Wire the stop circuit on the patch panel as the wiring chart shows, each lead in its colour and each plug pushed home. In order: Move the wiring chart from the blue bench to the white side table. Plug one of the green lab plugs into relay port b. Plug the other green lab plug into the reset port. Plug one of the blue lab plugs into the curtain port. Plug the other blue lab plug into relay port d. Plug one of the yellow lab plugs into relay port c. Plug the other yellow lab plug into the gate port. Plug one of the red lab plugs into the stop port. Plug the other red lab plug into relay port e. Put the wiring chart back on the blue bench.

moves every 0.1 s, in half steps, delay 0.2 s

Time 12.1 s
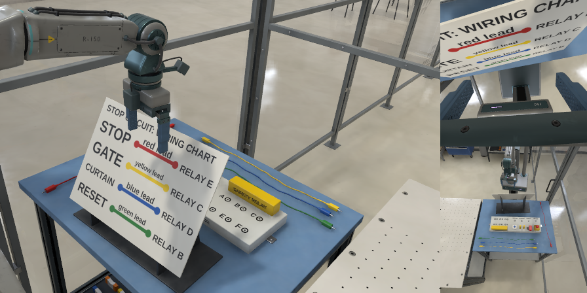C531 R467618448500600500567500425110e404555385

hold
R500494500
R500480500e500482500
R500466500e500464500
R500460500e500456500
R500466500e500462500
R500480500e500478500
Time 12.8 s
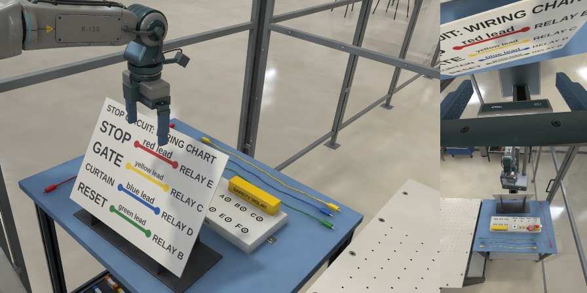C531 R467613448500600500567500425110e404552385

hold
hold
E497501
E479505
E450511
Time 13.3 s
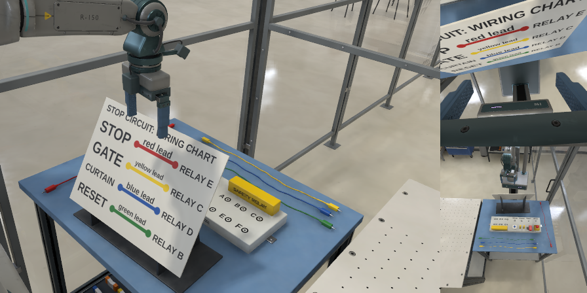C531 R467609448500600500567500425110e404546385

E423517
E412520
E424517
hold
hold
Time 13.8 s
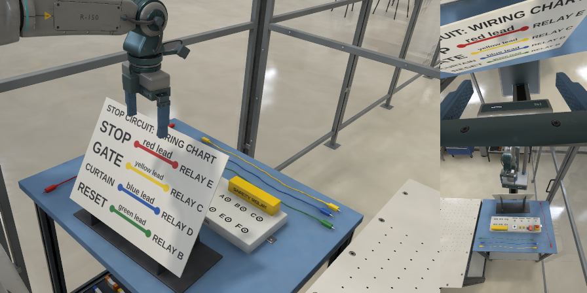C531 R467609448500600500567500425110e404547385

hold
hold
hold
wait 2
B502500501
B512500506
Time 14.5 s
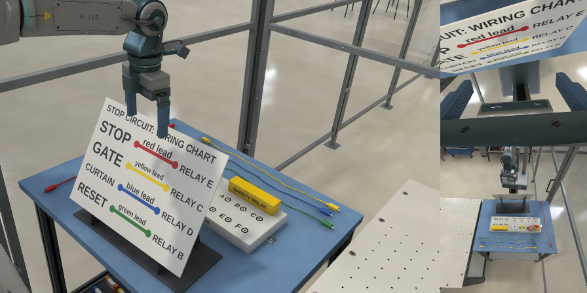C531 R467609448500600500567500425110e404547385

B527500513
B542501520
B550501524
R501502503 B550501523
B542501519
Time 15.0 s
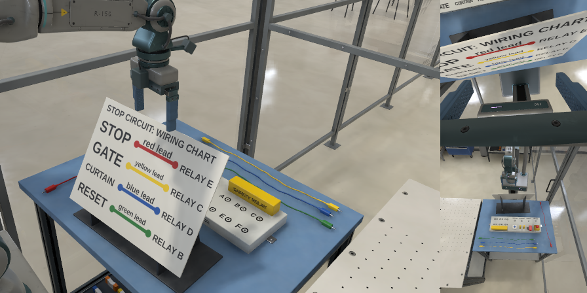C531 R471609457500600500569500428110e411547393

R499498497 B528501514
B512500505
hold
hold
hold
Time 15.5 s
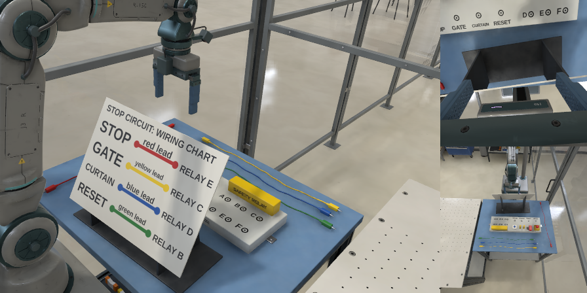C531 R480610477500600500574500432110e423547408

hold
hold
hold
R498498499500510500478
R495498497499520497500
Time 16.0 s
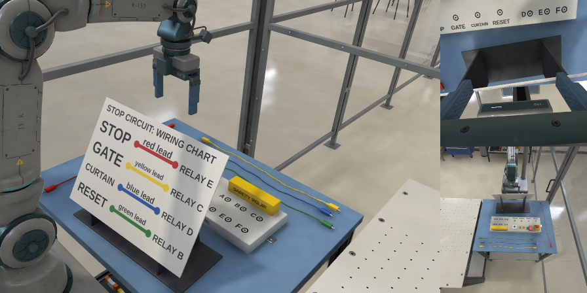C531 R479609476500600500573500432110e423547408

R492498494498530496500
R490496493498540496500
R491494492498548496500
R490494490499550494500
R487496491497552493500
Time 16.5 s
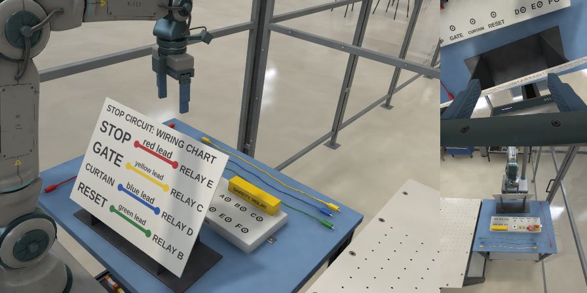C531 R478609475502600499556498417088e421546406

R487494491497552493500
R488494492499552494500
R490496490498552496500
R487496491498552496500
R487494491497552493500
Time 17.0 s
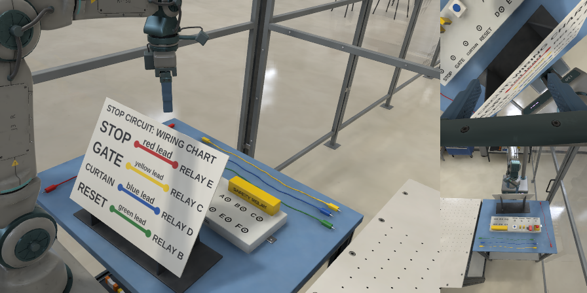C531 R475607472506600495510494401088e419546404

R487494491497552493500
R487494491498550496500
R488496492498548496500
R488496492498544496500
R490496493498534496500
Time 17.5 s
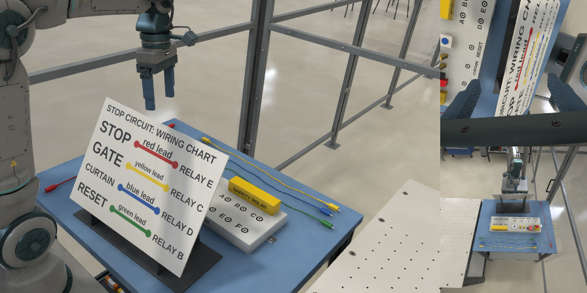C531 R471606470507599489461493408088e417546403

R493496495499524497500
hold
R499500497500504500500
hold
R500500500
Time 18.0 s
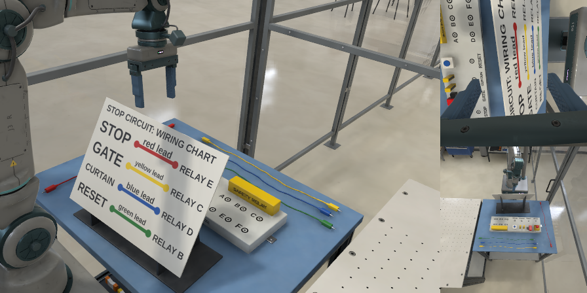C531 R469605468507599486437493422088e417546402

R502502501499500502500
R502512504495500507500
R506524509491502513473
R510540514485502521500
R512556518480502530500
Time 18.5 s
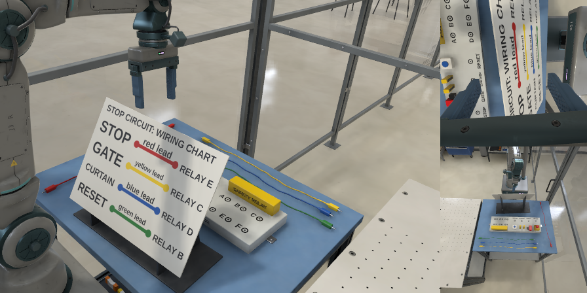C531 R469606468504599485437491423088e418546404

R508564513477502533500
R501564506480504530472
R492562494483504525500
R486558485486502520500
R487544484491500513500
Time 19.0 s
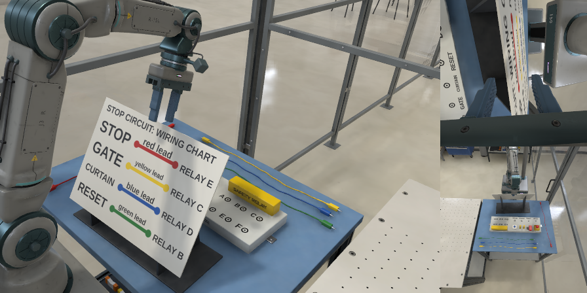C531 R471621472479592468441462429033e432550420

R489528488495500507467
R493514493
hold
hold
R498504499500502500500
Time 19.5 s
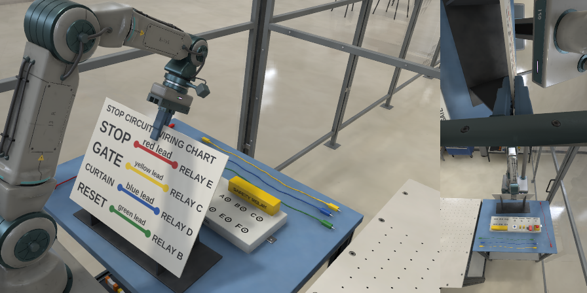C531 R468631469469587461445450433003e436553424

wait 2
R499494497
R503482495
R511460488
R523446477
R546448459
R568460440
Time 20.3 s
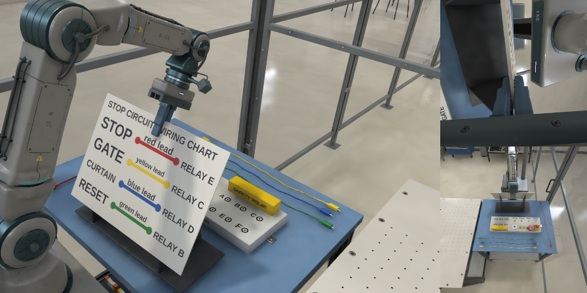C531 R470626467469587462445451433003e435552422

R579474428497500501500
R581484425497498501500
R582490423496490502500
R587492424498482503500
R593494428499472502500
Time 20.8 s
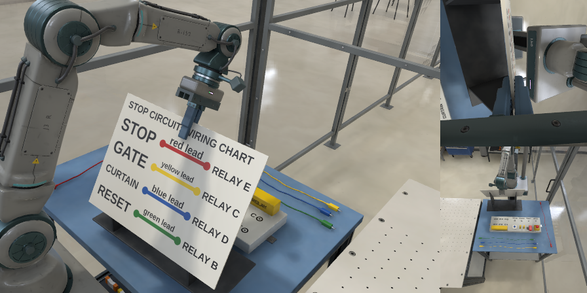C531 R489618449470587461446451431003e438551418

R598496436497464501500
R601496441497456501500
R604496445499452502500
R605496446497448501500
R605496446497446501500
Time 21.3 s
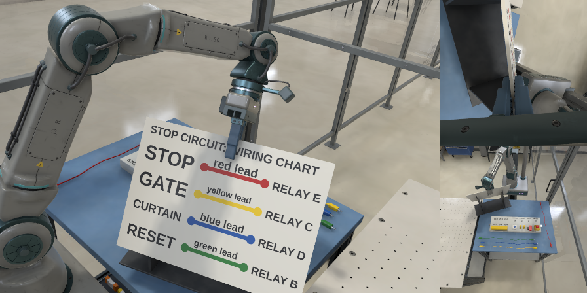C531 R515618431485587453473451417003e446554417

R601496448497446501500
R602496447498448499500
R602496444498448499500
R602498444496450499500
R600498440496454499500e541518472
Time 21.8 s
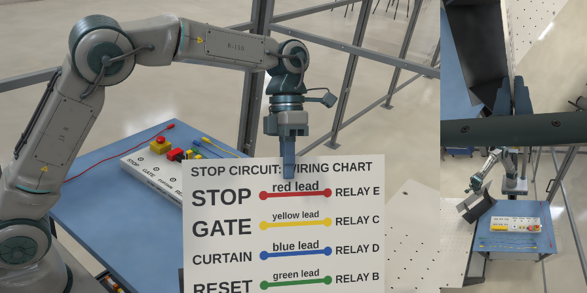C531 R544618416510587452518451415003e454557414

R597500441497458498500
R592502437498464499500
R584504441497470498500
R568510450497478498500
R553516459498484496500
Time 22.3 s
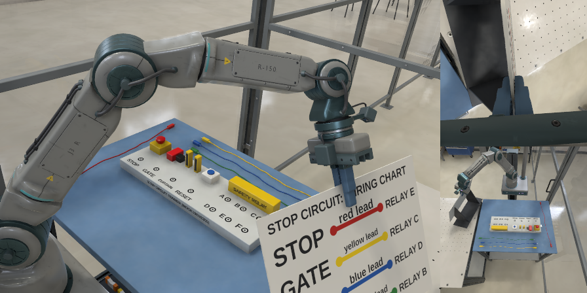C531 R570620398528588460551452429003e465562406

R533522469497490498500
R521526480
R511526491
R506518495
R503512495
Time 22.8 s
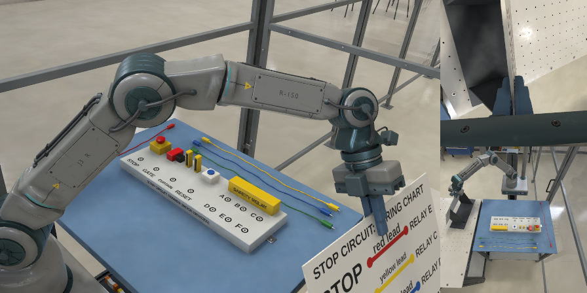C531 R581627389533587463558450436003e473567401

R502508497
R500506500
R500504500
R498502499
hold
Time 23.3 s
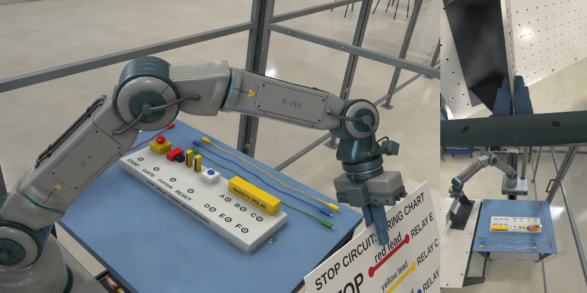C531 R582631388534587463558450436003e475569401

hold
R500496500
hold
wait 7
R500500500500500500530
hold
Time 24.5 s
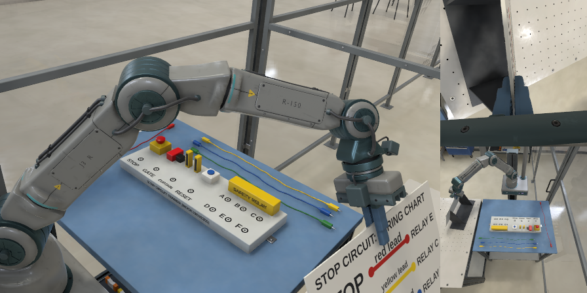C531 R582631388533587463558450436003e475569401

hold
hold
R496498502
R493492503
R489476509
R482458519
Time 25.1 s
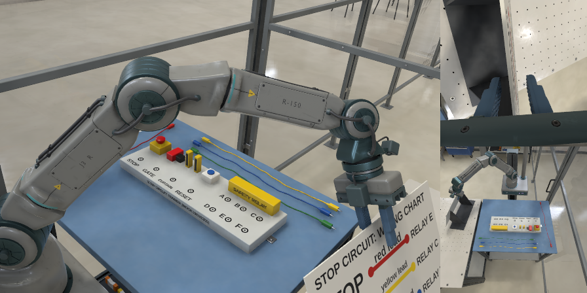C531 R582631388533587463558450436033e475569401

R477444526
R476440525
R481450521
R487466515
R492482509
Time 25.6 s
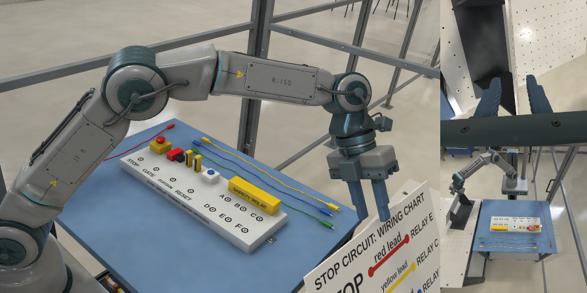C531 R577619393534587463558450436033e470565402

hold
hold
hold
B501500500
B510500500
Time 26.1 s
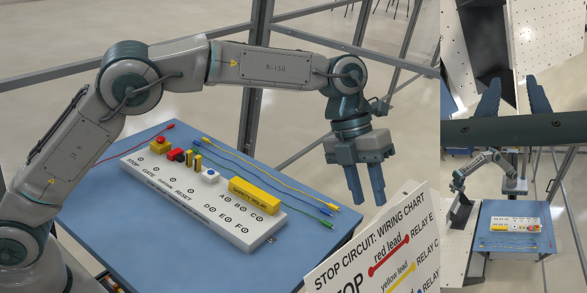C531 R575614395533587463558450436033e468564403

B525500500
B537500500
B539500501
B531500501
B515500501
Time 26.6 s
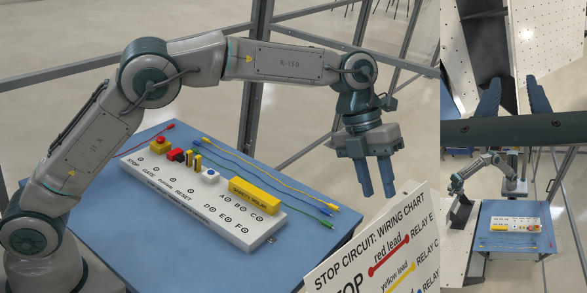C531 R583614404533587463558450435033e475563410

hold
hold
hold
hold
R502500501
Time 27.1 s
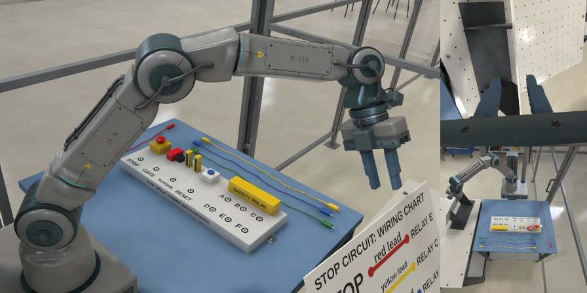C531 R587614408533587463558450436033e480564416

hold
hold
hold
R492502512
R483508525497496501500
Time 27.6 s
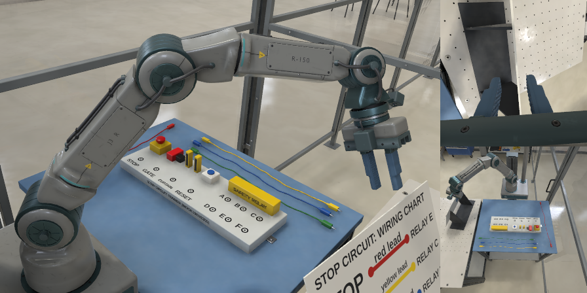C531 R587614408533587463558450436033e480564416

R477520547492488504500
R475536568486478510500
R482556580478466514500
R488570584474458516500
R493574585473456518500
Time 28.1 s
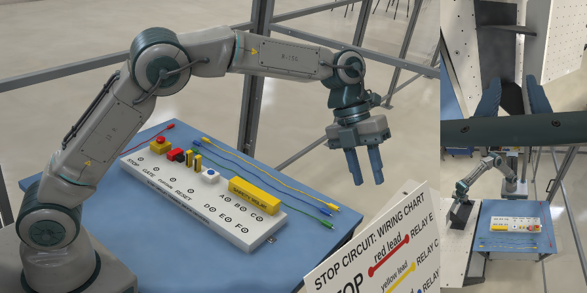C531 R582620420534585460568449447033e477562420

R497572583472456520500
R498570581473456518500
R497570578473456518500
R497570578471454517500
R499570579471454517500
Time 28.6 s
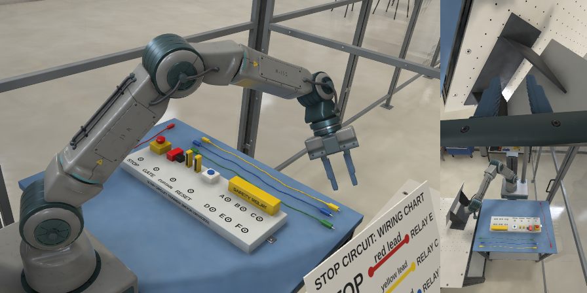C531 R581640443538580454589455494033e482568431

R498570581473454518500
R498570581473456518500
R497570583473456518500
R498572584473454518500
R498578584473456518500
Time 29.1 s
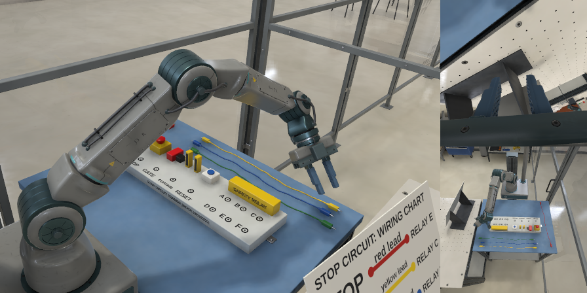C531 R580660465545574451587476543033e488579444

R498582581475460515500
R501586566483472510500e516568540
R504582544491484506500e518564530
R506562519e512546518
R503538507500498500500e508526510
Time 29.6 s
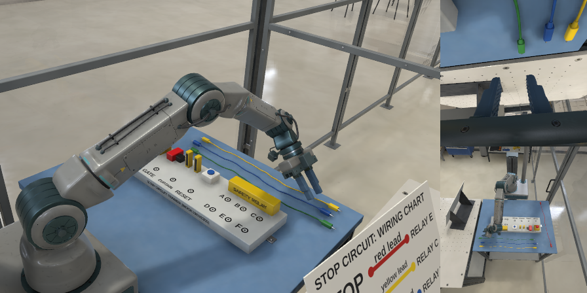C531 R580682485551571452569500572033e493597458

R502516501
hold
hold
hold
R509506494500500500492
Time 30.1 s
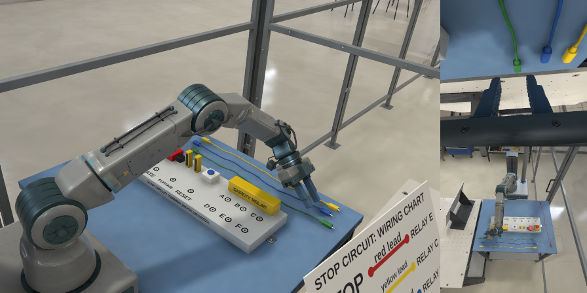C531 R581689487552571452568500574033e495604461

R519512486
R534522475500498500500
R546528469
R542536471
R529538479
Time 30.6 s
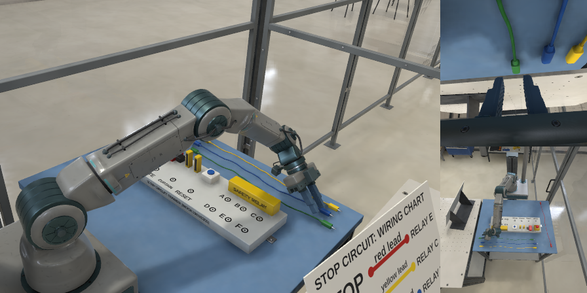C531 R586692483552571453567500574025e497607460

R516532487
R509524494
R505514496
hold
hold
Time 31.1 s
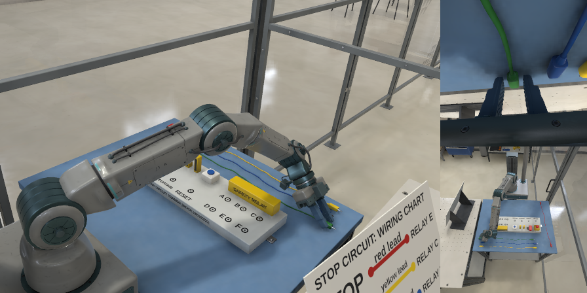C531 R592701479552571453567500574025e502615458

R500502500500500500475
hold
hold
hold
hold
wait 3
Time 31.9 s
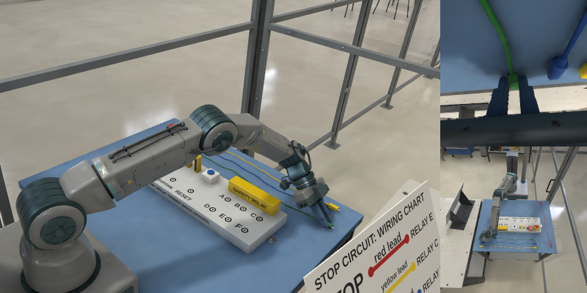C531 R592701479553571453567500574013e502616458

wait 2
R498488499
R498472499
R493444500507506500500
R487424501518512502500
R482420502531520504500
R477428501542526507500
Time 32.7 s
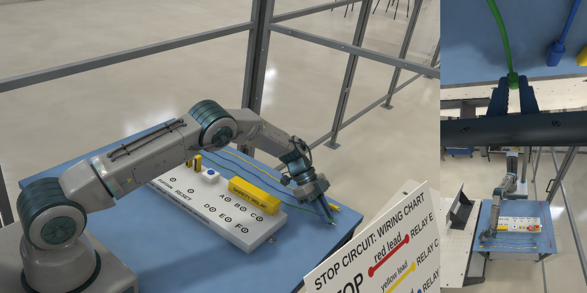C531 R592695479552572453568499573013e501611457

R469436503546530507500
R461444504546530507500e490432437
R451454505546530507500
R443462505548530508500
R439470504548530508500
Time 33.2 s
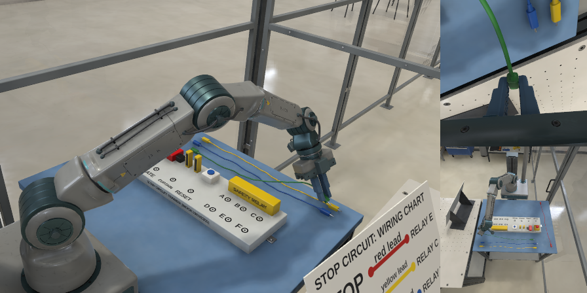C531 R584676479539588473584479551013e498591444

R437476503548530508500
R436480505548530508500
R436482505548530508500
R433490505546530507500
R433496505546530507500
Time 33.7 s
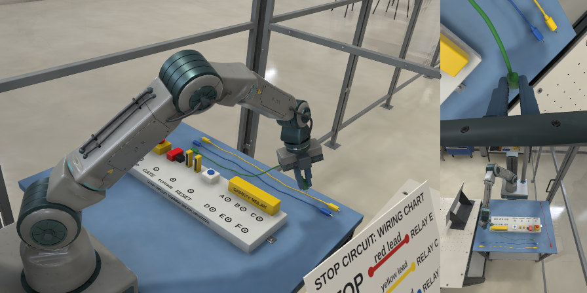C531 R568668481530595504595470513013e489573427

R434500503548530508500
R436506502548530508500
R433510502548530509500
R430516503546530507500
R428526502544528506500
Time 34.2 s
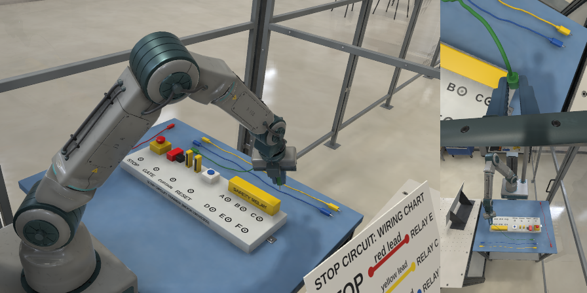C531 R550667482530588537594479473013e479563413

R430538500540524506500
R443556497527516504500
R461570497513508502500
R477560501
R490540500
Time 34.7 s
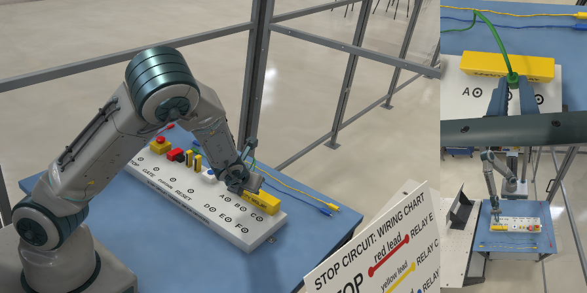C531 R532675482538572558585499447013e482565398

R496518499
R498506499
hold
hold
R502502501
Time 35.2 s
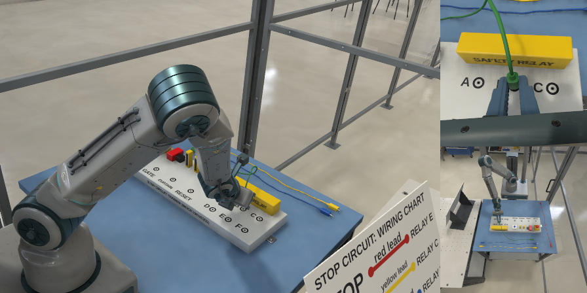C531 R529685482538571559584500446013e489571399

R502506504
R501508506
R502510504
R502510504
R501510503
R500512500
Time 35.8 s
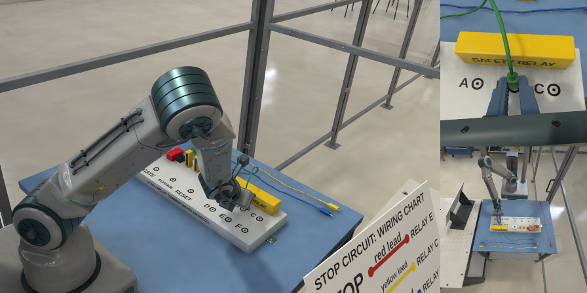C531 R529687483538571559584500446013e491572400

R500512500
R500512500
R500514500
R500514500
R500516500
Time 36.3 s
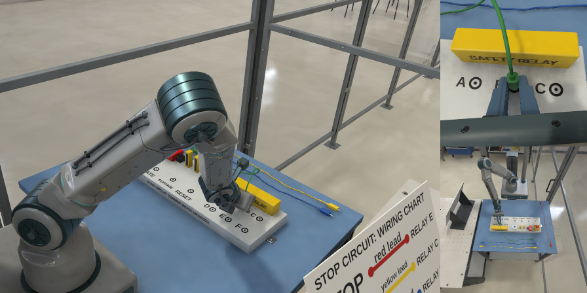C531 R529689483538571560584500446013e493575401

R500520500
R500522500
R500512500
R500504500
R500500500
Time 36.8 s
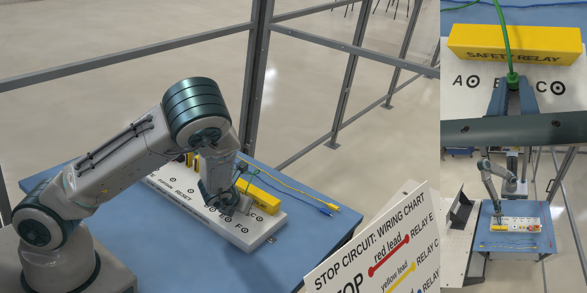C531 R529691483539570560584500446013e495577401

R500498500
hold
hold
R500498500500500500520
hold
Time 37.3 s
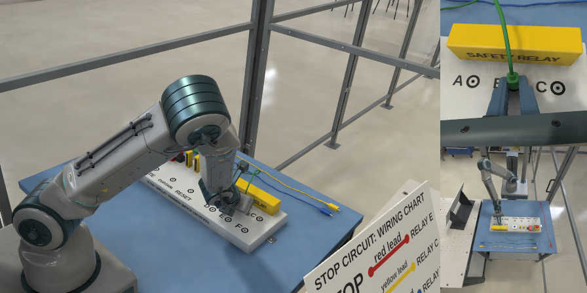C531 R529691483538571559584500446013e494576401

hold
hold
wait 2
R494490491
R490478483
R483454471
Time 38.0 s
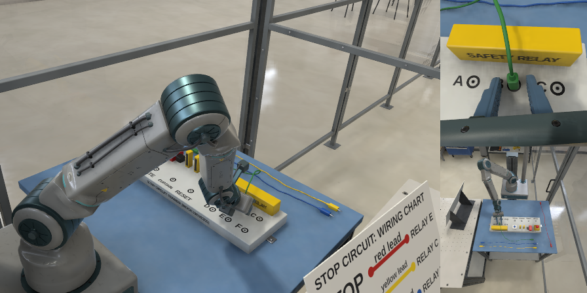C531 R529691483538571559584500446033e494576401

R478430465
R476406464500504507500
R478394475497510515500
R483408508495520528500
R484432545494528537500
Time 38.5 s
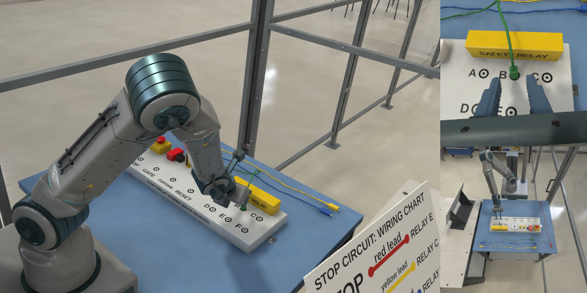C531 R525675476538572559583502445033e478563393

R486450570495532543500
R484462576495534543500
R481476574495534543500
R481488574494532544500
R482502575494532544500
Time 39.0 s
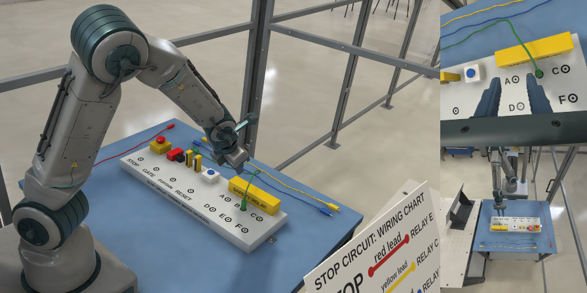C531 R520658487525585547562523425033e459552409

R483512574493534542500
R482516572495534543500e552536551
R480516571494534544500e556542549
R483518571494534544500
R481520574495534543500
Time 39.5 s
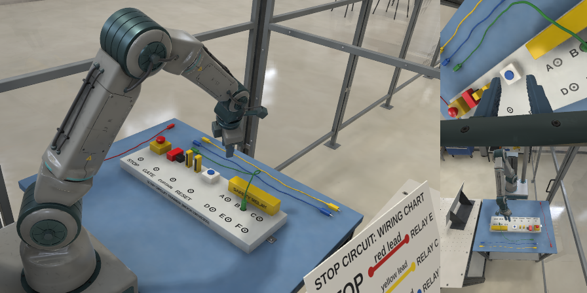C531 R515658507501593537522536410033e468558425

R481522574495532543500
R482524572495532543500
R481526574494534544500
R482528575495534543500
R482534575495532543500
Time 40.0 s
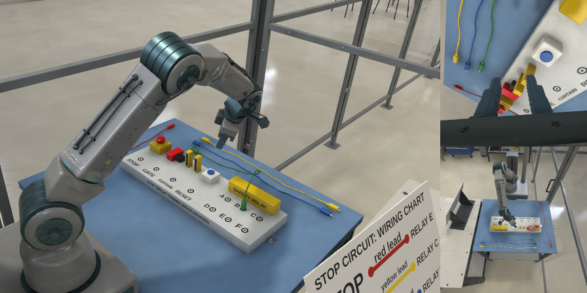C531 R510664527474590536478530407033e482571440

R482542575495532543500
R481552577496532541500
R481558577497530537500
R484562572499520523500
R487562561499510512500
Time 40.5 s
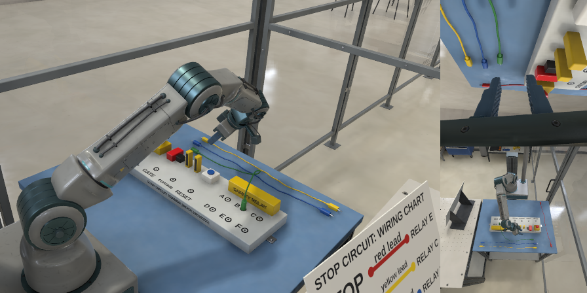C531 R505675548452577542442508419033e492592455

R489548541
R494532520
R498514506
hold
hold
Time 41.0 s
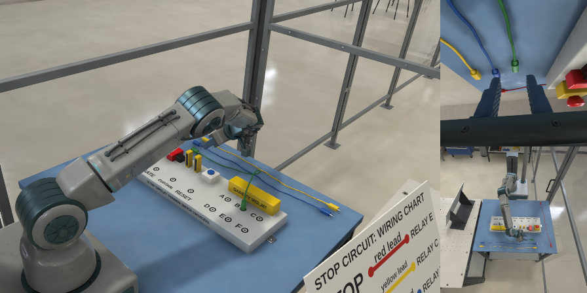C531 R501689562447571546434499425033e494608465

hold
R490504508500500500492
R479510517
R462520530
R451528536502502501500
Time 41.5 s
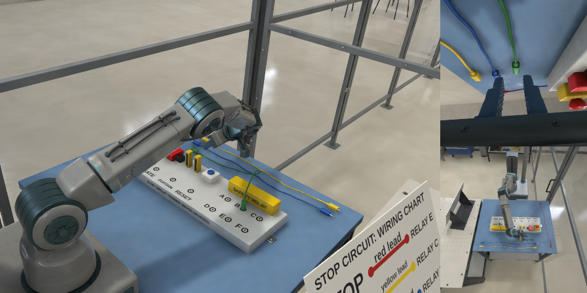C531 R500690563447571546434500425025e493609466

R456534533
R469536524
R481534516
R489528509
R496514502
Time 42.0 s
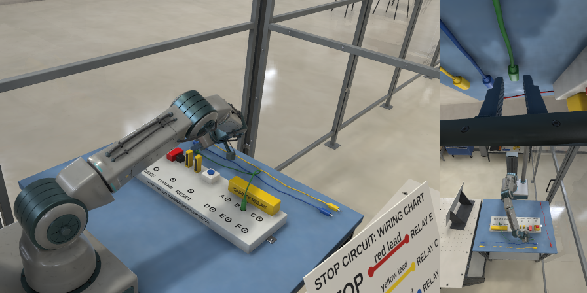C531 R490699571447570547433500425025e490614472

hold
hold
R500502500498500499475
hold
hold
hold
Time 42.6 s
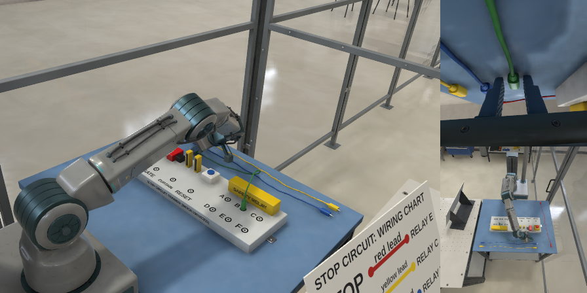C531 R489701572447571547433500425023e490616473

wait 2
R501488498
R500470493
R498440479497500493500
R497422462490498486500e479410474
R499414448479496474500e452390479
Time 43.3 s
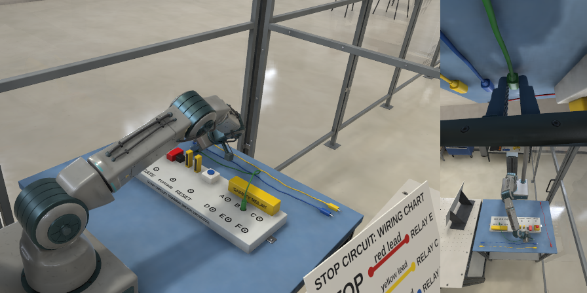C531 R489698571448571547433500426013e489613473

R500416437468496461500e421382487
R500420430464496453500
R501426421464494453500
R506434414464494453500
R505442409462496452500
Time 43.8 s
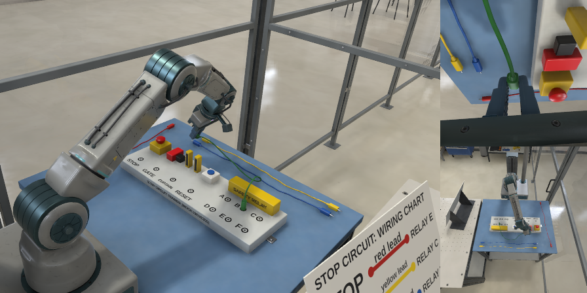C531 R488677557469590529435503424013e474584467

R503446405462496452500
R502450402462496452500
R503460397462496452500
R504472396462496452500
R502498395462496452500
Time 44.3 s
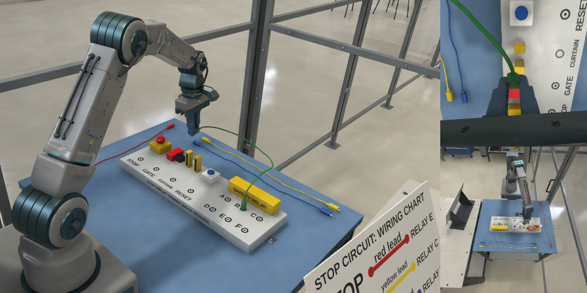C531 R489661532511599497441504420013e449565461

R502530402464496453500
R503564422467496456500
R503590446470496462500
R502600472480498476500e486554577
R501596491492498490500e499552565
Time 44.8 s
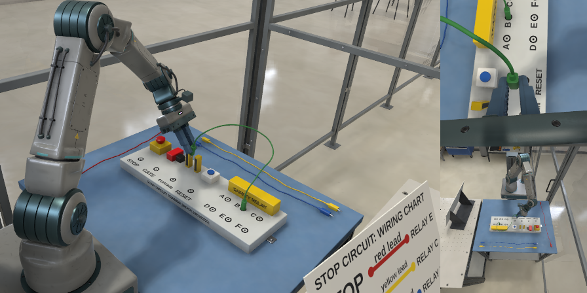C531 R490664506550580468445502417013e434562461

R501572498
R498544499
R497520501
R500506500500500500500
hold
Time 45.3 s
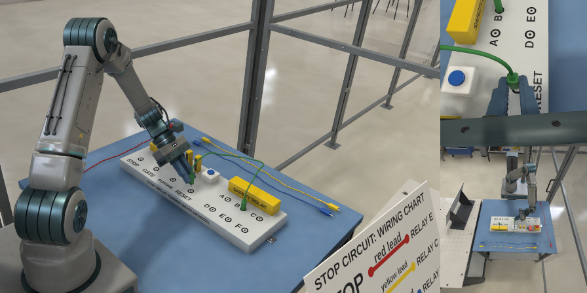C531 R490685502559571462446500416013e432573476

hold
hold
hold
hold
hold
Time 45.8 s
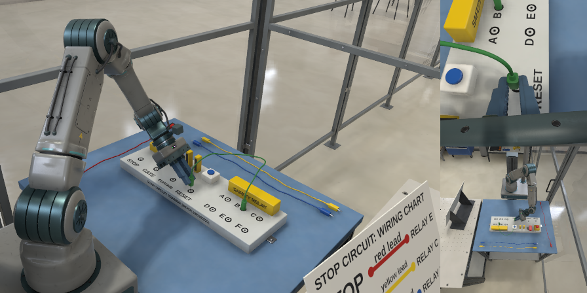C531 R490686502559571462446500416013e432574476

R501502496
R500504493
R500508493
R499510497
R500510500
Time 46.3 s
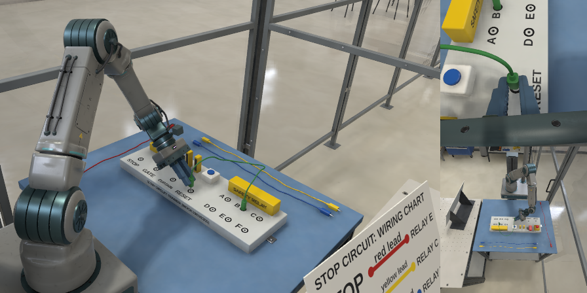C531 R490687501559571462446500416013e432574476

R502510501
R500514500
R500514500
R500514500
R500516500
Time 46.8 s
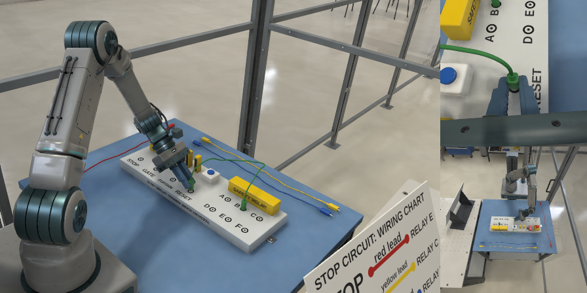C531 R490689501560571462446500416013e432576478

R500520500
hold
R500506500
R500502500
R500498500
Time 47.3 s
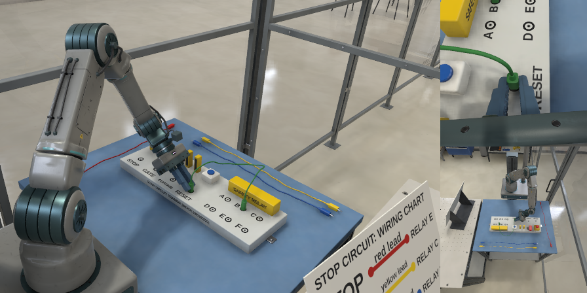C531 R490691501560570462446500416013e432577479

hold
hold
R500498500500500500520
hold
hold
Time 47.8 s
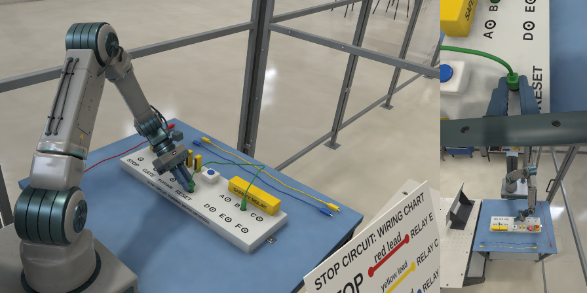C531 R490691501559571462446500416013e432577479

hold
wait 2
R492490504
R483474510
R474450516
R466424521
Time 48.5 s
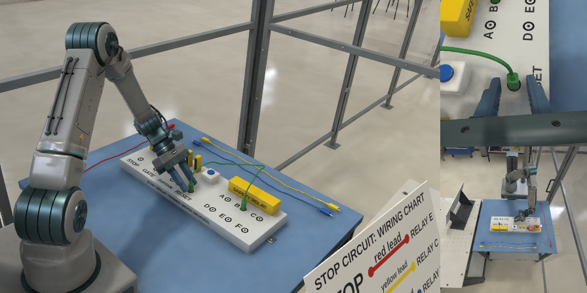C531 R489690502559571462446500416033e432576478

R464400521505502506500
R470386523511502515500
R493390539521504526500
R514406561528506537500
R529430585533506544500
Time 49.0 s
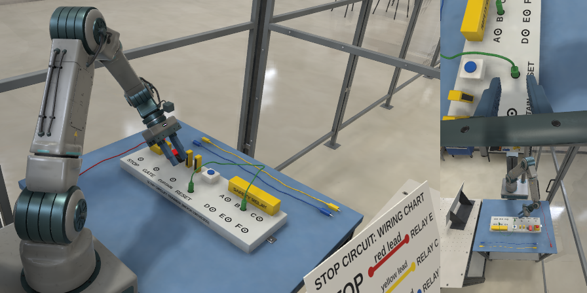C531 R481668507555576465446501416033e429564465

R536452600534506545500
R542472609535506544500
R544484613535504544500
R543498614536504547500e594558536
R541512613536506547500e601574540
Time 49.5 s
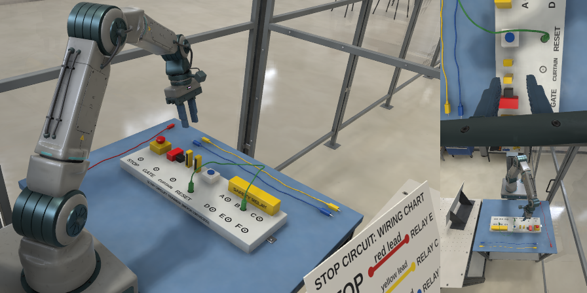C531 R488650530520597490440504420033e443563460

R543526610537506545500e600588542
R540540608537506545500e598604541
R534560599537506545500
R530580586537506545500
R516600557534506543500
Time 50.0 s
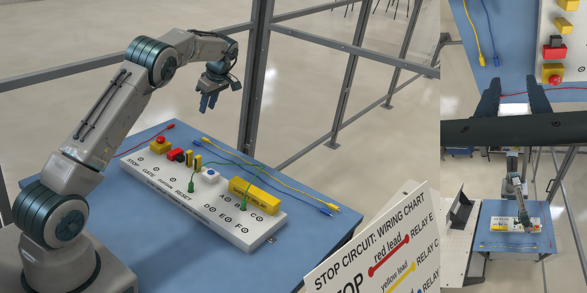C531 R499653560479595522435503424033e469584471

R502616528530506538500
R494612513521506526500
R493600507511504515500
R494574505
R496548502
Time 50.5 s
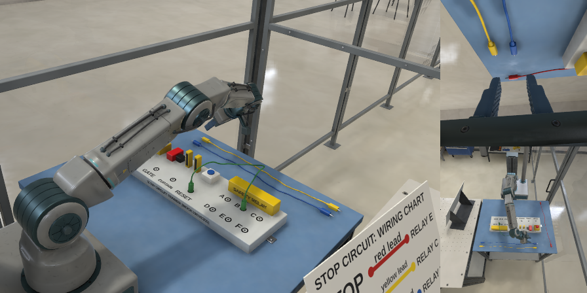C531 R502679574451573548431500428033e487611474

R497522501
hold
hold
hold
R493504507500498500492
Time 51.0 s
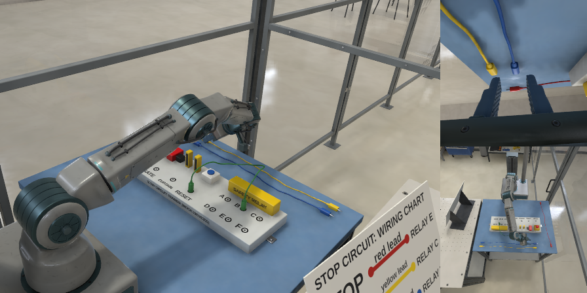C531 R501690575449571549430500428033e489617475

R481510516
R464520531500496500500
R454526539500494500500
R459534535
R472538527500498500500
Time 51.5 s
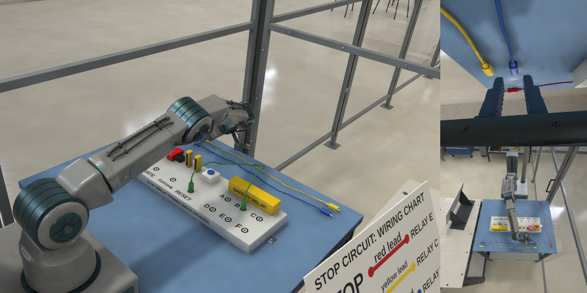C531 R496693580448570548432500426025e487621478

R484532516
R492526509
R498514503
hold
hold
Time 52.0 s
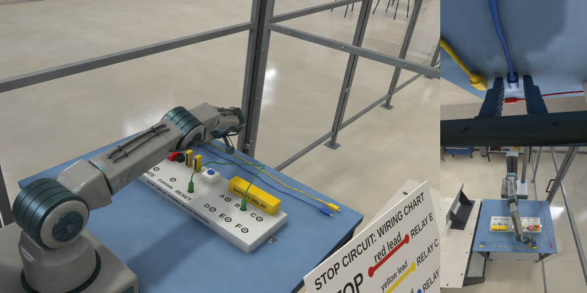C531 R490701585447571547434500425025e482630483

R500502500498500499475
hold
R497502501
hold
hold
hold
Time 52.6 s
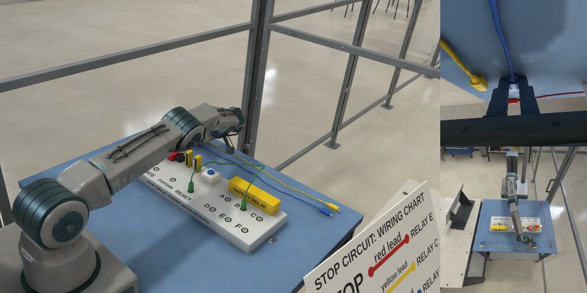C531 R490701585447571547433500425013e482631484

R498490499
R497472501
R499440502499498497500
R501416498498496492500
R503398495495490479500
R503388492492482465500
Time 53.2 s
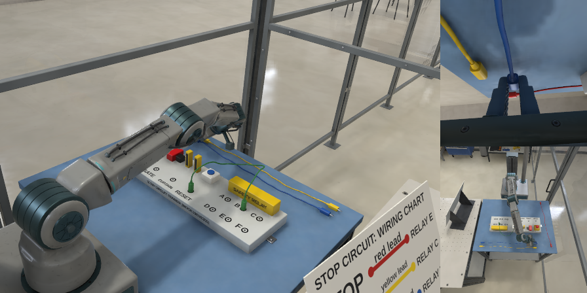C531 R490695585448571546434500425013e482626483

R503386485489480456500
R499392473487478452500
R494406449485476451500
R487422428485476451500
R481438411486478449500
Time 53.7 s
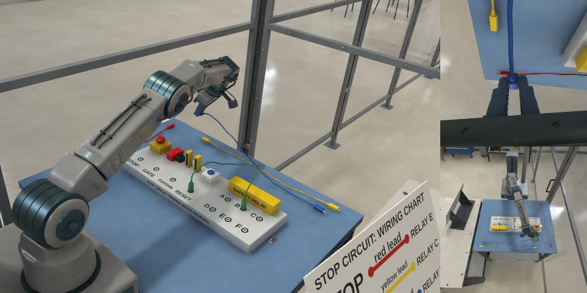C531 R490666582468588534448513415013e471604483

R479454400486478449500
R479470396485476451500
R478482395485476451500
R476494394486476449500e425426426
R476502391486478449500
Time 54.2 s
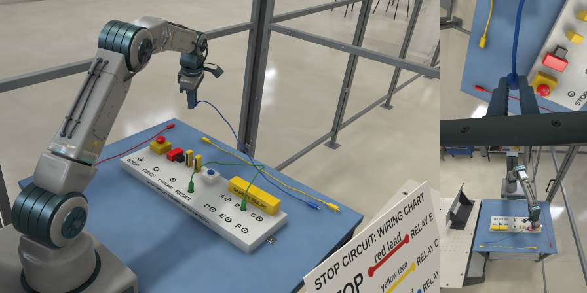C531 R485650558506598519476520405013e451570467

R476512391485478451500
R475524395485478451500
R476542401485478451500
R478562409487478452500
R484588435490482462500
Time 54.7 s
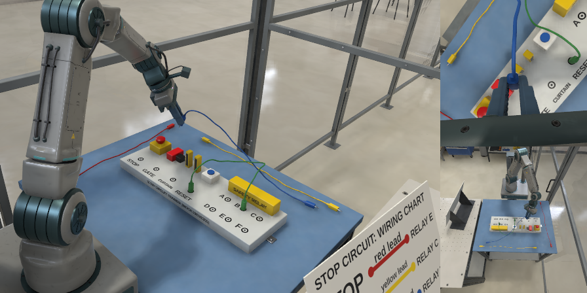C531 R479651529547587513505512401013e431554449

R491608464493488475500
R497610486496494488500
R498594496
R498566499
R501540498
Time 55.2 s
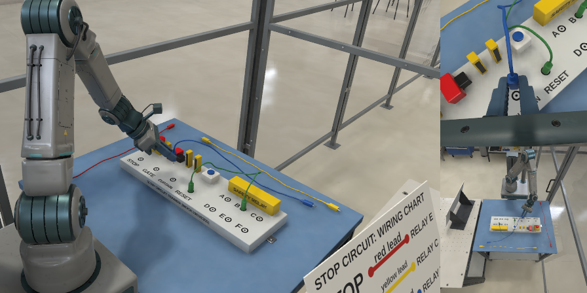C531 R475675515569571515521500402013e419560459

R501520498
R498506499
hold
hold
hold
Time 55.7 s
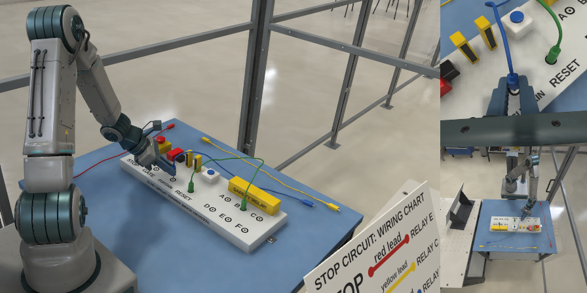C531 R475685514569571515521500402013e417566468

hold
hold
hold
hold
hold
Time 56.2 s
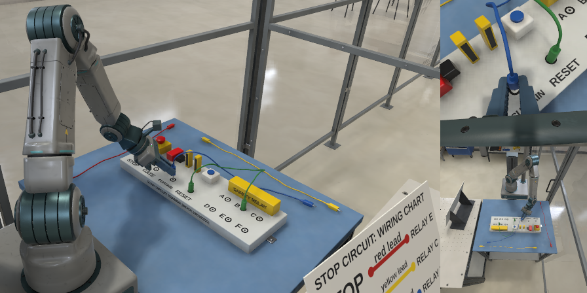C531 R475685514569571515521500402013e417566467

hold
hold
R500502500
R498508499
R498512499
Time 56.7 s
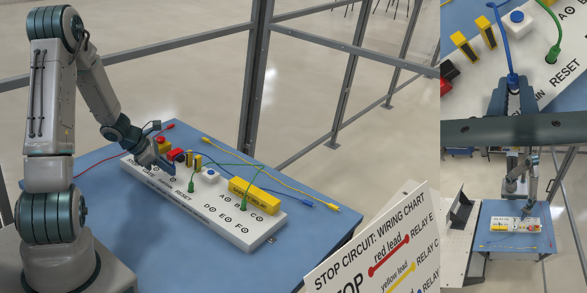C531 R475685514569571515521500402013e417566467

R500512500
R500510500
R500510500
R498512499
R500516500
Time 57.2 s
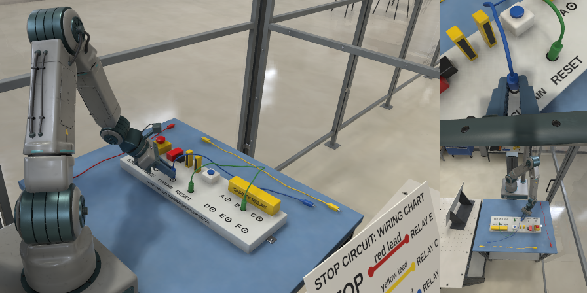C531 R475688514569571515521500402013e416568469

R500516500
R500516500
R500520500
R500516500
R500506500
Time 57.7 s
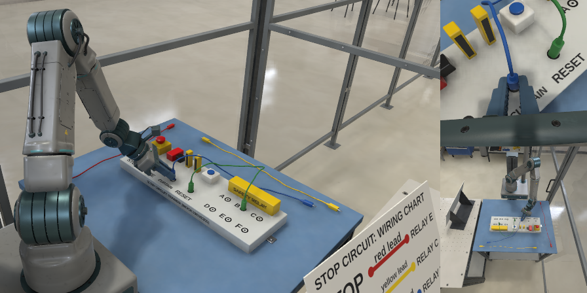C531 R475690514570570515521500402013e415570471

R500500500
R500498500
R498498499499500502500
hold
hold
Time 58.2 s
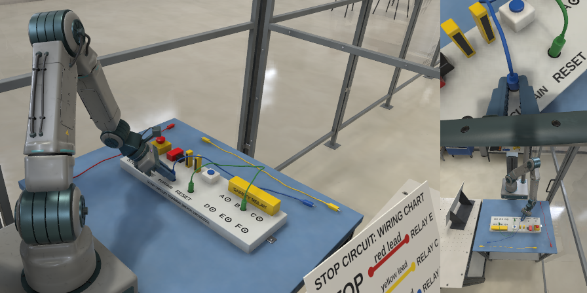C531 R475691514569571515521500402013e416570472

R498498499500500500520
hold
hold
hold
hold
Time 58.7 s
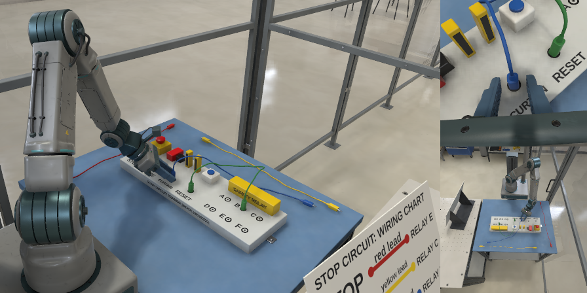C531 R475690514569571515521500402033e416570471

hold
R492488497
R482474495
R471452492
R464430492
R464404492497498501500
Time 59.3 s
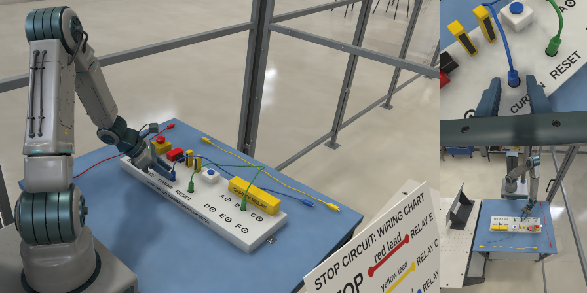C531 R472686514569571515521500402033e415567469

R472388491494496501500
R503392495487488501500
R537406499478480504500
R565430501469474506500
R578452503467470506500
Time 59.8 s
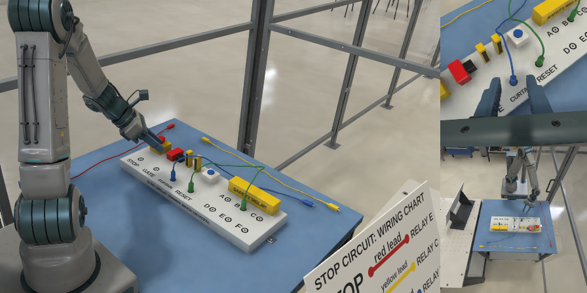C531 R467660512567573515528493404033e419553446

R583470503465466505500
R585478503462464506500
R587486501461464507500
R585492500461462507500
R582494501459462506500
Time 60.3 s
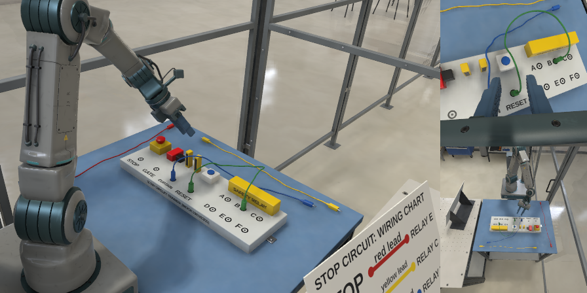C531 R489649513558581508556467424033e429551439

R582496501459462506500
R580498500461462507500
R580498500461462507500
R579500498459460506500
R579502498459462506500
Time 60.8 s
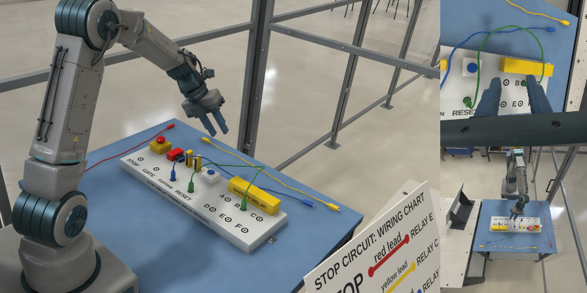C531 R512648512551586496579451464033e440555447

R579502498461462507500
R580502500461462507500
R582504501459462506500
R583506499459462506500
R583510499461462507500
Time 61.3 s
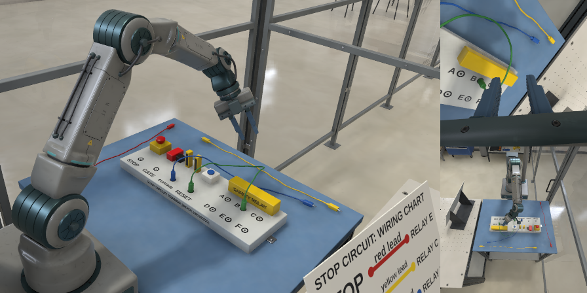C531 R533649512549585481587453514033e455564456

R586516499461462507500
R588526500462462506500
R585536500462464506500
R578552500459464506500
R568570500462462506500
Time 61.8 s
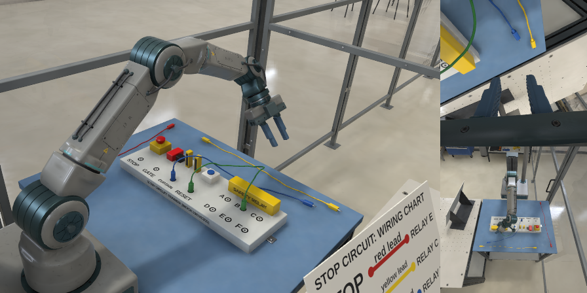C531 R557653512552579468577473558033e470579465

R543594501468466505500
R519608496473474503500
R507604497484484501500
R506590499494494501500
R505564496498498499500
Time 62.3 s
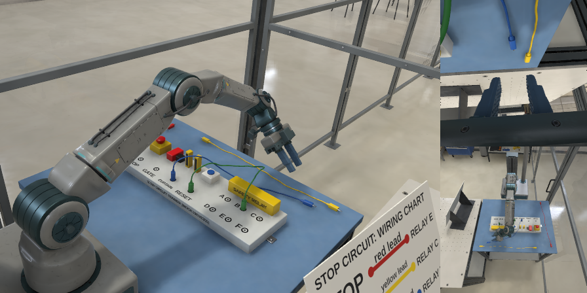C531 R569677511558571460557499582033e481599473

R502542497
R500520500
hold
hold
hold
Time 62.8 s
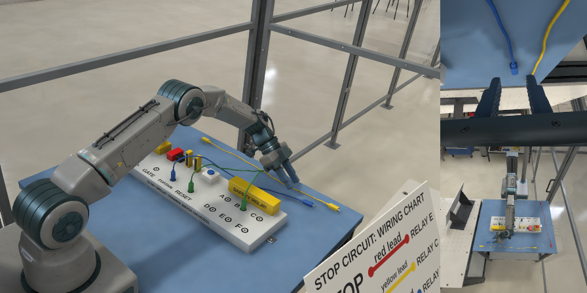C531 R570690511559570460556500583033e482608476

hold
R510504492500500500492
R520508485
R537516475502498501500
R550524469
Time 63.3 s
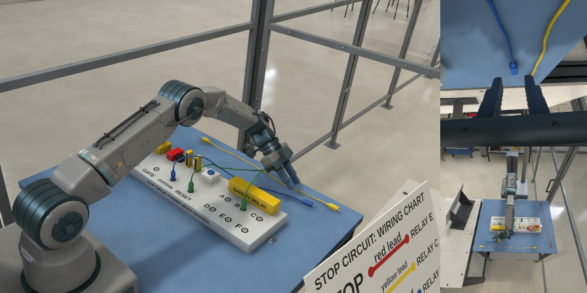C531 R572691510559570460556500583025e483608476

R545532470
R531538480
R518532488
R510524492
R505512496
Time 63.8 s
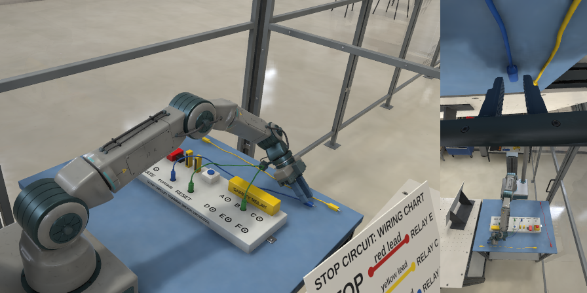C531 R582699503559571461555500583025e489615473

hold
hold
R500500500500500500475
hold
hold
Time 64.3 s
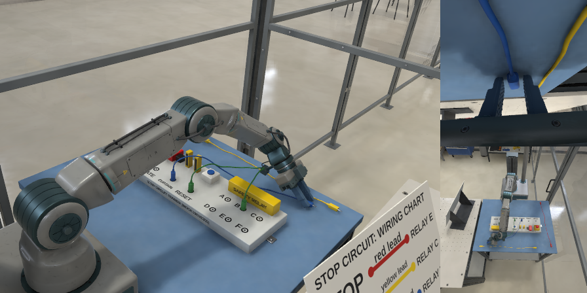C531 R583701502559571461555500584025e490617473

hold
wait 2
R500486500
R499468502
R499438502503500502500
R497414501505500506500
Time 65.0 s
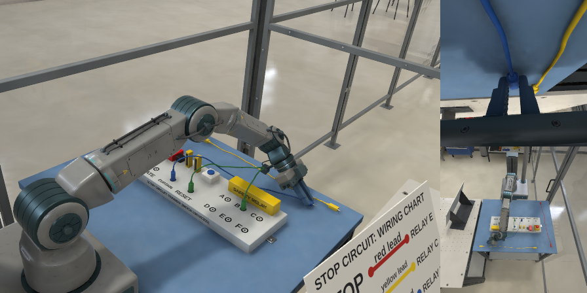C531 R583699502559571461555500584013e490617473

R497390501515504517500
R490380500526508530500
R475378497534508538500
R454386490538508541500
R424402479538510543500
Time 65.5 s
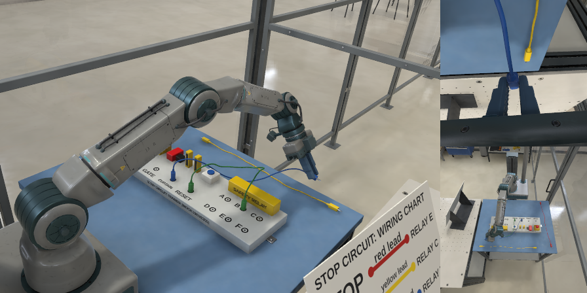C531 R581672503546584471558497581013e491601464

R401424471538510543500
R386446465538510543500
R376464461538510543500e471418390
R373480459539510546500e470430392
R371494458539510546500e465442399
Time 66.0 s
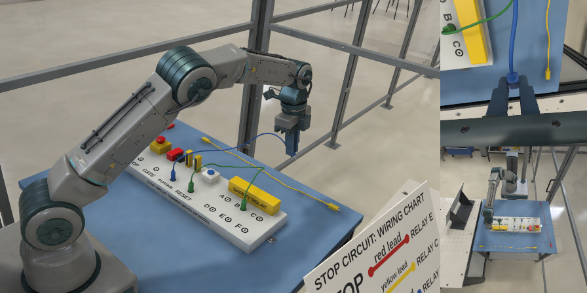C531 R557651496509600503567492574013e487577441

R370508459539508546500
R370520459538508543500
R377538459538510543500
R390560463537510542500
R424588477529508535500
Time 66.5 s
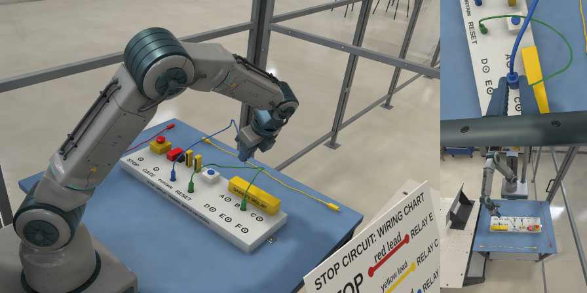C531 R522652485473588538576495565013e478562414

R457608488520504524500
R480612494511502512500
R492598497
R498570499
R500542500
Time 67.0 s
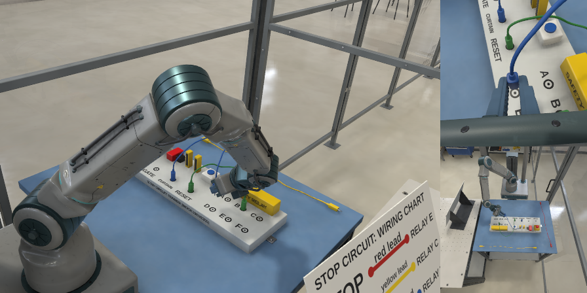C531 R507678480457570556580501561013e490572401

R500520500
hold
hold
hold
hold
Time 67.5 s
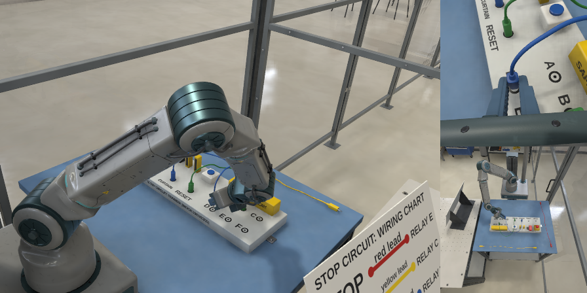C531 R507686481457571556580500561013e496578401

hold
hold
hold
hold
hold
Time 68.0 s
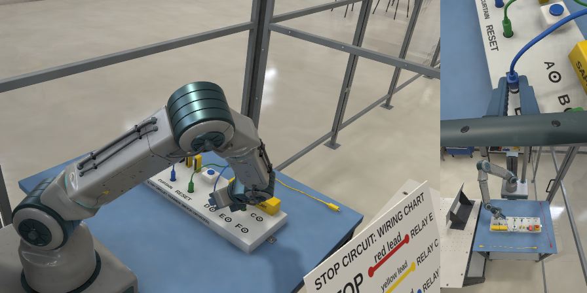C531 R507686481457571556580500561013e496578401

hold
hold
R500504500
R497508501
R497510501
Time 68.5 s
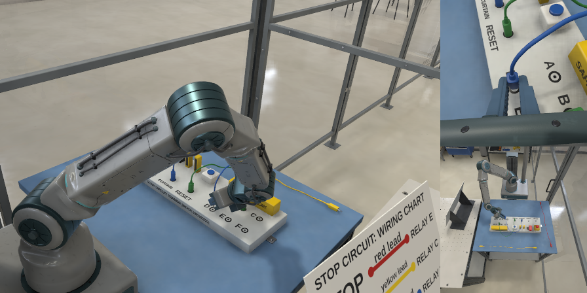C531 R507686481457571556580500561013e496578401

R497510501
R500512500
R500512500
R500512500
R500512500
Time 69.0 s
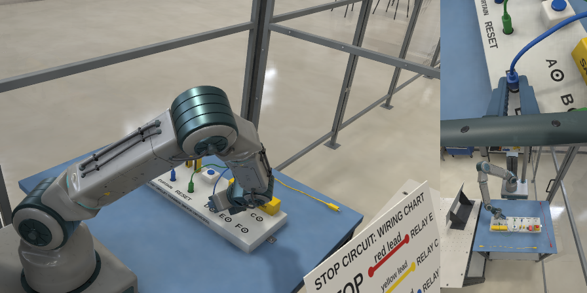C531 R507689481457571556580500561013e498580401

R500514500
R500514500
R500518500
R500518500
R500508500
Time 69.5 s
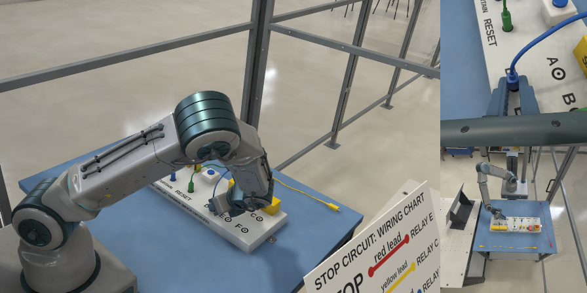C531 R507691481457570557580500561013e499582401

R500500500
R500498500
hold
hold
R500498500500500500520
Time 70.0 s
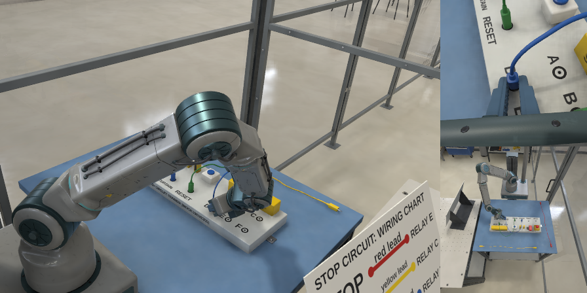C531 R507691481457571556580500561013e499582401

hold
hold
hold
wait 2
R506488492
R511476484
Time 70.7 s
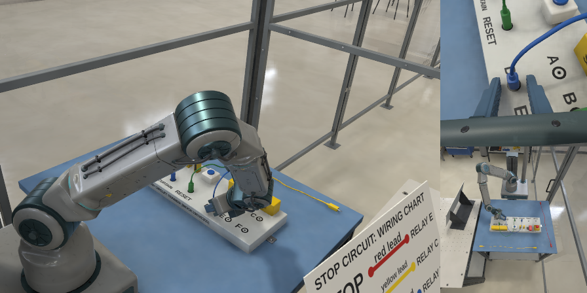C531 R507691481457571556580500561033e499582401

R517454475
R522430471
R523406470497498498500
R525392474493498493500
R536392491485494483500
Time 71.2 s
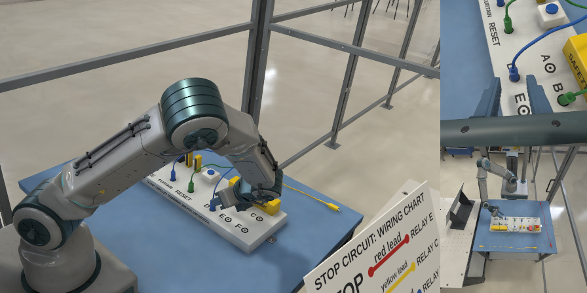C531 R511679475457571556580500561033e494576398

R550402512476490471500
R573424535470488462500
R594446547467488460500
R605466553467488460500
R608480555468488458500
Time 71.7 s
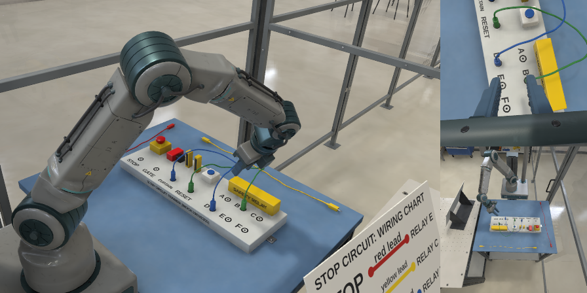C531 R526653477473589537574494567033e477561407

R608492555466488457500
R608500555466488457500
R610510556467488456500
R610516556467488456500
R608526555466488457500
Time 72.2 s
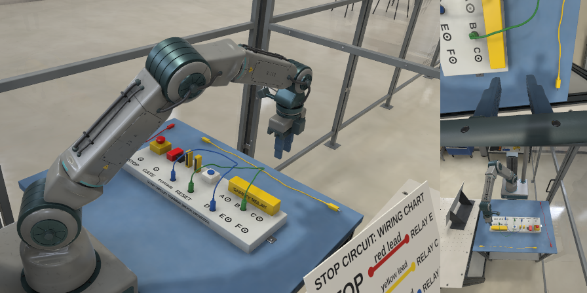C531 R555649491508600505563491578033e485569429

R605542553466486457500
R596564547466486457500
R580582538467488456500
R552602524470488460500
R526614508474490467500
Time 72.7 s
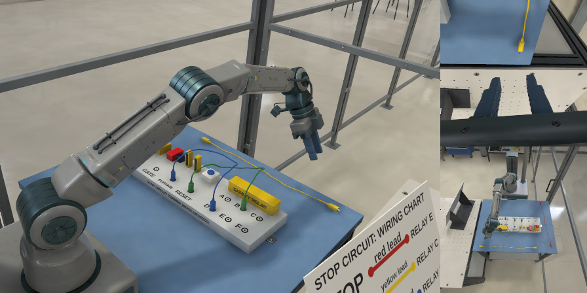C531 R583659504545587478550495586033e492592455

R513610499485492480500
R508596496492496490500
R506568495
R504544498
R501520498
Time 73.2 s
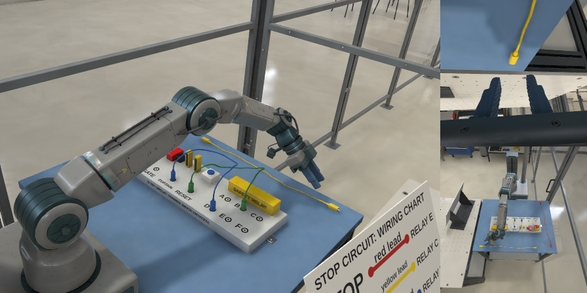C531 R589686506563571469544500590033e491609468

hold
hold
R509506497
R521512490
R540520481500498500500
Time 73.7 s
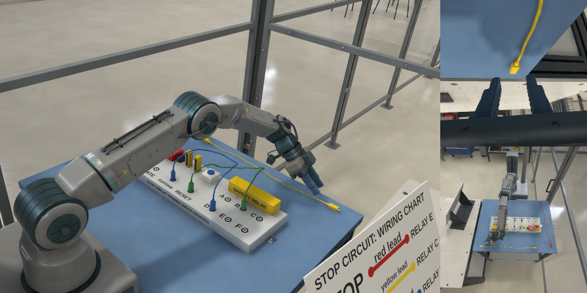C531 R589689505563571469544500590033e492612469

R553526476
R549534478
R535538485
R520532492
R511524495
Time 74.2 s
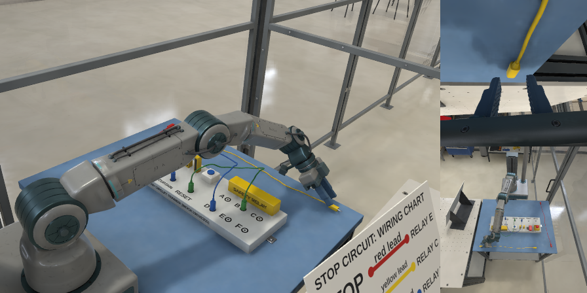C531 R600697500563571469543500590033e498623466

R504514498
hold
hold
R500502500500500500467
hold
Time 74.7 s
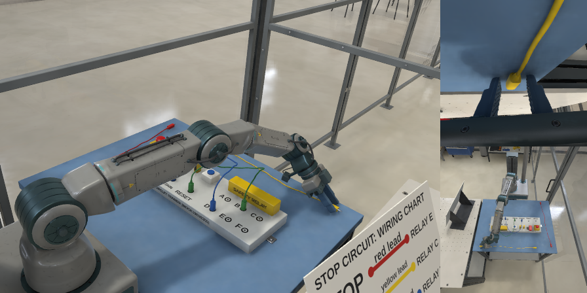C531 R602701499564571470543500590033e500630466

hold
hold
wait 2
R503488499
R503470499
R500442500504502501500
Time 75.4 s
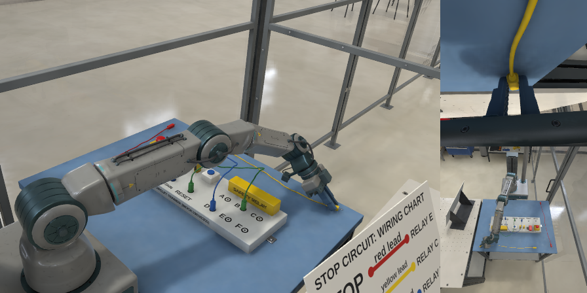C531 R602701499564571470543500590013e500630466

R497420501508506503500
R497404501518516505500
R497398501530524509500
R493400500538528512500
R487408498540530513500
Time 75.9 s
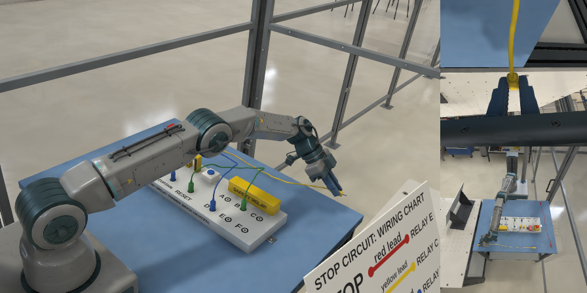C531 R602684500561574471548494587013e499620464

R473420493541532514500
R460428484543532512500
R445438477543532512500
R438448474541532514500
R433460473541532514500
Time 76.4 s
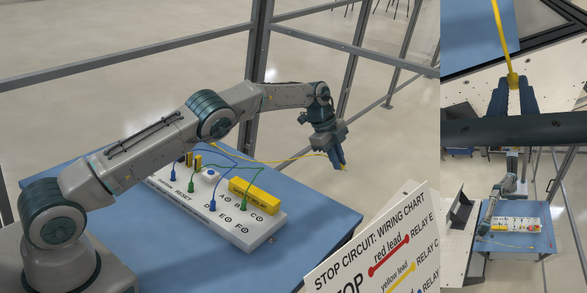C531 R597660498546588487572471563013e499602453

R430470471543532515500
R428478467543532515500
R426484466541532514500
R426492466541532514500
R426498466541532514500
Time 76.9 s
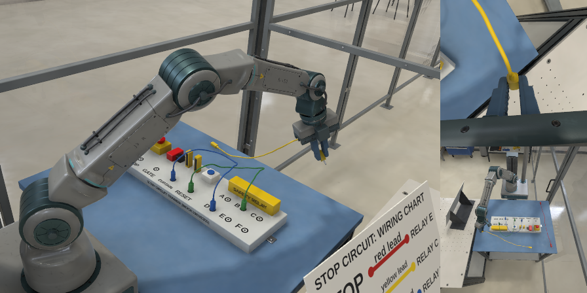C531 R578650491535593512590463523013e488574434

R426506466541532514500
R426514466543530512500
R427522464543530512500
R429530466541530514500
R434544469541530514500
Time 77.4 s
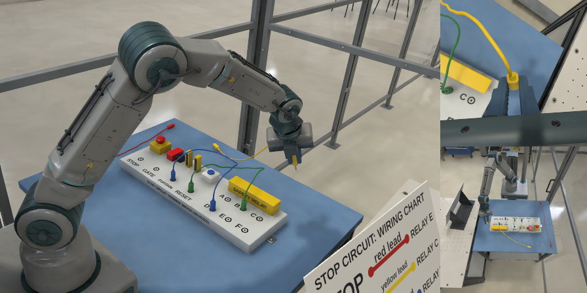C531 R558650482532587538594473481013e473559415

R443558470540530513500
R460580477532524510500
R479598485524516507500
R492602497515508503500
R497592501
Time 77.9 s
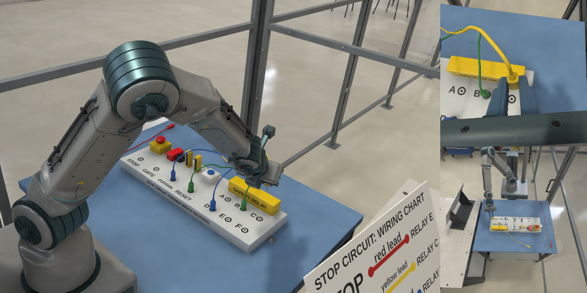C531 R541664473537573558586496450013e477563389

R499566502
R500542500
R500520500
R500506500500502500500
hold
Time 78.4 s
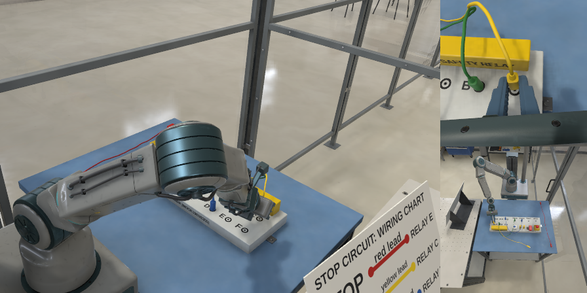C531 R540685473538569561585500447013e495584377

hold
hold
R500504500
R500508500
R500510500
R500512500
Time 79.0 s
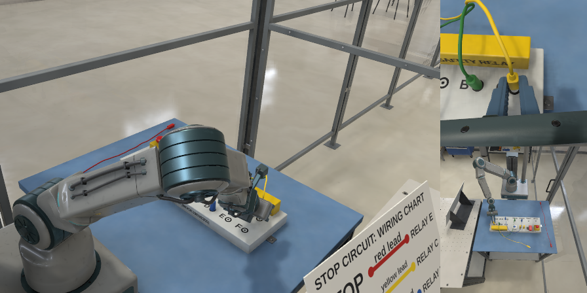C531 R540686473539569561584500446013e495585377

R500512500
R500512500502500501500
R498514499
R500516500
R500514500
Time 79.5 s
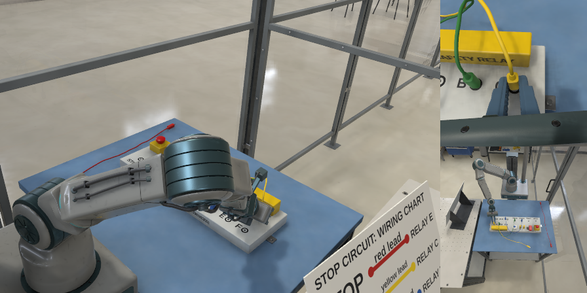C531 R540689473539569561584501446013e497588376

R500518500
R500522500
R500518500
R500508500
R500502500
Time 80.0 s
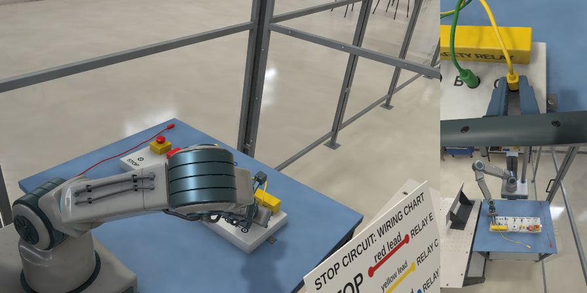C531 R540691473539568562584501446013e499591375

R500498500
hold
hold
hold
hold
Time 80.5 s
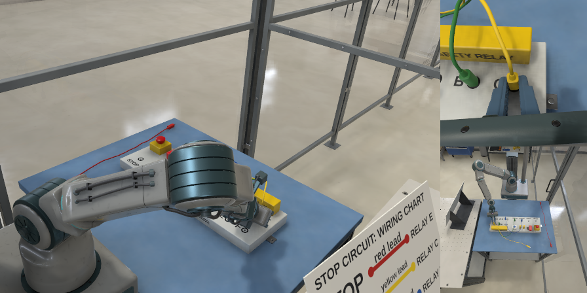C531 R540691473539569561584501446013e498590376

R498498499500500500520
hold
hold
R500500500
hold
hold
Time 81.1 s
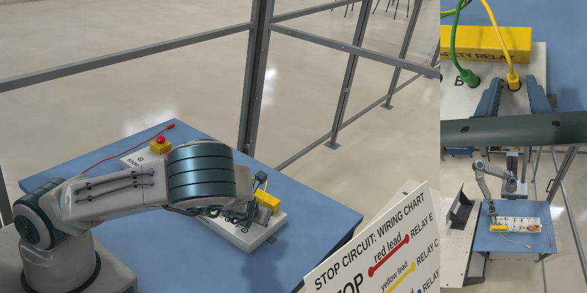C531 R540691473538569561584501446033e498590376

R496488492
R488474482
R482450470
R479426466
R478400468499502502500
R481386478500506507500
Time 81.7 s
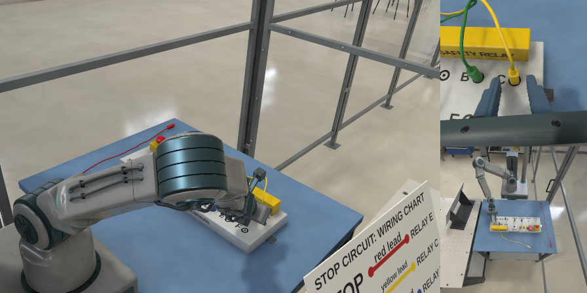C531 R538685469539569561584501446033e493584373

R482392512502514518500
R484408547504524529500
R485432575504530537500
R485452585503534538500e446456631
R484466586504534539500e472480600
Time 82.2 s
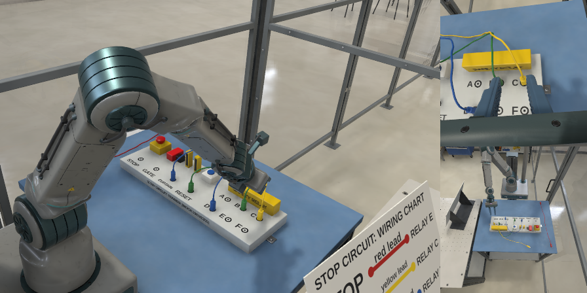C531 R533657469536573558577512437033e466558386

R483478581504534539500e491494576
R482488582504536539500e505502567
R483492585504538539500
R483496585505538542500
R481498584505538542500
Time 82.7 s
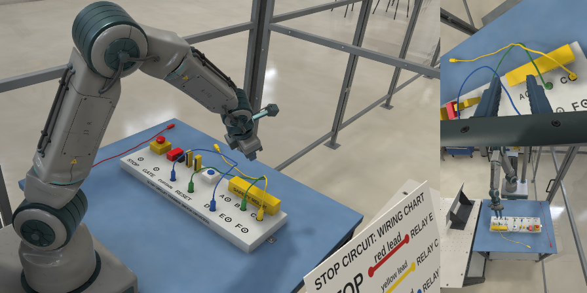C531 R529649492525582551543538418033e459552413

R482498582505538542500
R482498582505538542500
R482500582505538542500
R482502582507538543500
R481504584507536543500
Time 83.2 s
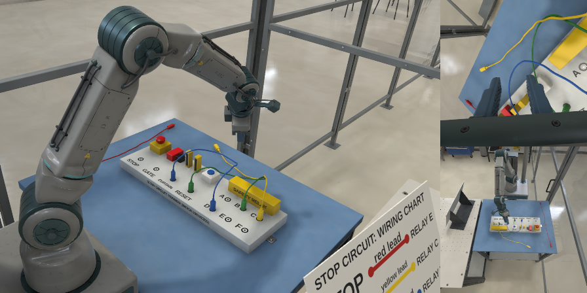C531 R524648515508587549494549413033e466557428

R483506585505536542500
R483510585505538542500
R481514587505538542500
R483522588505536542500
R484532586506536541500
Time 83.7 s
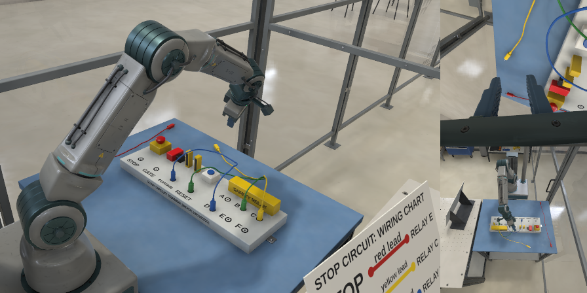C531 R519650538491585553446540426033e474567443

R486548580506538541500
R486566570506536541500
R491590548506532538500
R496610524504528532500
R498608511504520519500
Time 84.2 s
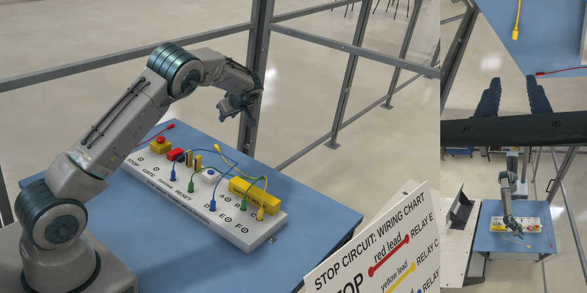C531 R515661561479576562413514453033e481582458

R498596506502510508500e537556506
R499570504
R501546503
R499522502
hold
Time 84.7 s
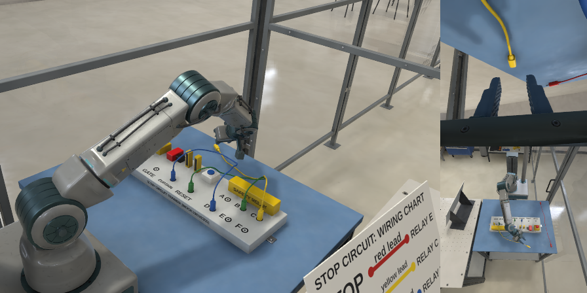C531 R514687565476571566406499467033e491598461

hold
hold
hold
R495504511500498500492
R491508523
R485518543500498500500
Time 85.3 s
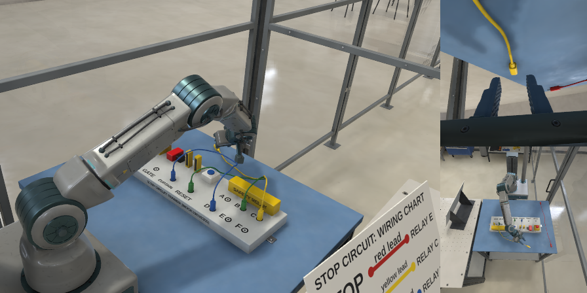C531 R514690565476571567406500467033e492600462

R481526555
R483532549500498500500
R488534535
R494532520
R498526511
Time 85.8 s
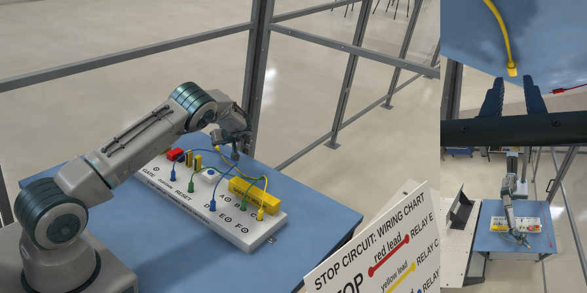C531 R510696576475571566407500464025e489609471

R497514505
hold
R500500500
R500500500500500500475
hold
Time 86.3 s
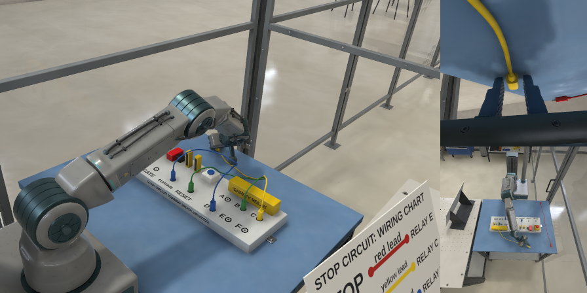C531 R509701579475571566407500464025e489614474

hold
hold
hold
hold
R500486500
R500468500
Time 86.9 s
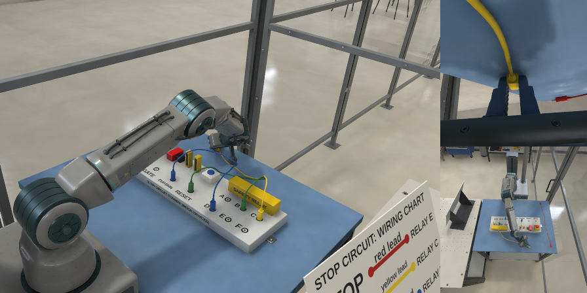C531 R509701580475571566407500464013e489614474

R501444498499498497500
R499424497497494493500
R501402498494486481500
R501394496489478470500
R498396492486472464500
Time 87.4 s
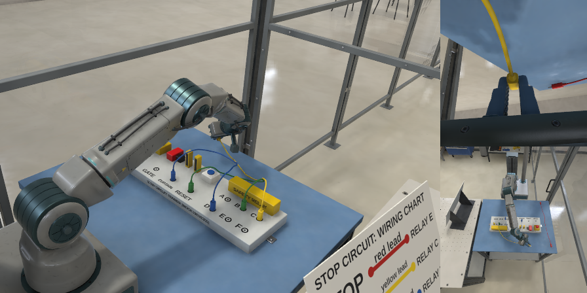C531 R509687579475573564408503461013e486606473

R496406488484470460500
R484416477484468460500
R469426464484468460500
R460440453485468458500
R453452448485468458500
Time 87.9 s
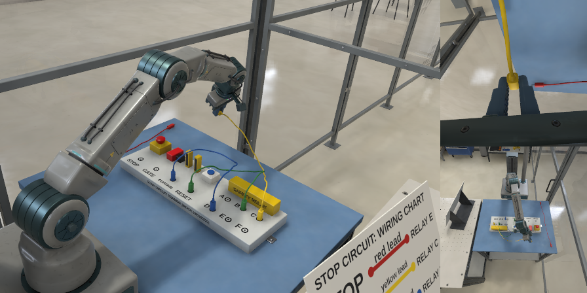C531 R507661575488587548428526436013e472590473

R448462445482468459500
R446472441482468459500
R444480440482468459500
R443488441482468459500
R442494440484468460500
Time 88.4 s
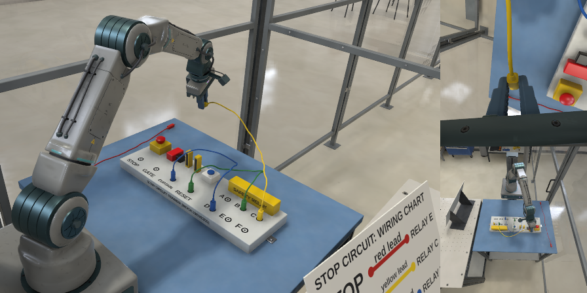C531 R493650560512593535464537414013e452569465

R442500440484468460500
R441506438485468458500
R440512439483468457500
R439520441482470459500
R440528442484470460500
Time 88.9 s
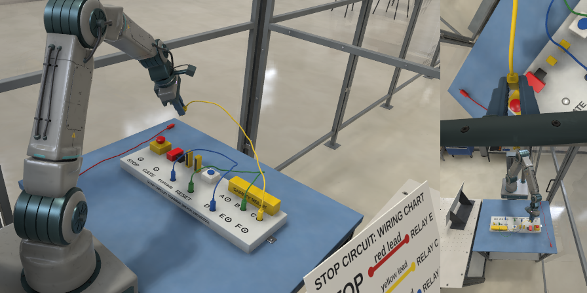C531 R477649544538588529505529405013e432557454

R444544444484470460500e445496484
R448560449486470461500e446508504
R465586466489476470500
R480604484492484480500
R495604494495492489500
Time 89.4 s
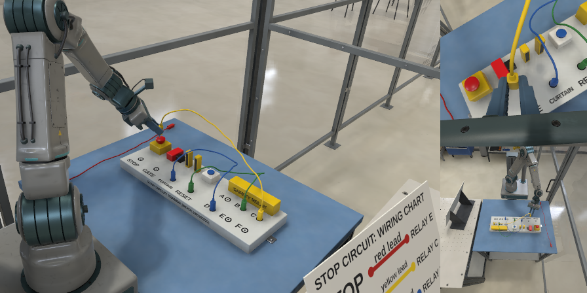C531 R462661529560574532540507409013e416555449

R498590499
R499564497
R498540499
R500518500
hold
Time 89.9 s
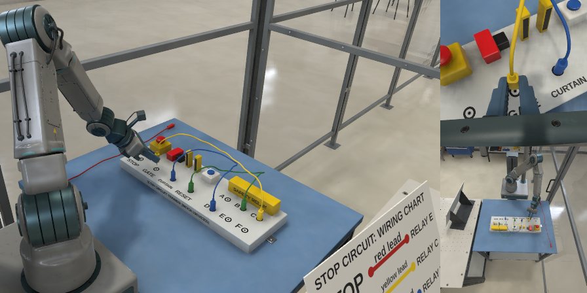C531 R461684528563570533545501411013e403568466

hold
hold
hold
hold
hold
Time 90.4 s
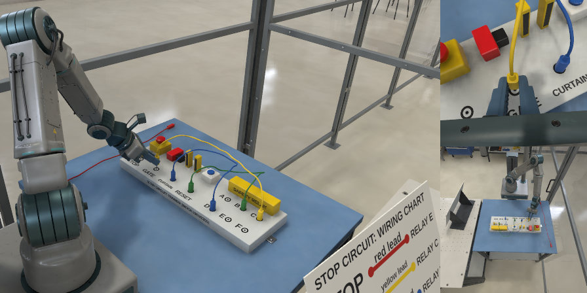C531 R461686528563571533545502411013e402569468

R498502499499500497500
R497506498
R497510498499500497500
R498512499
R500510500
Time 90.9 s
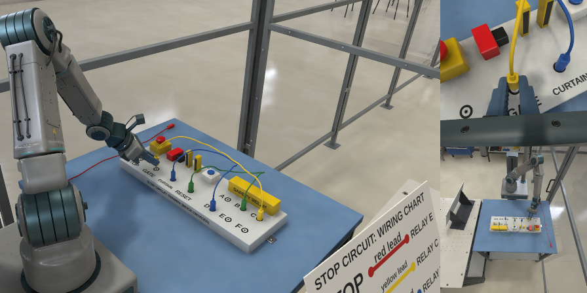C531 R460687528564570533545501411013e402570468

R500510500
R501512498
R501516498
R501516498
R501516498
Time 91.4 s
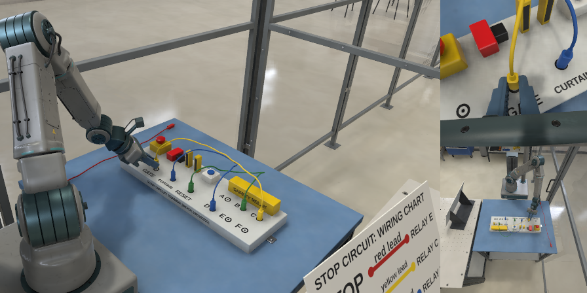C531 R460689528564569533545501411013e400572470

R501520498
hold
R501506498
R501502498
R501498498
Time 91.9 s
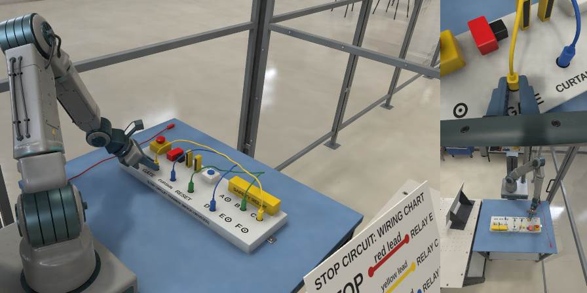C531 R460691528565568533545501411013e399574472

hold
hold
R499498497500500500520
hold
hold
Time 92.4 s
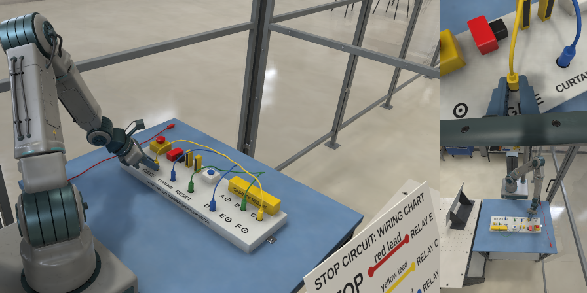C531 R460691528564569533545501411014e400573471

hold
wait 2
R492490497
R484476491
R471454485
R465432481498500499500
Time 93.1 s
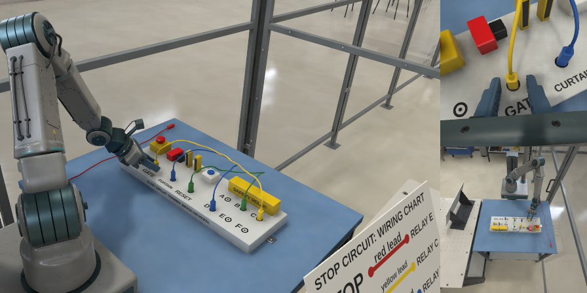C531 R459690527564569533545501411033e400572470

R466412482493494495500
R473402486488486489500
R485412504479474481500
R497430525473466476500
R503448541469464474500
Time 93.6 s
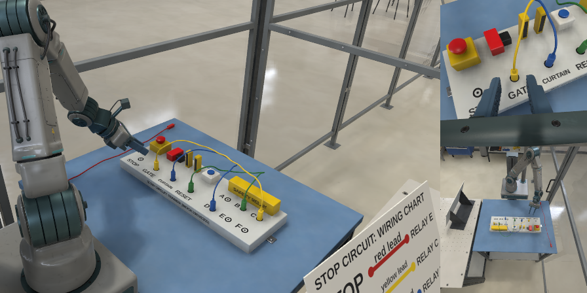C531 R451670523565569533550495413033e405558453

R506462548469464474500
R503472548469462474500
R503478548470460472500
R504482547472462473500
R503488546471462475500
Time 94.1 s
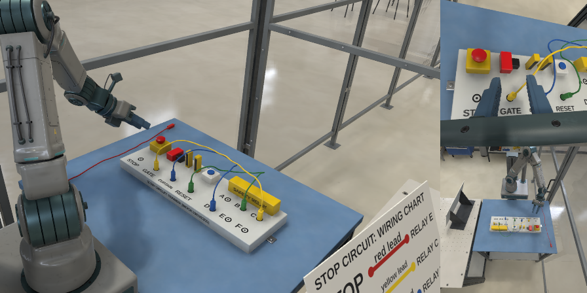C531 R451656534568563537570460441033e408556450

R501494544469462474500
R502500543470462472500
R503504541471462475500
R503506538471462475500
R503506538471462475500
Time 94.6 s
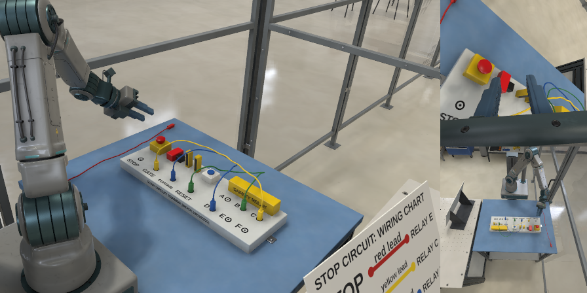C531 R452654546568558545570431483033e408559455

R500508539471462475500
R501508537472462474500e494514520
R501508534470462472500
R498510535469462474500
R502510536471462475500
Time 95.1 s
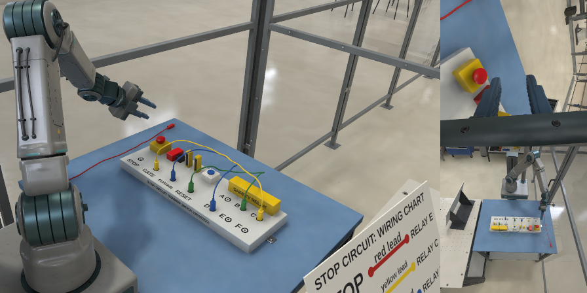C531 R453656557564556553549417527033e408563461

R502512536471462475500
R499512536471462475500
R499514536471462475500
R499514536469462474500
R501514537469462474500
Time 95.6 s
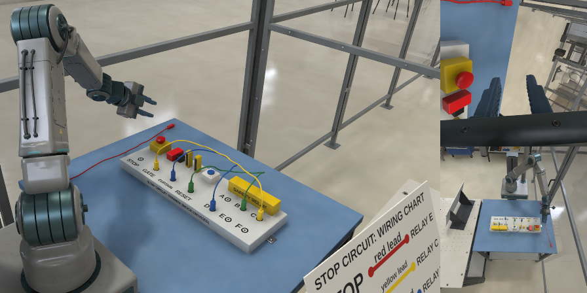C531 R453659567558557558513423563033e409567467

R501516537471462475500
R502518540471462475500
R502522540469460474500
R500524542469460474500
R502528543471462475500
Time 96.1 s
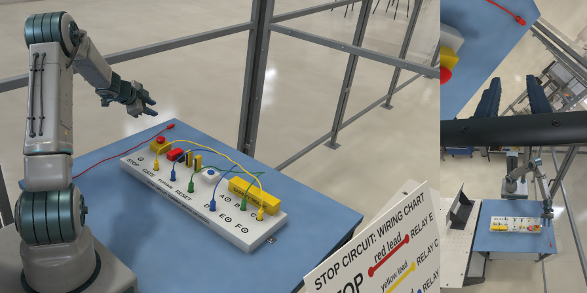C531 R453664577550561561470446579033e413572474

R503532546472462473500
R503538546472462473500
R504546551471462475500
R505554557473466476500
R507562556481476485500
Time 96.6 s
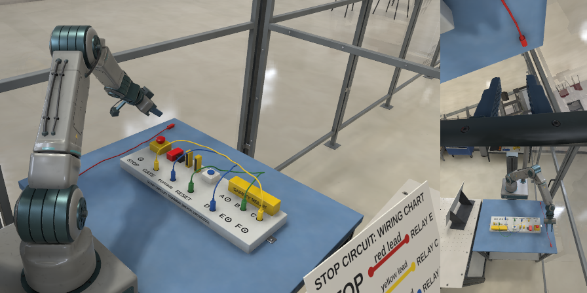C531 R453672589544567559433481572033e422581483

R506564551491486492500
R505550535
R504532519
R500514507500498500500
hold
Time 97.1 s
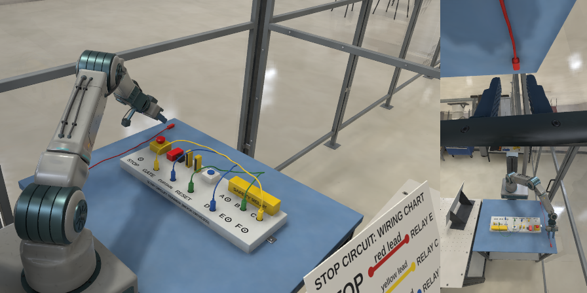C531 R455688603542571557420500559033e430599494

R500500500
hold
R502500501500500500492
R506504509
R514508519
R525516534
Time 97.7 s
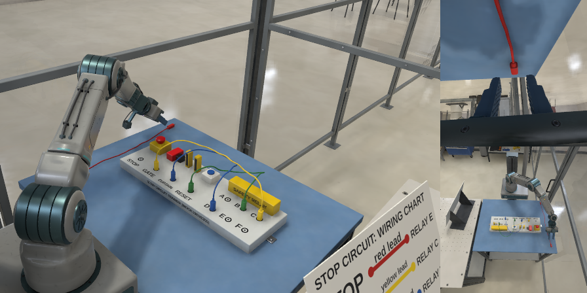C531 R455690604542571557419500559033e431602495

R534524545
R530532540
R521536529
R512530518
R508524510
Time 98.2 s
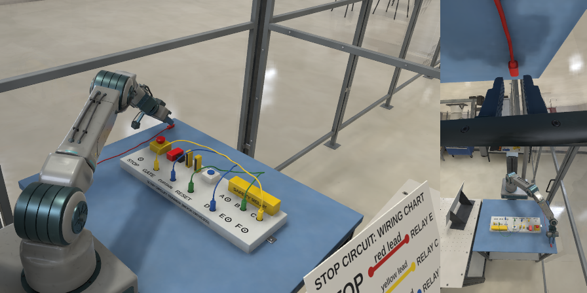C531 R462696613542571557419500559025e436615500

R504512505
R500504500
hold
R500500500500500500475
hold
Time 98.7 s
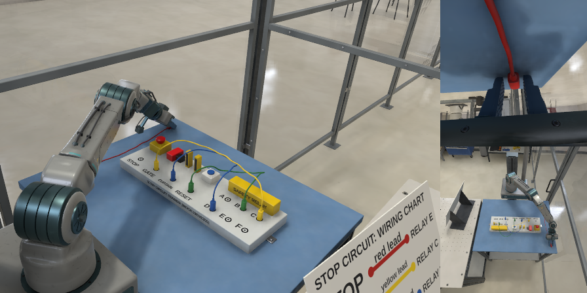C531 R464701615542571557419500559025e437623501

hold
hold
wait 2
R500486500
R500468500502500501500
R501438498503504502500
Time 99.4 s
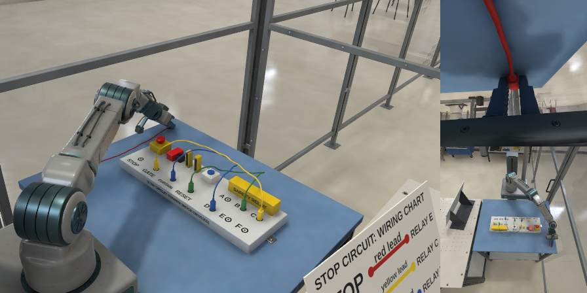C531 R463701615542571557419500559013e437623501

R499416497505508506500
R500402500513518514500
R500400500520528521500
R501408498523536526500
R501418496527538528500
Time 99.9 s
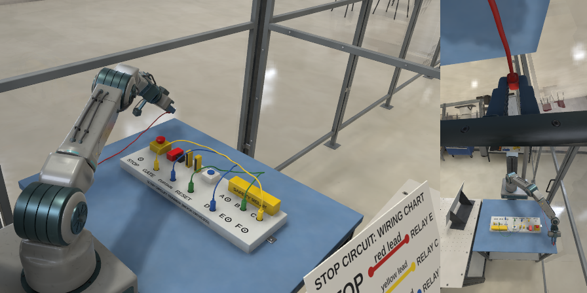C531 R464681615542569558426489566013e438612498

R497428486527540528500
R494436477527540528500
R493444468527540528500
R492454463528540529500
R492462458528540529500
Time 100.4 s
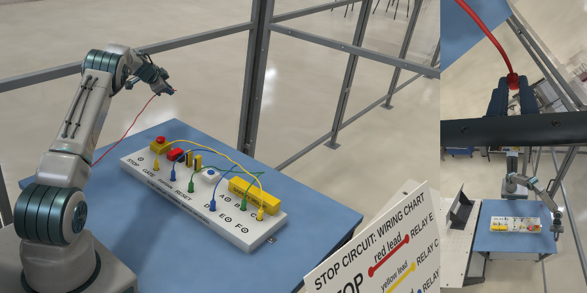C531 R463660612546566560461455580013e434597493

R492466455527540528500
R490472454527540528500
R490478454527540528500
R490482454527540528500
R491484453527540528500
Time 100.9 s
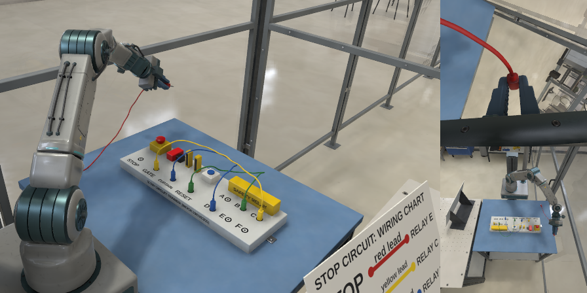C531 R460651600551563559506429570013e425583484

R491488453528540529500
R489490453528540529500
R489494453527540528500
R490496452526542530500
R491498450526542530500
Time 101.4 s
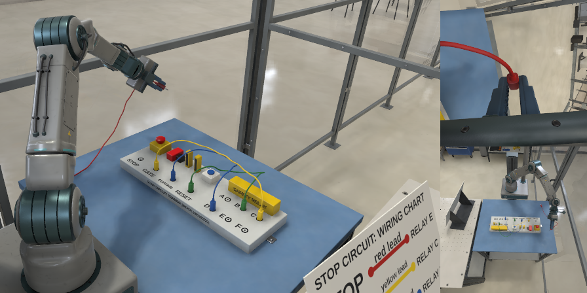C531 R457647587555562556548422539013e416574476

R489500449527540528500
R487500448528540529500
R487502448528540529500
R489506446527540528500
R487508445527540528500e484482470
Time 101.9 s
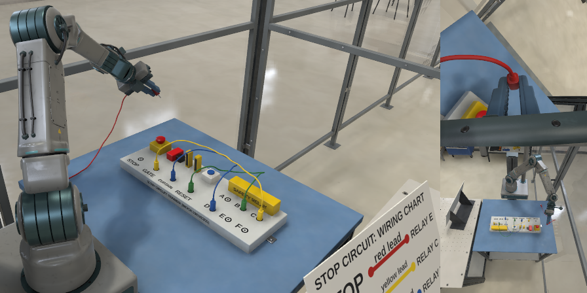C531 R454646574558564551576435495013e408568468

R485512441527540528500
R487516438527540528500
R485522437527540528500
R484530435528540529500
R482542434528540529500
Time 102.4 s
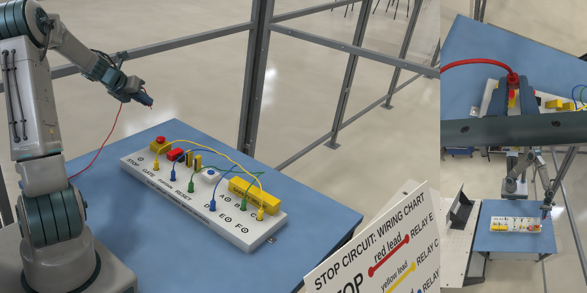C531 R450650558559567546579463451013e402563459

R484556438525538527500
R487584455520530521500
R492606473515522517500
R496606488508512510500
R499594494
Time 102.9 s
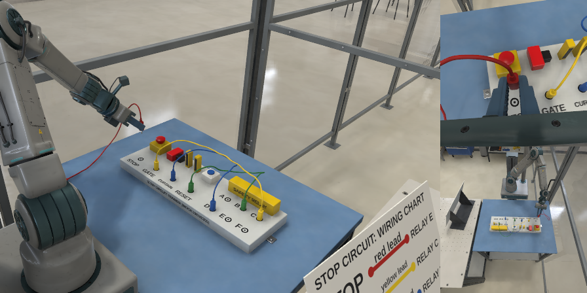C531 R446666543557570542563495423013e391564455

R501568498
R500542500500500500500
R501518498
hold
hold
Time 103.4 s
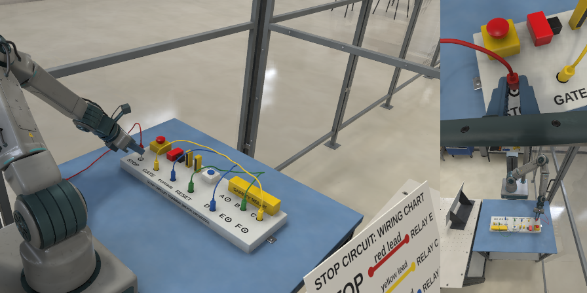C531 R446686542557571542560498420013e376582466

hold
R500500500
R497502501
R496506499502500501500
R496508499
R498510499
R500512500
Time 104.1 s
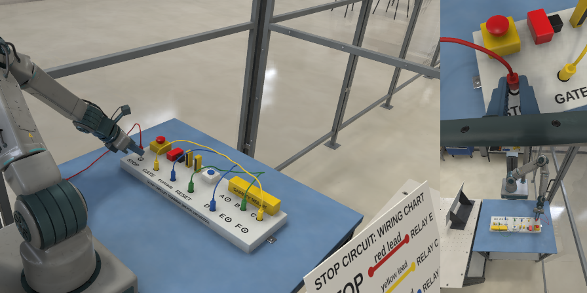C531 R445686542557571542561499420013e375583466

R500512500
R500512500500500500500
R500514500
R500514500
R500516500
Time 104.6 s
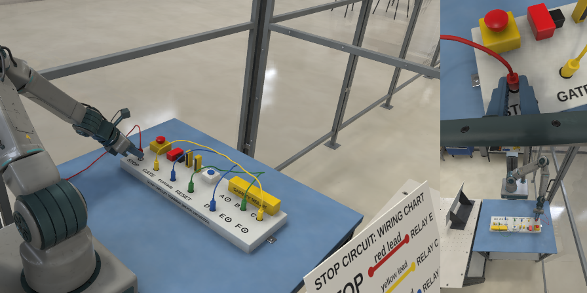C531 R445689542557570543560500420013e372587467

R500520500
R500520500
R500508500
R500502500
R500498500
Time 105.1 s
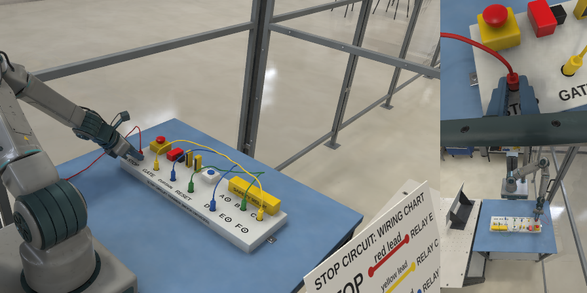C531 R445691542557570543560500420013e370590468

hold
R500496500
hold
hold
R500500500
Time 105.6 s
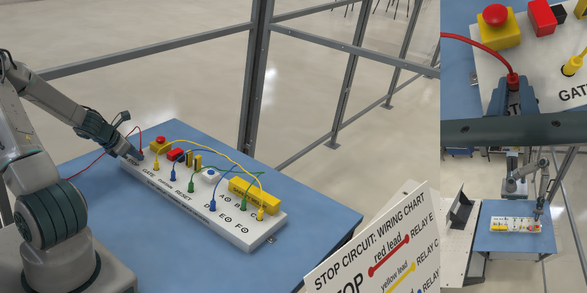C531 R445691542557571542560499420013e372588468

hold
hold
hold
R500500500500500500520
hold
hold
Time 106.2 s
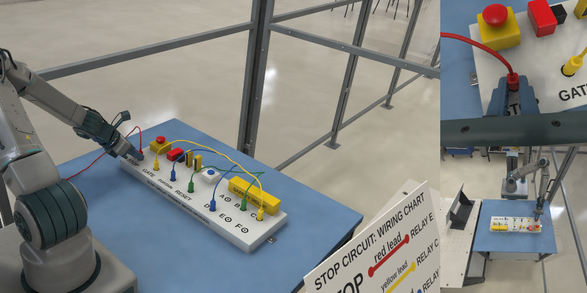C531 R445691542557571542560499420013e372588468

hold
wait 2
R491492492
R476480481
R454466468
R439458458
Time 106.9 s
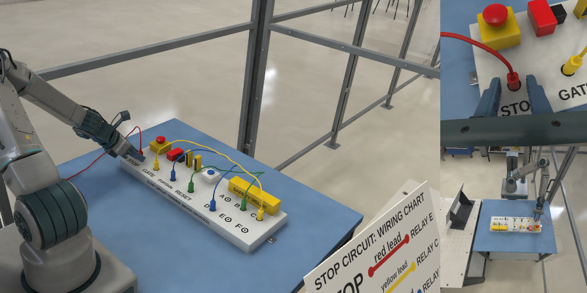C531 R444690541557571542560499420033e371587467

R428458453493498507500
R425462453483496515500
R438472462472496527500
R449484472465494534500e643430501
R453488480461492539500e625456509
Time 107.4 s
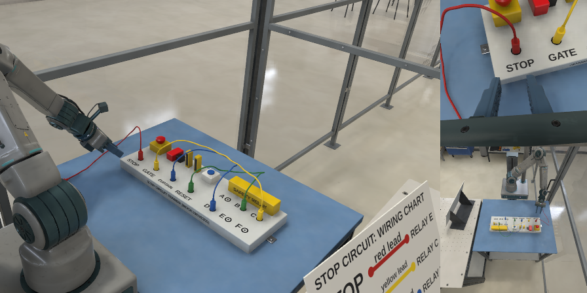C531 R427680530552576539562498421033e378570452

R450492478459492542500
R450492478459492542500
R450494480459492542500
R449498482458492544500
R448502484458492544500
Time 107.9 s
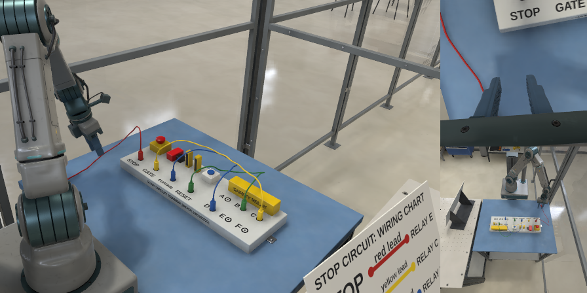C531 R414677523520597510568494427033e409558454

R450506488459492542500
R452510492459492542500
R457518492456492543500
R460524494457492541500
R463534494461494539500
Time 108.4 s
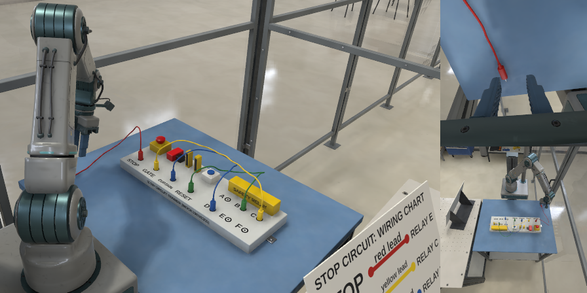C531 R400678519483594472576495435033e420566468

R466544493466494535500
R477542494480496522500
R487534494
R492518494
hold
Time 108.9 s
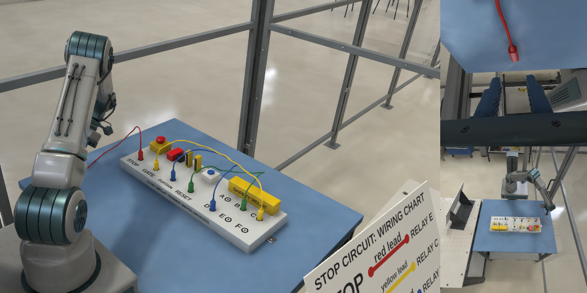C531 R390688517459571443581500441033e428586486

hold
hold
R501500498
hold
hold
R503500499
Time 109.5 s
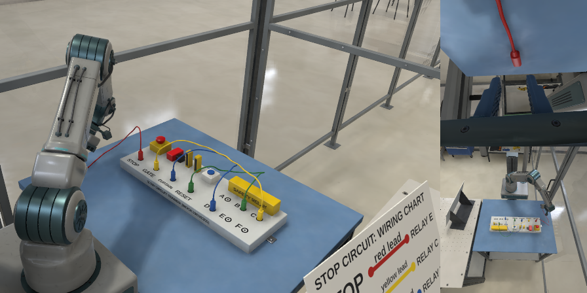C531 R389690516458571443581500441033e427587487

hold
hold
hold
R496510492500496500492
R494524484499490502500
R492536480499488502500
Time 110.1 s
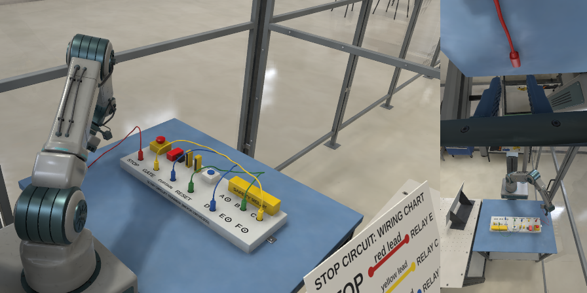C531 R390690516459571443581500441032e428587487

R492542480500490500500
R492538483
R495530489
R499516494
R499504497
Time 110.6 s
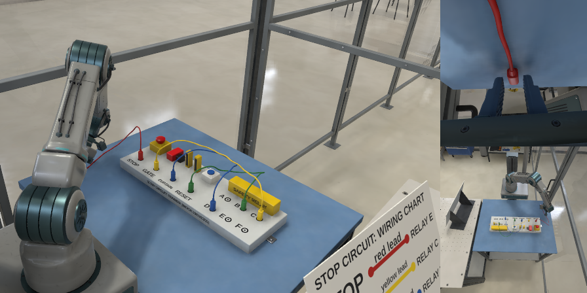C531 R387700511463571440585500448025e426592490

hold
R499502497500500500475
hold
hold
R497502501
hold
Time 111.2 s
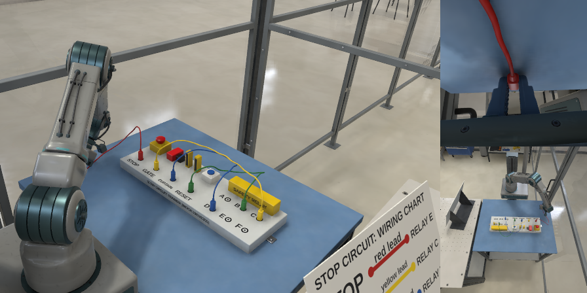C531 R388701511463571440585500447013e426592491

hold
R497486501
R497466501
R500438500
R503418499503498499500
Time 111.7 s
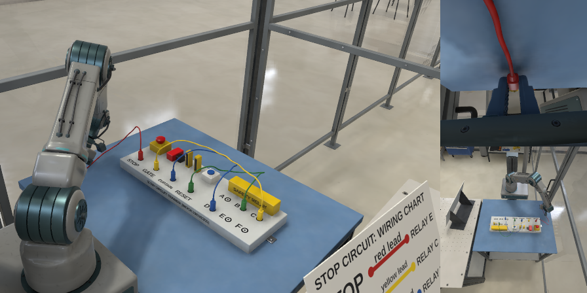C531 R387699511463571440585500448013e425592490

R502398501508496498500
R504382501515494496500
R519378496523492494500
R536386491532490493500
R567406481535488492500
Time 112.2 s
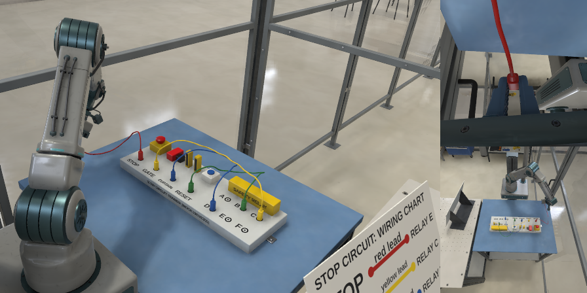C531 R388673511466577446587503451013e425575478

R594428473535486492500
R612450468537486492500
R619468465538486490500
R621480462538486490500
R623488463538486490500
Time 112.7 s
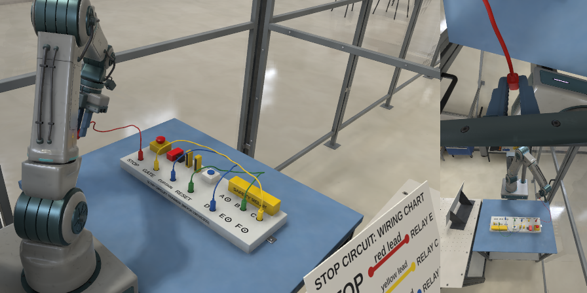C531 R411652505477593472592512464013e428554448

R625494462538486490500
R624496464540486491500
R624496464540486491500
R623498463538486490500
R619500465538488490500
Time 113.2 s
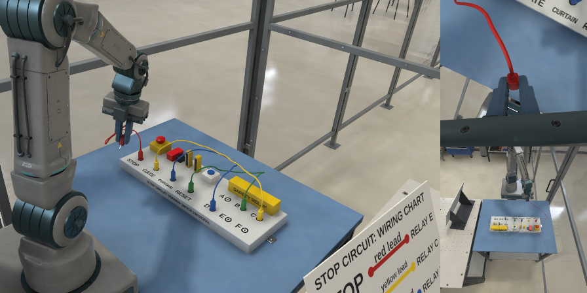C531 R445649494487599507597514481013e428546421

R615500467537488492500
R609500468535488492500
R604500469533488491500
R599502469531488490500
R599506469530490492500
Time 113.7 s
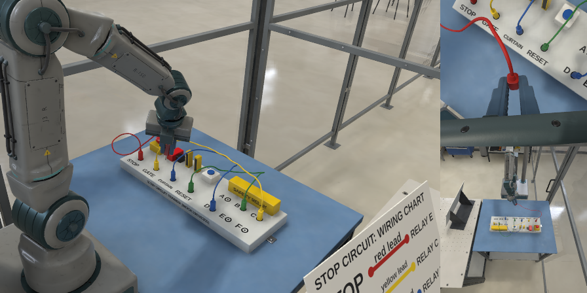C531 R477649485491592539599511497013e428545411

R604512469532490493500
R608520467533488494500
R608538467529490493500
R599558469525492493500
R569588477516494494500e615554555
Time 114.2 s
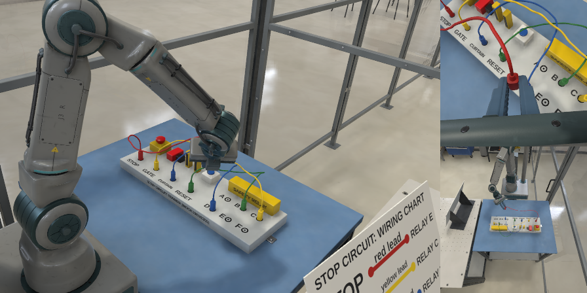C531 R505653475492577563600503509013e443548420

R538608487
R512604496501500498500
R501590498
R498566499
R500544500500500500500
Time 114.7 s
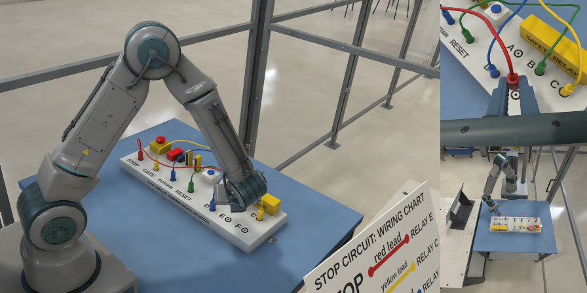C531 R518678471492571570599499513013e472562433

R498522499
hold
hold
R499500502
hold
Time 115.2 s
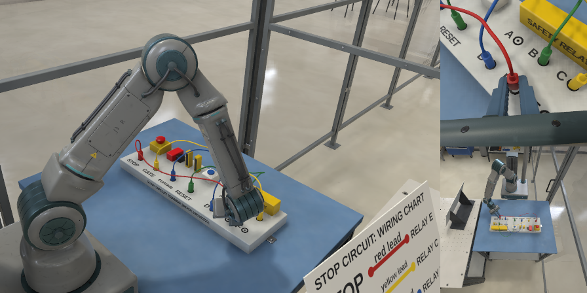C531 R518686471492571570599499512013e479568436

R500502500
R502506501
R502510501502500501500
R500510500
R500510500
R500510500
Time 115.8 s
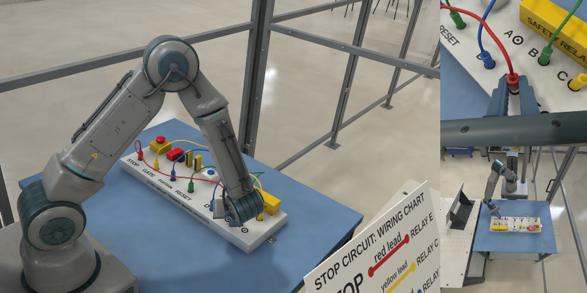C531 R518687471492570571599499513013e480569437

R500514500
R500516500
R500516500
R499516502
R499520502
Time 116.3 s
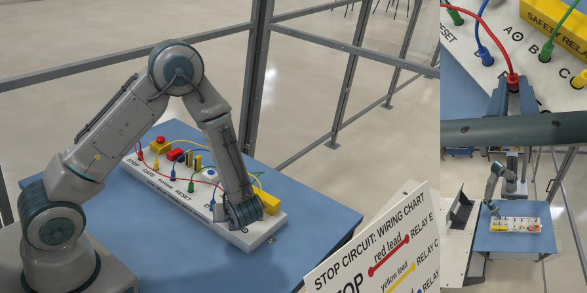C531 R518690471492570571599499513013e483571437

R499516502
R499504502
R499500502
R499498502
hold
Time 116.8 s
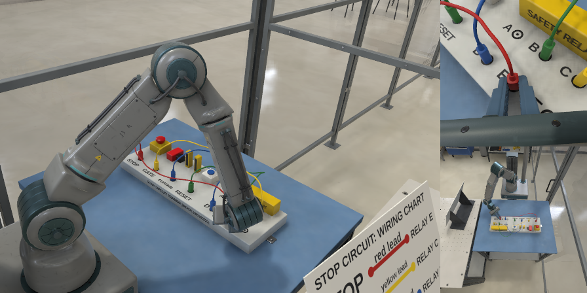C531 R518691471492569571599499512013e484572437

hold
R500498500500500500520
hold
R500498500
hold
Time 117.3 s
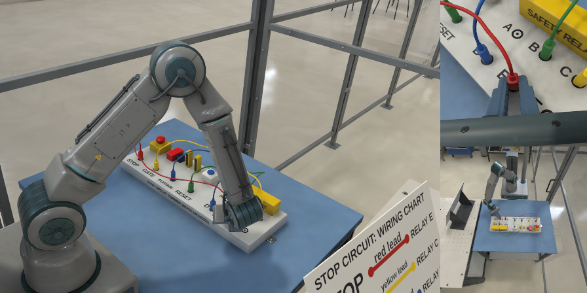C531 R518691471492570571599499512024e483571437

hold
hold
R501490491
R502478482
R503454471
R503432463
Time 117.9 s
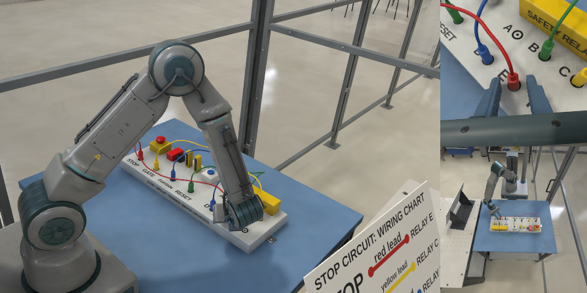C531 R518689470492570571599499512033e482571437

R506406460496504499500e431444470
R507392461489512498500
R515388467479524495500
R530394467470534494500
R546404461466538493500
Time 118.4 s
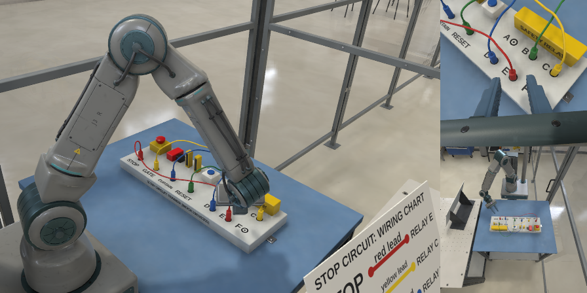C531 R520666460498574567600498506033e467558429

R562414453466540493500
R572424445466542493500
R577432441464542492500
R582442437464542492500
R584448434464542492528
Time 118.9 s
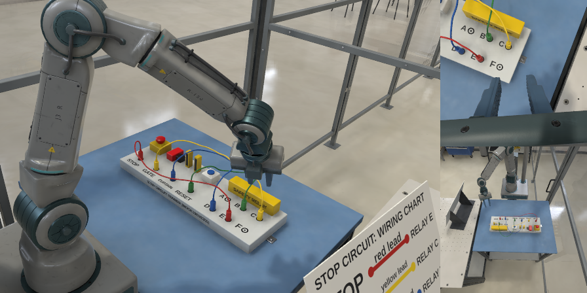C531 R535642447522590537595488471033e444548419

R586452431464540492500e531516553
R586454428464540492500e543524568
R588456429464542492500
R590456426464542492500
R591454424467538495500
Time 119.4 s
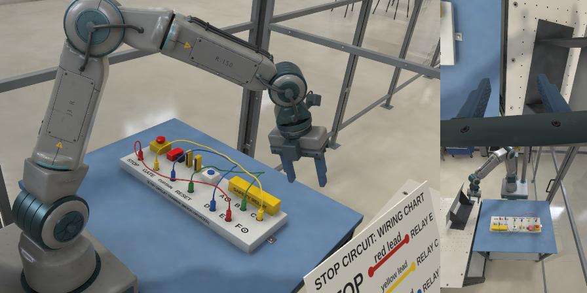C531 R558627428535593494577468444061e450551429

R588454425472530495500
R581460435483518496500
R567470449492508497500
R544490465
R522510481
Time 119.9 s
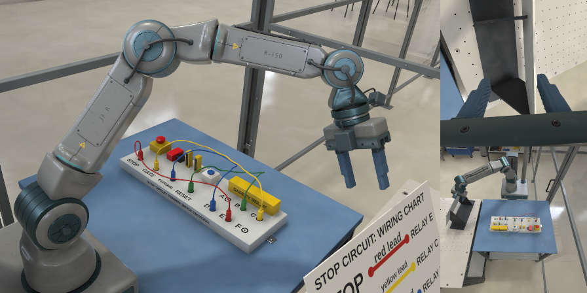C531 R581615409533587464558451435061e471564441

R506512495
hold
hold
hold
hold
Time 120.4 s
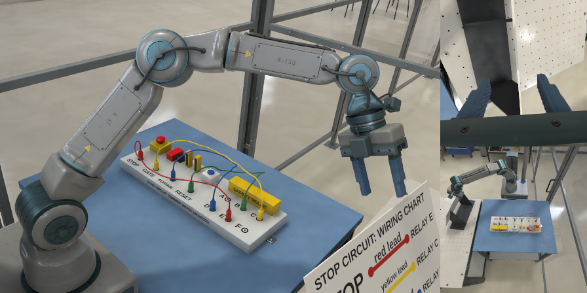C531 R585616405534587463558450436061e478568439

hold
hold
R500498500
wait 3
B496500500
B484500500
B470500500
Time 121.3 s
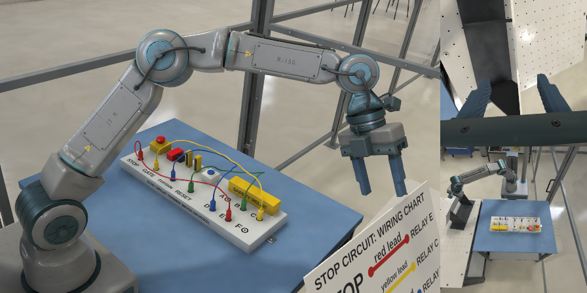C531 R585615405534586463558450436061e478568439

B465500500
B473500500
B488500500
hold
hold
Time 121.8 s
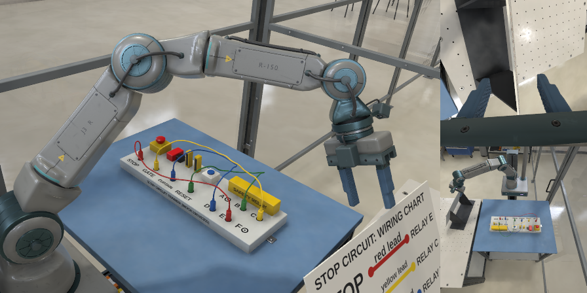C531 R575615395534586463558450435061e469568429

hold
hold
hold
hold
R503508495
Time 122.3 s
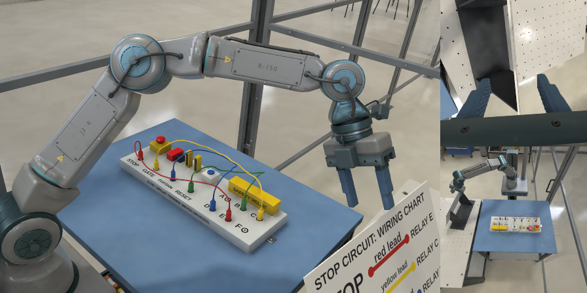C531 R576615395534586463558450436061e469568429

R510516490
R516530484
R520542482500500500472
R519548479
R519546479
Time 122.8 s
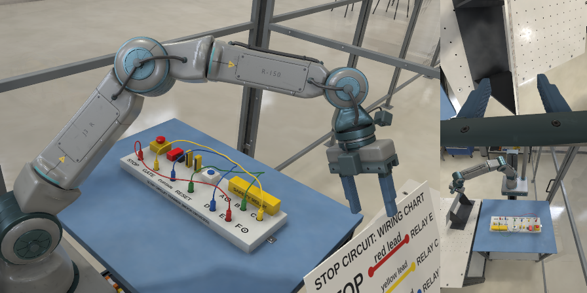C531 R578619393534587463558450436061e471569429

R514534483500500500500
R508522488
R502510497
hold
R500500500
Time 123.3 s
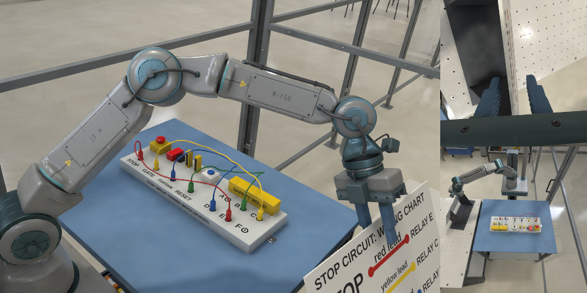C531 R582629389533587463558450436033e476573427

R500500500500500500467
hold
hold
hold
hold
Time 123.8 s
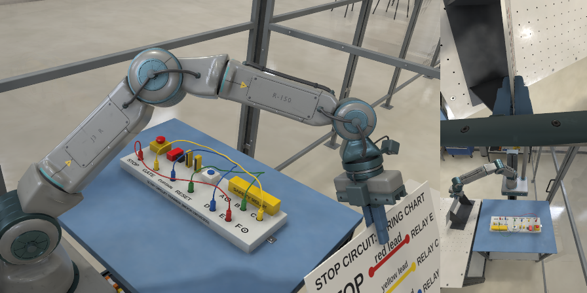C531 R582630389533587463558450436003e476573428

hold
R500488500
R496476502
R488456511
R474444523498504496500
R454448549498512496500
R437464571498520499500
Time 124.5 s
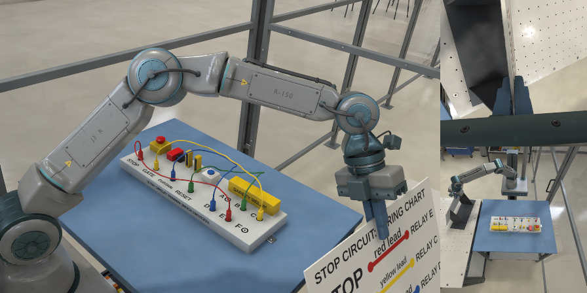C531 R581626389532588464559452435003e475572427

R429478582498528499500e446488557
R423486583499534497500e446494560
R415492577498538496500e444496556
R405492568498544499500e444496549
R399492559497548501500
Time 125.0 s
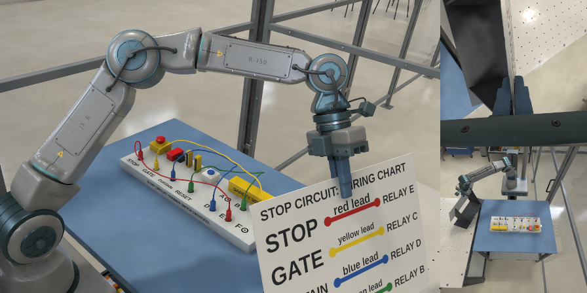C531 R564618408523587457542451423003e463569439

R397496555497550501500
R393498550497554498500
R388496547498554499500
R387496544497554501500e444498529
R387496541496552502500e442500528
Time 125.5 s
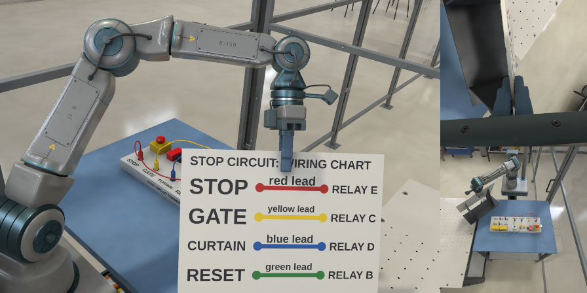C531 R537617424501587451501451413003e449568450

R389498545496550502500e438498520
R388496549497546501500e435494516
R392496554497540501500e434496515
R399498562496534502500
R405502571496524502500
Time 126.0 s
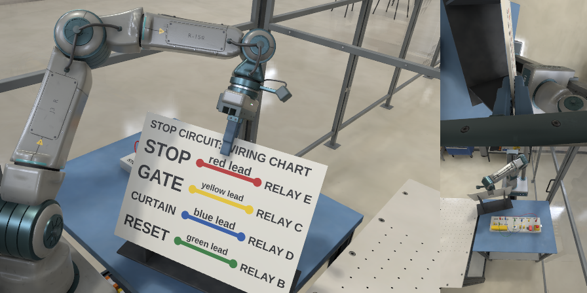C531 R507617437477587457459451423003e433566455

R412502575496514502500
R416504573e438510516
R421508569e443514516
R435514559
R448520547
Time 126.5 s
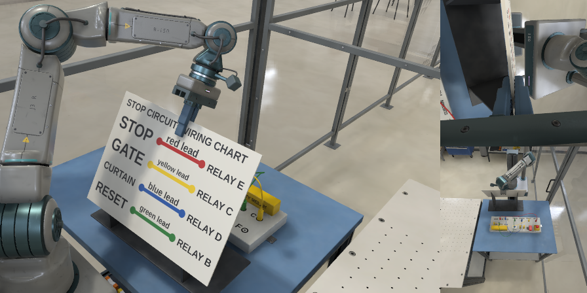C531 R482618456469587462444451433003e415566458

R464526531
R475528519
R485526511
R491520506
R495514504
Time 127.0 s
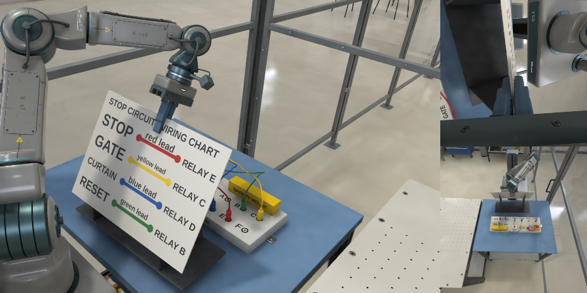C531 R469625468469587462445451433003e405569461

R499510502
R499506502
R497506501498500503500
hold
R498504499
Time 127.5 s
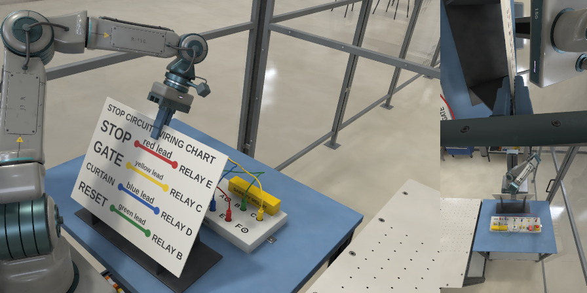C531 R468630469469587461445451433003e404571462

hold
hold
R502496501
hold
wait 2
R498500499500500500540
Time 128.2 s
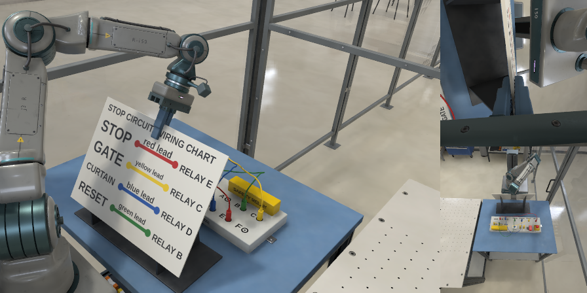C531 R468630469469587461445450433003e404571463

R498500499500500500540
R498500499500500500540
R500500500499500502540
R501500498499500502540
R501500498500500500534
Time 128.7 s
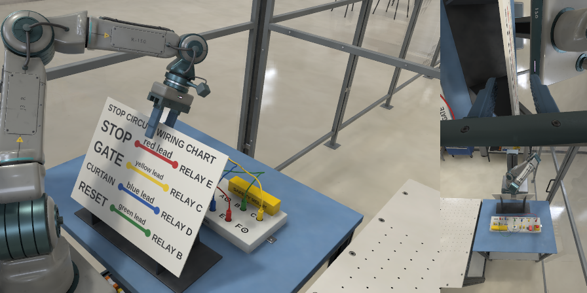C531 R468630469469587462445451433044e404571463

R500500500
hold
hold
R502496501
R504490505
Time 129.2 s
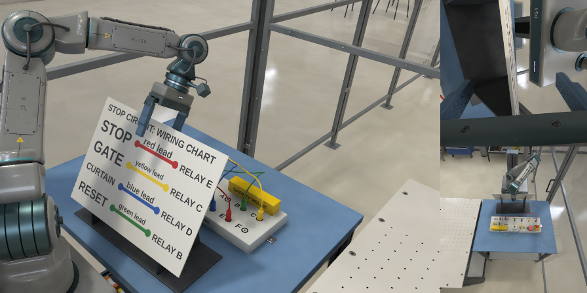C531 R468630469469587461445450433110e404571463

R511474512
R517452521
R520436524504500498500e533476477
R520428524509500494500e528468466
R517422517515500489500e518458449
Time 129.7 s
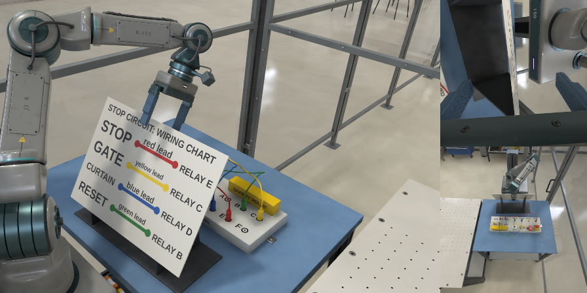C531 R471622473469587461445450433110e407571463

R513420514521500483500e504452435
R508422510525500481500
R505428506526500479500
R504446505520500485500
R503464502512500489500
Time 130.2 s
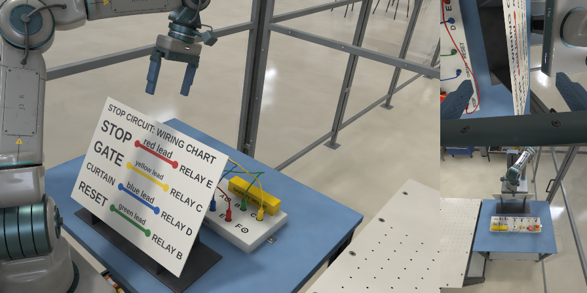C531 R474601477482596478439472426110e410560449

R503482502506500495500
hold
hold
hold
hold
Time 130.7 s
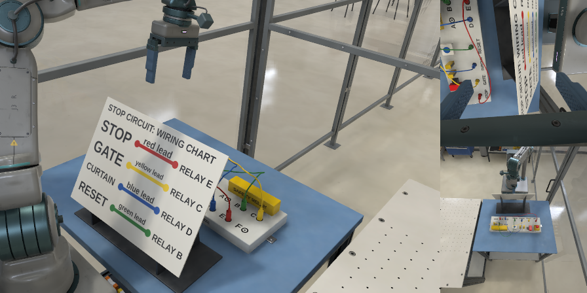C531 R475594478489598487438482424110e408556441

hold
hold
hold
hold
hold
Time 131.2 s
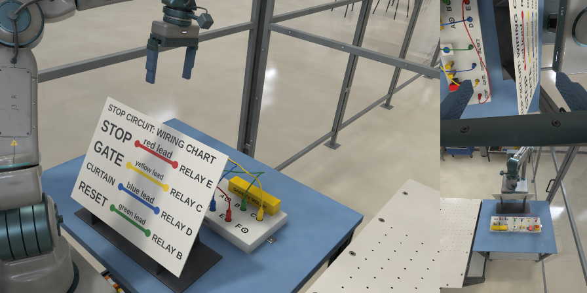C531 R475594478489598486438482424110e408556441

hold
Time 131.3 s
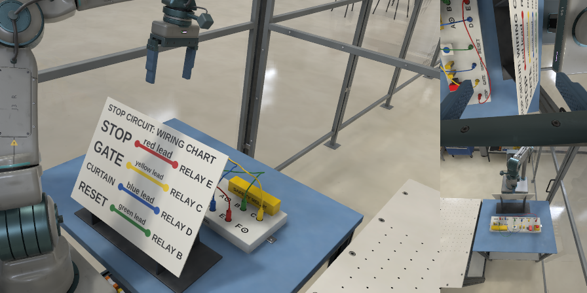C531 R475594478489598486438482424110e408556441

done
